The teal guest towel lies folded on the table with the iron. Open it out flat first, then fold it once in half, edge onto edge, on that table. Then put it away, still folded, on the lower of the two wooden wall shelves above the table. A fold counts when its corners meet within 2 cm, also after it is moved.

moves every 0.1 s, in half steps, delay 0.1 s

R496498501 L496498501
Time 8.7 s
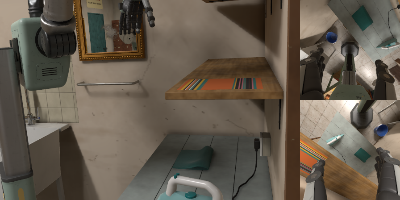C512 R493494560499600500453500588126t500425645i523574647m500574647r477574647e441429504 L477497651500600501548500412126t500576645i523426647m500426647r477426647e399428667

R496500501 L496502501
R496506501e502508503 L496508501e503510500
R497514502e502516503 L497514502e502518499
R497522502e502524503 L497522502e503526498
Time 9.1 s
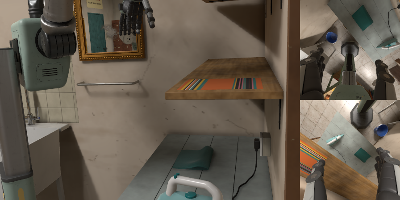C512 R492496560499600500453500588126t500425645i523574647m500574647r477574647e441429504 L477499651500600501548500412126t500576645i523426647m500426647r477426647e399428667

R496528501e502530503 L496528501e503532498
R496536501e502538503 L496536501e502538499
R496542501e504542502 L496542501e503542500
R496548501e506544498 L496550501e505546506
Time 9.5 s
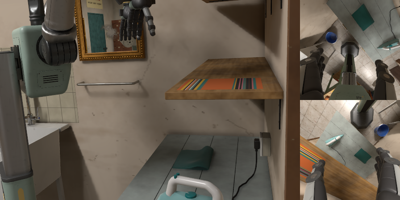C512 R493502560499600500453500588126t500425645i523574647m500574647r477574647e441436504 L477505651500600501548501412126t500576645i523426647m500426647r477426647e399435667

R496548501e508544497 L496548501e506544508
R497544502e506542501 L497544502e502544503
R497536502e502540503 L497538502e502542499
R496536501e502540503 L496536501e503542498
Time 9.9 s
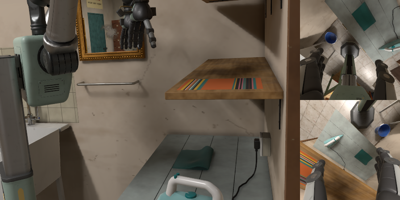C512 R493514560499600500453500588126t500425645i523574647m500574647r477574647e442446503 L477517651500600501548501412126t500576645i523426647m500426647r477426647e400444668

R496538501e502540503 L494538499e502542499
R496540501e502542503 L496542501e502542499
R496538501e502540503 L496540501e503542498
R496536501e501538504 L496534501e502540496
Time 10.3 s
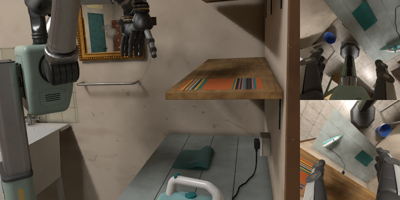C512 R492522560499600500453500588126t500425645i523574647m500574647r477574647e442455503 L477526651500600501548501412126t500576645i523426647m500426647r477426647e400453668

R496540501e502540503 L496540501e503542498
R496540501e502540503 L497540502e502542499
R497538502e502540503 L497538502e503542498
R497538502e504540502 L497540500e503542500
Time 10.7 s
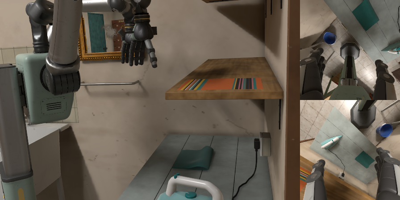C512 R492531560499600500453500588126t500425645i523574647m500574647r477574647e441463503 L477534651500600501548501412126t500576645i523426647m500426647r477426647e399462668

R496540501e504542502 L497542500e503542500
R497538500e502540503 L496538501e502542499
R497536500e501540504 L496536501e502542496
R496538501e502540503 L496538501e502542499
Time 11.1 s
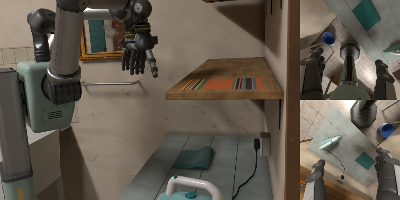C512 R493540560499600500453500588126t500425645i523574647m500574647r477574647e442472503 L477543651500600501548501412126t500576645i523426647m500426647r477426647e400471668

R496538501e502540503 L497538502e503542500
R497540502e502540503 L497540502e503542500
R497538502e501540504 L497538500e503542498
R496538501e502540503 L496540501e503542498
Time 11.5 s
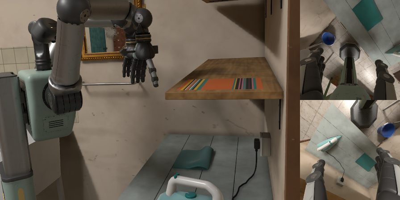C512 R492549560499600500453500588126t500425645i523574647m500574647r477574647e442481503 L477552651500600501548501412126t500576645i523426647m500426647r477426647e400480668

R496538501e502542503 L496540501e502542499
R497542500e503542500 L496542501e503544500
R497540500e502540503 L496540501e503542500
R497540502e502540503 L497540502e503542500
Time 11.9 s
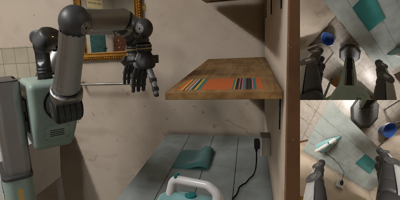C512 R492558560499600500453500588126t500425645i523574647m500574647r477574647e441490503 L477561651500600501548501412126t500576645i523426647m500426647r477426647e400489668

R497538502e502540503 L498538501e502542499
R496538501e502540503 L497538500e503542498
R496538501e502540503 L496540501e502542499
R496538501e502540503 L496538501e502542499
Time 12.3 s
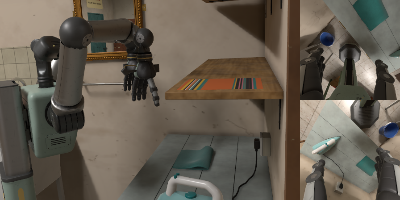C512 R492567560499600500453500588126t500425645i523574647m500574647r477574647e441499503 L477570651500600501548501412126t500576645i523426647m500426647r477426647e400498668

R498534501e501538504 L497534502e501540494
R498526501e497534510 L498528501e500538490
R496520501e496526508 L497522500e501530492
R496512501e501516504 L496512501e502518496
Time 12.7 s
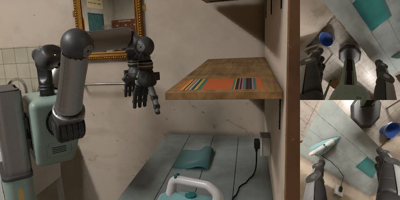C512 R493574560499600500453500588126t500425645i523574647m500574647r477574647e441507504 L477577651500600501547500412126t500576645i523426647m500426647r477426647e399506667

L496506501e503508500
hold
hold
hold
R488486487506508498500e479504481 L496504528493494500500
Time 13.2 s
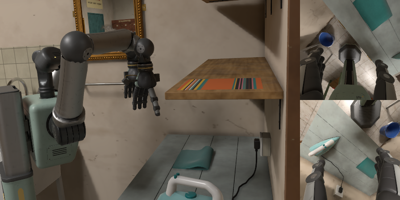C512 R492575560499600500453500588126t500425645i523574647m500574647r477574647e441509505 L477578651500600501548501412126t500576645i523426647m500426647r477426647e399509667

R476472470514516495500e451508459 L495512558484488499500
R463460460520522493500e428516441 L491522583478484501500
R457458455523524494500e415524438 L488530595476482500500
R456462450526524496500e420538434 L485538598475480503500
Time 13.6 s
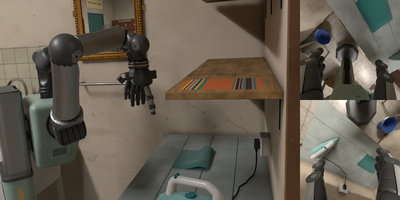C512 R489570554503600509462493592126t500425645i523574647m500574647r477574647e431512496 L476581662500600491554492416126t500576645i523426647m500426647r477426647e398512678

R455470451529522499500e426550432 L479546594475480503500
R456478453530520500500e432560433 L477550588476480505500
R454482454532520499500e433570435 L472556587476478505500
R455490459533516501500e441580436 L467560581478480504500
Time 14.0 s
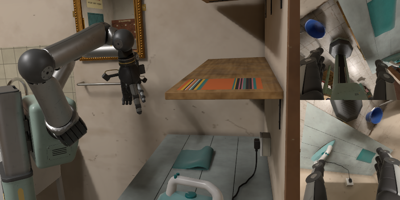C512 R479563544508595530478472593126t500425645i523574647m500574647r477574647e413522481 L472591682500596472566479428126t500576645i523426647m500426647r477426647e393521697

R457496465533514501500e449586443 L462562577479480505500
R460504469536510501500e457598445 L457568573480480507500
R462510475537504503500 L455568567479480505500e469564562
R468516486538500505500e517626441 L451570562482480506500e464568559
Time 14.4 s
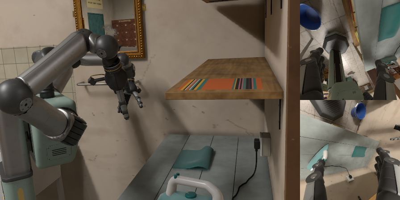C512 R470562537512584553488449585126t500425645i523574647m500574647r477574647e401542468 L465605699502590457577471444126t500576645i523426647m500426647r477426647e387533712

R474522499535496504500e538632450 L451570555482480506500
R481526514534488503500e549630465 L456562545485484506500
R486526532530480500500 L462546533488488504500
R495524561522474496500 L477524516494492502500
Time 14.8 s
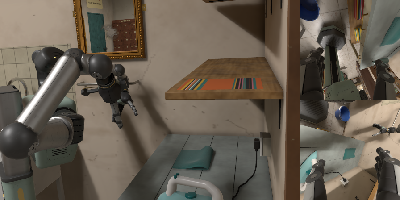C512 R465566537509569572488429569126t500425645i523574647m500574647r477574647e407571457 L456618709505584446585468458126t500576645i523426647m500426647r477426647e379546722

R501518586511470492500 L491508504
R505512602499472486500
R508506603490478483500
R506502590487486482500
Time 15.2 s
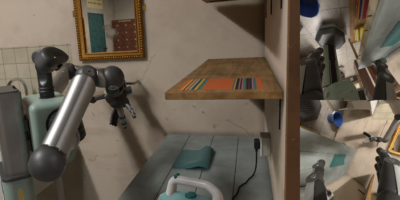C512 R465571555495560580470423556126t500425645i523574647m500574647r477574647e427583456 L452623712506582443587468464126t500576645i523426647m500426647r477426647e376548724

R507500567487494485500
R507500554487496485500
R508502549488498487500e639482579
R508504541489500488500e590472563
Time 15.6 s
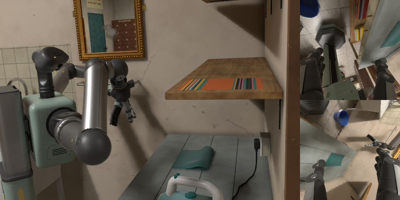C512 R466572570495568573458432560126t500425645i523574647m500574647r477574647e459577466 L452623712506582443587468463126t500576645i523426647m500426647r477426647e376548724

R507502534489502488500e549460544
R507502530489502491500e530458530
R507502530490502490500e520456528
R511504532490502490500e518456529
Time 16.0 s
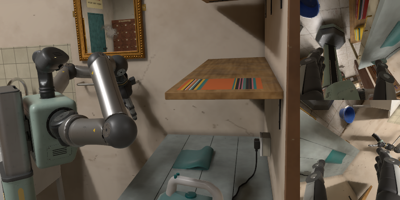C512 R469573579502575566452443566126t500425645i523574647m500574647r477574647e472569477 L452623712506582443587468463126t500576645i523426647m500426647r477426647e376548724

R522510544483506487500e522434544
R532514558477510482500e522408561
R544520564474514482500e517400574
R553524563474518482500e509402580
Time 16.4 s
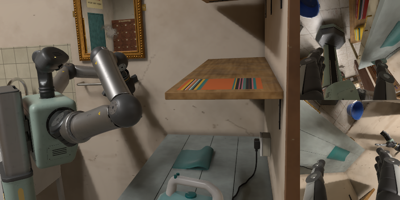C512 R475575589512582556450456575126t500425645i523574647m500574647r477574647e477555487 L452623712506582443587468463126t500576645i523426647m500426647r477426647e376548724

R563530560473520483500e501404586
R572536559472522486500e493406596
R580542556475524489500e490414601
R583548553477526492500e486426607
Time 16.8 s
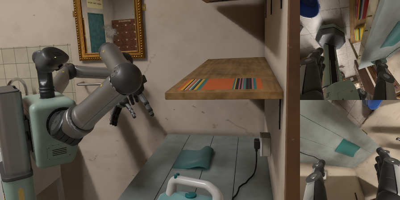C512 R489582601529589535458479588126t500425645i523574647m500574647r477574647e477534505 L452623712506582443587468463126t500576645i523426647m500426647r477426647e376548724

R581552550479526495500e484438611
R580556546483524497500e489458614
R580562546486526501500e509484617
R577570548488526504500e527514619
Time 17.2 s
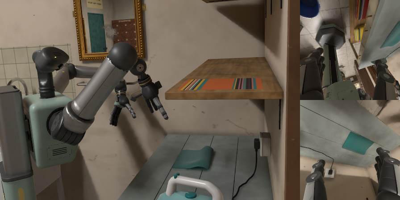C512 R508593611537592513476496597126t500425645i523574647m500574647r477574647e474520529 L452623713506582443587468463126t500576645i523426647m500426647r477426647e376548724

R571578550491524509500e537534616
R564580550494524512500
R558584552497526512500
R550588555499526516500
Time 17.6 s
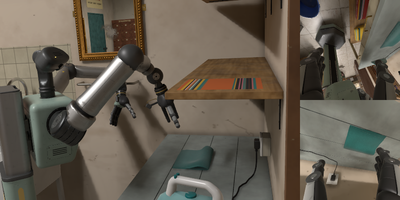C512 R522606620535594500492503600126t500425645i523574647m500574647r477574647e480525553 L452623713506582443587468463126t500576645i523426647m500426647r477426647e376548724

R538588556503524518500
R531590559505522521500
R523588560509522523500
R515586561510524525500
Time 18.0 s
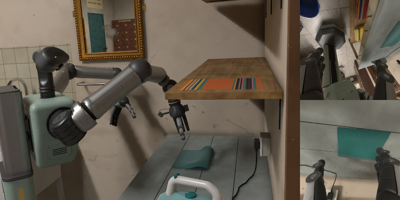C512 R533625632522597493511505599126t500425645i523574647m500574647r477574647e486541574 L452623713506582443587468463126t500576645i523426647m500426647r477426647e376548724

R507574554512522523500
R499554543511514519500
R498530524508508511500
R497510507504504505500
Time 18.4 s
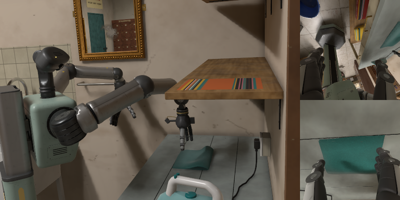C512 R535643646502600498527501596126t500425645i523574647m500574647r477574647e486558589 L452623713506582443587468463126t500576645i523426647m500426647r477426647e376548724

R499500498
R498498497
hold
hold
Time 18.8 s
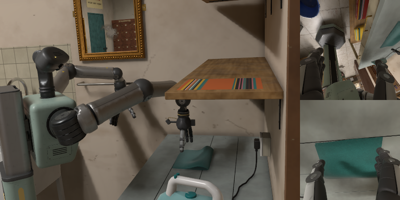C512 R535645648500600500529500596126t500425645i523574647m500574647r477574647e486561591 L452623713506582443587467463126t500576645i523426647m500426647r477426647e375548724

hold
R497498492 L499498496
L498496494
R497498492
hold
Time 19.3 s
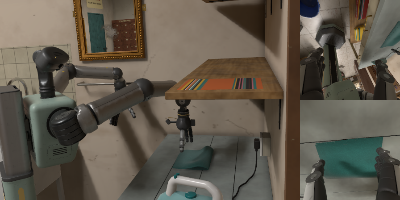C512 R535645647500600500529500596126t500425645i523574647m500574647r477574647e486560590 L452623712506582443587468463126t500576645i523426647m500426647r477426647e375548724

hold
R502512496
R505528494e500518507
R507544493
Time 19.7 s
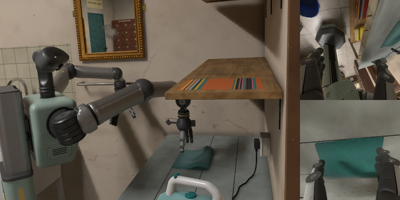C512 R536646647500600500529500596126t500425645i523574647m500574647r477574647e486561590 L452623712506582443587467463126t500576645i523426647m500426647r477426647e375548724

R509548491
R509546491
R506534495
R502518496
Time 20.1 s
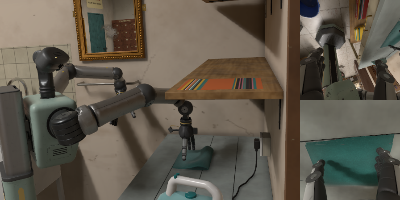C512 R538656646500600500529500596126t500425645i523574647m500574647r477574647e488566590 L452623712506582443587468463126t500576645i523426647m500426647r477426647e375548724

hold
hold
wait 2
R496502495
R496506495
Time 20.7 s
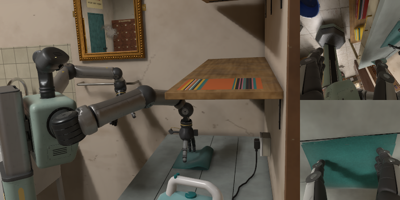C512 R538658646500600500529500596126t500425645i523574647m500574647r477574647e488568590 L452623712506582443587467463126t500576645i523426647m500426647r477426647e375548724

R498508497
R499508496
R498508497
R498506497
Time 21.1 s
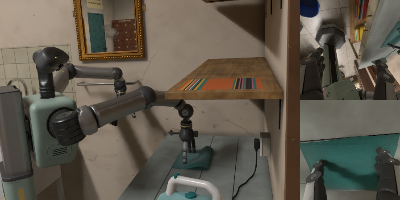C512 R538659646500600500529500596126t500425645i523574647m500574647r477574647e488569590 L452623712506582443587468463126t500576645i523426647m500426647r477426647e375548724

R498506497
hold
hold
hold
R499506488500496500500
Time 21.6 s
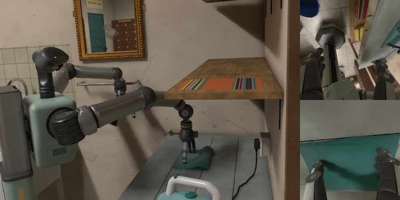C512 R538660646500600500529500596126t500424645i523574647m500574647r477574647e488569590 L452623712506582443587467463126t500576645i523426647m500426647r477426647e375548724

R502506469500488500500
R506506446498478501500
R512506427498468501500
R513506419500466500500
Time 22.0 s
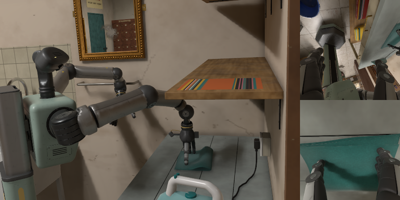C512 R539660641500600500521500598126t500425645i523575646m500575646r477575646e491567585 L452623713506582443587467464126t500576645i523426647m500426647r477426647e375548724

R510506429500470500500
R506506446500464500500
R503508473500442500500r500498501
R499508488500420500500t500499500i500498501m500498501
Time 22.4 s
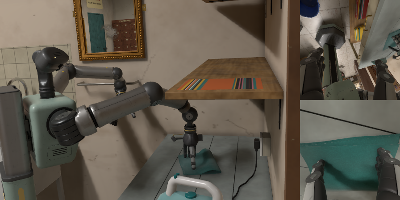C512 R541660628500600500496500600126t500425645i523575646m500575646r477575646e496562572 L452623712506582443587467463126t500576645i523426647m500426647r477426647e375548724

R499508496500412500500
R499508496500410500500
R496508495500408500500
R496508495500410500500
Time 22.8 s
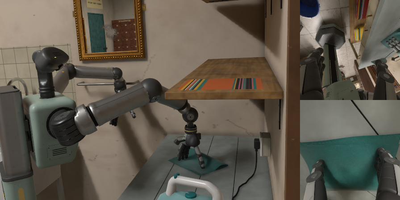C512 R541660627500600500439500579126t500423645i523575646m500574647r477574647e495558572 L452623712506582443587467463126t500576645i523426647m500426647r477426647e376548724

R496508495498408501500t500501500
R498508497499410498500m500499500
R498506497499408498500
R496508495499408498500t500501500
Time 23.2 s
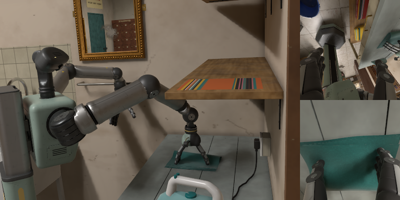C512 R541660627500600500406500534126t500423645i523574647m500574647r477573647e493554574 L452623712506582443587467463126t500576645i523426647m500426647r477426647e375548724

R498508494500410500500i500498501
R498508494499408498500
R498508494500410497500t500501501i500497501r500500499
R499506496500408497500
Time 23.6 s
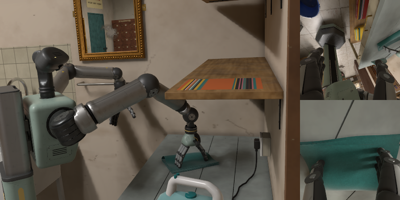C512 R541660627500600500408500462126t500424644i523575646m500574646r477574647e492554574 L452623712506582443587467463126t500576645i523426647m500426647r477426647e375548724

R499506496500410497500
R499508496502416499500t500502501
R499508496502428499500r500500501
R499508496502448499500i500496501
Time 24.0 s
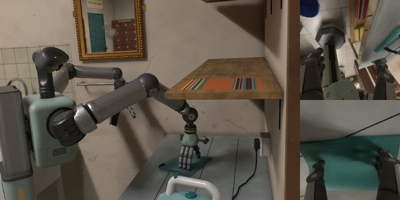C512 R541660627500600500443500418126t500424645i523575646m500574646r477574646e492554574 L452623712506582443587467463126t500576645i523426647m500426647r477426647e375548724

R498508494502472499500
Rt500501500
R499508496500496500500
Rm500500501
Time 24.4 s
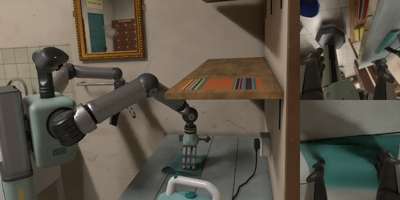C512 R541660627500600500470500405126t500425645i523574646m500574646r477574647e492554574 L452623712506582443587467463126t500576645i523426647m500426647r477426647e376548724

hold
Ri500497502e508514494
hold
hold
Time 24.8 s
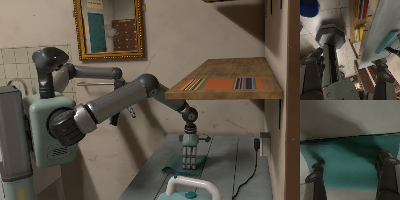C512 R541660627500600499470499404126t500425645i523573647m500574647r477574647e492554575 L452623712506582443587467463126t500576645i523426647m500426647r477426647e376548724

hold
hold
hold
R496500495m500500499
R488492497i500498500
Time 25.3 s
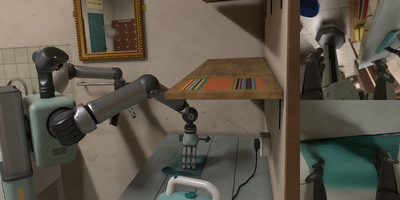C512 R541660627500600499471499404126t500425645i523573647m500574647r477574647e492555575 L452623712506582443587467463126t500576645i523426647m500426647r477426647e376548724

R466492505i500499500m500500499e509504481
R447494512t500499500e512508479 L498498497
R436496514t500499500i500502499e511512482
R436496517i500503499e511516487
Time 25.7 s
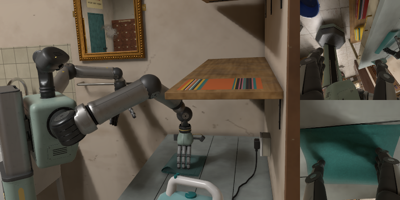C512 R533659629500600500471500404126t500424645i523571648m500573646r477574647e494554571 L452623712506582443587468463126t500576645i523426647m500426647r477426647e375548724

R436498517e510520490
R437500516e503508498
R436500514
R435500515t500501500
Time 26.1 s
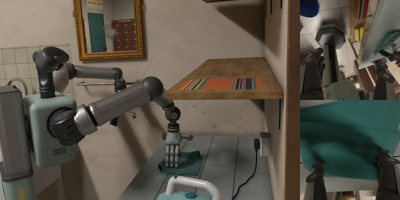C512 R521659633500600500471500404126t500424645i523574647m500573646r477574647e495556568 L452623712506582443587468463126t500576645i523426647m500426647r477426647e375548724

R434498518
R437498516
R448500513
R460500509
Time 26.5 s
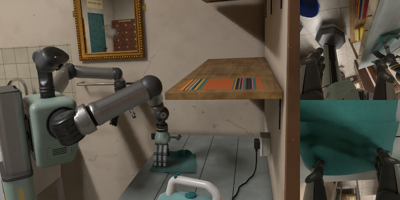C512 R506659637500600500471500404126t500424645i523574647m500573646r477574647e495555569 L452623712506582443587468463126t500576645i523426647m500426647r477426647e375548724

R476500505
R492500499
hold
hold
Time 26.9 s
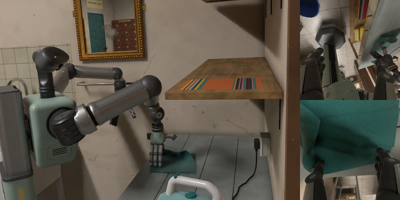C512 R502659639500600500471500404126t500425645i523574647m500573646r477574647e494555571 L452623712506582443587468463126t500576645i523426647m500426647r477426647e375548724

hold
hold
R499498498
R500498500
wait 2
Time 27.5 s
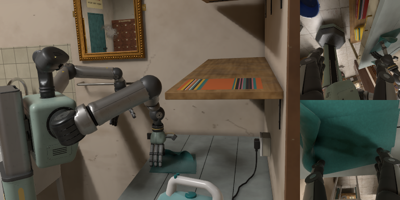C512 R502659639500600500471500404126t500425645i523574647m500573646r477574647e494555571 L452623712506582443587468463126t500576645i523426647m500426647r477426647e375548724

hold
R501478492502504499500t500501500i500499500m500499500
R504456485502510499500t500507502i500497501m500496501r500497501
R511436477500516500500t500502500i500499500m500498500r500499500
R516432471500522500500t500504500i500496500m500496500r500496500
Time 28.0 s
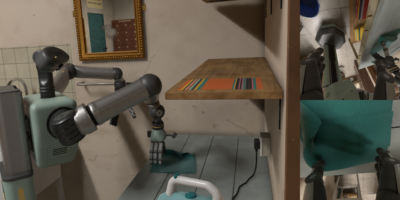C512 R502654638501600501468501405126t500426645i523573647m500572647r477574647e494553568 L452623712506582443587468463126t500576645i523426647m500426647r477426647e375548724

R523446474502526496500t500503499m500496499r500497499
R527470476505530494500i500495500m500495500r500495500
R530484476507532493500t500503500i500496500m500495500
R534488475506534491500t500504500i500495500m500495500r500495500
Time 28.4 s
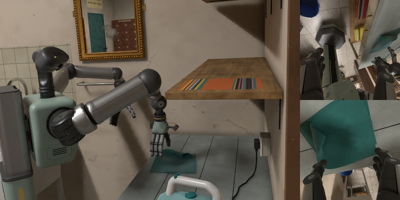C512 R507643633503600502450503413118t500431645i523568647m500567646r477569647e494548561 L452623712506582443587467463126t500576645i523426647m500426647r477426647e375548724

R535492477506534491500m500495500
R535494477507532493500t500504500i500495500m500495500r500495500
R537494476507532493500t500506500m500495500e504500478
R538494475506532491500t500509499i500495499m500495500r500495499
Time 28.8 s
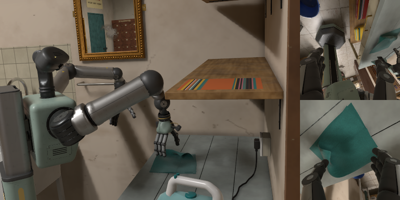C512 R515642628510599505430511429108t500435645i523563647m500561647r477563647e496549554 L452623712506582443587468463126t500576645i523426647m500426647r477426647e375548724

R538494475507534490500t500509499i500493499m500495500r500493499
R538496475507534490500t500508499i500496499m500495500r500490499
R537494476506532491500t500506500i500495500m500495500r500495500
R538494477506532491500t500506500i500494500m500495500r500494500
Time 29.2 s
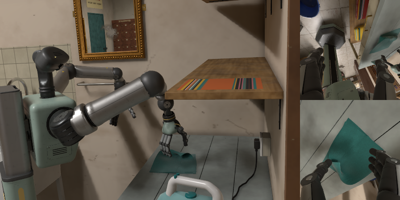C512 R523641623519598507416519449093t500444645i523556646m500555646r477556646e496549549 L452623712506582443587468463126t500576645i523426647m500426647r477426647e375548724

R538496477506534491500t500506500m500495500r500494500
R537498476506534491500t500506500i500494500m500495500r500494500
R534500478506532491500t500506500i500494500m500495500r500494500
R531504482507532493500t500501500i500494500m500495500r500494500
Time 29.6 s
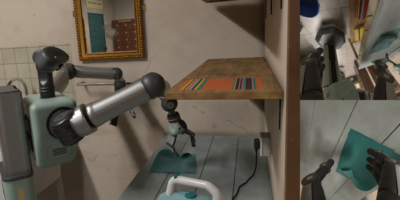C512 R532640619526596505408527472082t500450645i523550646m500550646r477549646e497550546 L452623712506582443587468463126t500576645i523426647m500426647r477426647e375548724

R529514486504534495500t500503500i500494500m500495500r500494500
R527522490500536497500t500506500i500495500m500495500r500494500
R524526492500534500500t500509500i500495500m500495500r500495500
R521528495500534500500t500509500i500495500m500495500r500495500
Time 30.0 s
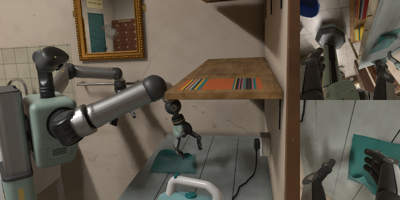C512 R539643616531595500405531497073t500453645i523543646m500544646r477542646e498553548 L452623712506582443587468463126t500576645i523426647m500426647r477426647e375548724

R516526495500528500500t500504500i500495500m500495500r500495500
R512522496500522500500t500504500i500495500m500495500e500512527
R505512496502512499500t500505499i500497500m500497500
R500502497t500513498i500494500m500494500r500494500
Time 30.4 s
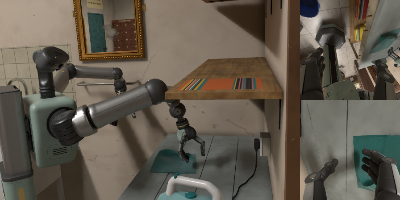C512 R543649615530595494406531517061t500460645i523538646m500538646r477537646e499557554 L452623712506582443587468463126t500576645i523426647m500426647r477426647e375548724

Rt500501500i500500501m500499500r500500501
R499498498500500500500i500499500m500499500
R499498498i500501500r500502500
R499500498
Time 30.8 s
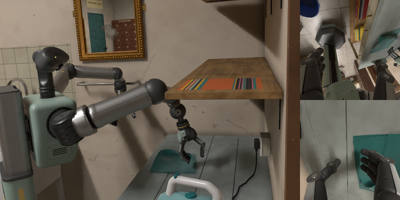C512 R543649615530595494407531519051t500467644i523535647m500535646r477534647e499557554 L452623712506582443587468463126t500576645i523426647m500426647r477426647e375548724

R498506497
R499514496500502500500
R499522496500504500500
R499526496500504500500
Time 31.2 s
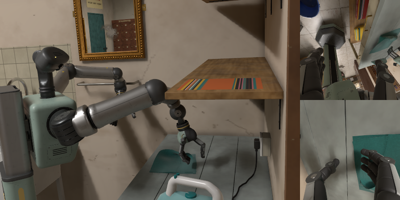C512 R543651615530595493407531520055t500463645i523536647m500535646r477536647e499558554 L452623712506582443587468463126t500576645i523426647m500426647r477426647e375548724

R499524496500504500500
R499518496
hold
hold
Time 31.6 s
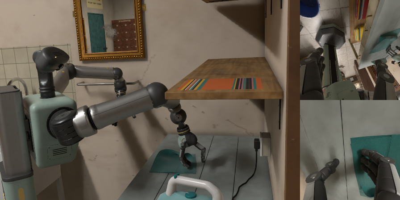C512 R543656614530595492408531522055t500463645i523536647m500535646r477536647e500561555 L452623712506582443587468463126t500576645i523426647m500426647r477426647e375548724

R499498498
hold
R499500498
R499504498
R499510498
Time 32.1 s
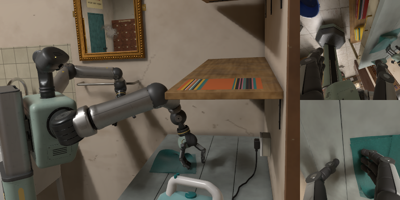C512 R543657614530595492408531522055t500463645i523536647m500535646r477536647e500561555 L452623712506582443587468463126t500576645i523426647m500426647r477426647e375548724

R498512497
R498514497
R500514497
Ri500502501m500502501
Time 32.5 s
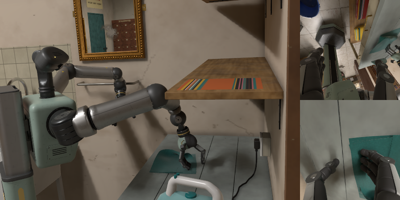C512 R543658614530595493408531522053t500463645i523534646m500534646r477534646e500562555 L452623712507582443587467463126t500576645i523426647m500426647r477426647e375548724

Rr500502501
Ri500503501m500503501
Rr500503501
Rm500504501
R498514497i500504501
R481514501r500504501
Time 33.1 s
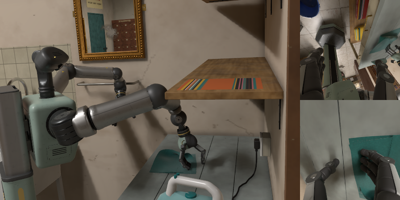C512 R543658614529595493407530522054t500463645i523534646m500534646r477534646e500562555 L452623712506582443587467463126t500576645i523426647m500426647r477426647e376548724

R463514507499502498500m500505501r500504501
R441514513499502498500i500506502r500506502
R426514517i500508502m500508502r500507502
R420514519i500509502m500509502r500509502
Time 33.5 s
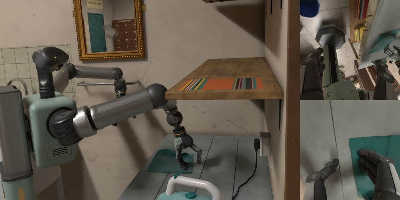C512 R537658616530595492408531523051t500463645i523531646m500532646r477532646e500562556 L452623712506582443587468463126t500576645i523426647m500426647r477426647e376548724

R420514519500502500500i500510502m500510502r500510502
R421514518i500511501m500511501r500511501
R420516519i500512501m500512501
R420516519497502500500i500512501m500512501r500512501
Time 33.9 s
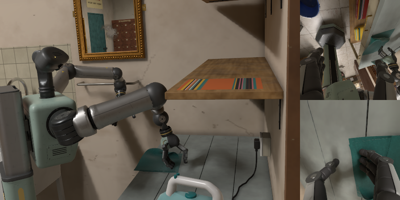C512 R521658621530595493408531525051t500463645i523532646m500532646r477532647e499561559 L452623712506582443587467463126t500576645i523426647m500426647r477426647e376548724

R417514518i500513501m500513501
R419514517r500512501
R421516518i500512501m500513501r500512501
R432516515500502500500i500512502r500512501
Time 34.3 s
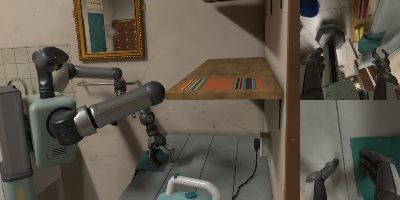C512 R505658625530595492409532526054t500463645i523535646m500534646r477534646e497561567 L452623712506582443587467463126t500576645i523426647m500426647r477426647e376548724

R445514510
R466514505m500512501
hold
Rm500511501
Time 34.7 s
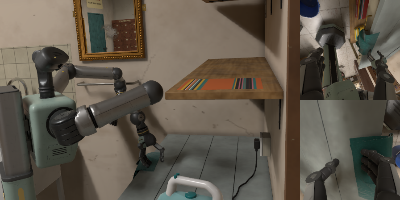C512 R495658628530595492409531527056t500463645i523535646m500536646r477536646e496561572 L452623712506582443587467463126t500576645i523426647m500426647r477426647e376548724

hold
hold
hold
Ri500512501
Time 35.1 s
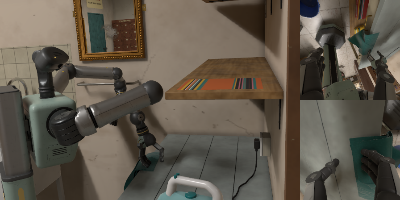C512 R495658628530595492409531527056t500463645i523536647m500536647r477537646e496561572 L452623712506582443587468463126t500576645i523426647m500426647r477426647e376548724

Rr500509501
Rm500510501
Rr500508502
hold
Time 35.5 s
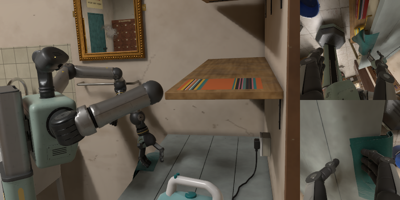C512 R495658628530595492409531527056t500463645i523536647m500536647r477537646e496561572 L452623712506582443587467463126t500576645i523426647m500426647r477426647e376548724

hold
hold
R495516496m500509501r500508501
hold
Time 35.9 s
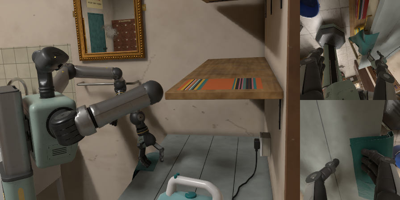C512 R495658628530595492409531527056t500463645i523536647m500537647r477536647e496561572 L452623712506582443587467463126t500576645i523426647m500426647r477426647e376548724

Ri500511502
Ri500510502
hold
Rm500508501r500507501
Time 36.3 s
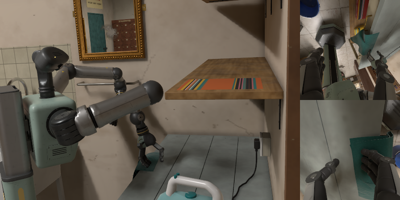C512 R495658628530595492409531527056t500463645i523536647m500537647r477536647e496561572 L452623712506582443587467463126t500576645i523426647m500426647r477426647e376548724

hold
Ri500510501
hold
hold
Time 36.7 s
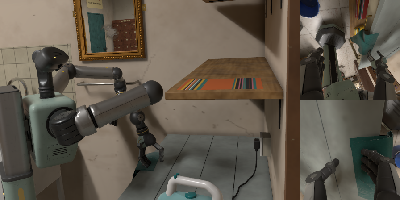C512 R495658628530595492409531527056t500463645i523536647m500537647r477536647e496561572 L452623712506582443587467463126t500576645i523426647m500426647r477426647e376548724

Rm500507501r500507500
hold
hold
hold
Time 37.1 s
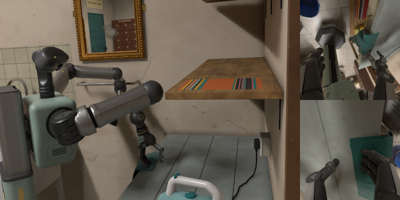C512 R495658628530595492409531527056t500463645i523536647m500536647r477536647e496561572 L452623712506582443587467463126t500576645i523426647m500426647r477426647e376548724

Rr500506500
hold
hold
Rm500507500r500505501
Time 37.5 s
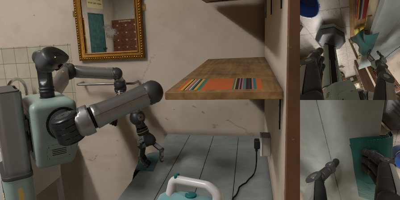C512 R495658628530595492409531527056t500463645i523536647m500536647r477537646e496561572 L452623712506582443587467463126t500576645i523426647m500426647r477426647e376548724

Ri500510500
Rm500506500
Rr500505501
hold
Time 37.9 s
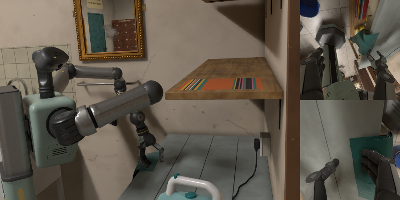C512 R495658628530595492409531527056t500463645i523536646m500536646r477536646e496561572 L452623712506582443587467463126t500576645i523426647m500426647r477426647e376548724

Rm500506501
Ri500511501
Rr500505501
hold
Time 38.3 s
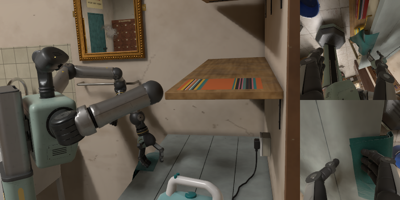C512 R495658628530595492409531527056t500463645i523536646m500536646r477536646e496561572 L452623712506582443587467463126t500576645i523426647m500426647r477426647e376548724

hold
hold
Ri500511502m500506502
R511514495496498498500r500504502
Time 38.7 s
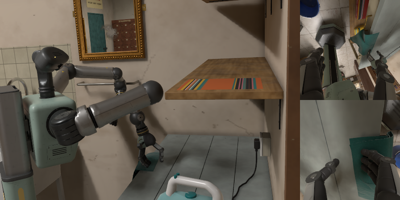C512 R495658628530595492409531527056t500463645i523536646m500536646r477536646e496561572 L452623712506582443587467463126t500576645i523426647m500426647r477426647e376548724

R529514492496494498500
R551516488498492497500
R567518483499492496500i500505501m500501500
R576518482499490496500i500501501m500499500r500499500
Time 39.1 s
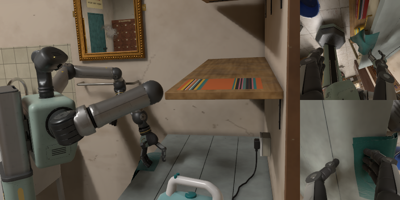C512 R499657628529595493407530523061t500463645i523543647m500542647r477540648e496561569 L451623712507582443587467464126t500576645i523426647m500426647r477426647e376548724

R578516481496490495500i500498501m500497500r500497500
R579518482497490492500i500490502m500495500r500495499
R574516486500488493500i500490501m500495499r500494499
R571514488500486493500i500489501m500496499 L499498498
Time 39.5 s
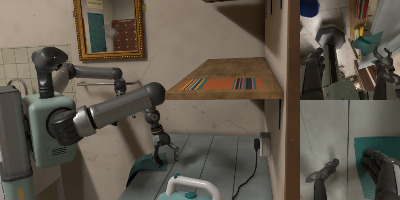C512 R512657626528596494406528517060t500463645i523547647m500541647r477541647e499562563 L452623712506582443587468463126t500576645i523426647m500426647r477426647e376548724

R572514490500484493500i500490501r500496499
R571512493500482493500i500492501r500497500
R572512494501482494500i500493501
R572514494501482494500
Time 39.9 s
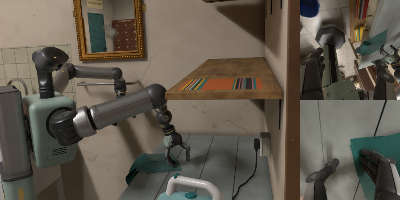C512 R528658625529596498405529505055t500463645i523536647m500535646r477535646e500563559 L452623712507582443587467463126t500576645i523426647m500426647r477426647e376548724

R572514494501482494500
R570516494499482496500i500499501r500500501
R570516494500482497500m500503501
R570518494500482497500i500501501r500501501
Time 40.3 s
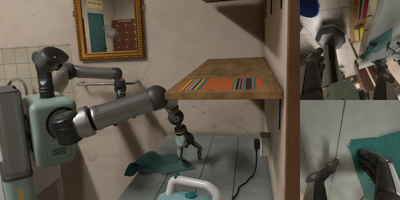C512 R543658625530595502405530492053t500463645i523532647m500534646r477534646e500564558 L452623712507582443587467463126t500576645i523426647m500426647r477426647e376548724

R571518493500482497500
R560518494499484496500i500502501m500504501r500502501
R550518494499488496500i500503501
R533518494m500505501r500502501
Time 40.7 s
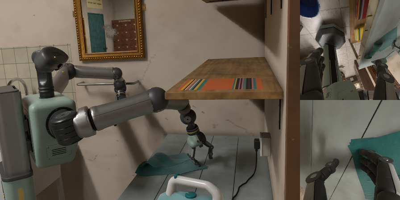C512 R555658626529595506406530482053t500463645i523533647m500534646r477534646e500566560 L452623712507582443587467463126t500576645i523426647m500426647r477426647e376548724

Ri500503501r500503501
hold
Ri500503500m500504501
hold
Rm500504501
Ri500503501
Rm500504501r500502501
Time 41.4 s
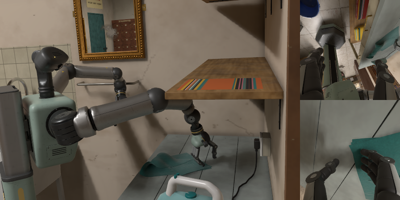C512 R560658626529595507407530478055t500463645i523535646m500536646r477536646e500567561 L452623712507582443587467463126t500576645i523426647m500426647r477426647e376548724

R503520493i500503501
hold
Ri500504501
R503520493499498496500
R505520504499492496500
R510518517501484494500
R514518537503474493500r500502501
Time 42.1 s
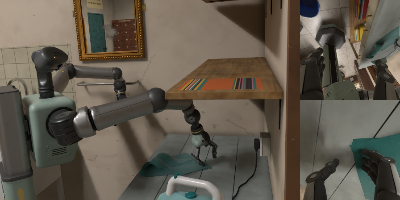C512 R560658626530595508408531475056t500463645i523537646m500537646r477536647e500567561 L452623712507582443587467463126t500576645i523426647m500426647r477426647e376548724

R516518550504468492500
R517518554504466492500
R516518555506464491500i500502501m500502501
R514516557506464491500
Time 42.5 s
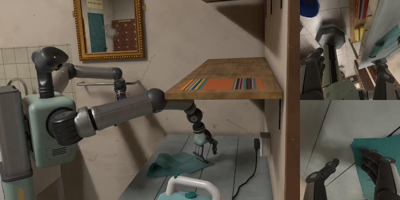C512 R563657635530594515416533457056t500463645i523537646m500537646r477536647e499568567 L452623712507582443587467463126t500576645i523426647m500426647r477426647e376548724

R513516555506464491500i500501501
R508518559507466493500
R505518561508466494500
R500518562508464494500i500501501m500502501
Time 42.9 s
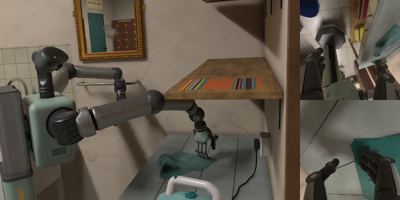C512 R566657649528592526433538436056t500463645i523536647m500536647r477535647e497571574 L452623712507582443587467463126t500576645i523426647m500426647r477426647e376548724

R497518564508464494500m500502501
R495518565508464494500
R495518565509464496500
R497520557509468496500
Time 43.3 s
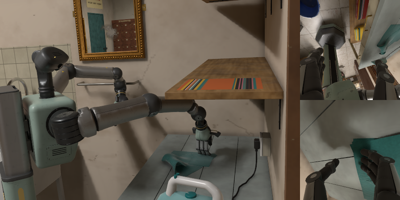C512 R566656662523590536453543423055t500463645i523535647m500536647r477535647e493576584 L452623712507582443587467463126t500576645i523426647m500426647r477426647e376548724

R496520545509476496500
R495520531506484498500i500503501r500504500
hold
hold
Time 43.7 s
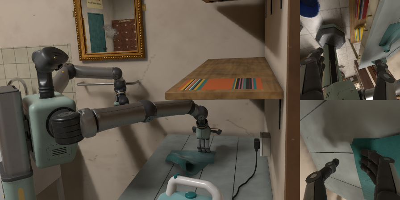C512 R566656670518589542466545418055t500463645i523535647m500535647r477535647e488585594 L452623712507582443587467463126t500576645i523426647m500426647r477426647e376548724

Ri500504501
R496518501t500499500i500505501m500504501r500505501
R495504496503504500500t500498500i500506501m500506501r500507501
R492482489503510500500t500499500m500505501r500506501
R490454475501516502500t500496500i500509500m500509500r500509500
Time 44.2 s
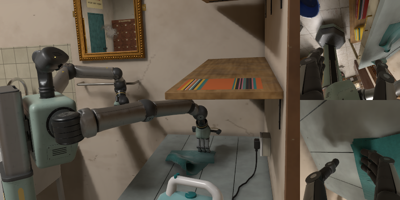C512 R566656670519589542464546419057t500462645i523536647m500537647r477537647e488584593 L452623713506582443587468464126t500576645i523426647m500426647r477426647e376548724

R490428463500520500500t500499500i500504500m500504500r500504500
R487434455500526503500t500496500i500502499
R486460453498532504500r500499499
R486482453498534504500t500493500i500503499m500503499r500502499
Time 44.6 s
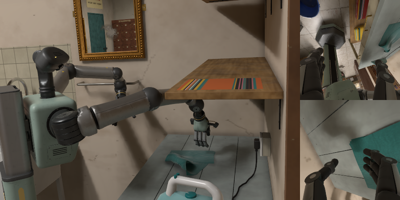C512 R564644663525589538450545426065t500460645i523542647m500542647r477543647e494569581 L452622712506582443587467463126t500576645i523426647m500426647r477426647e375548724

R488490449498536504500t500497500i500500499m500500499r500499500
R487494445498536504500t500495500i500503500m500503499r500503500
R486494446498534501500t500499500i500501500m500501500r500501500e508484467
R486494446500534503500t500496500i500504500m500504500r500504500e506484471
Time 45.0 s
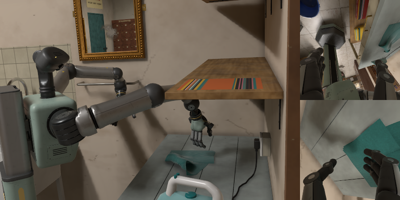C512 R562642652532590529431543442071t500455645i523543646m500544646r477543647e497564571 L452623712506582443587468463126t500576645i523426647m500426647r477426647e375548724

R488494447498534504500t500499500i500501500m500501500r500501500
R488496447498534504500t500496500i500504500m500503500r500504500
R488498447498536504500t500499500i500501500m500500501r500501500
R488496447498536504500t500496500i500504500m500504500r500504500
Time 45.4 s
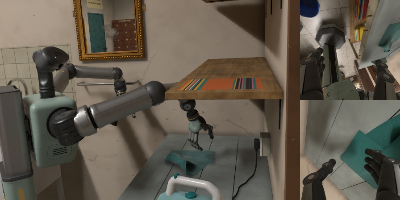C512 R559641641536591519417541462075t500453645i523546646m500546646r477546647e498560563 L452623712506582443587468463126t500576645i523426647m500426647r477426647e375548724

R487494445498536504500t500499500i500501500m500501500r500501500
R486494446498534501500t500496500i500504500m500504500r500504500
R487496448498534501500t500499500i500500501m500501500r500501500
R488496447498536504500t500496500i500503500m500503500r500504500e498492494
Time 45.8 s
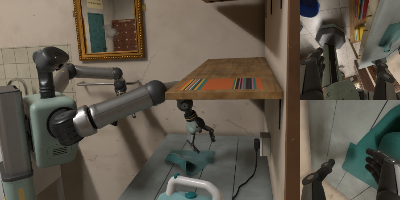C512 R557640629539592509409540485080t500451645i523549646m500549647r477549647e499559558 L452623712506582443587468463126t500576645i523426647m500426647r477426647e375548724

R488496447498536504500t500499500i500499500m500500499r500501500e494482499
R490494448498534504500t500496500i500503500m500503500r500503500e492478499
R490494448498534504500t500499500i500501500m500501500r500499500e492478499
R489496454500532503500t500496500i500504500m500504500r500503500e496486501
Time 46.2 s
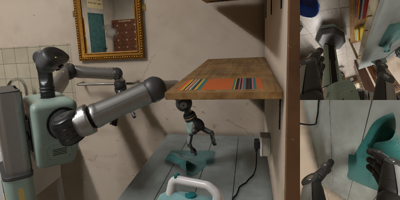C512 R555639618537593497408537509084t500448645i523550647m500550646r477551647e498555555 L452623712506582443587468463126t500576645i523426647m500426647r477426647e375548724

R490498463500526503500t500493500i500507500m500506500r500506500e496490501
R495500476498514501500t500490500i500510500m500509500r500510500e496494505
Rt500488500i500511500m500511500r500512500
R498498497
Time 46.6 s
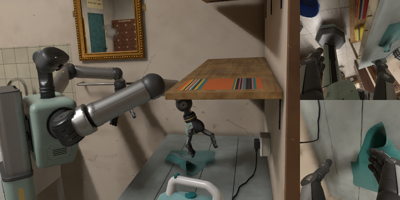C512 R553639611535593492410536523095t500443645i523556647m500556647r477556647e497552554 L452623712506582443587468463126t500576645i523426647m500426647r477426647e375548724

hold
hold
R499498498
R500498500501498502500
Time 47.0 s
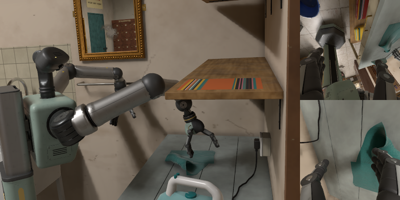C512 R553639611535593491410536523111t500435645i523563647m500563647r477564647e497552554 L452623712506582443587468463126t500576645i523426647m500426647r477426647e375548724

R500500503500490503500t500499500i500501500m500501500
R501500502498480504500t500498500i500502500m500502500r500502500
R504500505497472507500m500502500
R503500508499468508500i500502500m500502500
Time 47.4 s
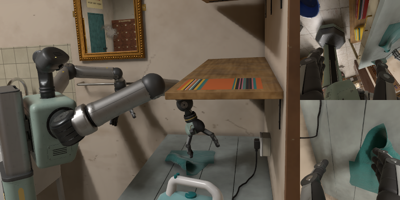C512 R554639612533594494407534513114t500433645i523565647m500565647r477565647e497552554 L452623712506582443587468463126t500576645i523426647m500426647r477426647e375548724

R501502509497466510500t500498500i500502500m500502500r500501500
R503502510497464510500i500502500m500502500r500502500
R504500509499464508500t500498500i500502500m500502500
R503500508499466508500
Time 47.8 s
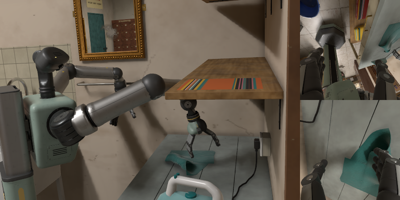C512 R555640615527596499404527488119t500431645i523567647m500567647r477567647e497552554 L452623712506582443587468463126t500576645i523426647m500426647r477426647e375548724

R503500508497466507500t500498500i500502500m500501500r500501500
R501502509497466507500m500501500r500502500
R501502509497466510500t500498500i500502500m500502500
R503502508497466510500
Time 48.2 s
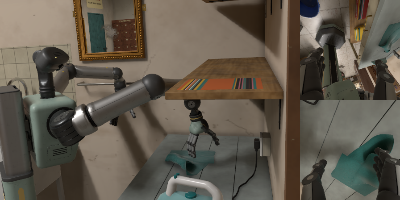C512 R555640617521598504410520463122t500429645i523570647m500569646r477570647e497552555 L452623712506582443587468463126t500576645i523426647m500426647r477426647e375548724

R503502508499466508500t500498500i500502500m500502500r500502500
R503502508499466508500
R501504509497464510500t500498500i500502500m500502500r500502500e499520536
R500504507496464508500i500501500
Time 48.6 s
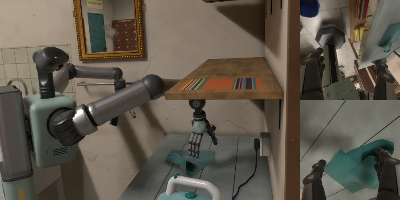C512 R556641619513599506419514443126t500427645i523572647m500571646r477572646e496553560 L452623712506582443587468463126t500576645i523426647m500426647r477426647e375548724

R500504507496466508500t500498500i500501500m500502500r500502500
R500506507499466508500i500501500
R501512514497466507500
R499518518498464504500e492540560
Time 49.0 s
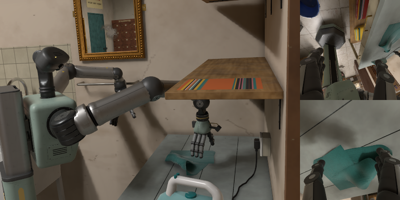C512 R557642621505600505436508423126t500425645i523573646m500574646r477574646e496556568 L452623712506582443587468463126t500576645i523426647m500426647r477426647e375548724

R495524521497464502500
R493532517497466502500
R492536513497472500500
R491544509497480500500e497540527
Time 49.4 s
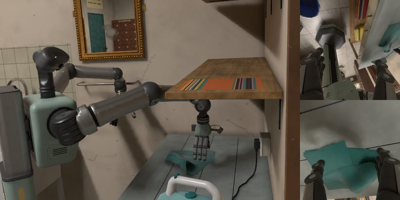C512 R556649626501600503462503408126t500425645i523574646m500574646r477574646e494563578 L452623712506582443587468463126t500576645i523426647m500426647r477426647e375548724

R485550503e505544511
R478548504500498500500
R466526505
R459506508
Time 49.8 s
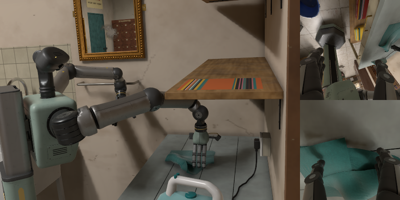C512 R553659628501600502468502405126t500425645i523574646m500574646r477574646e495569579 L452623712506582443587468463126t500576645i523426647m500426647r477426647e375548724

R461496508
R471498504
R483500500
hold
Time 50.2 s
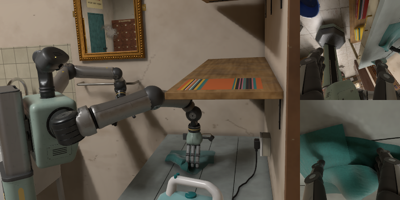C512 R546659630501600502467502405126t500425645i523574646m500574646r477574646e496567574 L452623712506582443587467463126t500576645i523426647m500426647r477426647e375548724

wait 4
R498498497
hold
hold
hold
R498500497
R498506497
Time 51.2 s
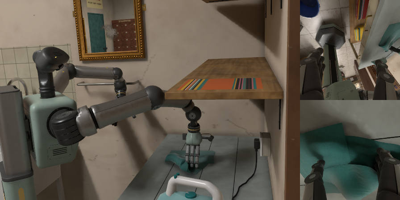C512 R546659630501600502467502405126t500425645i523574646m500574646r477574646e496566574 L452623712506582443587468463126t500576645i523426647m500426647r477426647e375548724

R498510497
R499512498
R499514498
R498516497
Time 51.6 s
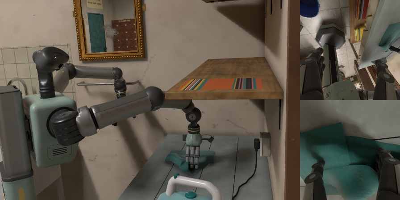C512 R546661631501600502467502406126t500425645i523575646m500575646r477575646e496567574 L452623712506582443587467463126t500576645i523426647m500426647r477426647e375548724

Rm500499501
Rr500498501
hold
Ri500498501m500498501
hold
Rt500500501r500497501
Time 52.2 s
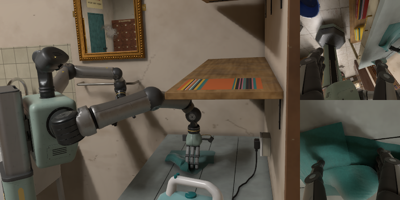C512 R546661631501600501467501405126t500424644i523575646m500575646r477575646e496568576 L452623712506582443587467463126t500576645i523426647m500426647r477426647e376548724

R490514503504492499500i500498501m500498501
R477514512507484500500
R460514524507476500500
R451514531506470501500t500502501i500496502m500496502r500496502
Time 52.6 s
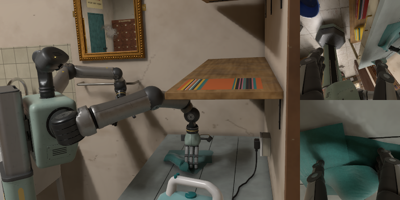C512 R543661632501600501475501403126t500423645i523576646m500576646r477576646e496567576 L452623712506582443587468463126t500576645i523426647m500426647r477426647e376548724

R445512537506468501500
R444512538507468500500t500503501i500494503m500494503
R444512538506466501500i500493503m500493503r500494503
R445512537506466501500t500502500i500492503m500492503r500493503
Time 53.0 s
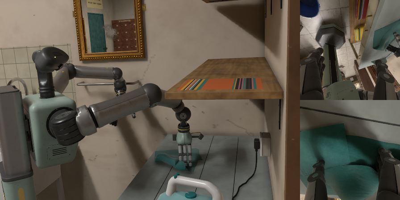C512 R532661640500600502498502400126t500424645i523578645m500578645r477577646e494564577 L452623712506582443587467463126t500576645i523426647m500426647r477426647e376548724

R447512536506468501500i500492503m500492503r500493503
R443512537506466501500i500492503m500492503
R444512536507466503500i500492503m500492503r500492503
R445512537505466504500m500491503
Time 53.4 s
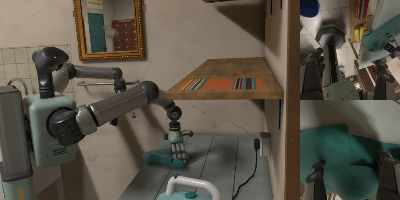C512 R522661647500600501522501402126t500426645i523576646m500576646r477576646e492562581 L452623712506582443587467463126t500576645i523426647m500426647r477426647e376548724

R444512538505468504500t500499500i500492503r500491503
R444512536507468503500i500492503
R449512532507470503500m500492503
R460512524505476504500i500492503
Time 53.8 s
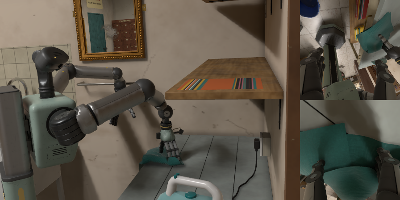C512 R511661655500600501544501410126t500425645i523574647m500574646r477574647e488561587 L452623712506582443587467463126t500576645i523426647m500426647r477426647e376548724

R473512517506484505500i500492502
hold
hold
hold
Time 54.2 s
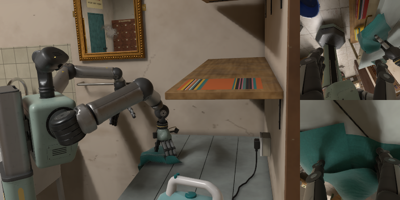C512 R508661657499600500552501414126t500425645i523573647m500574647r477574647e486560590 L452623712506582443587467463126t500576645i523426647m500426647r477426647e376548724

Ri500494502
Ri500495502
Rr500494502
hold
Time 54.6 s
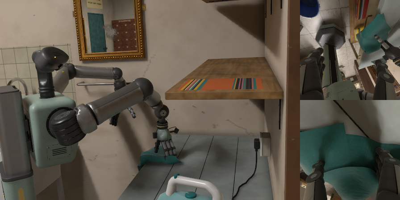C512 R508661657499600500552501414126t500424645i523573647m500574647r477574647e486560590 L452623712506582443587467463126t500576645i523426647m500426647r477426647e376548724

Rt500500499i500496502
hold
hold
Rt500499500i500496502
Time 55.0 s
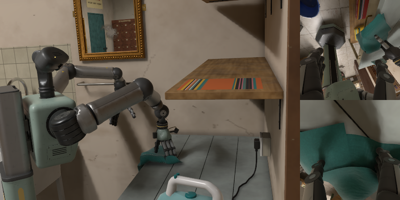C512 R508661657499600501552501414126t500425645i523573647m500574646r477574647e486560590 L452623712506582443587467463126t500576645i523426647m500426647r477426647e376548724

hold
hold
Ri500497501r500495502
hold
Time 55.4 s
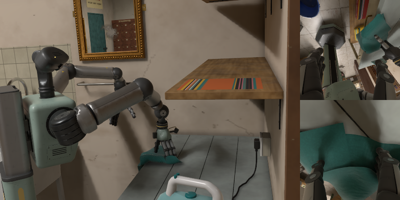C512 R508661658499600501552501414126t500424644i523573647m500574646r477573647e486560590 L452623712506582443587467463126t500576645i523426647m500426647r477426647e376548724

Rm500492503
hold
Ri500497501
hold
R488510501509498506500t500501501
R477510502510494507500r500495502
R462510505514490509500i500497501m500491503
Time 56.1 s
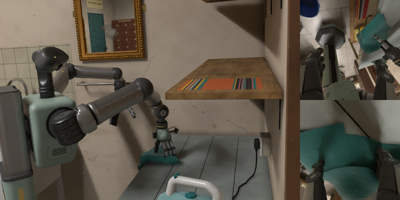C512 R507661658499600501552501415126t500424645i523574647m500575646r477574647e486560589 L452623712506582443587467463126t500576645i523426647m500426647r477426647e376548724

R450508506517488513500
R446510507518488514500
R446512507518490514500
R441514508517488513500t500500499i500496502m500490504
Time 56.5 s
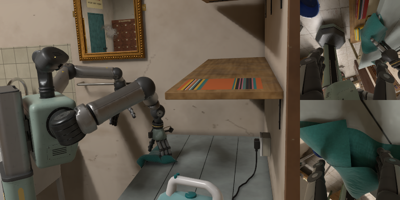C512 R499660659495600507559509419126t500425645i523575646m500575646r477576646e488558585 L452623712506582443587467463126t500576645i523426647m500426647r477426647e376548724

R440516509513488511500m500489504r500492503
R440516509511488512500i500495502r500491503
R441516511511490512500m500487505r500490504
R449516508511490512500t500499500i500494503r500490504
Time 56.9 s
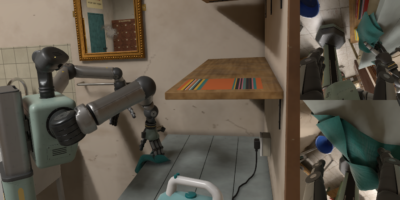C512 R490659661492599510564513425126t500425645i523576646m500576646r477577645e489557584 L452623712506582443587467463126t500576645i523426647m500426647r477426647e376548724

R456516507510492510500i500494503m500487505r500490504
R468516504m500486505r500489504
R481516501508498511500i500493502
hold
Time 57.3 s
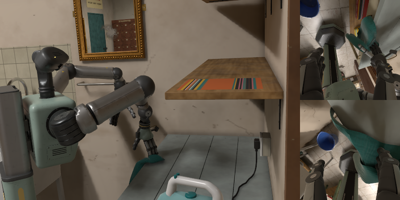C512 R481659663491599511569514429126t500424645i523575647m500575646r477575646e488557585 L452623712506582443587467463126t500576645i523426647m500426647r477426647e376548724

Rm500487504r500490504
hold
hold
hold
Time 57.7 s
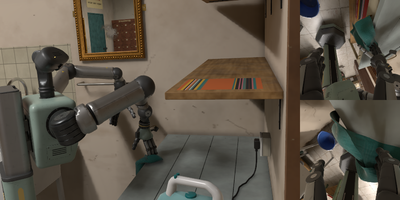C512 R481658663490599511569515429126t500424645i523572647m500573647r477573647e488557585 L452623712506582443587467463126t500576645i523426647m500426647r477426647e376548724

Ri500497501r500493502
Rm500491503
Ri500498501r500494502
Ri500499501m500492503r500494502
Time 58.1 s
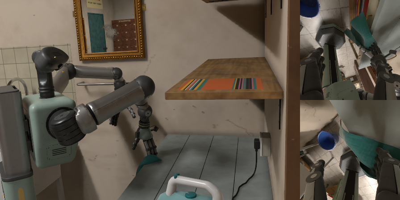C512 R480658663489599511569515429126t500424645i523572647m500572647r477572647e488557585 L452623712506582443587467463126t500576645i523426647m500426647r477426647e376548724

hold
Ri500499500m500492503r500495502
Ri500499500m500492503
Ri500499500m500493503
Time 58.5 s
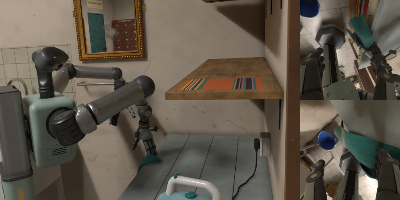C512 R480658663489599511569515429126t500424645i523572647m500572647r477573647e488557585 L452623712507582443587467463126t500576645i523426647m500426647r477426647e376548724

Ri500499500r500495502
Ri500499500
Ri500500501r500495501
Ri500500501m500493502
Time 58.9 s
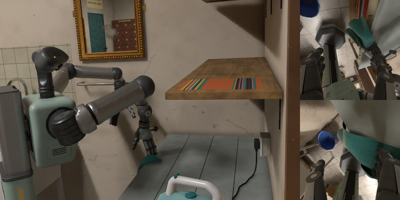C512 R480658663489599511569515429126t500424645i523573647m500573647r477573647e488557585 L452623712507582443587467463126t500576645i523426647m500426647r477426647e376548724

Rr500495501
Ri500500499
Rm500493503r500497502
hold
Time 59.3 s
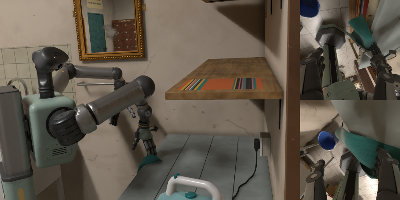C512 R480658663489599511569516429126t500424645i523573647m500573646r477572647e488557585 L452623712506582443587467463126t500576645i523426647m500426647r477426647e376548724

Ri500501500
Rm500493503r500497501
Rr500497501
hold
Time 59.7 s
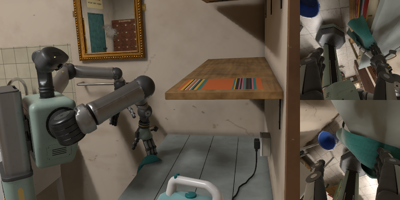C512 R480658663489599511569516429126t500424645i523574646m500574647r477573647e488557585 L452623712507582443587467463126t500576645i523426647m500426647r477426647e376548724

Rr500498501
hold
hold
hold
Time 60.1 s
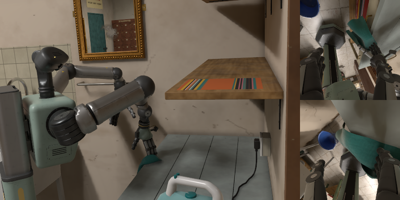C512 R480658663489599511569516429126t500424645i523574647m500574647r477573647e488557585 L452623712507582443587467463126t500576645i523426647m500426647r477426647e376548724

hold
hold
Rr500499501
Rr500499500
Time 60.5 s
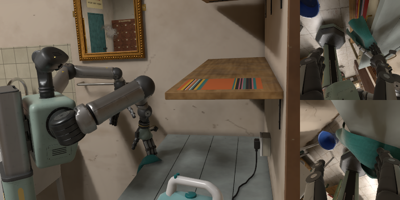C512 R480658663489599511569516429126t500424645i523574647m500574647r477573647e488557585 L452623712507582443587467463126t500576645i523426647m500426647r477426647e376548724

hold
hold
hold
Ri500499500
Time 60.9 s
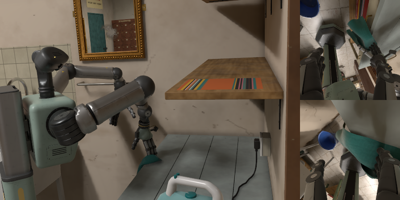C512 R480658664489599511569516429126t500424645i523574647m500574647r477573647e488557585 L452623712506582443587467463126t500576645i523426647m500426647r477426647e376548724

hold
Rr500499501
hold
Rr500500501
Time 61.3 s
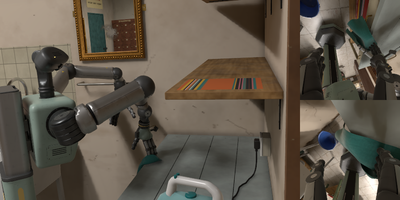C512 R480658663489599512569516429126t500424645i523574646m500574647r477573647e488557585 L452623712506582443587467463126t500576645i523426647m500426647r477426647e376548724

Ri500499501
hold
hold
Rr500500499
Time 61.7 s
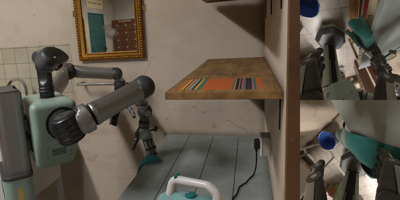C512 R480658664489599511569516429126t500424645i523574647m500574647r477573647e488557585 L452623712507582443587467463126t500576645i523426647m500426647r477426647e376548724

hold
hold
hold
hold
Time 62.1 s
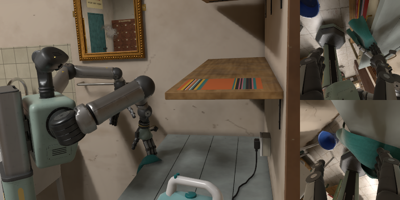C512 R480658664489599511569516429126t500424645i523574647m500574647r477574646e488557585 L452623712506582443587467463126t500576645i523426647m500426647r477426647e376548724

Rm500492502r500501500
hold
hold
hold
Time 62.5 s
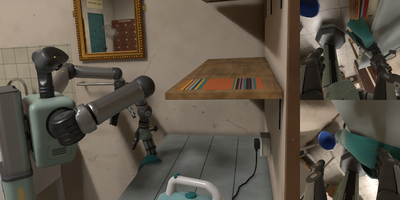C512 R480658663489599512569516429126t500424645i523574647m500574646r477574646e488557585 L452623712507582443587467463126t500576645i523426647m500426647r477426647e376548724

hold
Rm500491503
Rm500491504
hold
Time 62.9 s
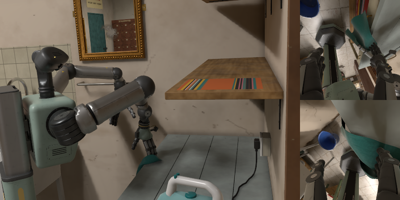C512 R480658663489599512569516429126t500424645i523574647m500574646r477574646e488557585 L452623712506582443587467463126t500576645i523426647m500426647r477426647e376548724

hold
hold
hold
hold
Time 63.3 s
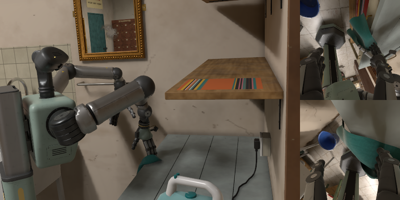C512 R480658663489599512569516429126t500424645i523574647m500574646r477574646e488557585 L452623712507582443587467463126t500576645i523426647m500426647r477426647e376548724

R505518494506502508500
R517518493506504508500m500491504r500501501
R533518488505508506500
R549520486506512505500i500500499
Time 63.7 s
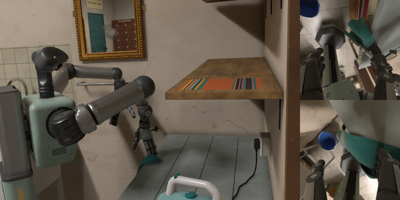C512 R481658663489599512568516428126t500424645i523573647m500572647r477572647e488557585 L452623712507582443587467463126t500576645i523426647m500426647r477426647e376548724

R561520485506514505500i500501499m500498501r500505498
R563520484505514504500i500501499m500503499r500506497 L503500498
R558522485504512505500m500506498
R557522483502512503500i500501500m500510497r500501499
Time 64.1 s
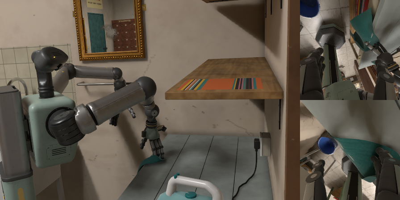C512 R492658661491599512559515421120t500424645i523573647m500562651r477574647e490558583 L452623712506582443587467463126t500576645i523426647m500426647r477426647e376548724

R559524482500512500500i500501500m500514496r500499500
R559524482495512496500m500516495
R550524484492510496500m500516495
R539520486492506496500m500514495
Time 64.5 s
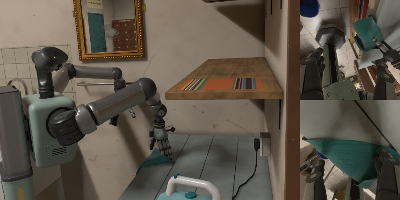C512 R503659659495600508552509415126t500424645i523574646m500568649r477575647e489559585 L452623712507582443587467463126t500576645i523426647m500426647r477426647e376548724

R529516489496504498500m500511496
Rr500499500
R505508494m500503499
Rm500495502
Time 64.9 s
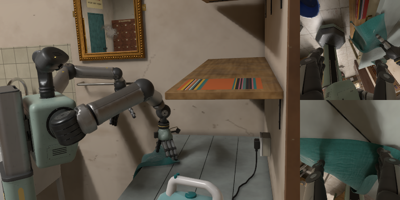C512 R509661658498600502548502412126t500424645i523575646m500580645r477575646e487561589 L452623712506582443587467463126t500576645i523426647m500426647r477426647e376548724

Ri500499501m500493503
L500500497
Rm500496501r500499501
Rm500496501
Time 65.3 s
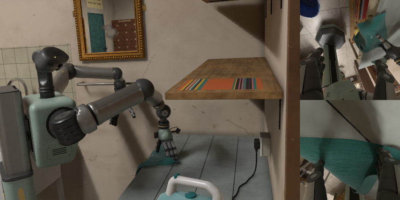C512 R509661657498600502548503412126t500424645i523575647m500577646r477574646e487561589 L452623712506582443587467463126t500576645i523426647m500426647r477426647e376548724

R502508496504498502500i500498500m500495501
hold
hold
R500508497m500497501
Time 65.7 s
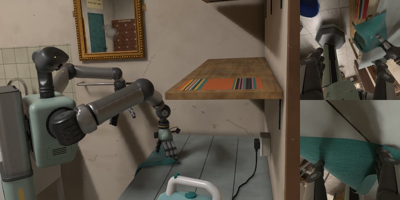C512 R509661657498600502548502412126t500424645i523574646m500574646r477574647e487561589 L452623712506582443587467463126t500576645i523426647m500426647r477426647e376548724

hold
Ri500498501
Rm500497502
hold
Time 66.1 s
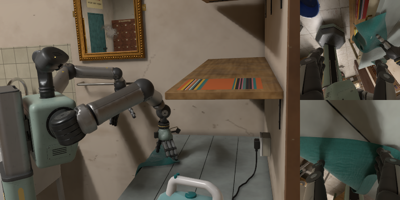C512 R509661657498600501548502412126t500424645i523574646m500574646r477574647e487561589 L452623712506582443587467463126t500576645i523426647m500426647r477426647e376548724

R500514497500498497500i500498502
R499518498495498494500
R499518498495498496500r500501500
R500516497497498500500
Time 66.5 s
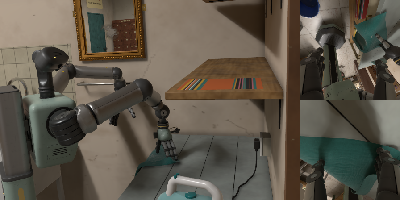C512 R509661658501600499549498413126t500424645i523574647m500574647r477573647e485561592 L452623712507582443587467463126t500576645i523426647m500426647r477426647e376548724

R501518494i500499500
R499518496t500502501m500499500
Rt500503501i500500499
Rm500499500
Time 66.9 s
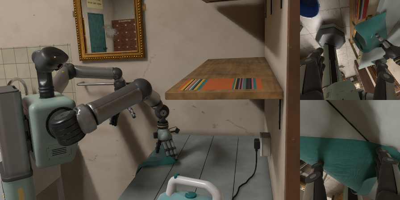C512 R509661658501600498549498413126t500422644i523573647m500573647r477574647e485561592 L452623712506582443587467463126t500576645i523426647m500426647r477426647e376548724

Rt500503502m500500501r500499500
Rt500504502m500500501
hold
R499518496496502498500m500499500
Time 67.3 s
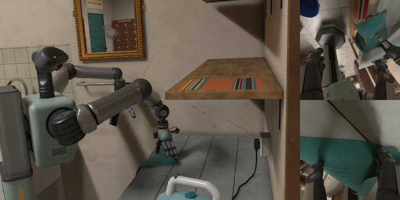C512 R509661658501600499549498413126t500423644i523574646m500574647r477574647e485561592 L452623712507582443587467463126t500576645i523426647m500426647r477426647e376548724

R500518493493510497500t500504502
R499518491492520496500i500501500
R499518488492528496500
R501516487493534497500t500507503
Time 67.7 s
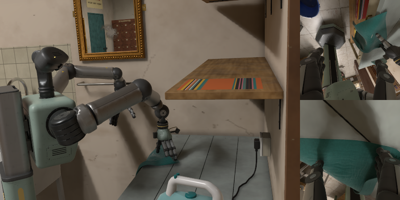C512 R509661658501600498544498410126t500421644i523574646m500573647r477574647e485561592 L452623712507582443587467463126t500576645i523426647m500426647r477426647e376548724

R501518487492538499500t500509504
R501518484492538499500t500510504m500500499
R501518484493538497500t500511504
R501518484492538499500t500511505
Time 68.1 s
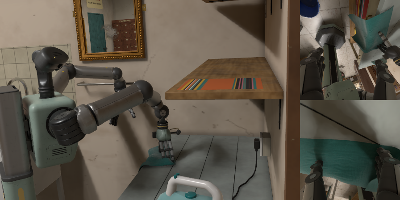C512 R508661657500600498521498402126t500420643i523575646m500573647r477574647e486563591 L452623712507582443587467463126t500576645i523426647m500426647r477426647e376548724

R500518483492540499500t500512505i500499500m500501500
R501518482492540499500t500512505
R501518482491540501500t500513505
R500520483491540501500t500514505
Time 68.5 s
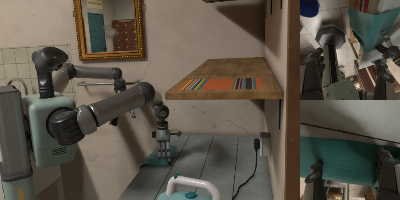C512 R508661655500600498495498400126t500421643i523574646m500574646r477574647e488565589 L452623712507582443587467463126t500576645i523426647m500426647r477426647e376548724

R501520482490540500500t500514505
R500520480490540503500
R499520478490538503500t500513505i500500501
R501520477490538503500
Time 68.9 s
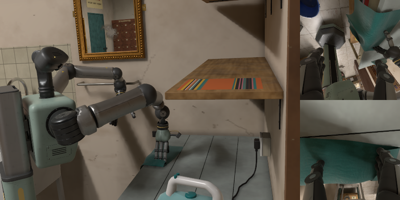C512 R508661654499600499468499405126t500424644i523574646m500574646r477574647e490567587 L452623712507582443587467463126t500576645i523426647m500426647r477426647e376548724

R502520479490540503500
R500520480490540503500
R499522478489540505500t500512505i500499500
R499522478489540505500
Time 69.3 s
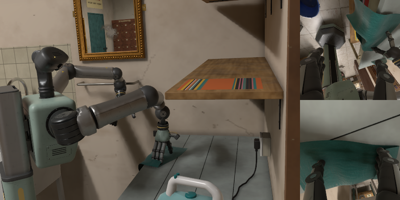C512 R508661653499600500445499416126t500425645i523574647m500574646r477574647e492568584 L452623712507582443587467463126t500576645i523426647m500426647r477426647e376548724

R501522477489540505500
R501522477490540507500
R501520477490540507500
R499522478490538507500t500511504
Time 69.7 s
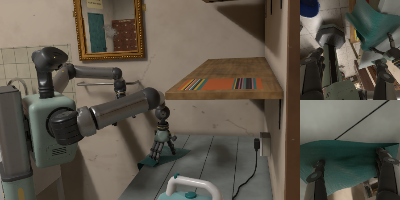C512 R508661652499600501425499434126t500425645i523573647m500574646r477574647e493570582 L452623712507582443587467463126t500576645i523426647m500426647r477426647e376548724

R498522480490534507500i500501500
R499522478491526509500
R497522482491516509500t500510503i500501499
R498522484i500501499
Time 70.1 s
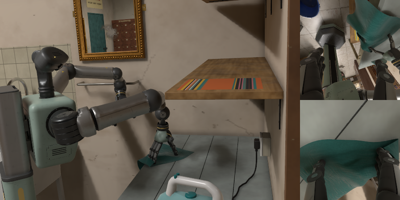C512 R508661650499600501413500451126t500425646i523574647m500574646r477574647e495571580 L452623712507582443587467463126t500576645i523426647m500426647r477426647e376548724

Rt500510503
R499520486t500510504
hold
hold
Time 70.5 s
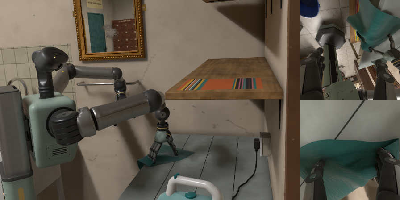C512 R508661650499600501412500452126t500425645i523574646m500574646r477574647e495571580 L452623712507582443587467463126t500576645i523426647m500426647r477426647e376548724

Rt500510504
hold
hold
hold
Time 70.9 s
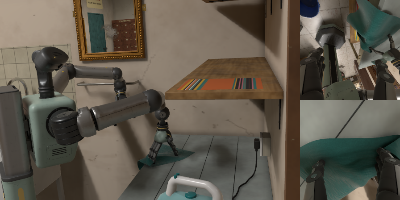C512 R508661650499600501412500452126t500425645i523574646m500574646r477574647e495571580 L452623712507582443587467463126t500576645i523426647m500426647r477426647e376548724

Rt500509504
hold
hold
Rt500509503
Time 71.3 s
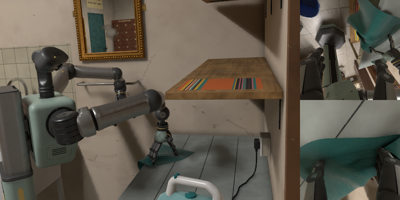C512 R508661650499600501412500452126t500425645i523574646m500574646r477574647e495571580 L452623712507582443587467463126t500576645i523426647m500426647r477426647e376548724

hold
R501520487494506505500
R501518484496508501500
R510518476i500499501
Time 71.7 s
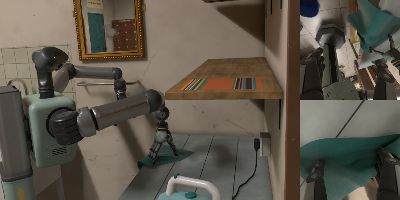C512 R508661650500600501412501453126t500425645i523575646m500575646r477574647e495571580 L452623712506582443587467463126t500576645i523426647m500426647r477426647e376548724

R523518464495506504500m500499501
R538518447t500506502
R550518436i500497501m500498501
R555518433497504502500t500504501m500497501
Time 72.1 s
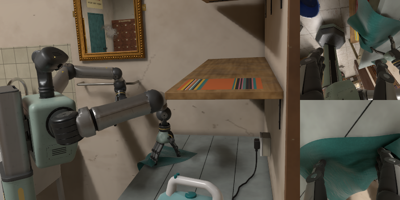C512 R512661645501600500410501456126t500428646i523576646m500576646r477575646e497571575 L452623712507582443587467463126t500576645i523426647m500426647r477426647e376548724

R555518433t500503501
R557516432495504504500t500502501i500496501
R556516434495504504500t500501501i500496502m500497502r500498501
R555518433497504502500t500500501m500497502r500498501
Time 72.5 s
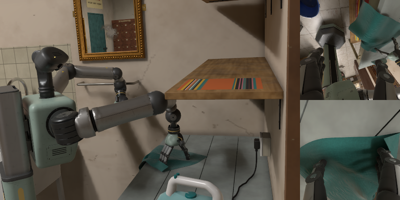C512 R523661633501600500410501457126t500428646i523575646m500575646r477575646e500571566 L452623712506582443587467463126t500576645i523426647m500426647r477426647e376548724

R555518433497504502500t500500501
R555516433497504502500i500496502r500497501
R557518432497504502500m500495502
R557518432m500496501
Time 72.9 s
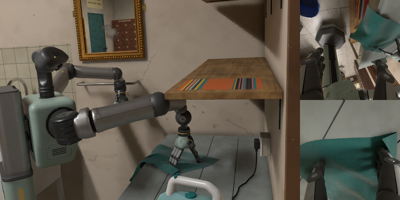C512 R534661621501600500409500458126t500425645i523575647m500575647r477574647e502571558 L452623712507582443587467463126t500576645i523426647m500426647r477426647e376548724

R553518434498504501500t500503501m500496501r500498500
R555518433t500503501i500496501m500496501
R553518434498504501500r500499500
R555518433
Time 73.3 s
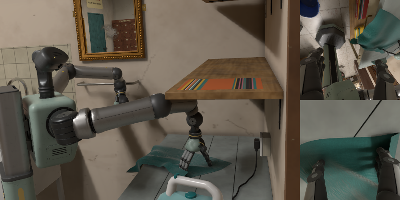C512 R545661609500600500408500460126t500424645i523574647m500574647r477573647e503571553 L452623712507582443587467463126t500576645i523426647m500426647r477426647e376548724

R553518434498504501500
R546518442r500501500
R538518450
R523518466t500504501
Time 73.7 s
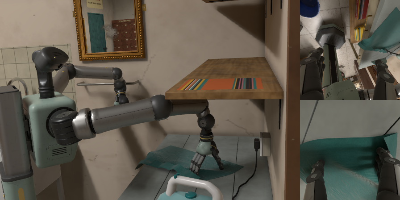C512 R555661599500600500408500462126t500424645i523574646m500574646r477573647e503572550 L452623712507582443587467463126t500576645i523426647m500426647r477426647e376548724

hold
hold
hold
Rt500504502
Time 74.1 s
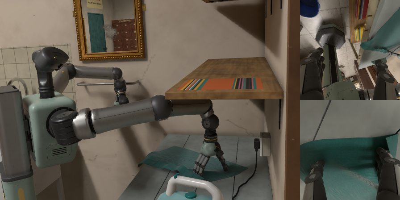C512 R559661595500600500408500462126t500424644i523574646m500574646r477574646e503573551 L452623712507582443587467463126t500576645i523426647m500426647r477426647e376548724

hold
Rm500495502
R499518488498502501500t500505502
R499516488
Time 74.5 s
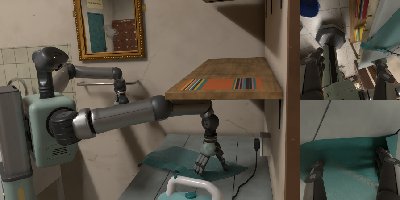C512 R559661595500600500408500462126t500424644i523574646m500574646r477574647e503573551 L452623712507582443587467463126t500576645i523426647m500426647r477426647e376548724

R499508488500500497500
R495500486503498493500t500505503e501488467
R483494480503496490500e498476442
R468490476505496486500t500499500
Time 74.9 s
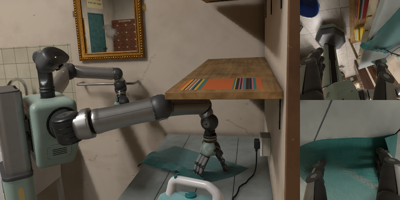C512 R559661594502600500408502461126t500427646i523572647m500572647r477574647e503571547 L452623712506582443587468463126t500576645i523426647m500426647r477426647e376548724

R457488472505496486500t500498499i500499501m500499501
R454490474506496488500t500497498i500502500m500501500
R452492488505496489500i500503499m500502499
R451494508504498492500m500503499
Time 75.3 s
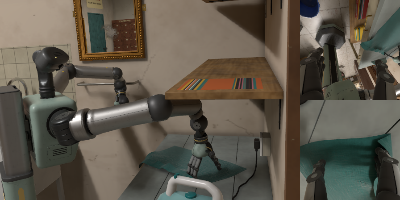C512 R550659589511599504409512459126t500426646i523572648m500571648r477574647e501567530 L452623712506582443587468463126t500576645i523426647m500426647r477426647e375548724

R457496533504498495500i500502499m500503499
R468498551
R467500561m500501499
R465500557
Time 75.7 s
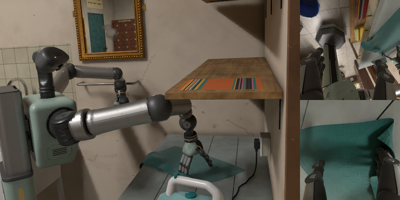C512 R541658597514599506410515458126t500425645i523574647m500573647r477574647e501567528 L452623712506582443587468463126t500576645i523426647m500426647r477426647e375548724

R458498555e504494546
R453498551e501488546
R449498549e499482546
R448500548e497482547
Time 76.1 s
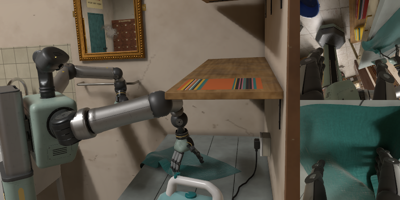C512 R532658609514599506410515458126t500425645i523574647m500574646r477574647e502566537 L452623712506582443587468463126t500576645i523426647m500426647r477426647e375548724

R449498545
R447498546 L499498498
R448500548
R448500548
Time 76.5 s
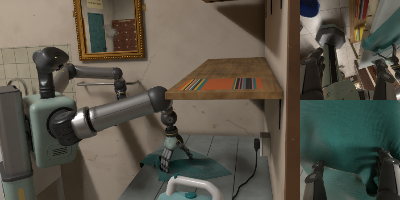C512 R521658620514599506410515458126t500425645i523574647m500574646r477574647e501563546 L452623712506582443587468463126t500576645i523426647m500426647r477426647e375548724

R447500546e493494552
R446498549e487478557
R448498548e485482558
R451496545e486492552
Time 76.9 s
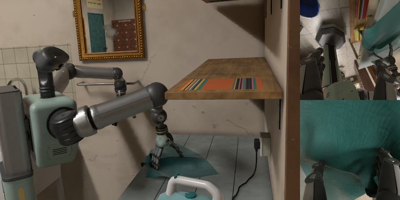C512 R510658631514599506410515458126t500425645i523574647m500574646r477574647e500561556 L452623712506582443587468463126t500576645i523426647m500426647r477426647e376548724

R461484538
R472468530
R496450515e482462516
R521446502500498503500e482454503
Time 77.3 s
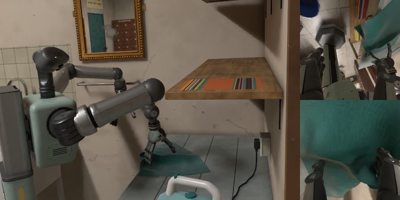C512 R503655638514599505410515458126t500425645i523574647m500574646r477574647e497558565 L452623712506582443587468463126t500576645i523426647m500426647r477426647e376548724

R555462490497488507500e492474496
R584488479494476512500
R602504473492472513500
R598510475492472513500
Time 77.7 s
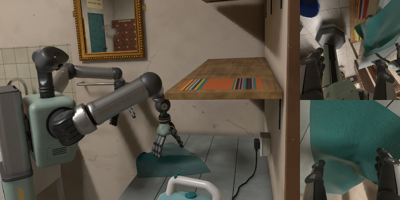C512 R517647636507600503415508448126t500425645i523574647m500574646r477574647e495552565 L452623712506582443587468463126t500576645i523426647m500426647r477426647e376548724

R584510479493476510500
R563508481495482506500
R533502488498490504500
hold
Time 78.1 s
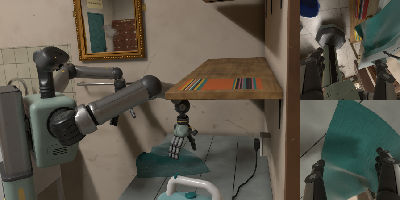C512 R534650632500600499424499435126t500425645i523574647m500574646r477574647e494555571 L452623712506582443587468463126t500576645i523426647m500426647r477426647e375548724

hold
hold
R499500498
hold
hold
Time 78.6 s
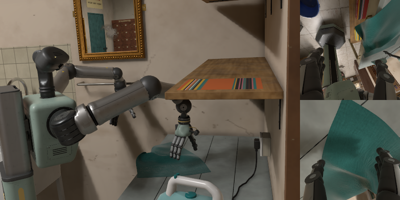C512 R534649632499600499425499434126t500425645i523574647m500574646r477574647e494556572 L452623712506582443587468463126t500576645i523426647m500426647r477426647e375548724

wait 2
R493500493500510500500
R486502491499518498500
R481504487499526498500
R475506483502532499500
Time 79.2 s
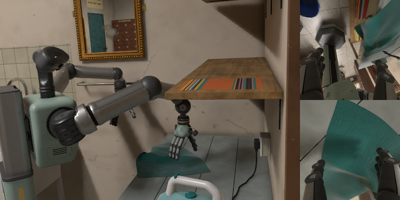C512 R533650632500600499420499440126t500425645i523574647m500574646r477574647e494556571 L452623712506582443587468463126t500576645i523426647m500426647r477426647e375548724

R474506484502534499500
R474506484500536500500
R474504484500536500500
R474506484500536500500
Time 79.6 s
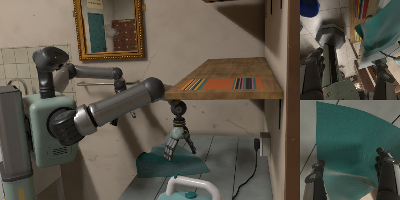C512 R528651629501600499409500458126t500425645i523574647m500574646r477574647e497557565 L452623712506582443587468463126t500576645i523426647m500426647r477426647e375548724

R474506484500534500500
R472506486500534500500e502498486
R475506486500534500500e501496487
R476508488500532500500e503504488
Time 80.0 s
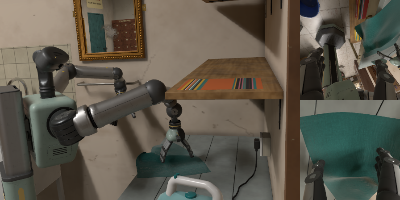C512 R523653627501600499401501484126t500425645i523574647m500574646r477574647e498558560 L452623712506582443587468463126t500576645i523426647m500426647r477426647e375548724

R480516490500526500500
R486524491500520500500
R490528493
R496524495
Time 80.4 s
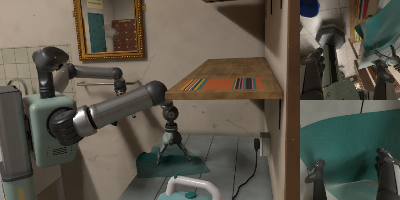C512 R518657624501600499400501507126t500425645i523574647m500574646r477574647e499560557 L452623712506582443587468463126t500576645i523426647m500426647r477426647e375548724

R498514497
hold
hold
hold
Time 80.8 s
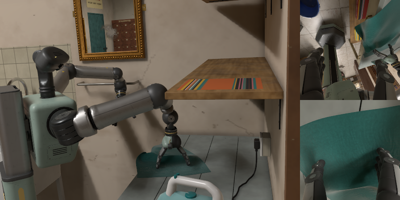C512 R517660624501600499400501508126t500425645i523574647m500574646r477574647e500562557 L452623712506582443587468463126t500576645i523426647m500426647r477426647e375548724

hold
hold
R502498499
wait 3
R499502498
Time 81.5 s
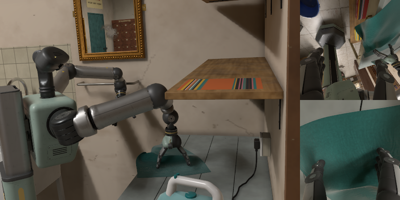C512 R517660624501600499400501508126t500425645i523574647m500574646r477574647e500562558 L452623712506582443587468463126t500576645i523426647m500426647r477426647e375548724

R499508498
R500510497
R500510497
R498512497
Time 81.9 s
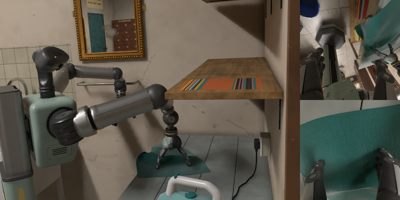C512 R518661624500600499400500508126t500425645i523574647m500574646r477574646e500563558 L452623712506582443587467463126t500576645i523426647m500426647r477426647e375548724

hold
hold
Ri500499500
hold
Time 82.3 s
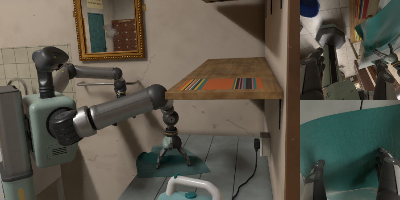C512 R517661624500600499400500508126t500424645i523574647m500574646r477574646e500563558 L452623712506582443587467463126t500576645i523426647m500426647r477426647e376548724

hold
Rt500500501m500500501
R500512497
R513512493502494499500
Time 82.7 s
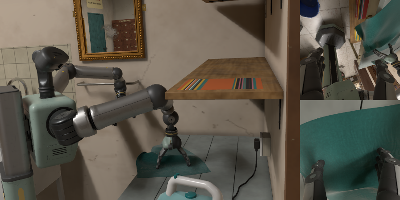C512 R517661624500600499400500508126t500423645i523574646m500574647r477574646e500563558 L452623712506582443587467463126t500576645i523426647m500426647r477426647e376548724

R527512490503484500500
R543512484500474500500t500502501
R553514481500468500500t500503501m500497501
R558514480500466500500i500497502m500496501r500498501
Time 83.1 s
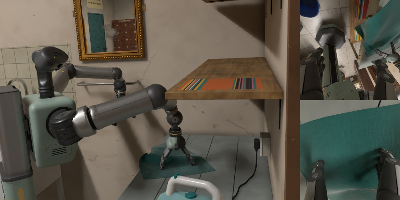C512 R524661623501600500400501494126t500423645i523576646m500577646r477575646e500563557 L452623712507582443587467463126t500576645i523426647m500426647r477426647e376548724

R559514479498466501500m500495502
R559514479498464501500i500495503m500494502r500497502
R559514479498464501500
R558514480500464503500i500494502m500494502r500496502
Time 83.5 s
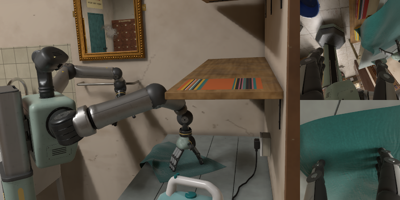C512 R536661620501600500405501469126t500425645i523577646m500576646r477576646e500562559 L452623712507582443587467463126t500576645i523426647m500426647r477426647e376548724

R555516480501466502500i500494502
R550516481500466500500t500501500i500494502
R546516481497466500500i500494502r500497501
R543516481499464498500
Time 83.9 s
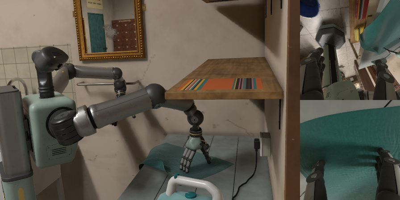C512 R547661617500600501415500447126t500425645i523575646m500574647r477574647e499563563 L452623712507582443587467463126t500576645i523426647m500426647r477426647e376548724

R545516480500464500500
R545516480500464500500
R546516481502464499500r500497500
R546516481502464499500i500494501m500497501
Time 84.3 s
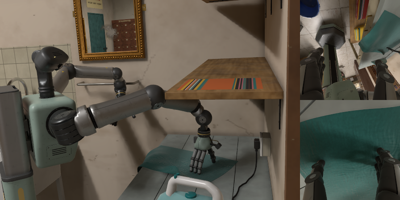C512 R556661614499600500432500427126t500425645i523574646m500573647r477574647e498565569 L452623712507582443587467463126t500576645i523426647m500426647r477426647e376548724

R543516481500464497500t500500501i500494502r500498500
R537516483500468497500
R529516486502476499500
R519516489502486499500m500498501
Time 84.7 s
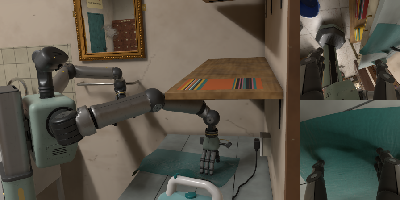C512 R564661612500600500450500413126t500423645i523574646m500573647r477572647e497570574 L452623712507582443587467463126t500576645i523426647m500426647r477426647e376548724

Rt500503500r500500501
R503516493502496499500r500501500
R501516494
Rt500503501
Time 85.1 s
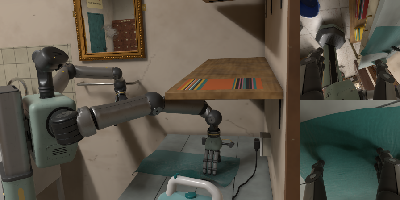C512 R566661611500600500454499411126t500423644i523574646m500574647r477573647e496573577 L452623712507582443587467463126t500576645i523426647m500426647r477426647e376548724

Rr500501500e498538511
Rm500498501
Rt500503502 L511502487504500502500
L530508470510498503500
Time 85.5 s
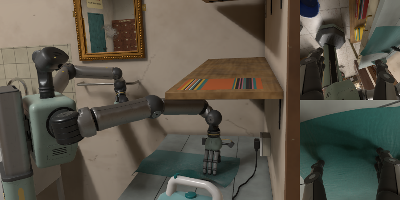C512 R566661611500600499454499411126t500424644i523574646m500574647r477573647e496577579 L452623712506582443587468463126t500576645i523426647m500426647r477426647e376548724

Rt500504502r500501500 L552514450515494504500
L572520435521492505500e554514493
L579524428525492504500
Ri500496503 L582524426526492506500
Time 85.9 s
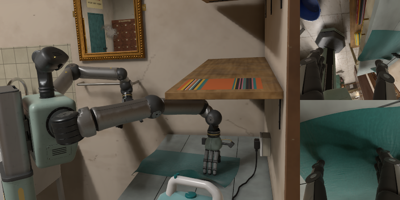C512 R566661611500600499454500411126t500424645i523574647m500574647r477573647e496577579 L464627702506589454590475463126t500576645i523426647m500426647r477426647e383550723

Rr500502500 L581524424526492506500
Ri500496502m500498501r500502499 L582524426525492504500
L580524427525492504500
L579526425525492504500
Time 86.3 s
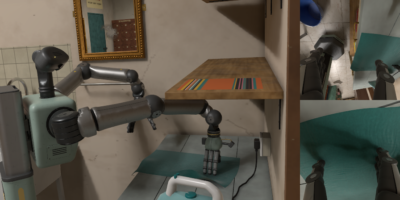C512 R566661612500600499454499411126t500425645i523574647m500573647r477574647e496577579 L482632687504596472593486465126t500576645i523426647m500426647r477426647e402549715

R500512493503500500500 L579524425525492504500
R498506494504500499500r500499500 L580526427525492504500
R499496491508504497500i500496501m500499500 L580530427524492505500
R498488484511510495500t500502501 L576536428522492504500
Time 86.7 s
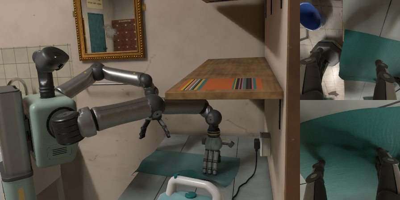C512 R566660611500600500454500411126t500425645i523574647m500573647r477575646e496576578 L497637673502599488595495468126t500576645i523426647m500426647r477426647e423549696

R498484480513516493500t500499499m500501499 L571542431516496501500
R497484475510524493500t500498499i500499500 L565552436
R496484474510526493500i500503499m500502499 L554558446502500499500
R494488475510526493500 L539560459
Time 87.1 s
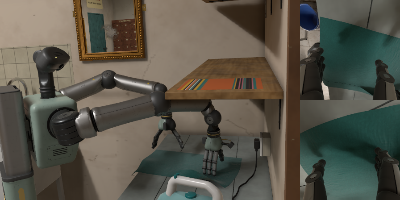C512 R566658607506600507441509419126t500426645i523570648m500573647r477574647e501570562 L515648657499600500596501471126t500576645i523426647m500426647r477426647e440557671

R495488476508524494500t500499500i500504499m500501500 L524554475
R496490481506520495500i500502499 L507540490
R495494489505514496500 L498524501
R495496496 L497510502
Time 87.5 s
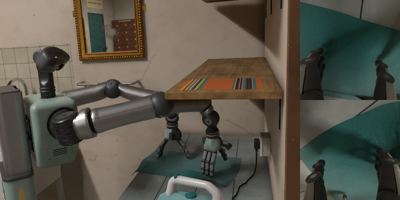C512 R566656602512599511430516431126t500424645i523574647m500574646r477574647e502568547 L520659652499600500596501471126t500576645i523426647m500426647r477426647e446568660

R496498498
hold
hold
hold
L494498502
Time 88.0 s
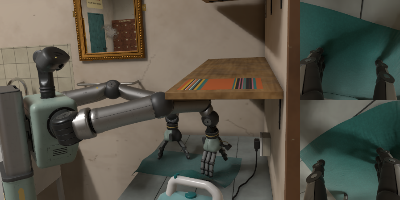C512 R566656602512599512429517432126t500424645i523574647m500574647r477574647e502568545 L520660653500600500596500471126t500576645i523426646m500426647r477426647e446569660

R494498502 L492498503
L492498503
hold
hold
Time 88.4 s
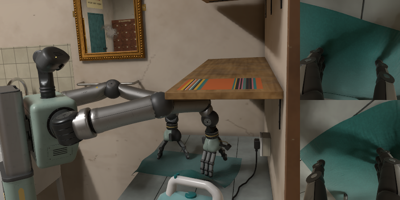C512 R566656602512599512429517432126t500424645i523574647m500574647r477574647e502568545 L520660653500600500596500471126t500576645i523426647m500426647r477426647e446569661

hold
L496502501
L496506501
L496508501
L496510501
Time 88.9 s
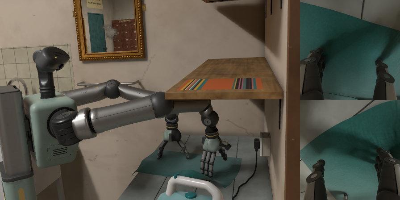C512 R566656602512599512429517432126t500424645i523574647m500574647r477574647e503568545 L520660653500600500596500471126t500576645i523425646m500426647r477426647e446569661

hold
L494508502
hold
hold
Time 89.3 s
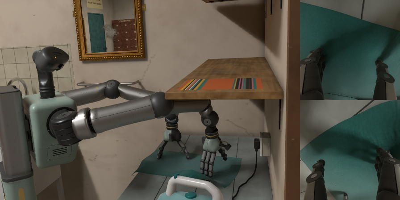C512 R566656602512599512429517432126t500424645i523574647m500574647r477574647e503568545 L520660653500600500596500471126t500576645i523425646m500426647r477426647e446569661

L496508501
Li500501501
hold
R486498495 Li500502501
R472498486
R459496478498502501500 Lt500499501
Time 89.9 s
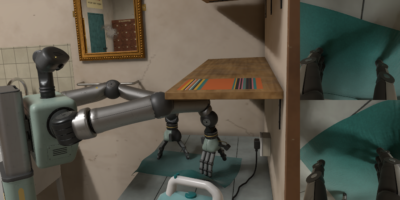C512 R564656601512599512429517432126t500424645i523574647m500574647r477574647e502568544 L520660653500600500596500471126t500576645i523425646m500426647r477426647e446569661

R448496473
R440498482e494488455
R438500493
R438498506497500500500
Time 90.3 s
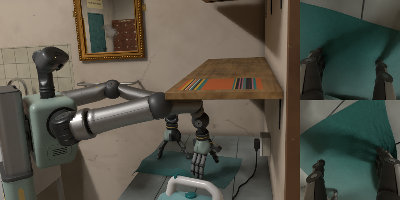C512 R552656597511599511428516432126t500424645i523574647m500574647r477574647e502566533 L520660653500600500596500471126t500576645i523425646m500426647r477426647e446569661

R436498514 Li500503501
R438498520
R440498523 Lt500498500
R440498526 L496508501
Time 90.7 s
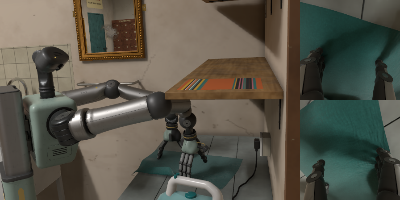C512 R539656600512599510428516432126t500424645i523574647m500574647r477574647e501565529 L520660653500600500596500471126t500576645i523425646m500426647r477426647e446569661

R443498527
R441498528 Lt500498500
R440498526t500501500i500499500m500499500r500499500
R439500525t500502501
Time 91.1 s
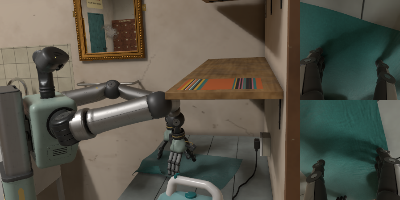C512 R527656606512599510428515432126t500424645i523574647m500574647r477574647e501564530 L520660653500600500596500471126t500576644i523425646m500426646r477426646e446569661

R439500525t500506502i500496501m500496501r500496501 Li500504501
R439500525t500502500i500498500m500498500r500498500 Lt500498501
R439498525t500502500i500499500m500499500r500499500e501494522 Lt500497502i500504502
R439500522t500509503i500495502m500495502r500495502e500492524
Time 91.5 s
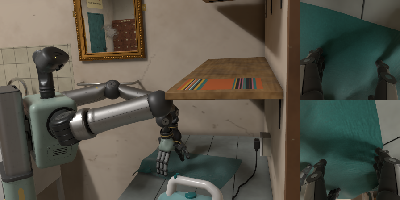C512 R514656611511599510428515432125t500428646i523571647m500571647r477570647e501564533 L520660653500600500596501471126t500576644i523425646m500426646r477426646e446569660

R439500522t500499499i500499500m500499500r500499500 L496506501m500501500r500501500
R439500525t500502498i500496499m500496499r500497499e498484531 Li500504502
R439500525t500499498i500498499m500498499e494476536
R438498523500500500500t500501498i500497499m500497499r500498499e495482538 Lm500499500
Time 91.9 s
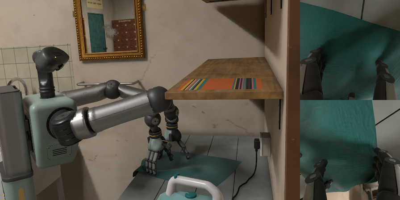C512 R501657615511599510428515432119t500431646i523567647m500567647r477567647e501562539 L520660653500600500596500471126t500576645i523425647m500427647r477426646e446569661

R439500522t500503500i500496500m500496500r500496500e497492537 Li500505502m500499500r500499500
R440500523t500504500i500496500m500496500r500495500 L496508501r500499500
R440500523t500504500i500496500m500496500r500495500
R439500525t500503500i500496500m500496500r500495500
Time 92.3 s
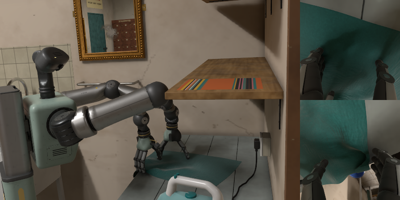C512 R488657620511599510428515433112t500434645i523563647m500563647r477562647e500559548 L520660653500600500596500471126t500576645i523426647m500426646r477426646e446569660

R439500525t500504500i500496500m500496500r500495500
R445494520502504499500t500506500i500496500m500496500r500495500e487482544 Lt500497502
R449490512500508497500t500504500i500496500m500496500r500495500e479464545 Li500505501
R464488504500518493500t500506500i500495500m500496500r500495500e477466544
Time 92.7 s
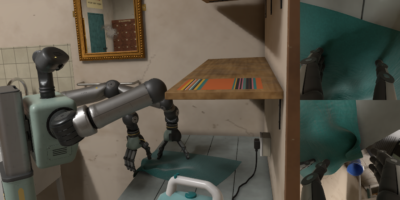C512 R476656625512599510426516434102t500439646i523558647m500558647r477557647e498557557 L520660653500600500596500471126t500576645i523426647m500426646r477426646e446569660

R477488499500528490500t500503499i500495500m500496500r500495500e477468539
R486486495499534488500t500505499i500495500m500495500r500495500e472464540
R490484490499536488500i500495500m500495500r500495500e463452541
R490482490499536488500t500505500i500495500m500495500r500495500e461450538 Lr500501500
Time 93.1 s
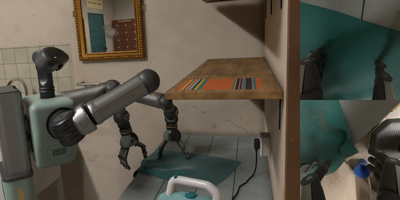C512 R471654624522597506416522451092t500444645i523553647m500554647r477551647e493548567 L520660653500600500596500471126t500575646i523426646m500426646r477425646e446569661

R492482489499536488500i500495500m500495500r500496500e455450537 Lt500497500i500504502
R491484487499536488500t500503500i500495500m500495500r500496500e457460536
R492482489499536488500t500504500i500495500m500495500r500496500e457466533 Lm500501500
R492482489499534488500t500507500i500495500m500495500r500495500e459470532
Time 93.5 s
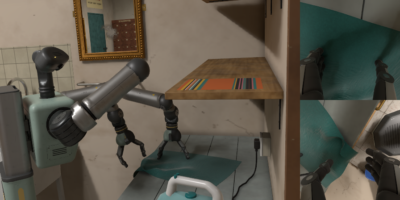C512 R470650622530595500408529472084t500447645i523548647m500549647r477547647e483538575 L520660653500600500596500471126t500575645i523426646m500425646r477426646e446569661

R492482489501534487500t500505500i500495500m500495500r500495500e451462531 Li500505502
R493484490499530488500t500504500i500496500m500495500e457470526
R494488492499524491500t500503500e472486520 Lt500498501
R496492495499514496500t500504500 Li500504502
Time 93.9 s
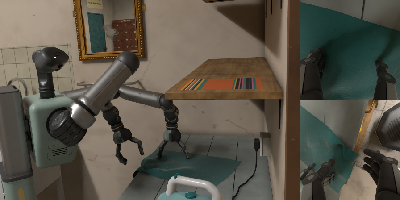C512 R469646619538592490408538497073t500452645i523542647m500543647r477542647e473531582 L520660653500600500596500471126t500575645i523427647m500427646r477426646e446569660

R499496498t500504500
Rt500504500
R498500501500500500500t500506500i500496500m500496500r500496500 Lt500498501
R500500500t500501500i500499500m500499500r500499500
R516496488501502502500t500501500i500499500m500499500r500499500 Lt500499501
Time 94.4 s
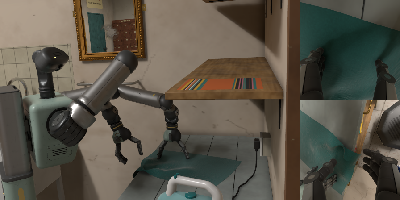C512 R469646618539591488408539501066t500457645i523541647m500541647r477541647e472530583 L520660653500600500596500471126t500575645i523427647m500427646r477426646e446569660

R537492473504502505500t500501500i500499500m500499500r500499500 Li500503502
R561486458506504505500t500503500
R578482448507504507500t500501500 L497508500
R583482444509504509500t500501500e542498381 Li500502501
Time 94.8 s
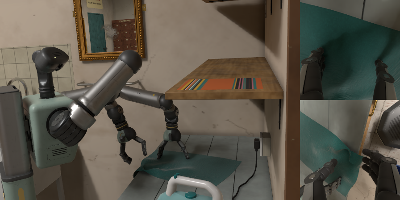C512 R476644613536593490407537504063t500458645i523539647m500539647r477539647e477529572 L520660653500600500596501471126t500575645i523427648m500427646r477426646e446569660

R583482444507506507500t500506500i500496500m500496500r500496500
R586484445507506507500t500502500i500498500m500498500r500498500 L496508501i500502500
R586490448507504507500t500504500i500498500m500498500r500498500
R588496451506504505500t500511498i500494499m500494499r500494499 Lt500500501
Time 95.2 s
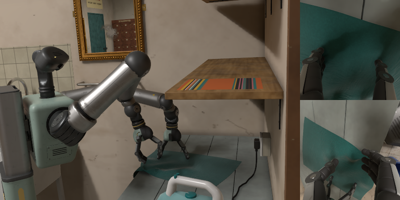C512 R494641601530595494405530509058t500462645i523537647m500537647r477537647e485530546 L520660653500600500596500471126t500575645i523427648m500427646r477426646e446569660

R588502454t500501500i500499500m500499500r500499500e522544425
R587510457 Lt500501500
R588516458 Lt500499499
R588516461e519544464
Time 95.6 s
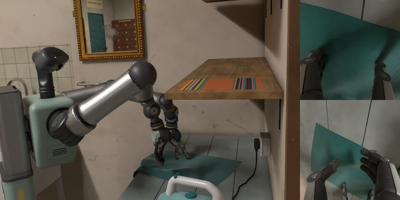C512 R514642591527596497404527512052t500465645i523535647m500535647r477535646e489538528 L520660653500600500596500471126t500576646i523426647m500427646r477426646e446569661

R588518461e518548467
R587520459t500499500e516546474
R585518460e516546478
R586520462e515542487 Lt500499501
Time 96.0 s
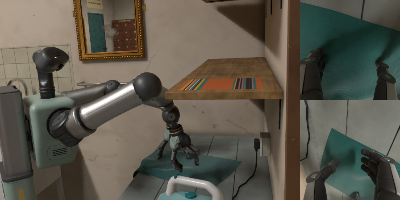C512 R533646582527596497404527511055t500463645i523536647m500536647r477535647e493548520 L520660653500600500596500471126t500576644i523426646m500427646r477426646e446569661

R583524462e517548493
R562530473e516544498 L496508501
R534534485
R515532497
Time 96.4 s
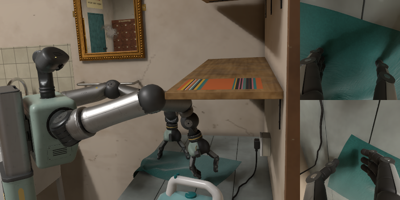C512 R550651574527596497404527511055t500463645i523536647m500536647r477535647e496557517 L520660653500600500596500471126t500576644i523426647m500427646r477426646e446569661

R506528501500500500500e509526506
R503518500 L496508501t500498501
Lm500499500
hold
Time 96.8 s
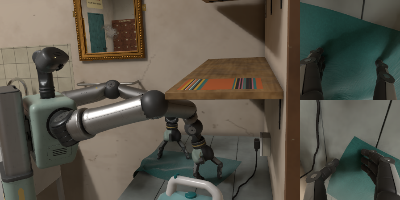C512 R554658573527596497404527511055t500463645i523536647m500536647r477535647e497562518 L520660653500600500596500471126t500576645i523426646m500427646r477426646e446569661

hold
L496506501
hold
L496508501
R498498501
hold
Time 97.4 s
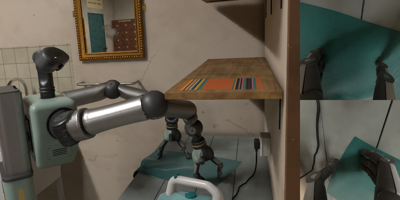C512 R554658573527596497404527511055t500463645i523536647m500536647r477535647e497561518 L520660653500600500596500471126t500576645i523426646m500425646r477426646e446569661

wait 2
R498500501
R498504501
R498506501
R498506501
hold
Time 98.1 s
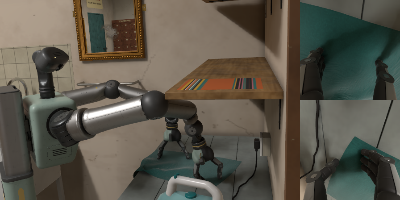C512 R554659573527596497404527511055t500463645i523535646m500535647r477535647e497562518 L520660653500600500596500471126t500576645i523426646m500425646r477426646e446569661

R498506501
hold
Rm500502500r500502500
Li500504502
Ri500502501
hold
R507506503499498498500m500503501r500503501
R518504504499496498500
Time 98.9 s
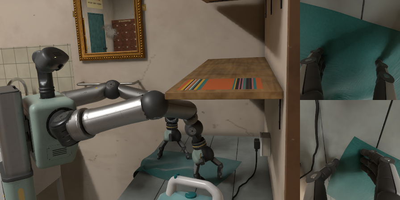C512 R553659573527596497404527511054t500463645i523535646m500535646r477535646e497562518 L520660653500600500596500471126t500576645i523426647m500425646r477426646e446569660

R528506504500492497500i500502501 L496508501i500503501
R534506505500488497500
R538506505500488497500
R541506505500488497500i500501500
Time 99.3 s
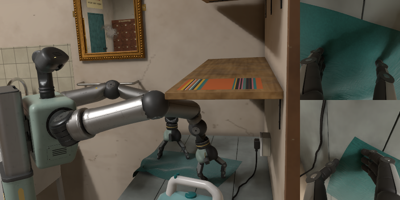C512 R559658574527596498404527506056t500463645i523537647m500537647r477537647e498562520 L520660653500600500596500471126t500576645i523427647m500425646r477426646e446569660

R538506505500488497500r500499500
R538506505499488496500m500499500
R534504505499490496500
R528504504499492498500i500499500r500499500
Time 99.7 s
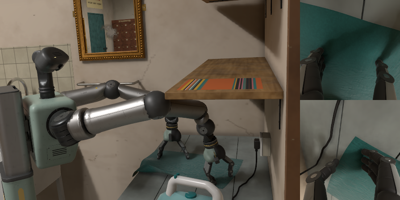C512 R566658575527596501404527498057t500463645i523537647m500537647r477537647e499563524 L520660653500600500596500471126t500576645i523426647m500425646r477426646e446569660

R517506503499494498500
Rr500498500 Li500502501
R500504500500500497500
Ri500499500m500499500 Lt500497501
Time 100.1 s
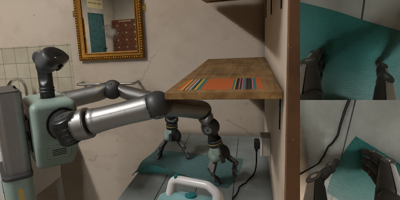C512 R571658576527596502404527493056t500463645i523537646m500536647r477537647e500564527 L520660653500600500596500471126t500576645i523426647m500425646r477426646e446569661

hold
hold
Ri500499501
R505504504500498497500 L494508502500498500500
R513504511500494497500 L491508501500494500500
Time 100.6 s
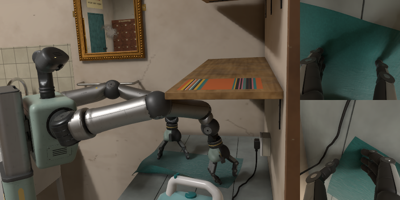C512 R571658576527596502404527493055t500463645i523536646m500536646r477536646e500564527 L520660653500600500596500471126t500576645i523426647m500425646r477426646e446569660

R521506519499490498500 L491506501498490501500
R526506526499488498500 L490506503498488501500
R527506527500488497500 L490508503497486500500
R526506526502486499500r500499501 L490508503498486501500
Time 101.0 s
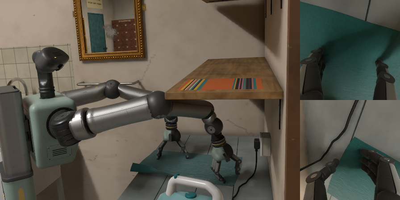C512 R576658580527596504405528486055t500463645i523535647m500535646r477536646e501565532 L519660653500600501597500478126t500576645i523427647m500425646r477426646e446569662

R523506525502488499500 L490506503500488500500
R518506521500490497500i500501501 L491506501500490500500i500501500
R511506515 Lt500497502
Ri500502500m500501500 L496508501497496500500
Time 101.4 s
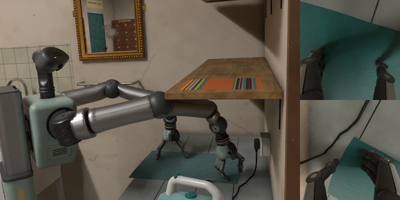C512 R580658584527596506406528479055t500463645i523535647m500535646r477535647e502566538 L518660654499600501599501485126t500576645i523427647m500425646r477426646e445569664

Rr500501500 L496506501i500499500
hold
L496508501
R496506491i500502501
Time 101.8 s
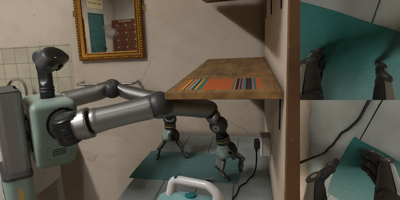C512 R581658585527596506406528478055t500463645i523535646m500535646r477535647e502567539 L518660654500600500599500486126t500575646i523426647m500425646r477426646e445569665

R491504481r500501500e501512474 L496506501
R489492481i500503501e502514472 L496492501t500498500
R487478489e500506480 L494472502
R463466507500504497500e496492474 L485450511497502500500t500500499
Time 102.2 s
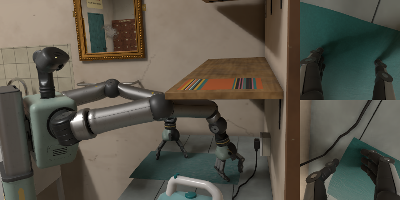C512 R580658582527596506406528478055t500463645i523536647m500536646r477535647e502568535 L518659653500600500599500486126t500574646i523426647m500425646r477426646e445568665

R431460518499510496500i500500499 L470434524496504498500t500502499
R410468523499514496500i500499499 L449442542489506495500
R400478526501514494500 L432454559482508496500
R398486530501516494500i500499500e492480486 L423466568479510495500t500501500
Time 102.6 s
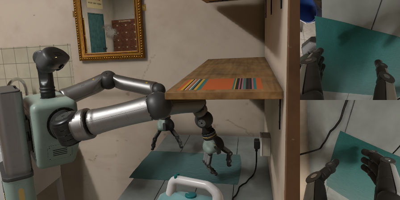C512 R565651586531595504406531486055t500463645i523536646m500536646r477536647e500564526 L510647660502600494598497483126t500575645i523426647m500425646r477426646e439559677

R398488530501516494500e493476497 L422468569481512494500
R398488530499518496500 L421468568481512494500
R399486531499520496500e500478530 L421468568479510495500
R398486537501522494500e494454554 L420468570479510495500
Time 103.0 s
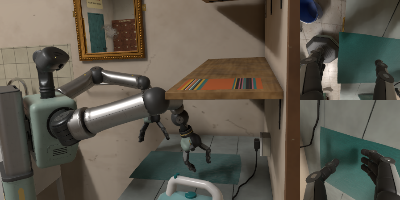C512 R543649592535594501406535498055t500463645i523536647m500536646r477536647e499560524 L494640674505598479596490476126t500576645i523426647m500425646r477426646e420554703

R398486540500522493500e488440573 L422470569481512494500
R397484542498524494500e481432593 L422470569481512494500
R399486544498524494500e473432606 L420468570479512495500
R404488548500524493500e462436614 L422470566479512495500
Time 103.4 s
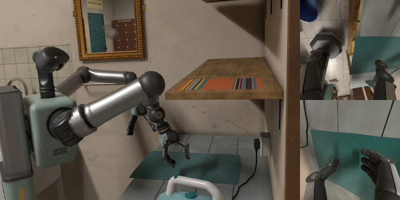C512 R521645601540591494410540514055t500463645i523536647m500536646r477536647e496548538 L477633689507593464593481470126t500575645i523426647m500425646r477426646e399554719

R405492549500524493500e447438625 L422470566482510496500
R407494555500516493500e443454623 L422468566482512496500
R413496561498506494500e437468615 L424470565482512496500
R418502564498502494500e437482610 L437474556484510495500
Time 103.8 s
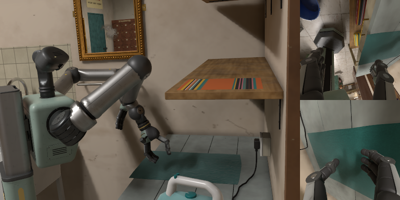C512 R501644612544589487415546525055t500463645i523536647m500536646r477536647e485534564 L460627704507587451590473465126t500575645i523426647m500425646r477426646e381555726

R423502571498500494500e433492605 L450478544488508497500e479486498
R434504563498500494500e430494591 L470486524493504500500e495484494
R446504549499500496500e440498571 L489494505
R470500527500500497500e471504538
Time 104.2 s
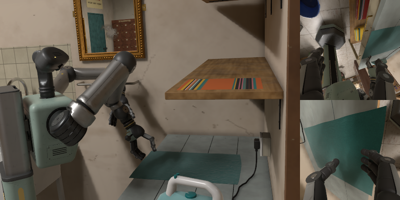C512 R486644627549586485418552525055t500463645i523536647m500536646r477536647e470531586 L451623712507582443587468464126t500575645i523426647m500425646r477426646e374553726

L501498494
hold
hold
hold
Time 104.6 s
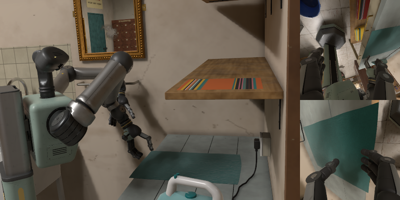C512 R484644629550585485418552525055t500463645i523536647m500536646r477536647e466531591 L451623712506582443588468464126t500575645i523426647m500425646r477426646e375552726

hold
hold
R499500496 L501498494
hold
hold
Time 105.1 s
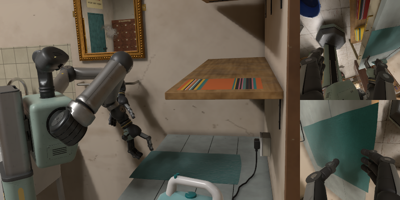C512 R484644629550585485418552525055t500463645i523536647m500536646r477536647e466531591 L451623712506582443588468464126t500575645i523426647m500425646r477426646e375552726

R499498496
hold
hold
Re517516500
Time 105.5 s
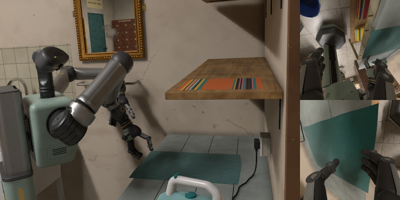C512 R484644629550585485418552525055t500463645i523536647m500536646r477536647e466531590 L451623712506582443588468464126t500575645i523426647m500425646r477426646e375552726

Re532528496
R501500502e527530500
R498506521e491514521
R493512545499500498500e466510545
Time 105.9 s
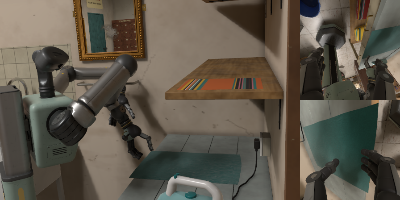C512 R484645629550585485418552525055t500463645i523536647m500536646r477536647e471535590 L451623712506582443588468464126t500575645i523426647m500425646r477426646e375552726

R491518569e459524562
R491526583499500498500
R494534581500500497500e471560566 L500500497
R493544569500500497500e492582557
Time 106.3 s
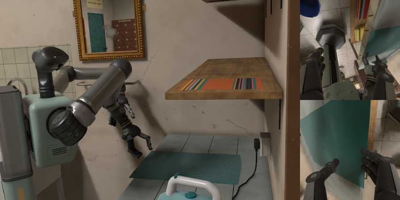C512 R483649643551585484419553524055t500463645i523536647m500536646r477536647e463540602 L451623712506582443588468464126t500575645i523426647m500425646r477426646e375552726

R496556542e509586540
R502560513e512570526
R516544495e511538509
R529526489
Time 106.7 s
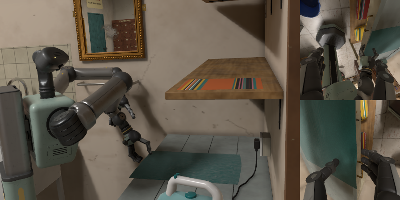C512 R483660654552584483420554524055t500463645i523536647m500536646r477536647e463555610 L451623712506582443588468464126t500575645i523426647m500425646r477426646e375552726

R531512488
R526504488
R514498492
hold
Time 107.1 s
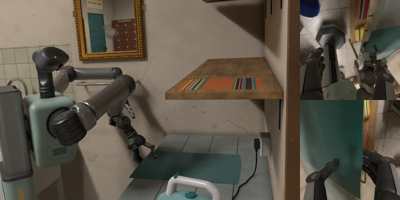C512 R489664652552584484420554524055t500463645i523536647m500536646r477536647e467557609 L451623712506582443588468464126t500575645i523426647m500425646r477426646e375552726

hold
R499494498t500502500i500498500m500498500r500498500
R500494500500500497500i500499500m500499500r500499500
R497494500t500506499i500497500m500497500r500497500
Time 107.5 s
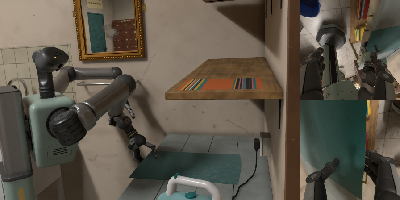C512 R489664652552584484420554524055t500463645i523536647m500536646r477536647e467557609 L451623712506582443588468464126t500575645i523426647m500425646r477426646e375552726

R494494499t500503500
R494494499t500505500i500495500m500495500r500495500
R494496499t500504500i500495500m500495500r500495500
R494496499t500505500i500495500m500495500r500495500
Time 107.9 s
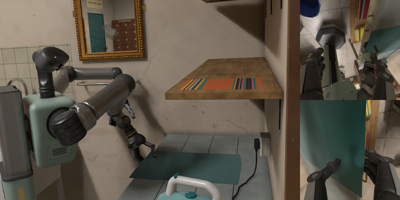C512 R489663652553583484420555524048t500467645i523533647m500533646r477533647e466557609 L451623712506582443588468464126t500575645i523426647m500425646r477426646e375552726

R493496500t500505500i500495500m500495500r500495500
R492494499t500505500i500495500m500495500r500495500
R493494497t500505500i500495500m500495500r500495500
R494496499t500505500i500495500m500495500r500495500
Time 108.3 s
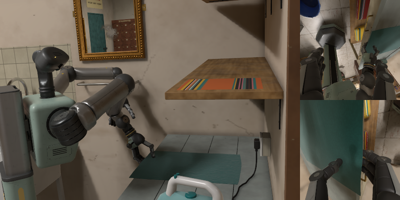C512 R487662653553583484420555524037t500472645i523527647m500527647r477527647e465556609 L451623712506582443588468464126t500575645i523426647m500425646r477426646e375552726

R494496499t500504500i500495500m500495500r500495500
R494494499t500504500i500495500m500495500r500495500
R494492499t500504500i500495500m500495500r500495500
R496490498t500504500i500495500m500495500r500495500
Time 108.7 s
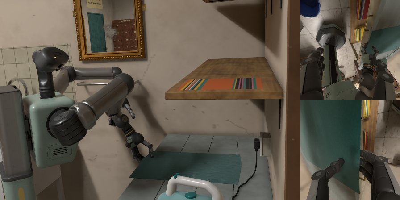C512 R486661653553583484420555524027t500477645i523521647m500522647r477521647e465556610 L451623712506582443588468464126t500575645i523426647m500425646r477426646e375552726

R498490497t500506500i500495500m500495500r500495500
R500490497t500504500i500495500m500495500r500495500
R502490496t500504500i500495500m500495500r500495500
R505490496t500504500i500495500m500495500r500495500
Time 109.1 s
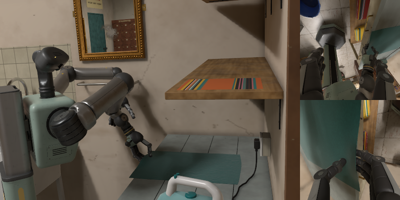C512 R486660653553583484420555524016t500482645i523516647m500516647r477516647e465555609 L451623712506582443588468464126t500575645i523426647m500425646r477426646e375552726

R506494495t500504500i500495500m500495500r500495500
R506496495t500504500i500495500m500495500r500495500
Rt500504500i500495500m500495500r500495500
Rt500504500i500495500m500495500r500495500
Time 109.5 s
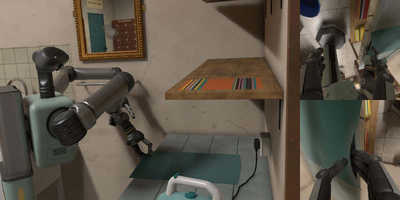C512 R487659653553583484420555524007t500486645i523510647m500510647r477510647e465554608 L451623712506582443588468464126t500575645i523426647m500425646r477426646e375552726

Rt500504500i500495500m500495500r500495500
Rt500504500i500494500m500495500r500494500
Rt500505500i500494500m500494500r500494500
Rm500493499
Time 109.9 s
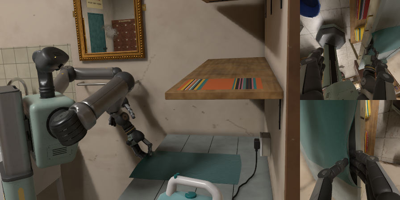C512 R487659653553583484420555524001t500488645i523506647m500507647r477506647e465554608 L451623712506582443588468464126t500575645i523426647m500425646r477426646e375552726

Rt500504498i500498499m500496498r500498499
Rt500510496i500496498m500492497r500495498
Rt500515493i500494497m500489495r500493496
Rt500517492i500493497m500488495r500492496
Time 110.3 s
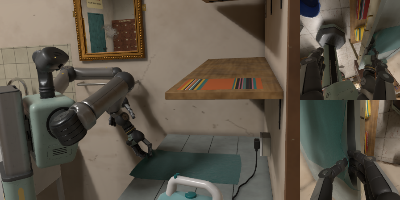C512 R487659653553583484420555524001t500488646i523501646m500507648r477502647e465554608 L451623712506582443588468464126t500575645i523426647m500425646r477426646e375552726

R500498497501500504500r500493497
R503494498505500514500
R508492494508500521500
R513490493510500530500
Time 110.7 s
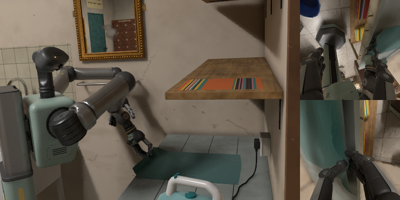C512 R487658653549586485418551525001t500489646i523495644m500507648r477499646e468553606 L451623712506582443588468464126t500575645i523426647m500425646r477426646e375552726

R513490493510500535500
R514488492511500536500
R514490492510500537500
R517492493510500537500
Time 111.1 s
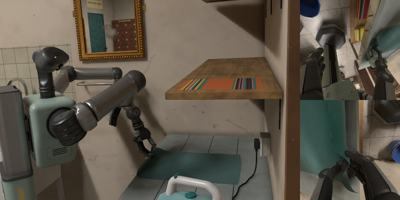C512 R489657652530595491409532528001t500489646i523494644m500507648r477499646e480552593 L451623712506582443588468464126t500575645i523426647m500425646r477426646e375552726

R517492493511500536500
R519494491511500536500
R519496491511500536500e529518459
R520496493511500536500
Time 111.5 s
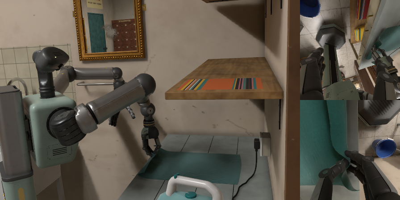C512 R493656651500600500404500529001t500489646i523494644m500507648r477499646e489555581 L451623712506582443588468464126t500575645i523426647m500425646r477426646e375552726

R521494492511500536500
R520494490511500536500
R520488490510500527500
R527472490504500512500
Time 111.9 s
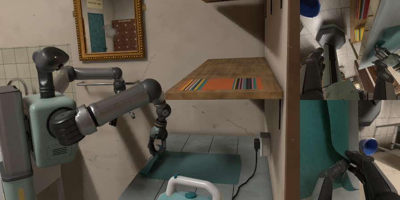C512 R497655650473596508408472528001t500489646i523494644m500507648r477499646e494560574 L451623712506582443588468464126t500575645i523426647m500425646r477426646e375552726

R531458488499500496500
R535450487497500485500
R544448483495500484500
R558454480496500488500
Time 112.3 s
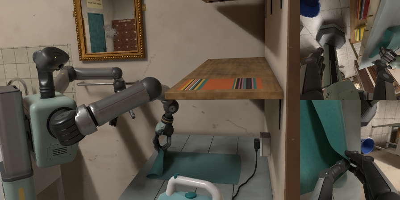C512 R504647648472596509408471527001t500489646i523494644m500507648r477499646e494556573 L451623712506582443588468464126t500575645i523426647m500425646r477426646e374552726

R565464477496500491500
R571470475496500491500
R576476475496500488500
R579482472497500485500
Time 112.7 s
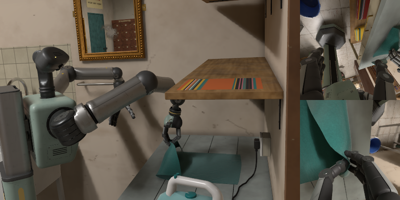C512 R518639643480598506406479528001t500489646i523494644m500507648r477499646e490551576 L451623712506582443588468464126t500575645i523426647m500425646r477426646e375552726

R583486472495500484500
R583494472494500482500
R582504473494500477500
R582514473493502473500e502536523
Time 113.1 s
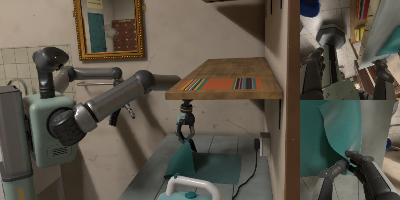C512 R536636638491600502405491529001t500489646i523494644m500507648r477499646e488551581 L451623712506582443588468464126t500575645i523426647m500425646r477426646e374552726

R580520471492502471500e505544521
R579522472490500470500e505542516
R574520473492500469500e506540515
R573520474491500467500e507544513
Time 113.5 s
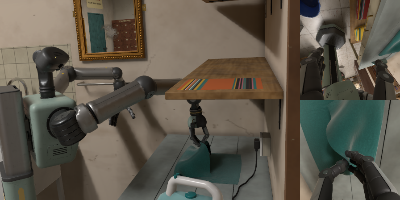C512 R555640632512599496405512529001t500489646i523494644m500507648r477499646e488558585 L451623712506582443588468464126t500575645i523426647m500425646r477426646e374552726

R572520473491500467500e507542513
R570520474491500467500e507544510
R564522476492500469500e507548510
R555530477492500471500e506550508
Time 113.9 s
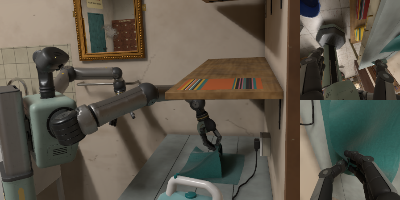C512 R571644627534593490411536527000t500489646i523494644m500507648r477499646e490566586 L451623712506582443588468464126t500575645i523426647m500425646r477426646e374552726

R546536481493500473500e506554505
R540538483494500475500e503552508
R533538484494500477500e502550506
R525530487494500482500e500546507
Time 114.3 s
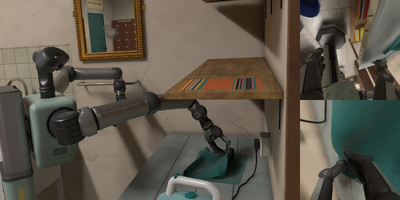C512 R583651624552584484420554524000t500489646i523494644m500507648r477499646e492576586 L451623712506582443588468464126t500575645i523426647m500425646r477426646e374552726

R517520490498500487500e497538507
R507510493
hold
R496498495499500498500
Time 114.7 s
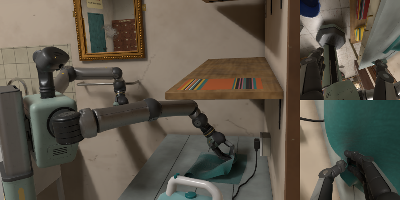C512 R588656623560578482425562523000t500489646i523494644m500507648r477499646e493582586 L451623712506582443588468464126t500575645i523426647m500425646r477426646e374552726

hold
hold
hold
hold
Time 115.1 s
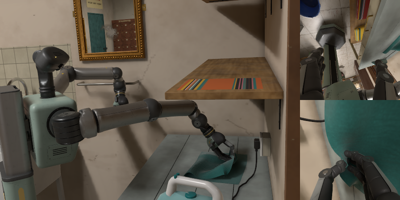C512 R588656623560578482426563522000t500489646i523494644m500507648r477499646e493582586 L451623712506582443588468464126t500575645i523426647m500425646r477426646e374552726

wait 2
R504498495504500495500
R510498497509500489500
R516500498513502481500
R519500499515502477500e521506460
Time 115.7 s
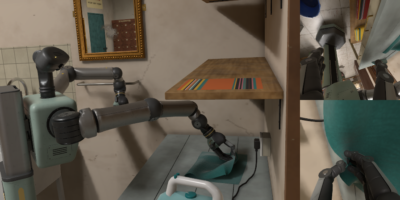C512 R589656623563576484428565524000t500489646i523494644m500507648r477499646e494580583 L451623712506582443588468464126t500575645i523426647m500425646r477426646e374552726

R517500500515502479500
R514500499513502483500t500516493m500488495
R507496500507500490500t500512495i500504501m500492496r500499499
R502494496t500508497i500508502m500495497r500503500
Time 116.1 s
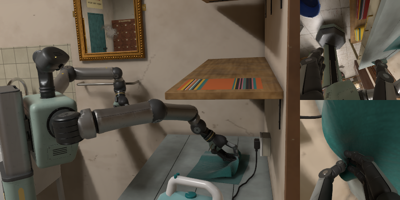C512 R593656623574567490439572533000t500489646i523494644m500507648r477499646e498581575 L451623712506582443588468464126t500575645i523426647m500425646r477426646e374552726

R501492494t500501499i500514503m500502499r500510501
R501496494t500503499i500509502m500498498r500506500
R505496494t500499499i500509501m500501498r500508500
R507496493t500501499i500503500m500499498r500503500
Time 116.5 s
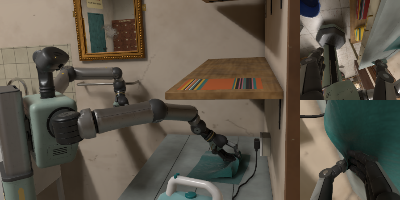C512 R594656623575566491440573533001t500490646i523503646m500509648r477504646e498580574 L451623712506582443588468464126t500575645i523426647m500425646r477426646e374552726

R511494492t500497499i500505500m500503499r500505500
R514496492t500492499i500507500m500507499r500507500
R516498491t500488499i500510500m500511499r500509500
R517498490t500491500m500508500
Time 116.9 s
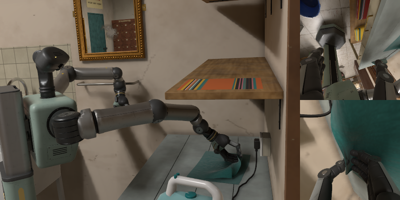C512 R597655622575566491440573533006t500488645i523510646m500511646r477511646e498581574 L451623712506582443588468464126t500575645i523426647m500425646r477426646e374552726

R519498491t500496500m500504501
R514496492t500498500i500503500m500502501r500503500
R504486495t500498501i500503500r500503500
R496472495t500497500i500503500m500502500r500503500
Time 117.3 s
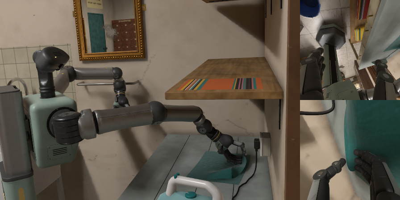C512 R601655621575566491440573533021t500480644i523518646m500519646r477518646e497583576 L451623712506582443588468464126t500575645i523426647m500425646r477426646e374552726

R490460497t500494500i500505500m500505500r500506500
R482454496t500498500i500502500m500502500r500502500
R460458489496502505500t500496500i500504500m500504500r500504500
R443466482493502510500r500502500
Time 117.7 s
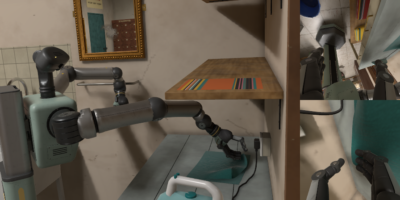C512 R599647621575566491440573533029t500476645i523522646m500522646r477523646e498577573 L451623712506582443588468464126t500575645i523426647m500425646r477426646e374552726

R437476481491502511500t500494500i500506500m500506500r500505500
R438482479494500512500t500498500i500502500m500502500r500502500
R428484476495498514500t500495500i500504500m500504500r500504500
R416480470495498516500t500498500i500502500m500502500r500502500e503464463
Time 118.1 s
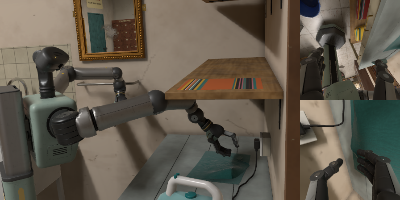C512 R587642617570571487435570530036t500472645i523526646m500526646r477526647e499569567 L451623712506582443588468464126t500575645i523426647m500425646r477426646e374552726

R409478467493498517500t500495500i500505500m500505500r500505500e496454471
R410480469493498517500t500498500i500502500m500502500r500502500e489446478
R421484473495498516500t500495500i500504500m500504500r500505500e488450487
R440488479495498514500t500493500i500506500m500507500r500507500e488460497
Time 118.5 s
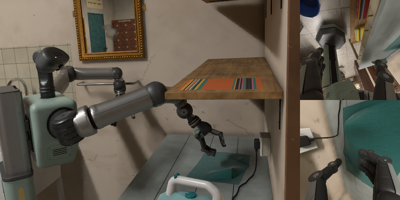C512 R568639611561578485426563525043t500469645i523530646m500530646r477530647e499558558 L451623712506582443588468464126t500575645i523426647m500425646r477426646e374552726

R468494486t500490500i500510500m500510500r500510500e491476501
Rt500488500i500512500m500511500r500511500
Rt500487500i500512500m500512500r500512500
R499498498t500487500i500512500m500512500r500512500
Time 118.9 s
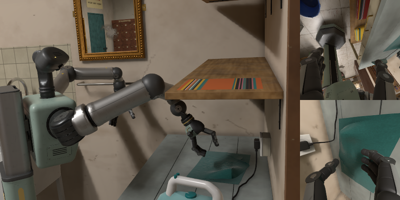C512 R560637608557581484423559523060t500461645i523538647m500538647r477538647e497552556 L451623712506582443588468464126t500575645i523426647m500425646r477426646e375552726

Rt500487500i500512500m500512500r500512500
Ri500509500m500509500r500509500
hold
hold
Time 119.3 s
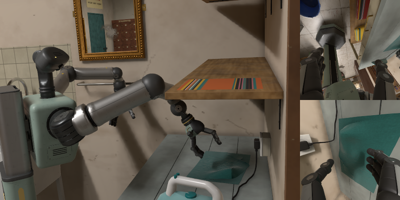C512 R560637608556581483422559523087t500447645i523552647m500552647r477552647e497552556 L451623712506582443588468464126t500575645i523426647m500425646r477426646e375552726

hold
R498502501504510502500t500501500i500499500m500499500r500499500
R495506504506518505500t500499500i500501500m500501500r500501500
R493510507509526506500t500496500i500503500m500503500r500503500e496508535
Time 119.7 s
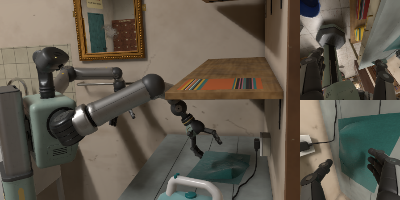C512 R560637608555581483423558526091t500445645i523554647m500554647r477554647e497553557 L451623712506582443588468464126t500575645i523426647m500425646r477426646e375552726

R494510509511532505500t500498500i500501500m500501500r500501500e491504539
R494508509514534505500t500495500i500504500m500504500r500504500e490502544
R496510508514532505500t500498500i500501500m500501500r500501500e491504539
R496508508515532507500t500496500i500504500m500504500r500504500e494510536
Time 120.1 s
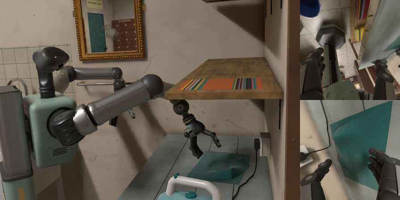C512 R559640611548585478429552547095t500443645i523555647m500555647r477556647e495553564 L451623712506582443588468464126t500575645i523426647m500425646r477426646e375552726

R494510509513534508500t500499500i500501500m500501500r500501500e495518534
R494510509512534506500t500496500i500504500m500504500r500504500e495520534
R493512507512532506500t500499500i500501500m500501500r500501500
R495510506514534505500t500495500i500504500m500504500r500504500
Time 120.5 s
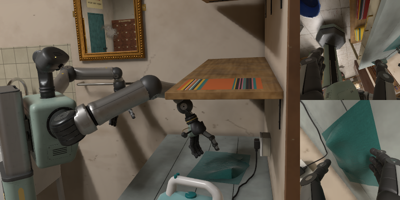C512 R558642613538589476441543568100t500440645i523558647m500558647r477558647e494555571 L451623712506582443588468464126t500575645i523426647m500425646r477426646e374552726

R495510506515534507500t500499500i500501500m500501500r500501500e497522527
R495510506515532507500t500495500i500504500m500504500r500504500e497520530
R496510508512532506500t500499500i500501500m500501500r500501500e493520527
R495510506512534506500t500496500i500504500m500504500r500504500e494522529
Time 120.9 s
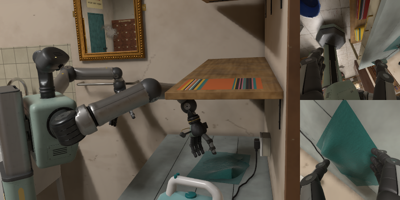C512 R557644615529593477456534583106t500438645i523561647m500561647r477561647e494559575 L451623712506582443588468464126t500575645i523426647m500425646r477426646e374552726

R493510507514534505500t500499500i500501500m500501500r500501500e496520525
R495510506514534505500t500496500i500505500m500504500r500504500e497524520
R495510506515534507500t500499500i500501500m500501500r500501500e499526518
R495510506513532508500t500496500i500504500m500504500r500504500e496522518
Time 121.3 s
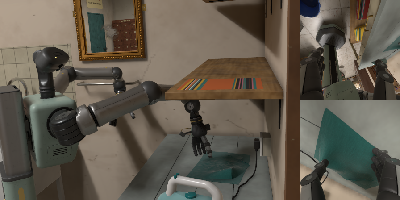C512 R556647618518596480481523595112t500434645i523564647m500564647r477564647e493563579 L451623712506582443588468464126t500575645i523426647m500425646r477426646e374552726

R495510506512532506500t500499500i500501500m500501500r500501500e494516519
R493512507514534505500t500496500i500504500m500504500r500504500e500520510
R493510507514534505500t500499500i500501500m500501500r500501500e500516507
R495510504512532506500t500496500i500504500m500504500r500504500
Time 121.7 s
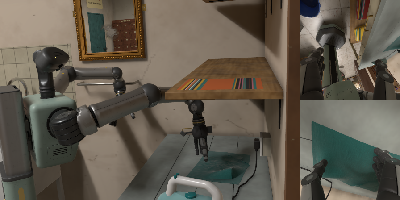C512 R555650620510599487505513599119t500431645i523568647m500567647r477568647e493566581 L451623712506582443588468464126t500575645i523426647m500425646r477426646e374552726

R494508505515532507500t500499500i500501500m500501500r500501500
R494510505515534507500t500495500i500504500m500504500r500504500
R496512501512534506500t500499500i500501500m500501500r500501500e507510490
R494518502511526505500t500496500i500503500m500503500r500503500
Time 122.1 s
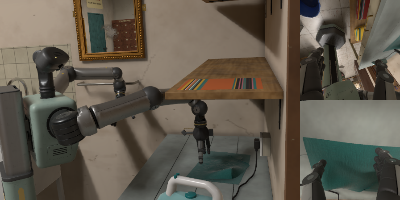C512 R554652622503600494526505596124t500428645i523571647m500570647r477571647e494568579 L451623712506582443588468464126t500575645i523426647m500425646r477426646e374552726

R492524503507518503500t500498500
R494530502504508502500
R497528500
R498516497
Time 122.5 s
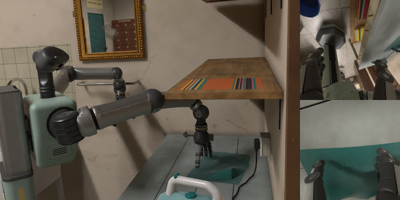C512 R553657623500600500543500590126t500424645i523574647m500574647r477574647e496571577 L451623712506582443588468464126t500575645i523426647m500425646r477426646e374552726

hold
hold
hold
hold
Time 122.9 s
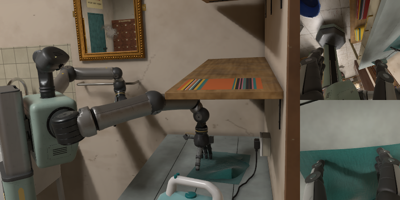C512 R553660624500600500542500591126t500424645i523574647m500574647r477574647e496572576 L451623712506582443588468464126t500575645i523426647m500425646r477426646e374552726

R496498495
R495498494
hold
hold
hold
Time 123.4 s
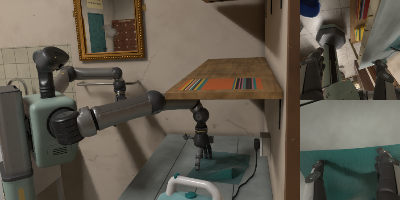C512 R553660623500600500542500591126t500424645i523574647m500574647r477574647e497572576 L451623712506582443588468464126t500575645i523426647m500425646r477426646e374552726

R498502497
R498508497
R498512497
R498512497
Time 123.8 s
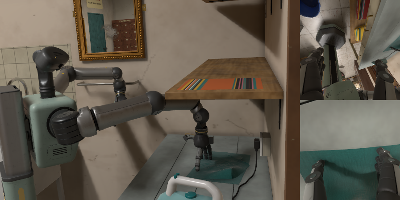C512 R553661623500600501542500591126t500424645i523574647m500574647r477574647e497572576 L451623712506582443588468464126t500575645i523426647m500425646r477426646e374552726

R496514495
R496514495
hold
Rt500501501
R496514495r500499500
hold
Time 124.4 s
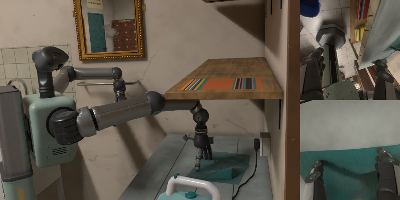C512 R553661624500600500542499591126t500423644i523574647m500574647r477574647e496573576 L451623712506582443588468464126t500575645i523426647m500425646r477426646e375552726

Rt500502501
R491514494500496500500
R484514495498486501500
R475512493500476503500t500502501r500499500
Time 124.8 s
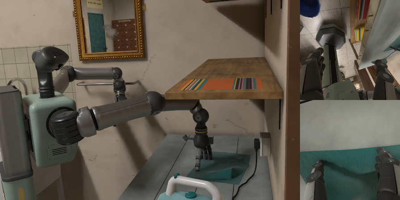C512 R553661624500600500542500591126t500424645i523574647m500574647r477575646e497572576 L451623712506582443588468464126t500575645i523426647m500425646r477426646e375552726

R466512490501466502500
R460512489501462502500r500498501
R461512491501460502500i500499500r500498501
R461512491501460502500m500497501
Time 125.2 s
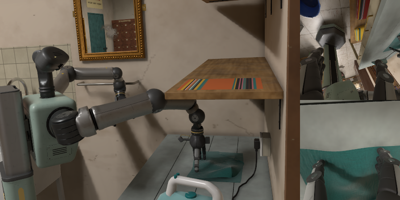C512 R548661623500600499521501598126t500425645i523575646m500576646r477575646e498569570 L451623712506582443588468464126t500575645i523426647m500425646r477426646e375552726

R460512492500460500500t500501500r500498501
R460512492501460502500r500498501
R460512492501458502500m500497501r500498501
R461512491500462503500
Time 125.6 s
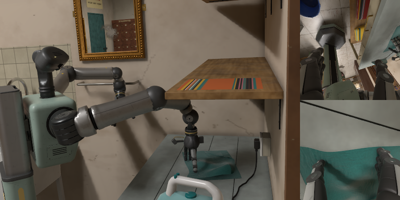C512 R540661622501600499493501600126t500425645i523574646m500575646r477574646e499565564 L451623712506582443588468464126t500575645i523426647m500425646r477426646e375552726

R469512491500470503500
R478512494500462503500
R486512495498440501500 L500498497
R492512496498424501500
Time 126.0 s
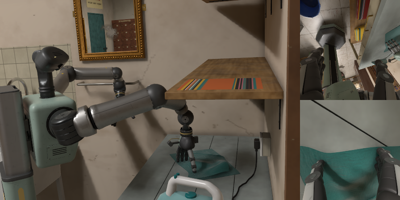C512 R535661621501600500467500594126t500424644i523574646m500574646r477573647e500563560 L451623712506582443588468464126t500575645i523426647m500425646r477426646e375552726

R495514496498418501500
R495512496498418501500m500497501
R495512496498416501500
R495514496497416500500
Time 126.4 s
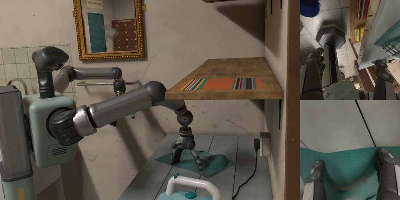C512 R534661621501600500422500563126t500424644i523575646m500574646r477573647e498560561 L451623712506582443588468464126t500575645i523426647m500425646r477426646e375552726

R496514495497418500500t500503502r500500501
R496512495497416500500
R496512495497418500500m500497502
R496514495497418500500
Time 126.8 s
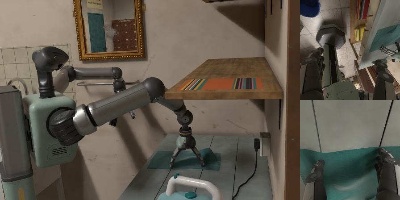C512 R534661621500600501400500509126t500424645i523575646m500574646r477574647e497556563 L451623712506582443588468464126t500575645i523426647m500425646r477426646e375552726

R495514494499416498500r500499500
R495514494499416498500t500503501
R498514494499416498500m500496502
R498514494499434498500
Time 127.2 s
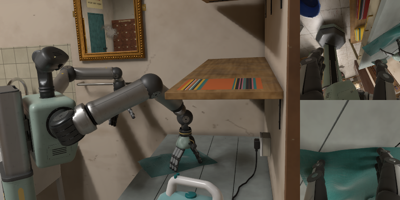C512 R534661621500600501412500452126t500424645i523574646m500575646r477574647e495553564 L451623712506582443588468464126t500575645i523426647m500425646r477426646e375552726

R496514495499464498500
Rm500495501
R498514494m500494501
hold
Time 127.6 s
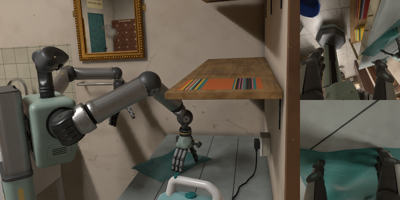C512 R534661621500600500429500429126t500425645i523574646m500576646r477574647e494551566 L451623712506582443588468464126t500575645i523426647m500425646r477426646e375552726

Rt500502500m500494502
R498512494500478497500
R500512493500444497500
R500512493500430497500
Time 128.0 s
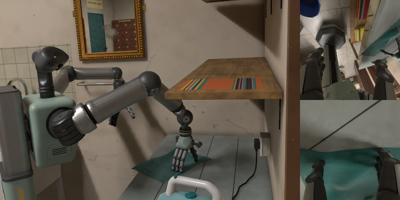C512 R534661621500600500433500425126t500425645i523574646m500574646r477574647e494551566 L451623712506582443588468464126t500575645i523426647m500425646r477426646e375552726

R500512493502438499500t500501501
R489512495502456499500t500500501
R473512497r500498500
R454512501r500499500
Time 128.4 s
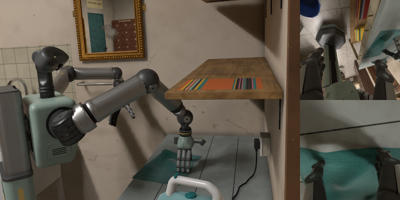C512 R534661621500600500469500405126t500425645i523574646m500574646r477574647e492548568 L451623712506582443588468464126t500575645i523426647m500425646r477426646e375552726

R436512504502496499500m500496502
R425512505t500502501
R420512506
R420512506
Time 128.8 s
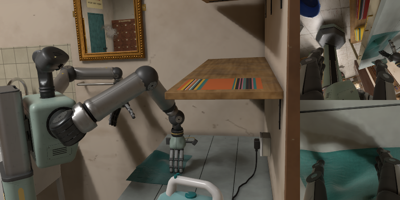C512 R523661622501600499472500404126t500423645i523574646m500573647r477574646e491545566 L451623712506582443588468464126t500575645i523426647m500425646r477426646e375552726

R423512506t500503501m500496502r500499501
R423512506503500500500
R420512506
R420512506
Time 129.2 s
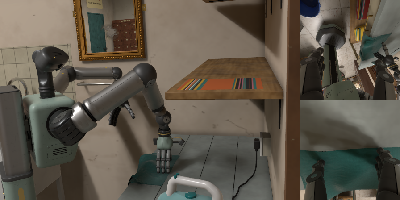C512 R508661625501600500473500404126t500424645i523574646m500574647r477575646e490542566 L451623712506582443588468464126t500575645i523426647m500425646r477426646e375552726

R423512506r500497501
R428512506
R438512503
R458510501
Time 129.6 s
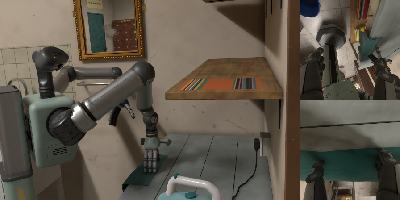C512 R494661626501600500473500404126t500425645i523574646m500575647r477575646e488541568 L451623712506582443588468464126t500575645i523426647m500425646r477426646e375552726

R477510499r500496502
hold
hold
Rm500494502
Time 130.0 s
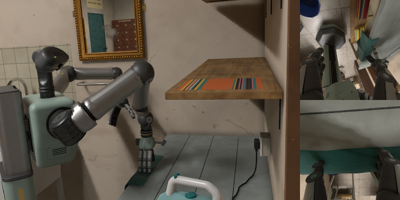C512 R488661627501600500473500404126t500424645i523574646m500574647r477575646e488540568 L451623712506582443588468464126t500575645i523426647m500425646r477426646e375552726

hold
hold
hold
hold
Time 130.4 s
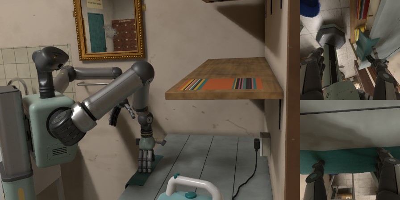C512 R488661627500600500473500404126t500424645i523574646m500574647r477574647e488540568 L451623712506582443588468464126t500575645i523426647m500425646r477426646e375552726

hold
hold
Rr500496501
hold
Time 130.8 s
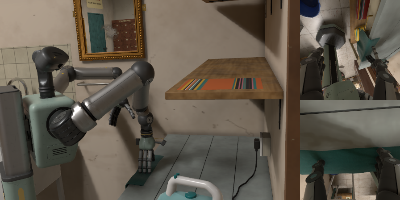C512 R488661627500600500473500404126t500424645i523574646m500574647r477574647e488540568 L451623712506582443588468464126t500575645i523426647m500425646r477426646e375552726

hold
hold
Rr500496502
hold
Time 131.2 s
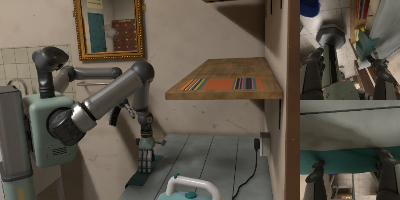C512 R488661627500600500473500404126t500424645i523574646m500574646r477574646e488540568 L451623712506582443588468464126t500575645i523426647m500425646r477426646e375552726

hold
hold
hold
hold
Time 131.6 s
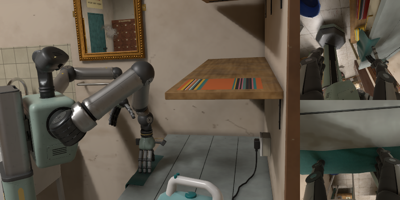C512 R488661627500600500473500404126t500424645i523574646m500574646r477574647e488540568 L451623712506582443588468464126t500575645i523426647m500425646r477426646e375552726

hold
Rr500495502
hold
hold
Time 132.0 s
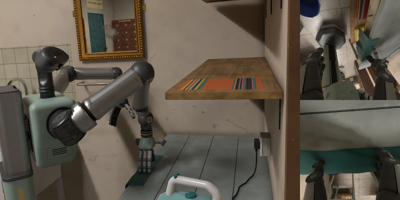C512 R488661627500600500473500404126t500424645i523574646m500574646r477574647e488540568 L451623712506582443588468464126t500575645i523426647m500425646r477426646e375552726

hold
hold
hold
Rm500494503
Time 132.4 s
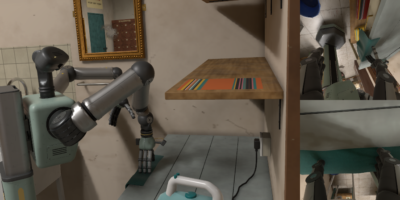C512 R488661627500600500473500404126t500424645i523574646m500574646r477574647e488540568 L451623712506582443588468464126t500575645i523426647m500425646r477426646e375552726

hold
R501512494
R517512490501500502500
R538512485500500503500m500494502
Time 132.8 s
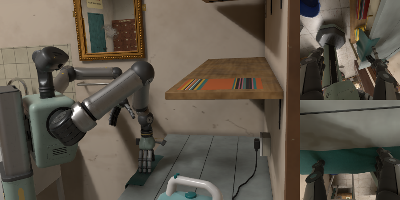C512 R488661627500600499473499404126t500424645i523574646m500574647r477574647e488541568 L451623712506582443588468464126t500575645i523426647m500425646r477426646e375552726

R558512478r500496501
R567514473
R572514473500502497500m500497501r500498500
R572514473m500497501 L500498497
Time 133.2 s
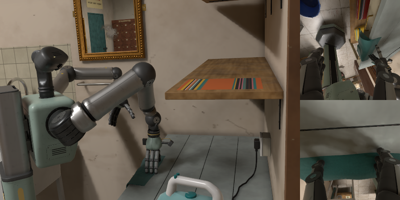C512 R497661624498600499473499404126t500423644i523574646m500572648r477572647e490542565 L451623712506582443588468464126t500575645i523426647m500425646r477426646e375552726

R570514474r500499500
R570514474t500504502m500497501r500499501
R569514472m500497501
R569514472499502498500r500499501
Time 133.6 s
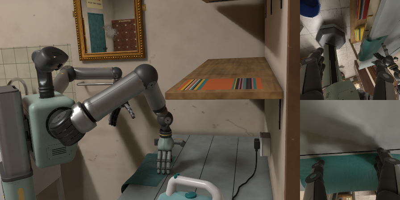C512 R512661620499600499472499404126t500423644i523574646m500573647r477573647e492544562 L451623712506582443587468464126t500575645i523426647m500425646r477426646e375552726

R567514473m500497501r500499501
R569514472t500505502
R567514473m500498501
R563514474
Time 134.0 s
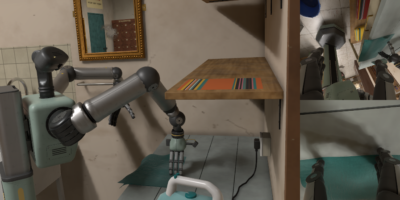C512 R524661616499600499472499404126t500423645i523574646m500573647r477574647e493546561 L451623712506582443588468464126t500575645i523426647m500425646r477426646e375552726

R552516477
R536516481499502498500
R518516487m500497501
hold
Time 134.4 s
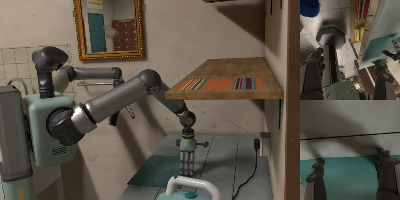C512 R536661613499600500471499404126t500424645i523574646m500574647r477575647e494549561 L451623712506582443588468464126t500575645i523426647m500425646r477426646e375552726

Rr500498500
R503516493r500497500
R503504493e508516497
R503480493497500500500m500497501r500497501e507512490
R496460505496506501500t500504500i500497500m500497500r500497500e503508498
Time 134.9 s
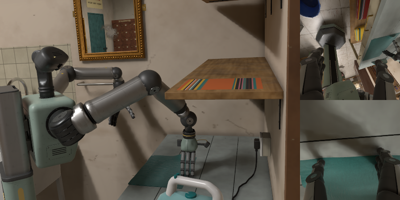C512 R537661612499600500471500404126t500425645i523574646m500573647r477573646e495550560 L451623712506582443588468464126t500575645i523426647m500425646r477426646e375552726

R488452531497522500500t500504501i500496501m500499500r500497501e502512513 L498498497
R480466554499534498500t500507502i500495502m500497501r500495501e505530534
R475486575500538500500t500499499i500498500m500499499r500498500e502542560
R473498589498538501500t500501498i500496499m500497499r500496499e490540581
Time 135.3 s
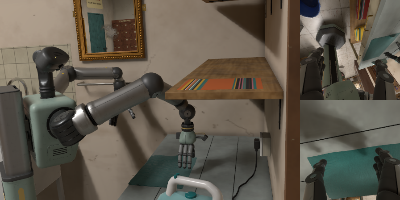C512 R536654617500600498461498408124t500429646i523571647m500570647r477570647e496553561 L451623712506582443588468464126t500575645i523426647m500425646r477426646e375552726

R474502590498538501500t500500498m500498499
R475500585500538500500t500502499i500497500m500496500r500496500
R478500568502538499500t500503500i500496500m500496500r500497500
R485498543500544500500t500504500i500495500m500496500r500495500
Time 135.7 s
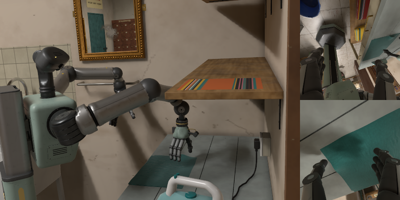C512 R531653638499600498434497425118t500431645i523567647m500567647r477565647e493560578 L451623712506582443588468464126t500575645i523426647m500425646r477426646e375552726

R493498517500560500500m500496500
R498500501500572500500t500503500i500496500m500496500r500496500e500516507
R499500496500574500500t500503500i500496500m500496500
R498500497500574500500t500503500r500498500e500506503
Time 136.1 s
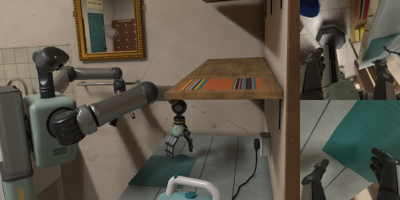C512 R529653645498600498412498453110t500435645i523562647m500562647r477560647e491563584 L451623712506582443588468464126t500575645i523426647m500425646r477426646e375552726

R499500496500576500500t500503500
R499502496500570500500t500500499m500501500e500502500
R499512496500552500500t500504500i500497500m500497500r500497500
R498520497500534500500t500501500i500499500m500499500r500499500
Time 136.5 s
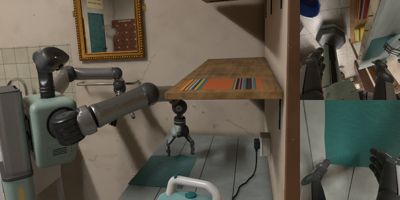C512 R529654644498600500401498513103t500438645i523558647m500559647r477558647e492564582 L451623712506582443588468464126t500575645i523426647m500425646r477426646e374552726

R498530497500516500500t500503500i500498500r500498500
R500530497t500501500i500501500r500501500
R498526497
R498516497
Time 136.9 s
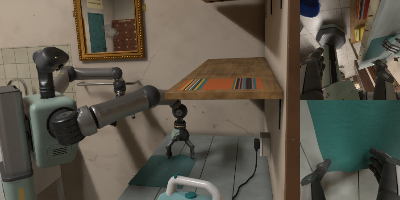C512 R529659645498600500404498529100t500440645i523557647m500558647r477557647e493568583 L451623712506582443588468464126t500575645i523426647m500425646r477426646e375552726

R498510497501500502500
hold
hold
R498508497
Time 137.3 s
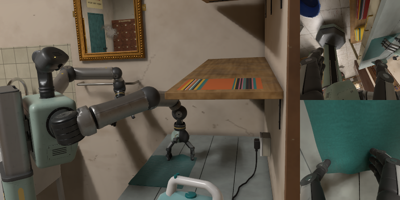C512 R529661645499600500404499529100t500440645i523558647m500558647r477558647e493569583 L451623712506582443588468464126t500575645i523426647m500425646r477426646e375552726

L500498497
R498506497
hold
R498504497
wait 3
Rt500497500i500503500m500503500r500503500
R493504497500498500500t500496500
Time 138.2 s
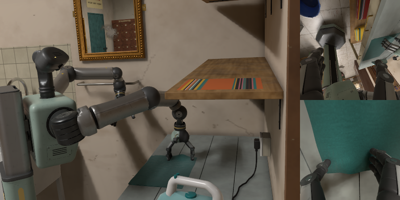C512 R529660645499600500404499529100t500440645i523558647m500558647r477558647e493568583 L451623712506582443588468464126t500575645i523426647m500425646r477426646e375552726

R490504497502498499500i500503500r500503500
R492504499t500493500i500504500m500504500r500504500
R492504499t500495500i500502500r500503500
R492504499t500492499i500505500m500508499r500505500
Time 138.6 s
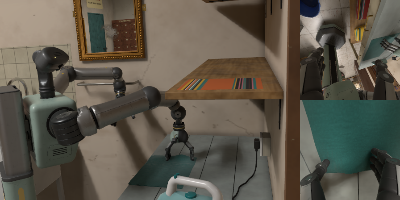C512 R528661645500600500404500529106t500437645i523562647m500560647r477562647e493568581 L451623712506582443588468464126t500575645i523426647m500425646r477426646e375552726

R492506499t500496499i500502500m500506499r500501500
R492504499t500493499i500504500m500509499r500504500
R493504497t500496499i500501500m500506499r500501500
R492504499t500493499i500504500m500509499r500506500
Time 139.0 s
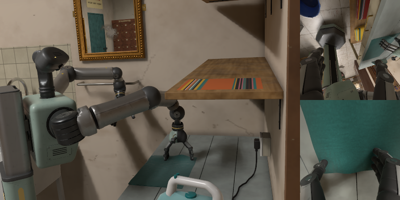C512 R527661645500600500404500529117t500431644i523565647m500566647r477565647e493568581 L451623712506582443588468464126t500575645i523426647m500425646r477426646e375552726

R492504499500500500500t500496500i500501500m500505499r500503500
R492504499t500494499i500505500m500507499r500507499
R493504497t500494500i500506500m500504500r500511499
Rt500497501m500502501r500512498
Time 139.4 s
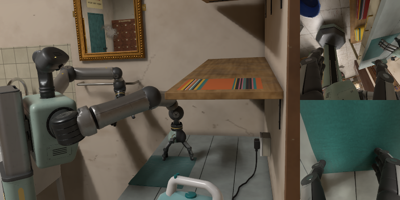C512 R526661646500600501404500529126t500427644i523568647m500572646r477566647e493568581 L451623712506582443588468464126t500575645i523426647m500425646r477426646e375552726

Rt500500502i500503500r500511498
Rt500503502r500507497
Rt500505502m500499500r500501499
Rm500499500r500496501
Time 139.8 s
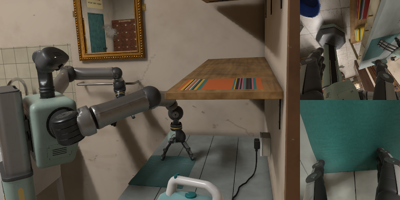C512 R525661646500600500404500529126t500424645i523574647m500575646r477579645e493568581 L451623712506582443588468464126t500575645i523426647m500425646r477426646e375552726

Rm500498500r500495501
R499504496
R508506484498504501500
R523508466498512501500m500498501r500499501
R539510445498518501500m500498501
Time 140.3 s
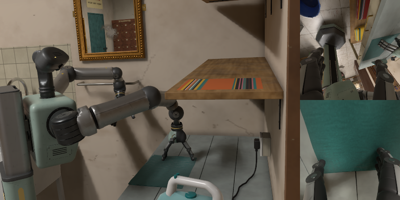C512 R527661644501600500405501531126t500426645i523575646m500575646r477575646e493568581 L451623712506582443588468464126t500575645i523426647m500425646r477426646e375552726

R551510434500522500500t500502501
R556510427500526503500t500501500m500496501r500497501
R553510427500526503500t500500501i500498501m500496502
R553512427498526501500t500499500m500496502r500496501
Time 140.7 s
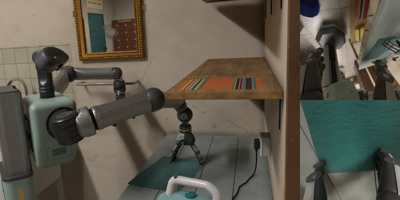C512 R536661634501600500410501544126t500427646i523575646m500575646r477576646e497569573 L451623712506582443588468464126t500575645i523426647m500425646r477426646e375552726

R552512428500526503500
R548512426500526503500
R539512425498528501500m500495502
R528512433498532501500t500499500i500499500r500497502
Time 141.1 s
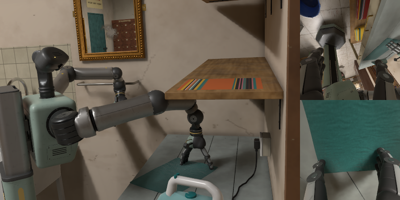C512 R548661618501600500422501562126t500425645i523575647m500575646r477574646e500570565 L451623712506582443588468464126t500575645i523426647m500425646r477426646e375552726

R518512443500534503500
R510512449498534501500
R505510449498536501500t500501500m500495502
R504510448498536501500r500495502
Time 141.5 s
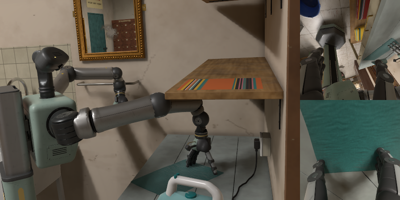C512 R551661609501600500437501577126t500424645i523574647m500575646r477575646e502571557 L451623712506582443588468464126t500575645i523426647m500425646r477426646e375552726

R504512448498536501500
R499512451498536501500m500495502
R495512456498536501500m500494502
R492512459498536501500r500494501
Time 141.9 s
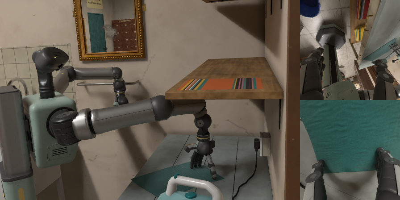C512 R552661600500600500459500591126t500424645i523574647m500575646r477575646e503572547 L451623712506582443588468464126t500575645i523426647m500425646r477426646e375552726

R490512463498536501500
R485512466498536501500m500495502
R480512470498536501500
R478512474497536502500t500502501
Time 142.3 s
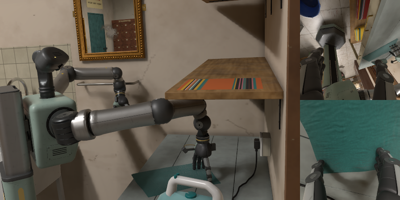C512 R550661593501600500487500599126t500423644i523574647m500574646r477573646e503573539 L451623712506582443588468464126t500575645i523426647m500425646r477426646e375552726

R475512476497536502500r500497502
R474512477498536501500
R472512478498536501500t500502501
R476512480500530503500
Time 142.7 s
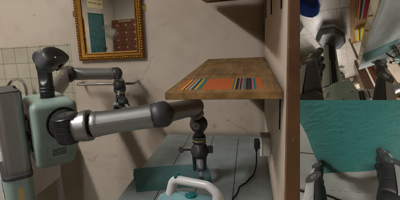C512 R545661590501600500513500599126t500424645i523574647m500574646r477574647e503574533 L451623712506582443588468464126t500575645i523426647m500425646r477426646e375552726

R481512484500524503500m500494503
R486512488497514502500t500503501
hold
R495512494500502503500
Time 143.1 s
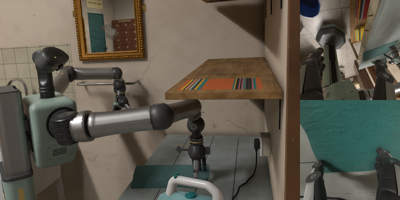C512 R542661588501600500526500597126t500424645i523574647m500575647r477574647e502575529 L451623712506582443588468464126t500575645i523426647m500425646r477426646e375552726

Rm500493502r500496501
hold
R495512494498504501500
R491512491498510501500e501500504
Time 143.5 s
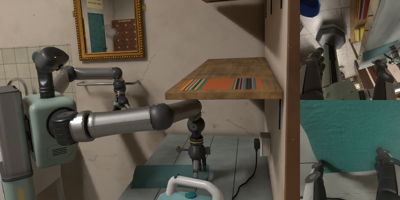C512 R542661588500600500527500596126t500424645i523574647m500574647r477573647e502575528 L451623712506582443588468464126t500575645i523426647m500425646r477426646e375552726

R490512490498518501500e500492503
R487512489498522501500e499492498
R486512488500522503500r500497501e499492498
R487512489500520503500r500498501e499494498
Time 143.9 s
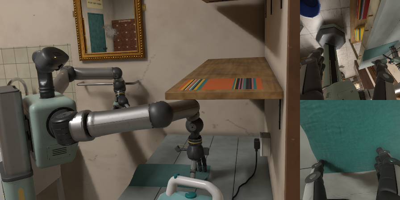C512 R540661587501600500538500593126t500424645i523574647m500574647r477573647e502573527 L451623712506582443588468464126t500575645i523426647m500425646r477426646e375552726

R490512490498514501500e501498504
R494512492498508501500
R495506494
R496494495e499484508
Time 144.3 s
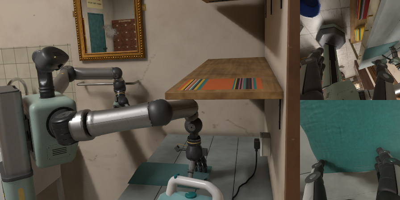C512 R539661587500600500545500589126t500425645i523574647m500574647r477574647e502571527 L451623712506582443588468464126t500575645i523426647m500425646r477426646e375552726

R495478496500498503500t500502501i500499501m500498501r500499501e497468512
R490462500498490501500t500505502i500497501m500498501r500498501e493460507
R480456507499482498500t500509503i500495502m500498501r500496501e491452511
R469460518498474497500t500499499i500500499m500502499r500501499e490452517
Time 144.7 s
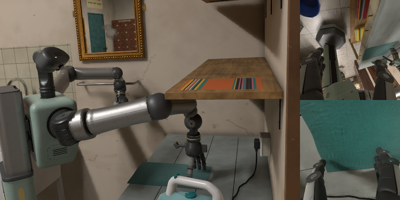C512 R539657586499600500542501591126t500427646i523573647m500571648r477572647e501566527 L451623711506582443588468464126t500575645i523426647m500425646r477426646e375552726

R462468525495468496500t500500498i500498499m500499498r500498499e492460523
R459480532494464495500t500500498i500498499r500498499e496472532
R457488536493464493500i500496500m500497499e496472535
R454492536493464493500t500503500i500496500m500496500r500496500e492464540
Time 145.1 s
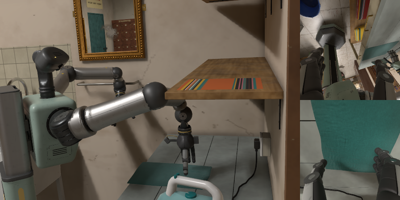C512 R530650593503600496518503598121t500430645i523569647m500569647r477569647e499557530 L451623712506582443588468464126t500575645i523426647m500425646r477426646e375552726

R453490537493464493500t500503500i500496500m500495500r500496500e491466541
R454490536494464492500t500503500i500496500m500495500e494480539
R456492535494464495500t500505500i500496500m500495500r500497500e494484539
R457490533494466495500t500502500i500496500m500495500r500497500e492482540
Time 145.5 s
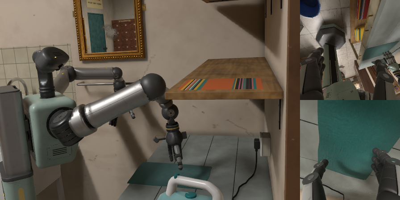C512 R521648601511599493491508599112t500434646i523564647m500563647r477564647e497550538 L451623712506582443588468464126t500575645i523426647m500425646r477426646e375552726

R456492535494464492500t500505500i500496500m500495500r500494500
R455492533494464492500t500507500i500496500m500495500r500497500
R457494529494466495500t500510499i500496499m500495500r500495499
R460494529493464493500i500496499m500495500
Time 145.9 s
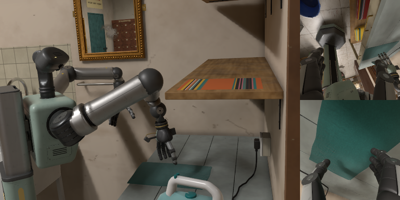C512 R512647608518598491466514593100t500440646i523559647m500558647r477560647e495546546 L451623712506582443588468464126t500575645i523426647m500425646r477426646e375552726

R460496529493464493500t500507499i500496500m500495500r500494500
R457496529490466493500t500505500i500495500m500495500r500495500e480478557
R457498529487468492500t500506500i500494500m500495500r500495500e471472568
R457498529484468492500t500505500m500495500r500495500
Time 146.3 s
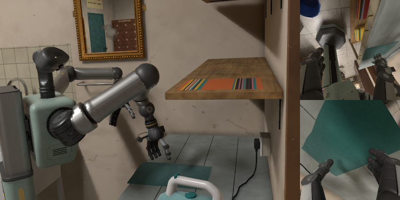C512 R503646615526596490443523579087t500447645i523554647m500552647r477553647e492542556 L451623712506582443588468464126t500575645i523426647m500425646r477426646e375552726

R457498529483468490500t500507500i500495500m500495500r500495500e464480573
R457500526485468489500i500494500m500495500r500495500e452472577
R459502522486470491500t500507500i500494500m500495500r500495500e452478570
R461502521484470492500i500495500m500495500r500495500
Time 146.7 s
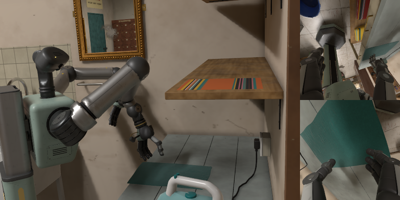C512 R494646621536592486429537560075t500453645i523547646m500546647r477548647e483536573 L451623712506582443588468464126t500575645i523426647m500425646r477426646e375552726

R462504523483468490500t500506500i500495500m500495500r500495500
R462504523483468490500t500505500i500495500m500495500r500495500
R462502520486470491500i500495500m500495500r500495500
R467502516488476494500t500504500i500495500m500495500r500495500
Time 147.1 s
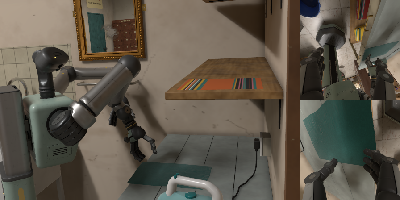C512 R487647626544588483421547539066t500458645i523542646m500542647r477543647e474535586 L451623712506582443588468464126t500575645i523426647m500425646r477426646e375552726

R479502508492484496500i500495500m500495500r500495500
R491500501496492498500t500501500i500499500m500499500r500499500
Rt500505499i500498500m500498500r500498500
Rt500501500
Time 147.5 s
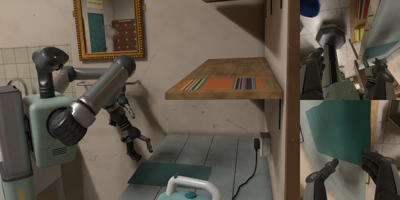C512 R483647629550585484419552525058t500462645i523538646m500537647r477538647e469535592 L451623712506582443588468464126t500575645i523426647m500425646r477426646e375552726

R499500498t500502500
R491504504t500499500i500498500r500498500
R477514516500500497500i500499500
R469528525
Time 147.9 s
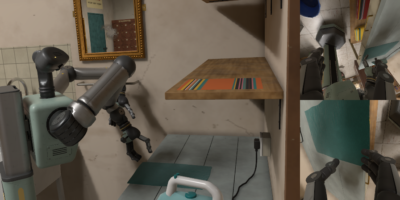C512 R482648630550585484419552525055t500463645i523536646m500536647r477537647e469535593 L451623712506582443588468464126t500575645i523426647m500425646r477426646e375552726

R469546525500498497500
R477556516500498497500e482542547
R492560506e490542537
R508550497
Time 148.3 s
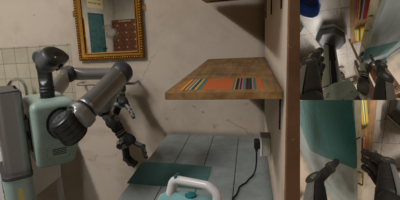C512 R477658635552584484420554524056t500463645i523536646m500536647r477536647e464543603 L451623712506582443588468464126t500575645i523426647m500425646r477426646e375552726

R525530490
R531512488
R526502488
R519498491
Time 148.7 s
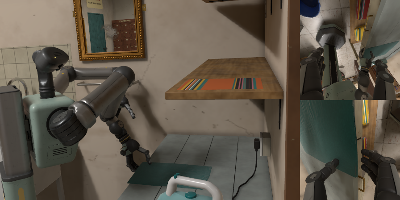C512 R482664633552584484420554525056t500463645i523536646m500536647r477536647e467547604 L451623712506582443588468464126t500575645i523426647m500425646r477426646e375552726

R509498496
hold
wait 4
R502498499
hold
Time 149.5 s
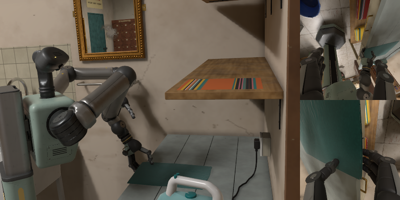C512 R483664633552584485420554524056t500463645i523536646m500536647r477536647e468547603 L451623712506582443588468464126t500575645i523426647m500425646r477426646e375552726

hold
hold
R498496497t500503500i500497500m500497500r500497500
R496494495i500499500m500499500r500499500
R495494496t500507499i500497500m500496500r500496500
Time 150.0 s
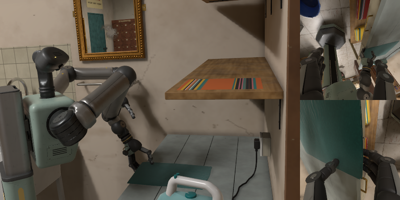C512 R484664633552584485420554524054t500463645i523535646m500535647r477535647e468547603 L451623712506582443588468464126t500575645i523426647m500425646r477426646e375552726

R494496499t500502500
R493496500t500504500i500495500m500495500r500495500
R494494499t500504500i500495500m500495500r500495500
R494494499i500495500m500495500r500495500
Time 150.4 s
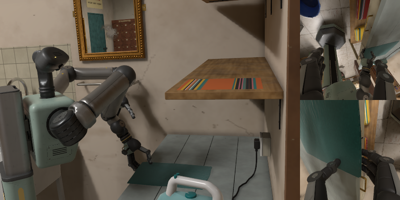C512 R482663633552584485420554524046t500467645i523532646m500531647r477532647e468547603 L451623712506582443588468464126t500575645i523426647m500425646r477426646e375552726

R493496497t500504500i500495500m500495500r500495500
R493496497t500504500i500495500m500495500r500495500
R494496499t500504500i500495500m500495500r500495500
R494496499t500504500i500495500m500495500r500495500
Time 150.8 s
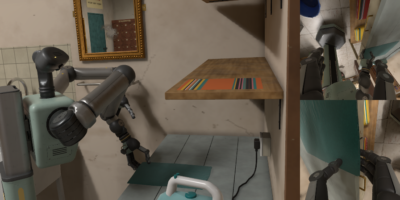C512 R481662633552584485420554525036t500472645i523526646m500525647r477526647e467546603 L451623712506582443588468464126t500575645i523426647m500425646r477426646e375552726

R494494499t500505500i500495500m500495500r500495500
R494494499i500495500m500495500r500495500
R494494499t500505500i500495500m500495500r500495500
R494492499t500507500i500495500m500495500r500495500
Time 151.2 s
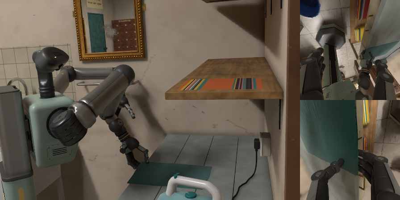C512 R481662634552584484420554525027t500476645i523521646m500521647r477521647e467546603 L451623712506582443588468464126t500575645i523426647m500425646r477426646e375552726

R496488498t500505500i500495500m500495500r500495500
R500488497t500507500i500495500m500495500r500495500
R502490496t500504500i500495500m500495500r500495500
R505494496t500504500i500495500m500495500r500495500
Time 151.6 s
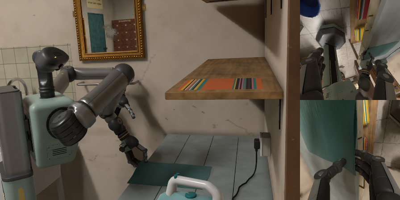C512 R480660634552584485420554524014t500483645i523515647m500514647r477515647e466545602 L451623712506582443588468464126t500575645i523426647m500425646r477426646e375552726

R506494495t500504500i500495500m500495500r500495500
R506496495t500504500i500495500m500495500r500494500
Rt500504500i500495500m500495500r500494500
Rt500504501i500495500m500494500r500494500
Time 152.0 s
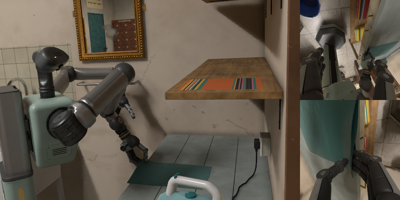C512 R481659633552584485420554525004t500487645i523510647m500509647r477509647e467544601 L451623712506582443588468464126t500575645i523426647m500425646r477426646e375552726

Rt500504501i500495500m500494500r500494500
Rt500505500i500495500m500493499r500494500
Rt500507499i500494499m500492498
Rt500504498i500498499m500495498r500498499
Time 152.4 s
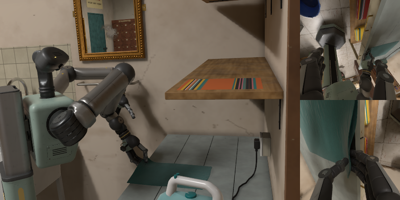C512 R481659633552584485420554525002t500488646i523505647m500508649r477503647e467544601 L451623712506582443588468464126t500575645i523426647m500425646r477426646e375552726

Rt500510496i500496498m500492496r500496498
Rt500514493i500494497m500489495r500494497
Rt500517493i500492497m500487495r500493497
Rt500516493i500493497
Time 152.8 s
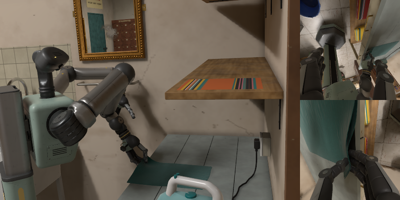C512 R481659633552584484420554525001t500489646i523503646m500508648r477498645e467544601 L451623712506582443588468464126t500575645i523426647m500425646r477426646e375552726

R500496497502500506500
R505494496503500515500r500498499
R509492496506500523500
R513488493508500529500e549486435
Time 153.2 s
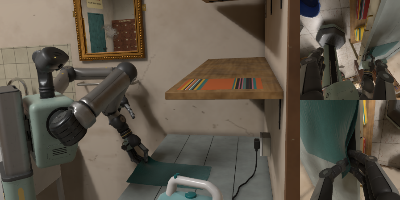C512 R482658633546588486416548525001t500490646i523502646m500508649r477496644e470543598 L451623712506582443588468464126t500575645i523426647m500425646r477426646e375552726

R514488492511498532500e552490428
R515488494510498535500
R517488493509500533500
R520488493509500533500
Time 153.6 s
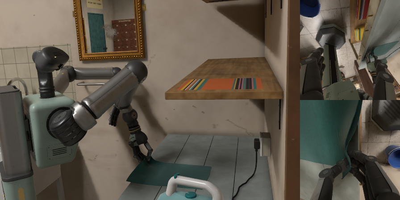C512 R484656632524597493407525527001t500490646i523502646m500508649r477496644e481541583 L451623712506582443588468464126t500575645i523426647m500425646r477426646e375552726

R525490490511500532500
R528490487511500532500
R532478486507500527500
R535460487505500516500
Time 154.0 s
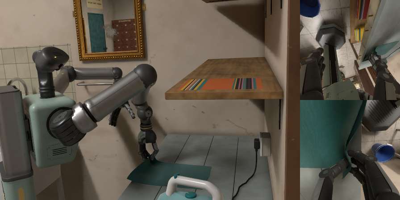C512 R489654631500600500404500528001t500490646i523502646m500508649r477496644e490543567 L451623712506582443588468464126t500575645i523426647m500425646r477426646e375552726

R536440489501500502500e489470478
R539420489497500490500e473452490
R539408492494500482500e462444503
R538406497492500479500e457446512
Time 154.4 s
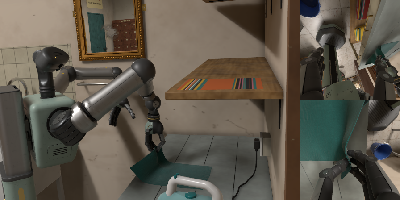C512 R498640629500600500404500528001t500490646i523502646m500508649r477495644e488538560 L451623712506582443588468464126t500575645i523426647m500425646r477426646e375552726

R537408500492500476500e451448521
R536412501492502476500e450452524
R534410503492500476500e449454525
R537408503492500476500e448458528
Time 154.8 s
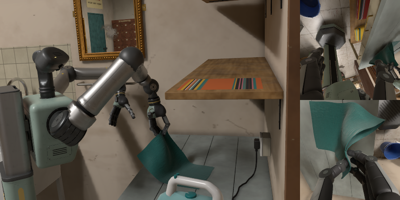C512 R507620629518598494406519528001t500490646i523502646m500508649r477495644e478526562 L451623712506582443588468464126t500575645i523426647m500425646r477426646e375552726

R531420502494500477500e453468527
R523436501494500482500
R516462498497500490500
R508484497499500496500
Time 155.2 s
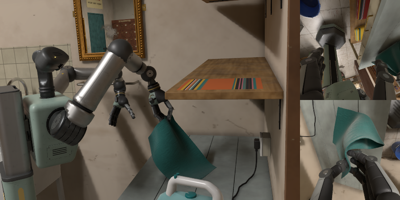C512 R513604630532594490410533527001t500490646i523502646m500508649r477495644e468518567 L451623712506582443588468464126t500575645i523426647m500425646r477426646e375552726

hold
hold
hold
hold
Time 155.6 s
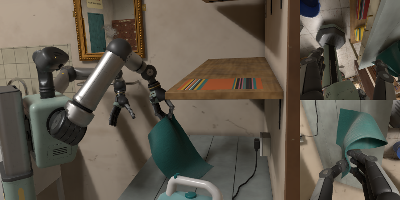C512 R514603630533594490410534527001t500490646i523502646m500508649r477495644e467518567 L451623712506582443588468464126t500575645i523426647m500425646r477426646e375552726

hold
R499496498 L499494496
R499490498e499492506 L499488496e506490498
R498480497e499482506 L499480498e506480498
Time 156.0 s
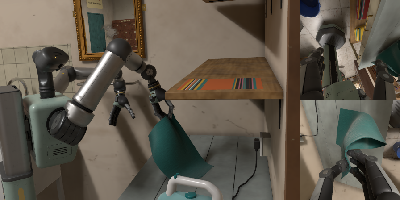C512 R514603630533594490410534527001t500490646i523502646m500508649r477495644e467517567 L451623712506582443588468464126t500575645i523426647m500425646r477426646e375552726

R498470497e502474506 L499472498e507472500
R498464497e504468505 L498464497e506466501
R500456497e502462506 L499454496e506458498
R499450496e498460504 L499448496e508454497
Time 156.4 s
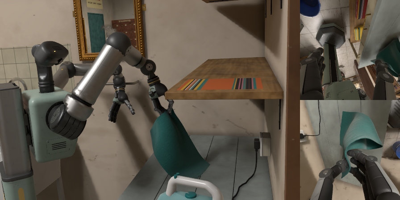C512 R514596630533594490410534527001t500490646i523502646m500508649r477495644e467511567 L451616712506582443588468464126t500575645i523426647m500425646r477426646e375546726

R499446496e496458505 L498446497e508454497
R498452497e499460506 L498452497e506456498
R498458497e502462506 L499458498e507458500
R498460497e502462506 L500460497e507460500
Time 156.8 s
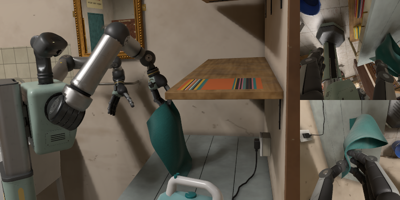C512 R514587630533594490410534527001t500490646i523502646m500508649r477495644e466502567 L451606712506582443588468464126t500575645i523426647m500425646r477426646e375537726

R500458497e502462506 L500458497e507458500
R499458496e502462506 L499456496e506458498
R498458497e502462506 L498458497e506460498
R498456497e502462506 L498456497e506458498
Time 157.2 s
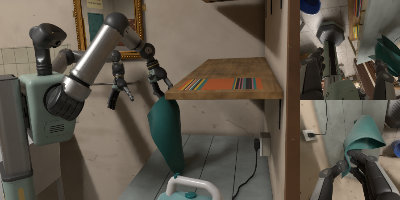C512 R514578630533594490410534527001t500490646i523502646m500508649r477495644e466493567 L451598712506582443588468464126t500575645i523426647m500425646r477426646e375528726

R498458497e502462506 L498458497e506460498
R499456496e499462506 L499456496e506458498
R499462496e502464506 L499462496e507462500
R500460497e502464506 L499458496e507460500
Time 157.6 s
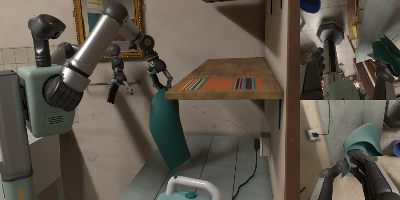C512 R514568630533594490410534527001t500490646i523502646m500508649r477495644e466484567 L451587712506582443588468464126t500575645i523426647m500425646r477426646e375519726

R499460498e502464506 L498460497e507460500
R498456497e500462507 L499456498e506458498
R496460495e502464506 L498458497e507460500
R499456496e502462506 L499456496e507460500
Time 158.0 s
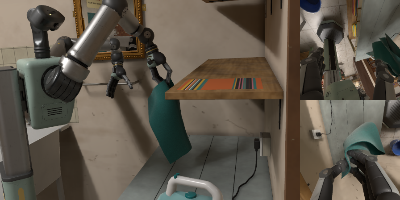C512 R514559630533594490410534527001t500490646i523502646m500508649r477495644e466475567 L451579712506582443588468464126t500575645i523426647m500425646r477426646e375510726

R499458496e502462506 L499458496e507460500
R499454496e499460506 L499454496e506456498
R499458496e500462507 L498456497e506458498
R498458497e500464507 L498458497e507460500
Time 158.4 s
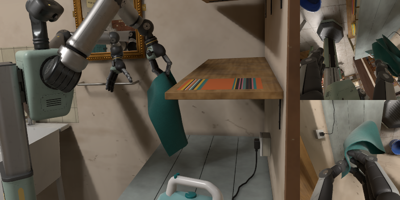C512 R514551630533594490410534527001t500490646i523502646m500508649r477495644e466466567 L451571712506582443588468464126t500575645i523426647m500425646r477426646e375501726

R498460497e502464506 L498460497e507460500
R498458497e502462506 L499460496e509460499
R499458496e502462506 L499458496e509458499
R499460496e503464508 L499460496e507460500
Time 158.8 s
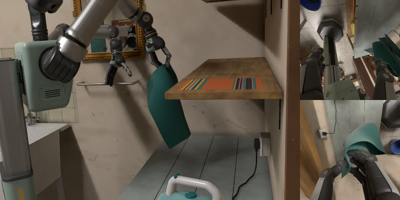C512 R514541630533594490410534527001t500490646i523502646m500508649r477495644e466457567 L451561712506582443588468464126t500575645i523426647m500425646r477426646e375492726

R499466496e505466506 L499464496e507464500
R498476497e506472508 L498474497e507472503
R498484497e503484508 L498484497e507482500
hold
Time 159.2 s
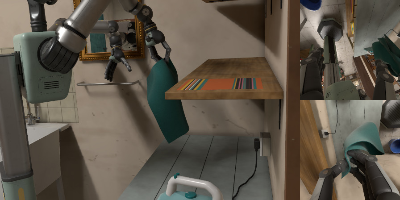C512 R514535630533594490410534527001t500490646i523502646m500508649r477495644e467450567 L451555712506582443588468464126t500575645i523426647m500425646r477426646e375485726

hold
hold
R499496496
L499496496
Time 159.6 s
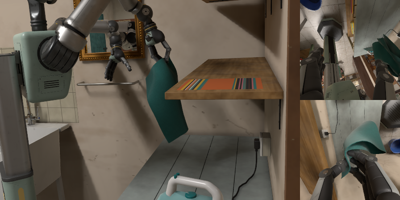C512 R514535630533594490410534527001t500490646i523502646m500508649r477495644e467449567 L451555712506582443588468464126t500575645i523426647m500425646r477426646e374484726

hold
hold
hold
hold
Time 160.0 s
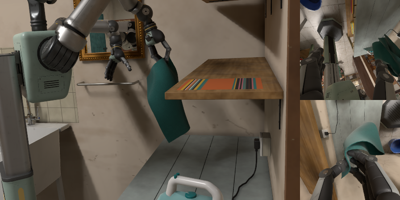C512 R514535630533594490410534527001t500490646i523502646m500508649r477495644e467449567 L451555712506582443588468464126t500575645i523426647m500425646r477426646e375484726

hold
hold
hold
hold
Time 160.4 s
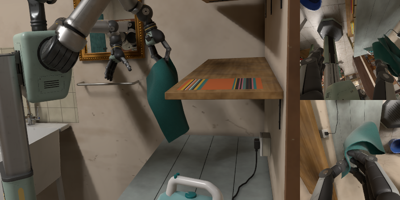C512 R514535630533594490410534527001t500490646i523502646m500508649r477495644e467449567 L451555712506582443588468464126t500575645i523426647m500425646r477426646e375484726

hold
hold
hold
hold
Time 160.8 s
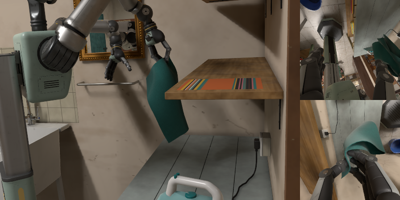C512 R514535630533594490410534527001t500490646i523502646m500508649r477495644e467449567 L451555712506582443588468464126t500575645i523426647m500425646r477426646e375484726

hold
hold
hold
hold
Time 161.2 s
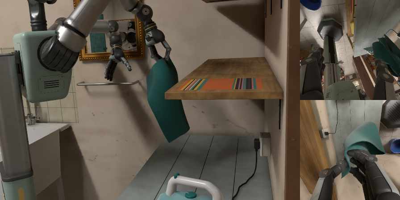C512 R514535630533594490410534527001t500490646i523502646m500508649r477495644e467449567 L451555712506582443588468464126t500575645i523426647m500425646r477426646e375484726

R504498495
R522496486500500497500
R547494476498500494500
R573492467499500491500
R589492465497500490500
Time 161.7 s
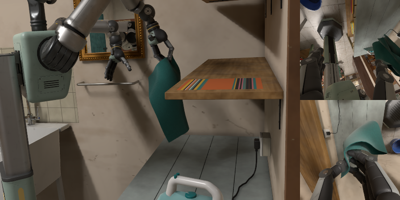C512 R519534628535593489411536526001t500490646i523502646m500508649r477495644e468449566 L451554712506582443588468464126t500575645i523426647m500425646r477426646e375484726

R590494471498494484500
R586498482498486480500e526520496
R583500492498482477500e539530492
R582502497498480474500e541536492
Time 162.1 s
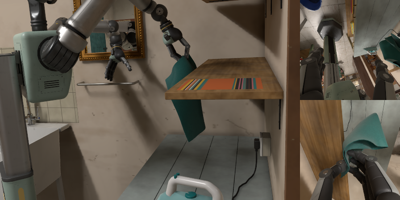C512 R539533623545589490414546521001t500490646i523502646m500508649r477495644e472452565 L451554712506582443588468464126t500575645i523426647m500425646r477426646e375484726

R583502499498480474500e542538489
R583502499498480474500e544542485
R584504500498478474500e543544484
R583506499497480475500e543548481
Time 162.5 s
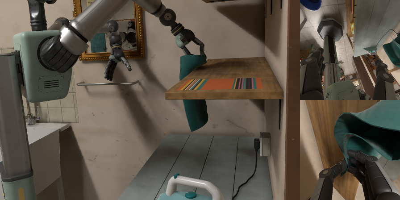C512 R557534624561579496421561508000t500489646i523503646m500507649r477495644e481460561 L451554712506582443588468464126t500575645i523426647m500425646r477426646e374484726

R583504499498482477500e547558483
R583504499499488478500e545566487
R584506500501494482500e540568501
R583506502501498484500e526554518
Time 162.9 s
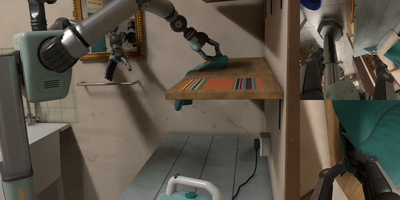C512 R576535625574568503432574497000t500489646i523503646m500508649r477495644e490471557 L451555712506582443588468464126t500575645i523426647m500425646r477426646e374484726

R583506502501498484500
R580504504502498486500
R584502500502500486500e514556539
R583506502502500486500e511562546
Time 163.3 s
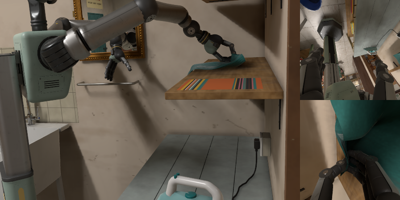C512 R595536626580559504441580497000t500490646i523503646m500508649r477495644e494481562 L451555712506582443588468464126t500575645i523426647m500425646r477426646e374484726

R570508501501500487500
R551504502500500490500
R526500498
R505498496500498497500
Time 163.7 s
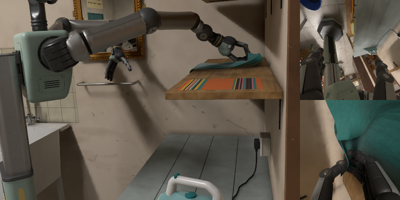C512 R611537627585553504448585497000t500490646i523503646m500508649r477495644e496491571 L451555712506582443588468464126t500575645i523426647m500425646r477426646e374484726

hold
R496500495502500499500
hold
hold
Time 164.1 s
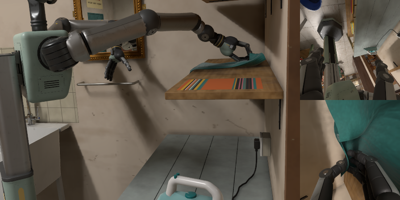C512 R612537627586551505449586497000t500490646i523503646m500508649r477495644e496492571 L451554712506582443588468464126t500575645i523426647m500425646r477426646e374484726

hold
hold
hold
hold
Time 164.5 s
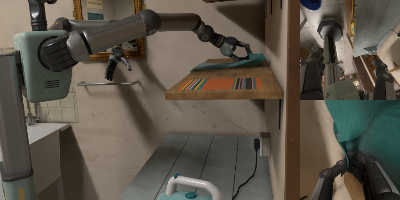C512 R612537627586551505449586497000t500490646i523503646m500508649r477495644e496492571 L451554712506582443588468464126t500575645i523426647m500425646r477426646e374484726

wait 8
R493498480
R489498461
R488498442
R486498433
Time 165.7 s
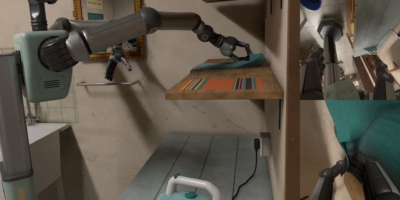C512 R611537624586551505449586497000t500490646i523503646m500508649r477495644e497490566 L451555712506582443588468464126t500575645i523426647m500425646r477426646e374484726

R485498429500500503500
R483498433e509498434
R483498433498502501500e508504433
R485498435500504500500e502500442
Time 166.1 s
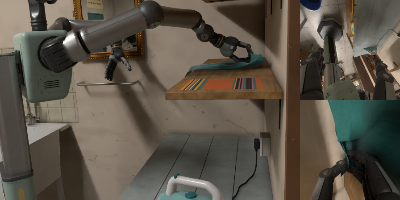C512 R608537610585552505448585497000t500490646i523503646m500508649r477495644e499486549 L451554712506582443588468464126t500575645i523426647m500425646r477426646e374484726

R483498436500506500500
R480498435500508500500
R479496436500508500500
R479498436500508500500
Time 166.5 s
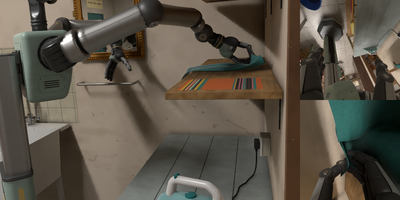C512 R604537596585552501448585500000t500490646i523503646m500508649r477495644e498485536 L451554712506582443588468464126t500575645i523426647m500425646r477426646e374484726

R484498447500508500500
R488500459500506500500
R491500477
R496498491
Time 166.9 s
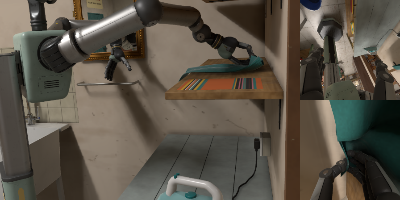C512 R601537586585553497448585503000t500490646i523503646m500508649r477495644e497484527 L451554711506582443588468464126t500575645i523426647m500425646r477426646e374484726

hold
hold
hold
hold
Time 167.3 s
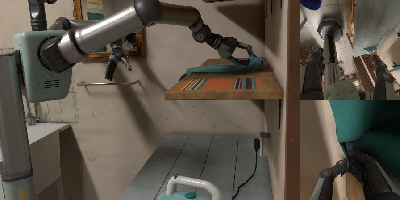C512 R601537584585553496448585503000t500490646i523503646m500508649r477495644e497484526 L451554712506582443588468464126t500575645i523426647m500425646r477426646e374484726

R496498498
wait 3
R488498504500506500500
R481498509500510503500
R478498511500512503500
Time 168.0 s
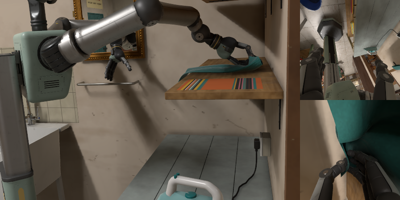C512 R600537584585553495448585504000t500490646i523503646m500508649r477495644e497484527 L451554711506582443588468464126t500575645i523426647m500425646r477426646e374484726

R480498510500512500500
R487496507t500511495i500498499m500491496r500504501
R497494500t500507497i500501500m500494497r500507502
R501494494t500500499i500506501m500501498r500514503
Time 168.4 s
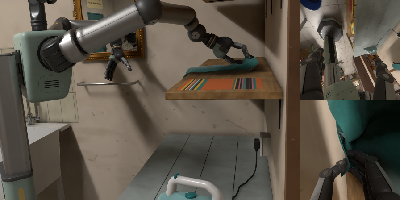C512 R597537587584553489447585507000t500490646i523503646m500508649r477495644e497483532 L451555712506582443588468464126t500575645i523426647m500425646r477426646e374484726

R501494494499500498500t500503499i500503500m500498497r500509502
R500494497t500499499i500505500m500501497r500509501
R500494497500500497500t500501499i500502500m500498498r500503501
R503494498500500497500t500497499i500504500m500502498r500505500
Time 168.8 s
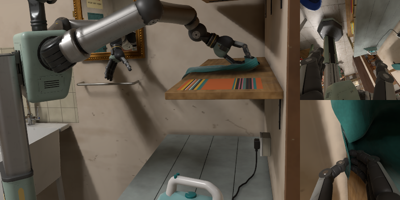C512 R597536586584552488448585507002t500490645i523508647m500510647r477507646e497483533 L451554711506582443588468464126t500575645i523426647m500425646r477426646e374484726

R506494495t500498499i500501500m500500499r500502500
R510494497500500497500t500494499i500504500m500504499r500505500
R514494495t500498500i500502500m500502501r500502500
R518494494499500498500t500495500i500505500m500505501r500505500
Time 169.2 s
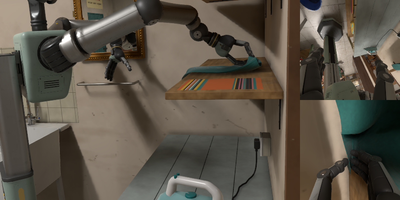C512 R600535586585551488450586507007t500487644i523511647m500511645r477511647e497483533 L451554712506582443588468464126t500575645i523426647m500425646r477426646e374484726

R519494496498500497500t500498501i500503500m500503501r500503500
R521494495t500495500i500506500m500505500r500506500
R519492496500500497500t500498500i500502500m500502500r500502500
R515492497t500495500i500505500m500504500r500505500
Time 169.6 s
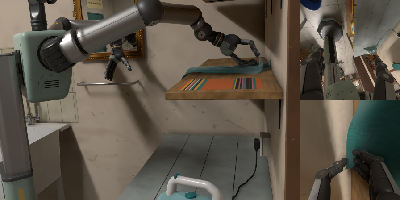C512 R605534585586549488451587506015t500483645i523516647m500516646r477515647e498484535 L451554712506582443588468464126t500575645i523426647m500425646r477426646e374484726

R508492497500500497500t500498500i500502500m500502500r500502500
R493492497500500497500t500495500i500505500m500505500r500505500
R482492499500500497500t500498500i500502500m500502500r500502500
R473490500500500497500t500495500i500504500m500505500r500505500
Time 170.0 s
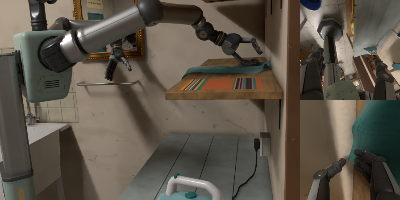C512 R606533585587548488453588507022t500480645i523519647m500519646r477519647e498484535 L451554712506582443588468464126t500575645i523426647m500425646r477426646e374484726

R470490502500500497500t500493500i500507500m500507500r500507500e496488501
R478494501t500490500i500510500m500510500r500510500
Rt500488500i500511500m500511500r500511500
Rt500489500i500511500m500510500r500510500
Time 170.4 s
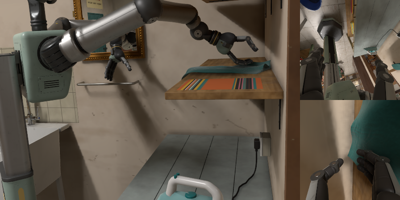C512 R601531586588547488454589507037t500472645i523527647m500527646r477527647e497482533 L451554712506582443588468464126t500575645i523426647m500425646r477426646e374484726

Ri500507500m500507500r500507500
hold
hold
hold
hold
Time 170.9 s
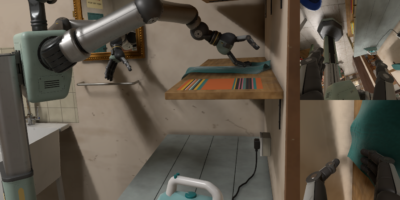C512 R601532586588547488454588507054t500464645i523535647m500535646r477535647e497482533 L451554712506582443588468464126t500575645i523426647m500425646r477426646e374484726

hold
hold
R482496496493494497500
R465490496485486496500
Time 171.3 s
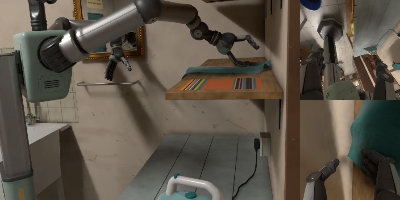C512 R601531586588547488454588507054t500463645i523535647m500535646r477535647e497482533 L451554712506582443588468464126t500575645i523426647m500425646r477426646e374484726

R449486490478480496500
R442484488475476496500t500498500i500502500m500502500r500502500
R448484486474476494500e487498448
R458488486474476494500e490510448
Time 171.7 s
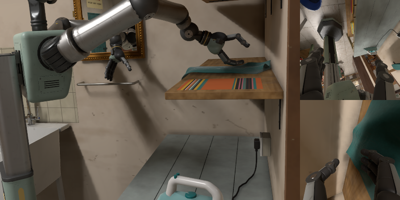C512 R590529584590542495457589484056t500463645i523536647m500536646r477536647e494479524 L451554712506582443588468464126t500575645i523426647m500425646r477426646e374484726

R471492487472474496500t500496500i500503500m500503500r500503500e490512453
R479494488472474496500t500498500i500502500m500501500r500502500e489514454
R482494489472474496500t500495500i500505500m500505500r500505500e490520453
R482494486474476494500t500499500i500502500m500502500r500501500e492530451
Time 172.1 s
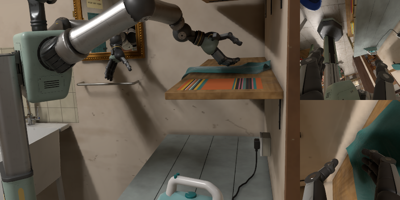C512 R584528582592539503466584458060t500460645i523538647m500538646r477538647e491481512 L451555712506582443588468464126t500575645i523426647m500425646r477426646e375484726

R481492484474474494500t500496500i500504500m500505500r500504500
R481494484472474496500t500498500i500501500m500501500r500501500
R482494486474476494500t500495500i500504500m500504500r500505500
R485496486471474494500t500498500i500501500m500501500r500501500e485534456
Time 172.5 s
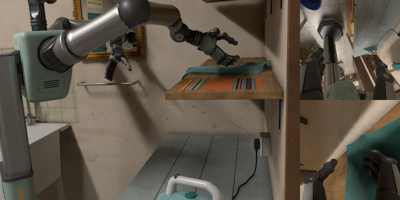C512 R581526580592537513479574436066t500457645i523541647m500541646r477541647e487486501 L451554711506582443588468464126t500575645i523426647m500425646r477426646e374484726

R488496487472474496500t500496500i500504500m500504500r500504500
R487498485474474494500t500499500i500501500m500501500r500501500
R485498486474474494500t500495500i500505500m500505500r500505500
R485500486472476496500t500499500i500501500m500501500r500501500
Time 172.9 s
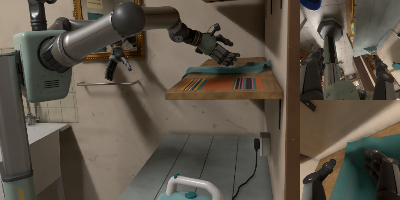C512 R578526578590537522493562422072t500455645i523544647m500544646r477544647e483492491 L451554712506582443588468464126t500575645i523426647m500425646r477426646e375484726

R488500487472476496500t500495500i500504500m500504500r500504500
R489502488472474496500t500499500i500501500m500501500r500501500
R491504487472474496500t500495500i500505500m500504500r500504500
R491504487474474494500t500499500i500501500m500501500r500501500e489524481
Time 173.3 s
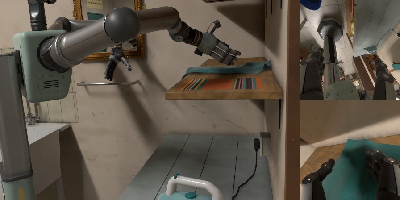C512 R576527575586540531513542410078t500452645i523547647m500547647r477547647e479496485 L451554711506582443588468464126t500575645i523426647m500425646r477426646e375484726

R491504487474474494500t500495500i500504500m500504500r500504500
R493506487472474496500t500499500i500501500m500501500r500501500
R493504487472476496500t500496500i500504500m500504500r500504500
R492506489472476496500t500499500i500501500m500501500r500501500
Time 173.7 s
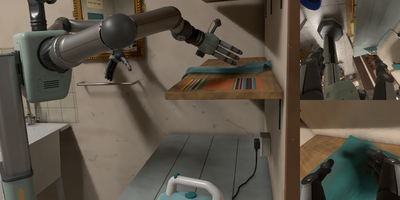C512 R575528573581545539532522408083t500449645i523550647m500549647r477549647e476500480 L451554711506582443588468464126t500575645i523426647m500425646r477426646e375484726

R492506489472474496500t500496500i500504500m500504500r500504500
R495506489474474494500t500499500i500501500m500501500r500501500
R495506489474474494500t500496500i500504500m500504500r500504500
R492506489474476494500t500499500i500501500m500501500r500501500
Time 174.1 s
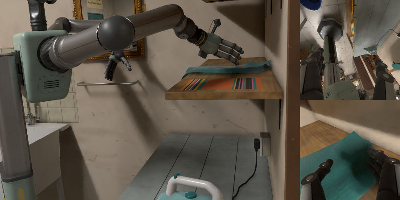C512 R574530570574550544550502413088t500447645i523552647m500552647r477552647e474501479 L451554711506582443588468464126t500575645i523426647m500425646r477426646e375484726

R493504490478480496500t500495500i500504500m500504500r500504500
R494502492482484499500t500493500i500506500m500507500r500507500
Rt500490500i500510500m500510500r500510500
R497500500497498500500t500489500i500511500m500511500r500511500
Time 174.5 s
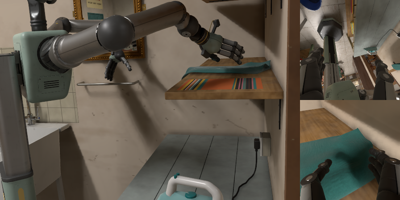C512 R573532569569555546562488422098t500442645i523557647m500557647r477557647e474501478 L451554711506582443588468464126t500575645i523426647m500425646r477426646e375484726

R497500500t500487500i500512500m500511500r500511500
Rt500490501i500511500m500511500r500511500
Rt500494501m500508500
Rt500495500
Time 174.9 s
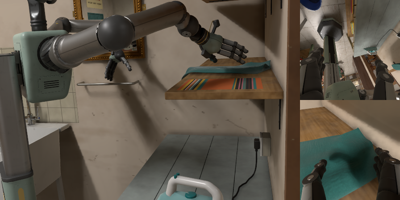C512 R573532569569555546562488422126t500428646i523572647m500572647r477572647e474501478 L451554711506582443588468464126t500575645i523426647m500425646r477426646e375484726

Ri500501500r500501500
R497500500
R497506500
R496516501499500498500
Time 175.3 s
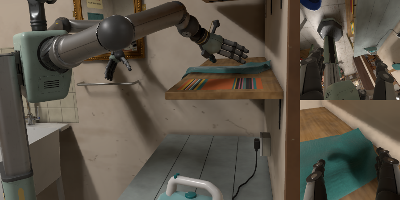C512 R573532569569555546562488422126t500425645i523574647m500574647r477574647e474501478 L451554711506582443588468464126t500575645i523426647m500425646r477426646e375484726

R496522501
R497520500
R497516500
R497510500
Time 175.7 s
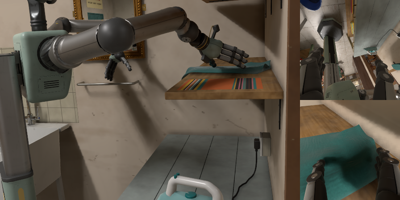C512 R573536569570555546561487422126t500424645i523574647m500574647r477574647e474503478 L451554711506582443588468464126t500575645i523426647m500425646r477426646e375484726

hold
hold
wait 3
R498502501
R498508501
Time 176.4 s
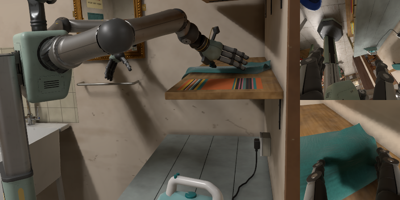C512 R573538569570555546562487422126t500424645i523574647m500574647r477574647e474503478 L451554711506582443588468464126t500575645i523426647m500425646r477426646e375484726

R497510500
R496510498
R496510498
R497514500498500501500
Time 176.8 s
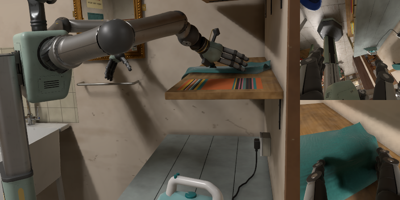C512 R573540569570555546562487422126t500424645i523574647m500574647r477574647e474504478 L451554711506582443588468464126t500575645i523426647m500425646r477426646e375484726

hold
Rt500499499
Rt500499499r500499500
hold
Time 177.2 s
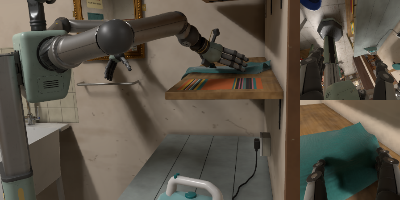C512 R573540569570555546562488422126t500425645i523574647m500574647r477575647e474504478 L451554711506582443588468464126t500575645i523426647m500425646r477426646e375484726

R496512498
R484514502498506501500r500498500
R471514504498512501500
R458514506497518502500t500498499
R451514508497522502500t500497499r500496502
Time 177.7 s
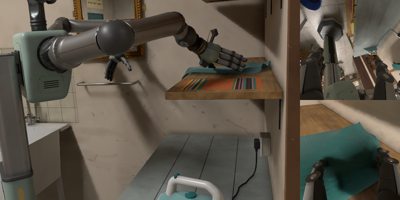C512 R570540570572554544558488420126t500426645i523574647m500574647r477576645e474504477 L451554711506582443588468464126t500575645i523426647m500425646r477426646e375484726

R457514509496526501500t500496499
R466514507497526502500r500494503
R470514507497526502500t500495498
R475514506497528502500
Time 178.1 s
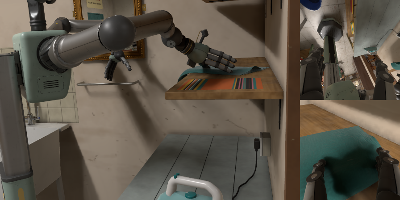C512 R563540571578555530543488410126t500426646i523574647m500574647r477576646e476501480 L451554711506582443588468464126t500575645i523426647m500425646r477426646e375484726

R480514507498528501500t500496498r500494503
R483514507498528501500r500494503
R486514508498528504500r500493503
R490514507498530504500
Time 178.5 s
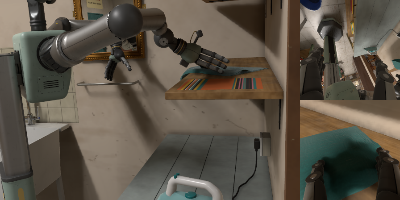C512 R559540572583554514525488404126t500423645i523574647m500574647r477576646e482492490 L451554711506582443588468464126t500575645i523426647m500425646r477426646e375484726

R494514505500530503500r500492502
R495512506500530503500
R496514505500526503500t500501500
R497512502501522502500
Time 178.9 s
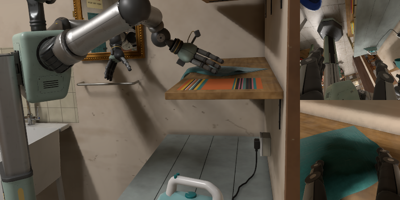C512 R558540573583555497505487401126t500421644i523574647m500574647r477574646e489483505 L451554712506582443588468464126t500575645i523426647m500425646r477426646e375484726

Rt500502501
Rr500493503
Rt500502502
Rt500503502
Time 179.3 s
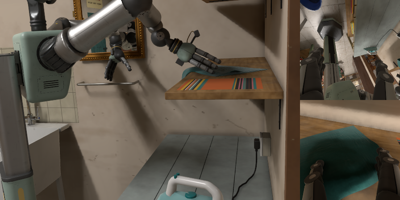C512 R557540574583555490497487401126t500422644i523574647m500574647r477574646e489477513 L451555712506582443588468464126t500575645i523426647m500425646r477426646e375484726

hold
Rt500504502
Rt500504501r500495502
Rt500505501
hold
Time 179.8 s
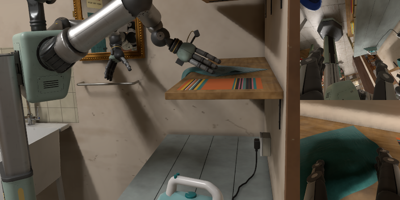C512 R557540574583555490497487401126t500423645i523574647m500574647r477574647e489477513 L451554712506582443588468464126t500575645i523426647m500425646r477426646e375484726

hold
hold
Rt500504502
R501512494500506500500
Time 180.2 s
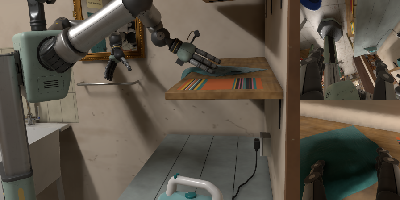C512 R557540574583555490496487401126t500424644i523574647m500574647r477574647e489477513 L451554712506582443588468464126t500575645i523426647m500425646r477426646e375484726

R502514496498512501500
R503514498500516503500r500494502
R506512498500520503500
R509512499500524503500
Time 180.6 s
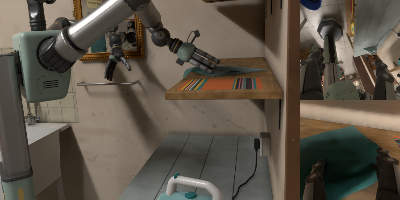C512 R558540574582555484489487401126t500425645i523574647m500574647r477573647e489472519 L451554712506582443587468464126t500575645i523426647m500425646r477426646e375484726

R510514497500524503500t500503502
R510514497500524503500
R510512497500526503500r500495502
R512512496498526501500
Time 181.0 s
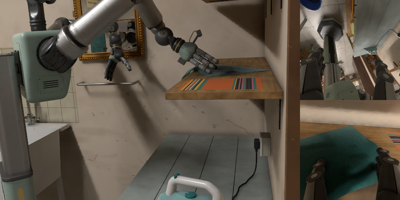C512 R559540574578555471474487404126t500425646i523574647m500574647r477573647e488466532 L451554712506582443588468464126t500575645i523426647m500425646r477426646e375484726

R513514498498524501500t500502501
R513514498500524503500r500496501
R514512495500524503500
R515512494498524501500t500502500r500496501
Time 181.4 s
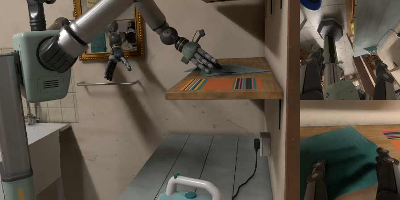C512 R562539574572555459459487410126t500425646i523574647m500574647r477573647e486463545 L451554712506582443588468464126t500575645i523426647m500425646r477426646e375484726

R516512495498524501500
R515514497501522502500t500501500
R510514497r500496502
hold
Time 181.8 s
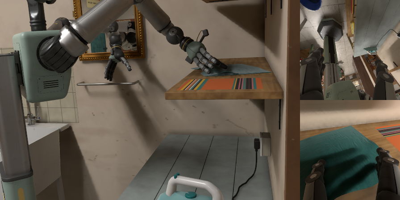C512 R565539574566555449446488417126t500426645i523574647m500574647r477575646e485464556 L451554712506582443588468464126t500575645i523426647m500425646r477426646e375484726

hold
R503512493
Rt500499500r500494502
hold
R504502495501502502500
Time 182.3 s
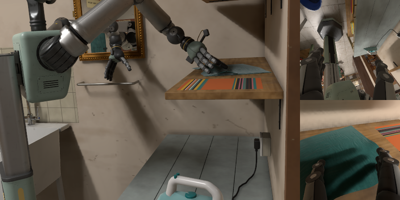C512 R565539574565555449446487417126t500425645i523574647m500574647r477575646e486464557 L451554712506582443587468464126t500575645i523426647m500425646r477426646e375484726

R504488495r500494503
R503468500500498500500r500495502
R496450508498494501500r500499500
R486454515493490500500r500503499
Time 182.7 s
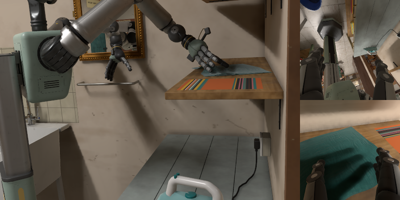C512 R566536574565556449446487417126t500424645i523574647m500574647r477570648e484462557 L452555712506582443588468464126t500575645i523426647m500425646r477426646e375484726

R482470520488480501500r500505498
R483486527487472502500e485482503
R488494531490470503500e486484501
R491496531490470503500
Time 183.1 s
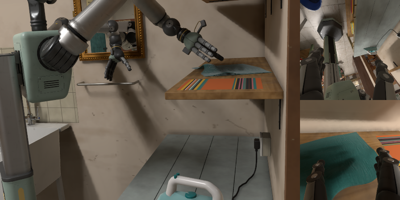C512 R563529579571554455458480411126t500424645i523574647m500574647r477573647e480457557 L451554712506582443588468464126t500575645i523426647m500425646r477426646e374484726

R489496533488468504500
R487496534488468504500
R486494532490468503500
R487494529490470503500
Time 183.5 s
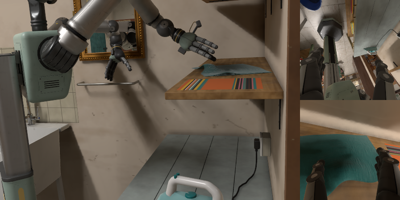C512 R561529588579552468481471406126t500424645i523574647m500574647r477574647e477454555 L451554712506582443588468464126t500575645i523426647m500425646r477426646e375484726

R489498525490470503500
R492512520491476501500
R495526514496486501500
R496532508498494501500
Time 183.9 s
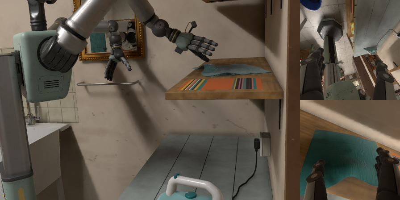C512 R559529594584552481501463407126t500424645i523574647m500574647r477574647e476452551 L451554712506582443588468464126t500575645i523426647m500425646r477426646e374484726

R500530503
R499520498
hold
hold
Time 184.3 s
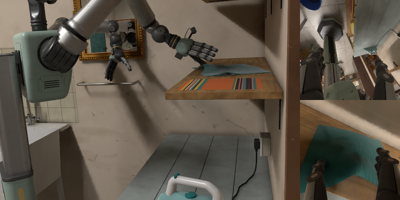C512 R559535596584552483504463407126t500425645i523574647m500574647r477574647e478454553 L451554712506582443588468464126t500575645i523426647m500425646r477426646e375484726

Rt500499499
hold
Rt500498499
R498506494
hold
Rt500498499
R499508496t500498499
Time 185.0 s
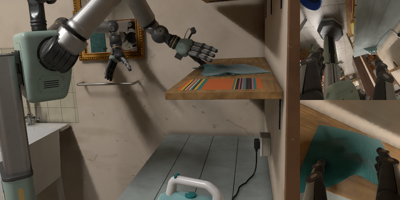C512 R559535596584551483503464407126t500425645i523574647m500574647r477574647e478454552 L451554712506582443588468464126t500575645i523426647m500425646r477426646e375484726

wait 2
Rt500497499
R500508500496502501500
R506508508496506501500
R514508519497510502500
R523508528495514504500t500496498
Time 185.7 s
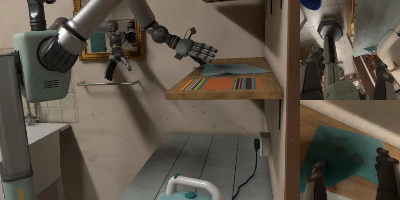C512 R559535597584551482502464407126t500425645i523574647m500574647r477574647e478455554 L451554711506582443587468464126t500575645i523426647m500425646r477426646e375484726

R522508531494516502500
R522510531496516501500
R521510529497516502500
R523508528497516502500
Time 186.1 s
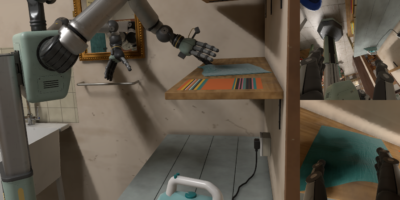C512 R564535604581552473492464407126t500425645i523574647m500574647r477574647e479460566 L451554712506582443588468464126t500575645i523426647m500425646r477426646e375484726

R523508528496516501500
R523510528496516501500t500496498
R520510528496516501500t500496498
R515510521494512502500
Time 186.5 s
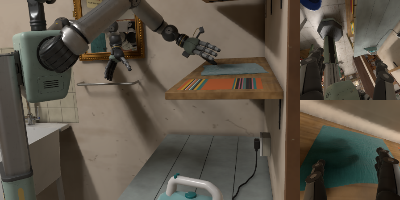C512 R569534610578552465482465408126t500425645i523574647m500574647r477574647e480467579 L451554712506582443588468464126t500575645i523426647m500425646r477426646e375484726

R509510513495508504500
R505510504497504502500t500495498
hold
Rt500494498
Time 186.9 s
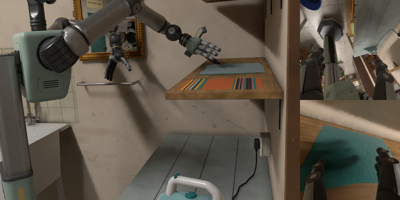C512 R571534614575552460476465410126t500425645i523574647m500574647r477574647e479472586 L451554712506582443588468464126t500575645i523426647m500425646r477426646e375484726

hold
R499500496
R496486498
R489470498496498498500
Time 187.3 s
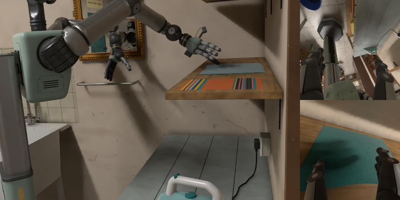C512 R571534614576552460476465410126t500424645i523574647m500574647r477574647e479472586 L451554712506582443587468464126t500575645i523426647m500425646r477426646e375484726

R478456496500494493500t500501500
R468456494502488486500t500503501
R463468490504482478500t500504501
R464482491502482476500
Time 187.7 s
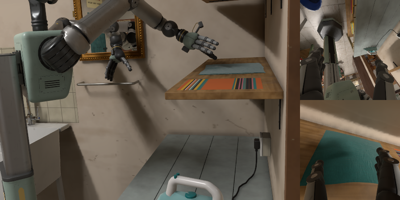C512 R568527615580548463479465409126t500422644i523574647m500574647r477574647e476465582 L451555712506582443588468464126t500575645i523426647m500425646r477426646e374484726

R472488496503484480500
R484494499503490488500
R493498497
hold
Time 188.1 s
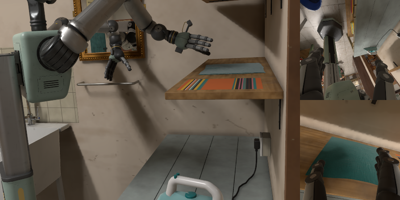C512 R562524614589536474485470406126t500425645i523574647m500574647r477574647e474459576 L451554712506582443588468464126t500575645i523426647m500425646r477426646e375484726

hold
hold
hold
hold
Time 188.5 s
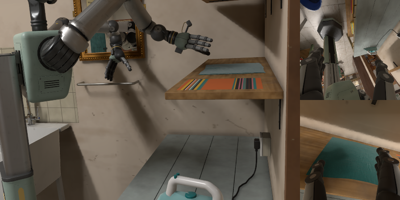C512 R562524614590536474485470406126t500425645i523574647m500574647r477574647e474459576 L451555712506582443588468464126t500575645i523426647m500425646r477426646e374484726

R501500494
R501500494
hold
hold
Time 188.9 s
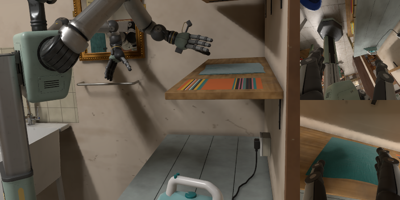C512 R562524614590536474485470406126t500425645i523574647m500574647r477574647e474459576 L451554712506582443588468464126t500575645i523426647m500425646r477426646e374484726

R473500497500494497500
R447502502500488497500e482480496
R423504506500484497500e458466506
R411506510502480496500e439458517
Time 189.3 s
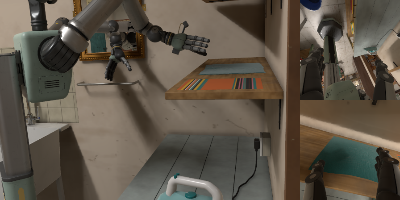C512 R557525614591535478489470405126t500425645i523574647m500574647r477574647e472456575 L451555712506582443588468464126t500575645i523426647m500425646r477426646e374484726

R404508511501480494500e434460521
R405508509501482494500e450474516
R407510511502480496500e444476518
R410510509500480497500e430476523
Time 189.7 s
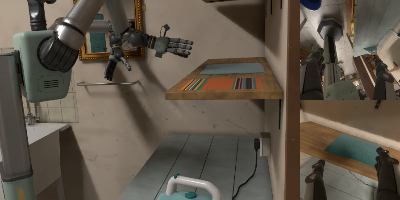C512 R537526618595532492502471404126t500425645i523574647m500574647r477574647e459448578 L451554712506582443588468464126t500575645i523426647m500425646r477426646e374484726

R424508504500484497500e445484520
R438506503500488497500e466492515
R467502502502492499500e486498508
hold
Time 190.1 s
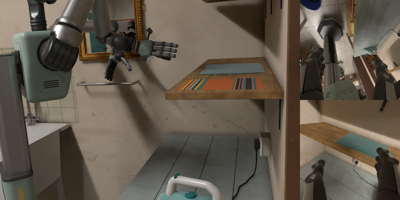C512 R520528620596529504513471405126t500425645i523574647m500574647r477574647e447444582 L451554712506582443588468464126t500575645i523426647m500425646r477426646e375484726

hold
hold
hold
hold
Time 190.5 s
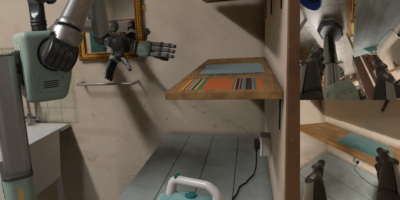C512 R519528620595529506514472405126t500425645i523574647m500574647r477574647e446443582 L451555712506582443588468464126t500575645i523426647m500425646r477426646e375484726

hold
R496498498
hold
hold
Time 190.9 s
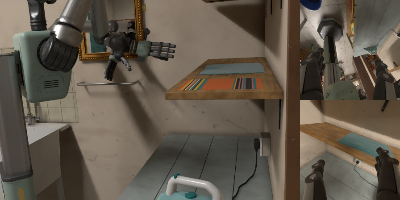C512 R519528620595529506514472405126t500425645i523574647m500574647r477574647e446443582 L451554712506582443588468464126t500575645i523426647m500425646r477426646e375484726

hold
hold
hold
hold
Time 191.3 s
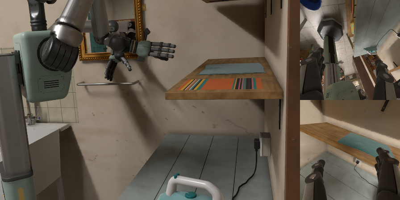C512 R519528621595529506514472405126t500425645i523574647m500574647r477574647e446443582 L451554712506582443588468464126t500575645i523426647m500425646r477426646e375484726

hold
hold
hold
hold
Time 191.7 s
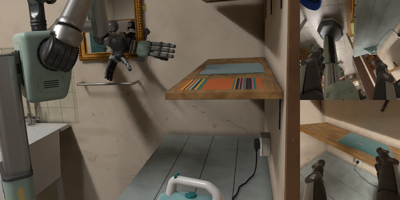C512 R519528621595529506514472405126t500425645i523574647m500574647r477574647e446443582 L451554712506582443588468464126t500575645i523426647m500425646r477426646e375484726

done
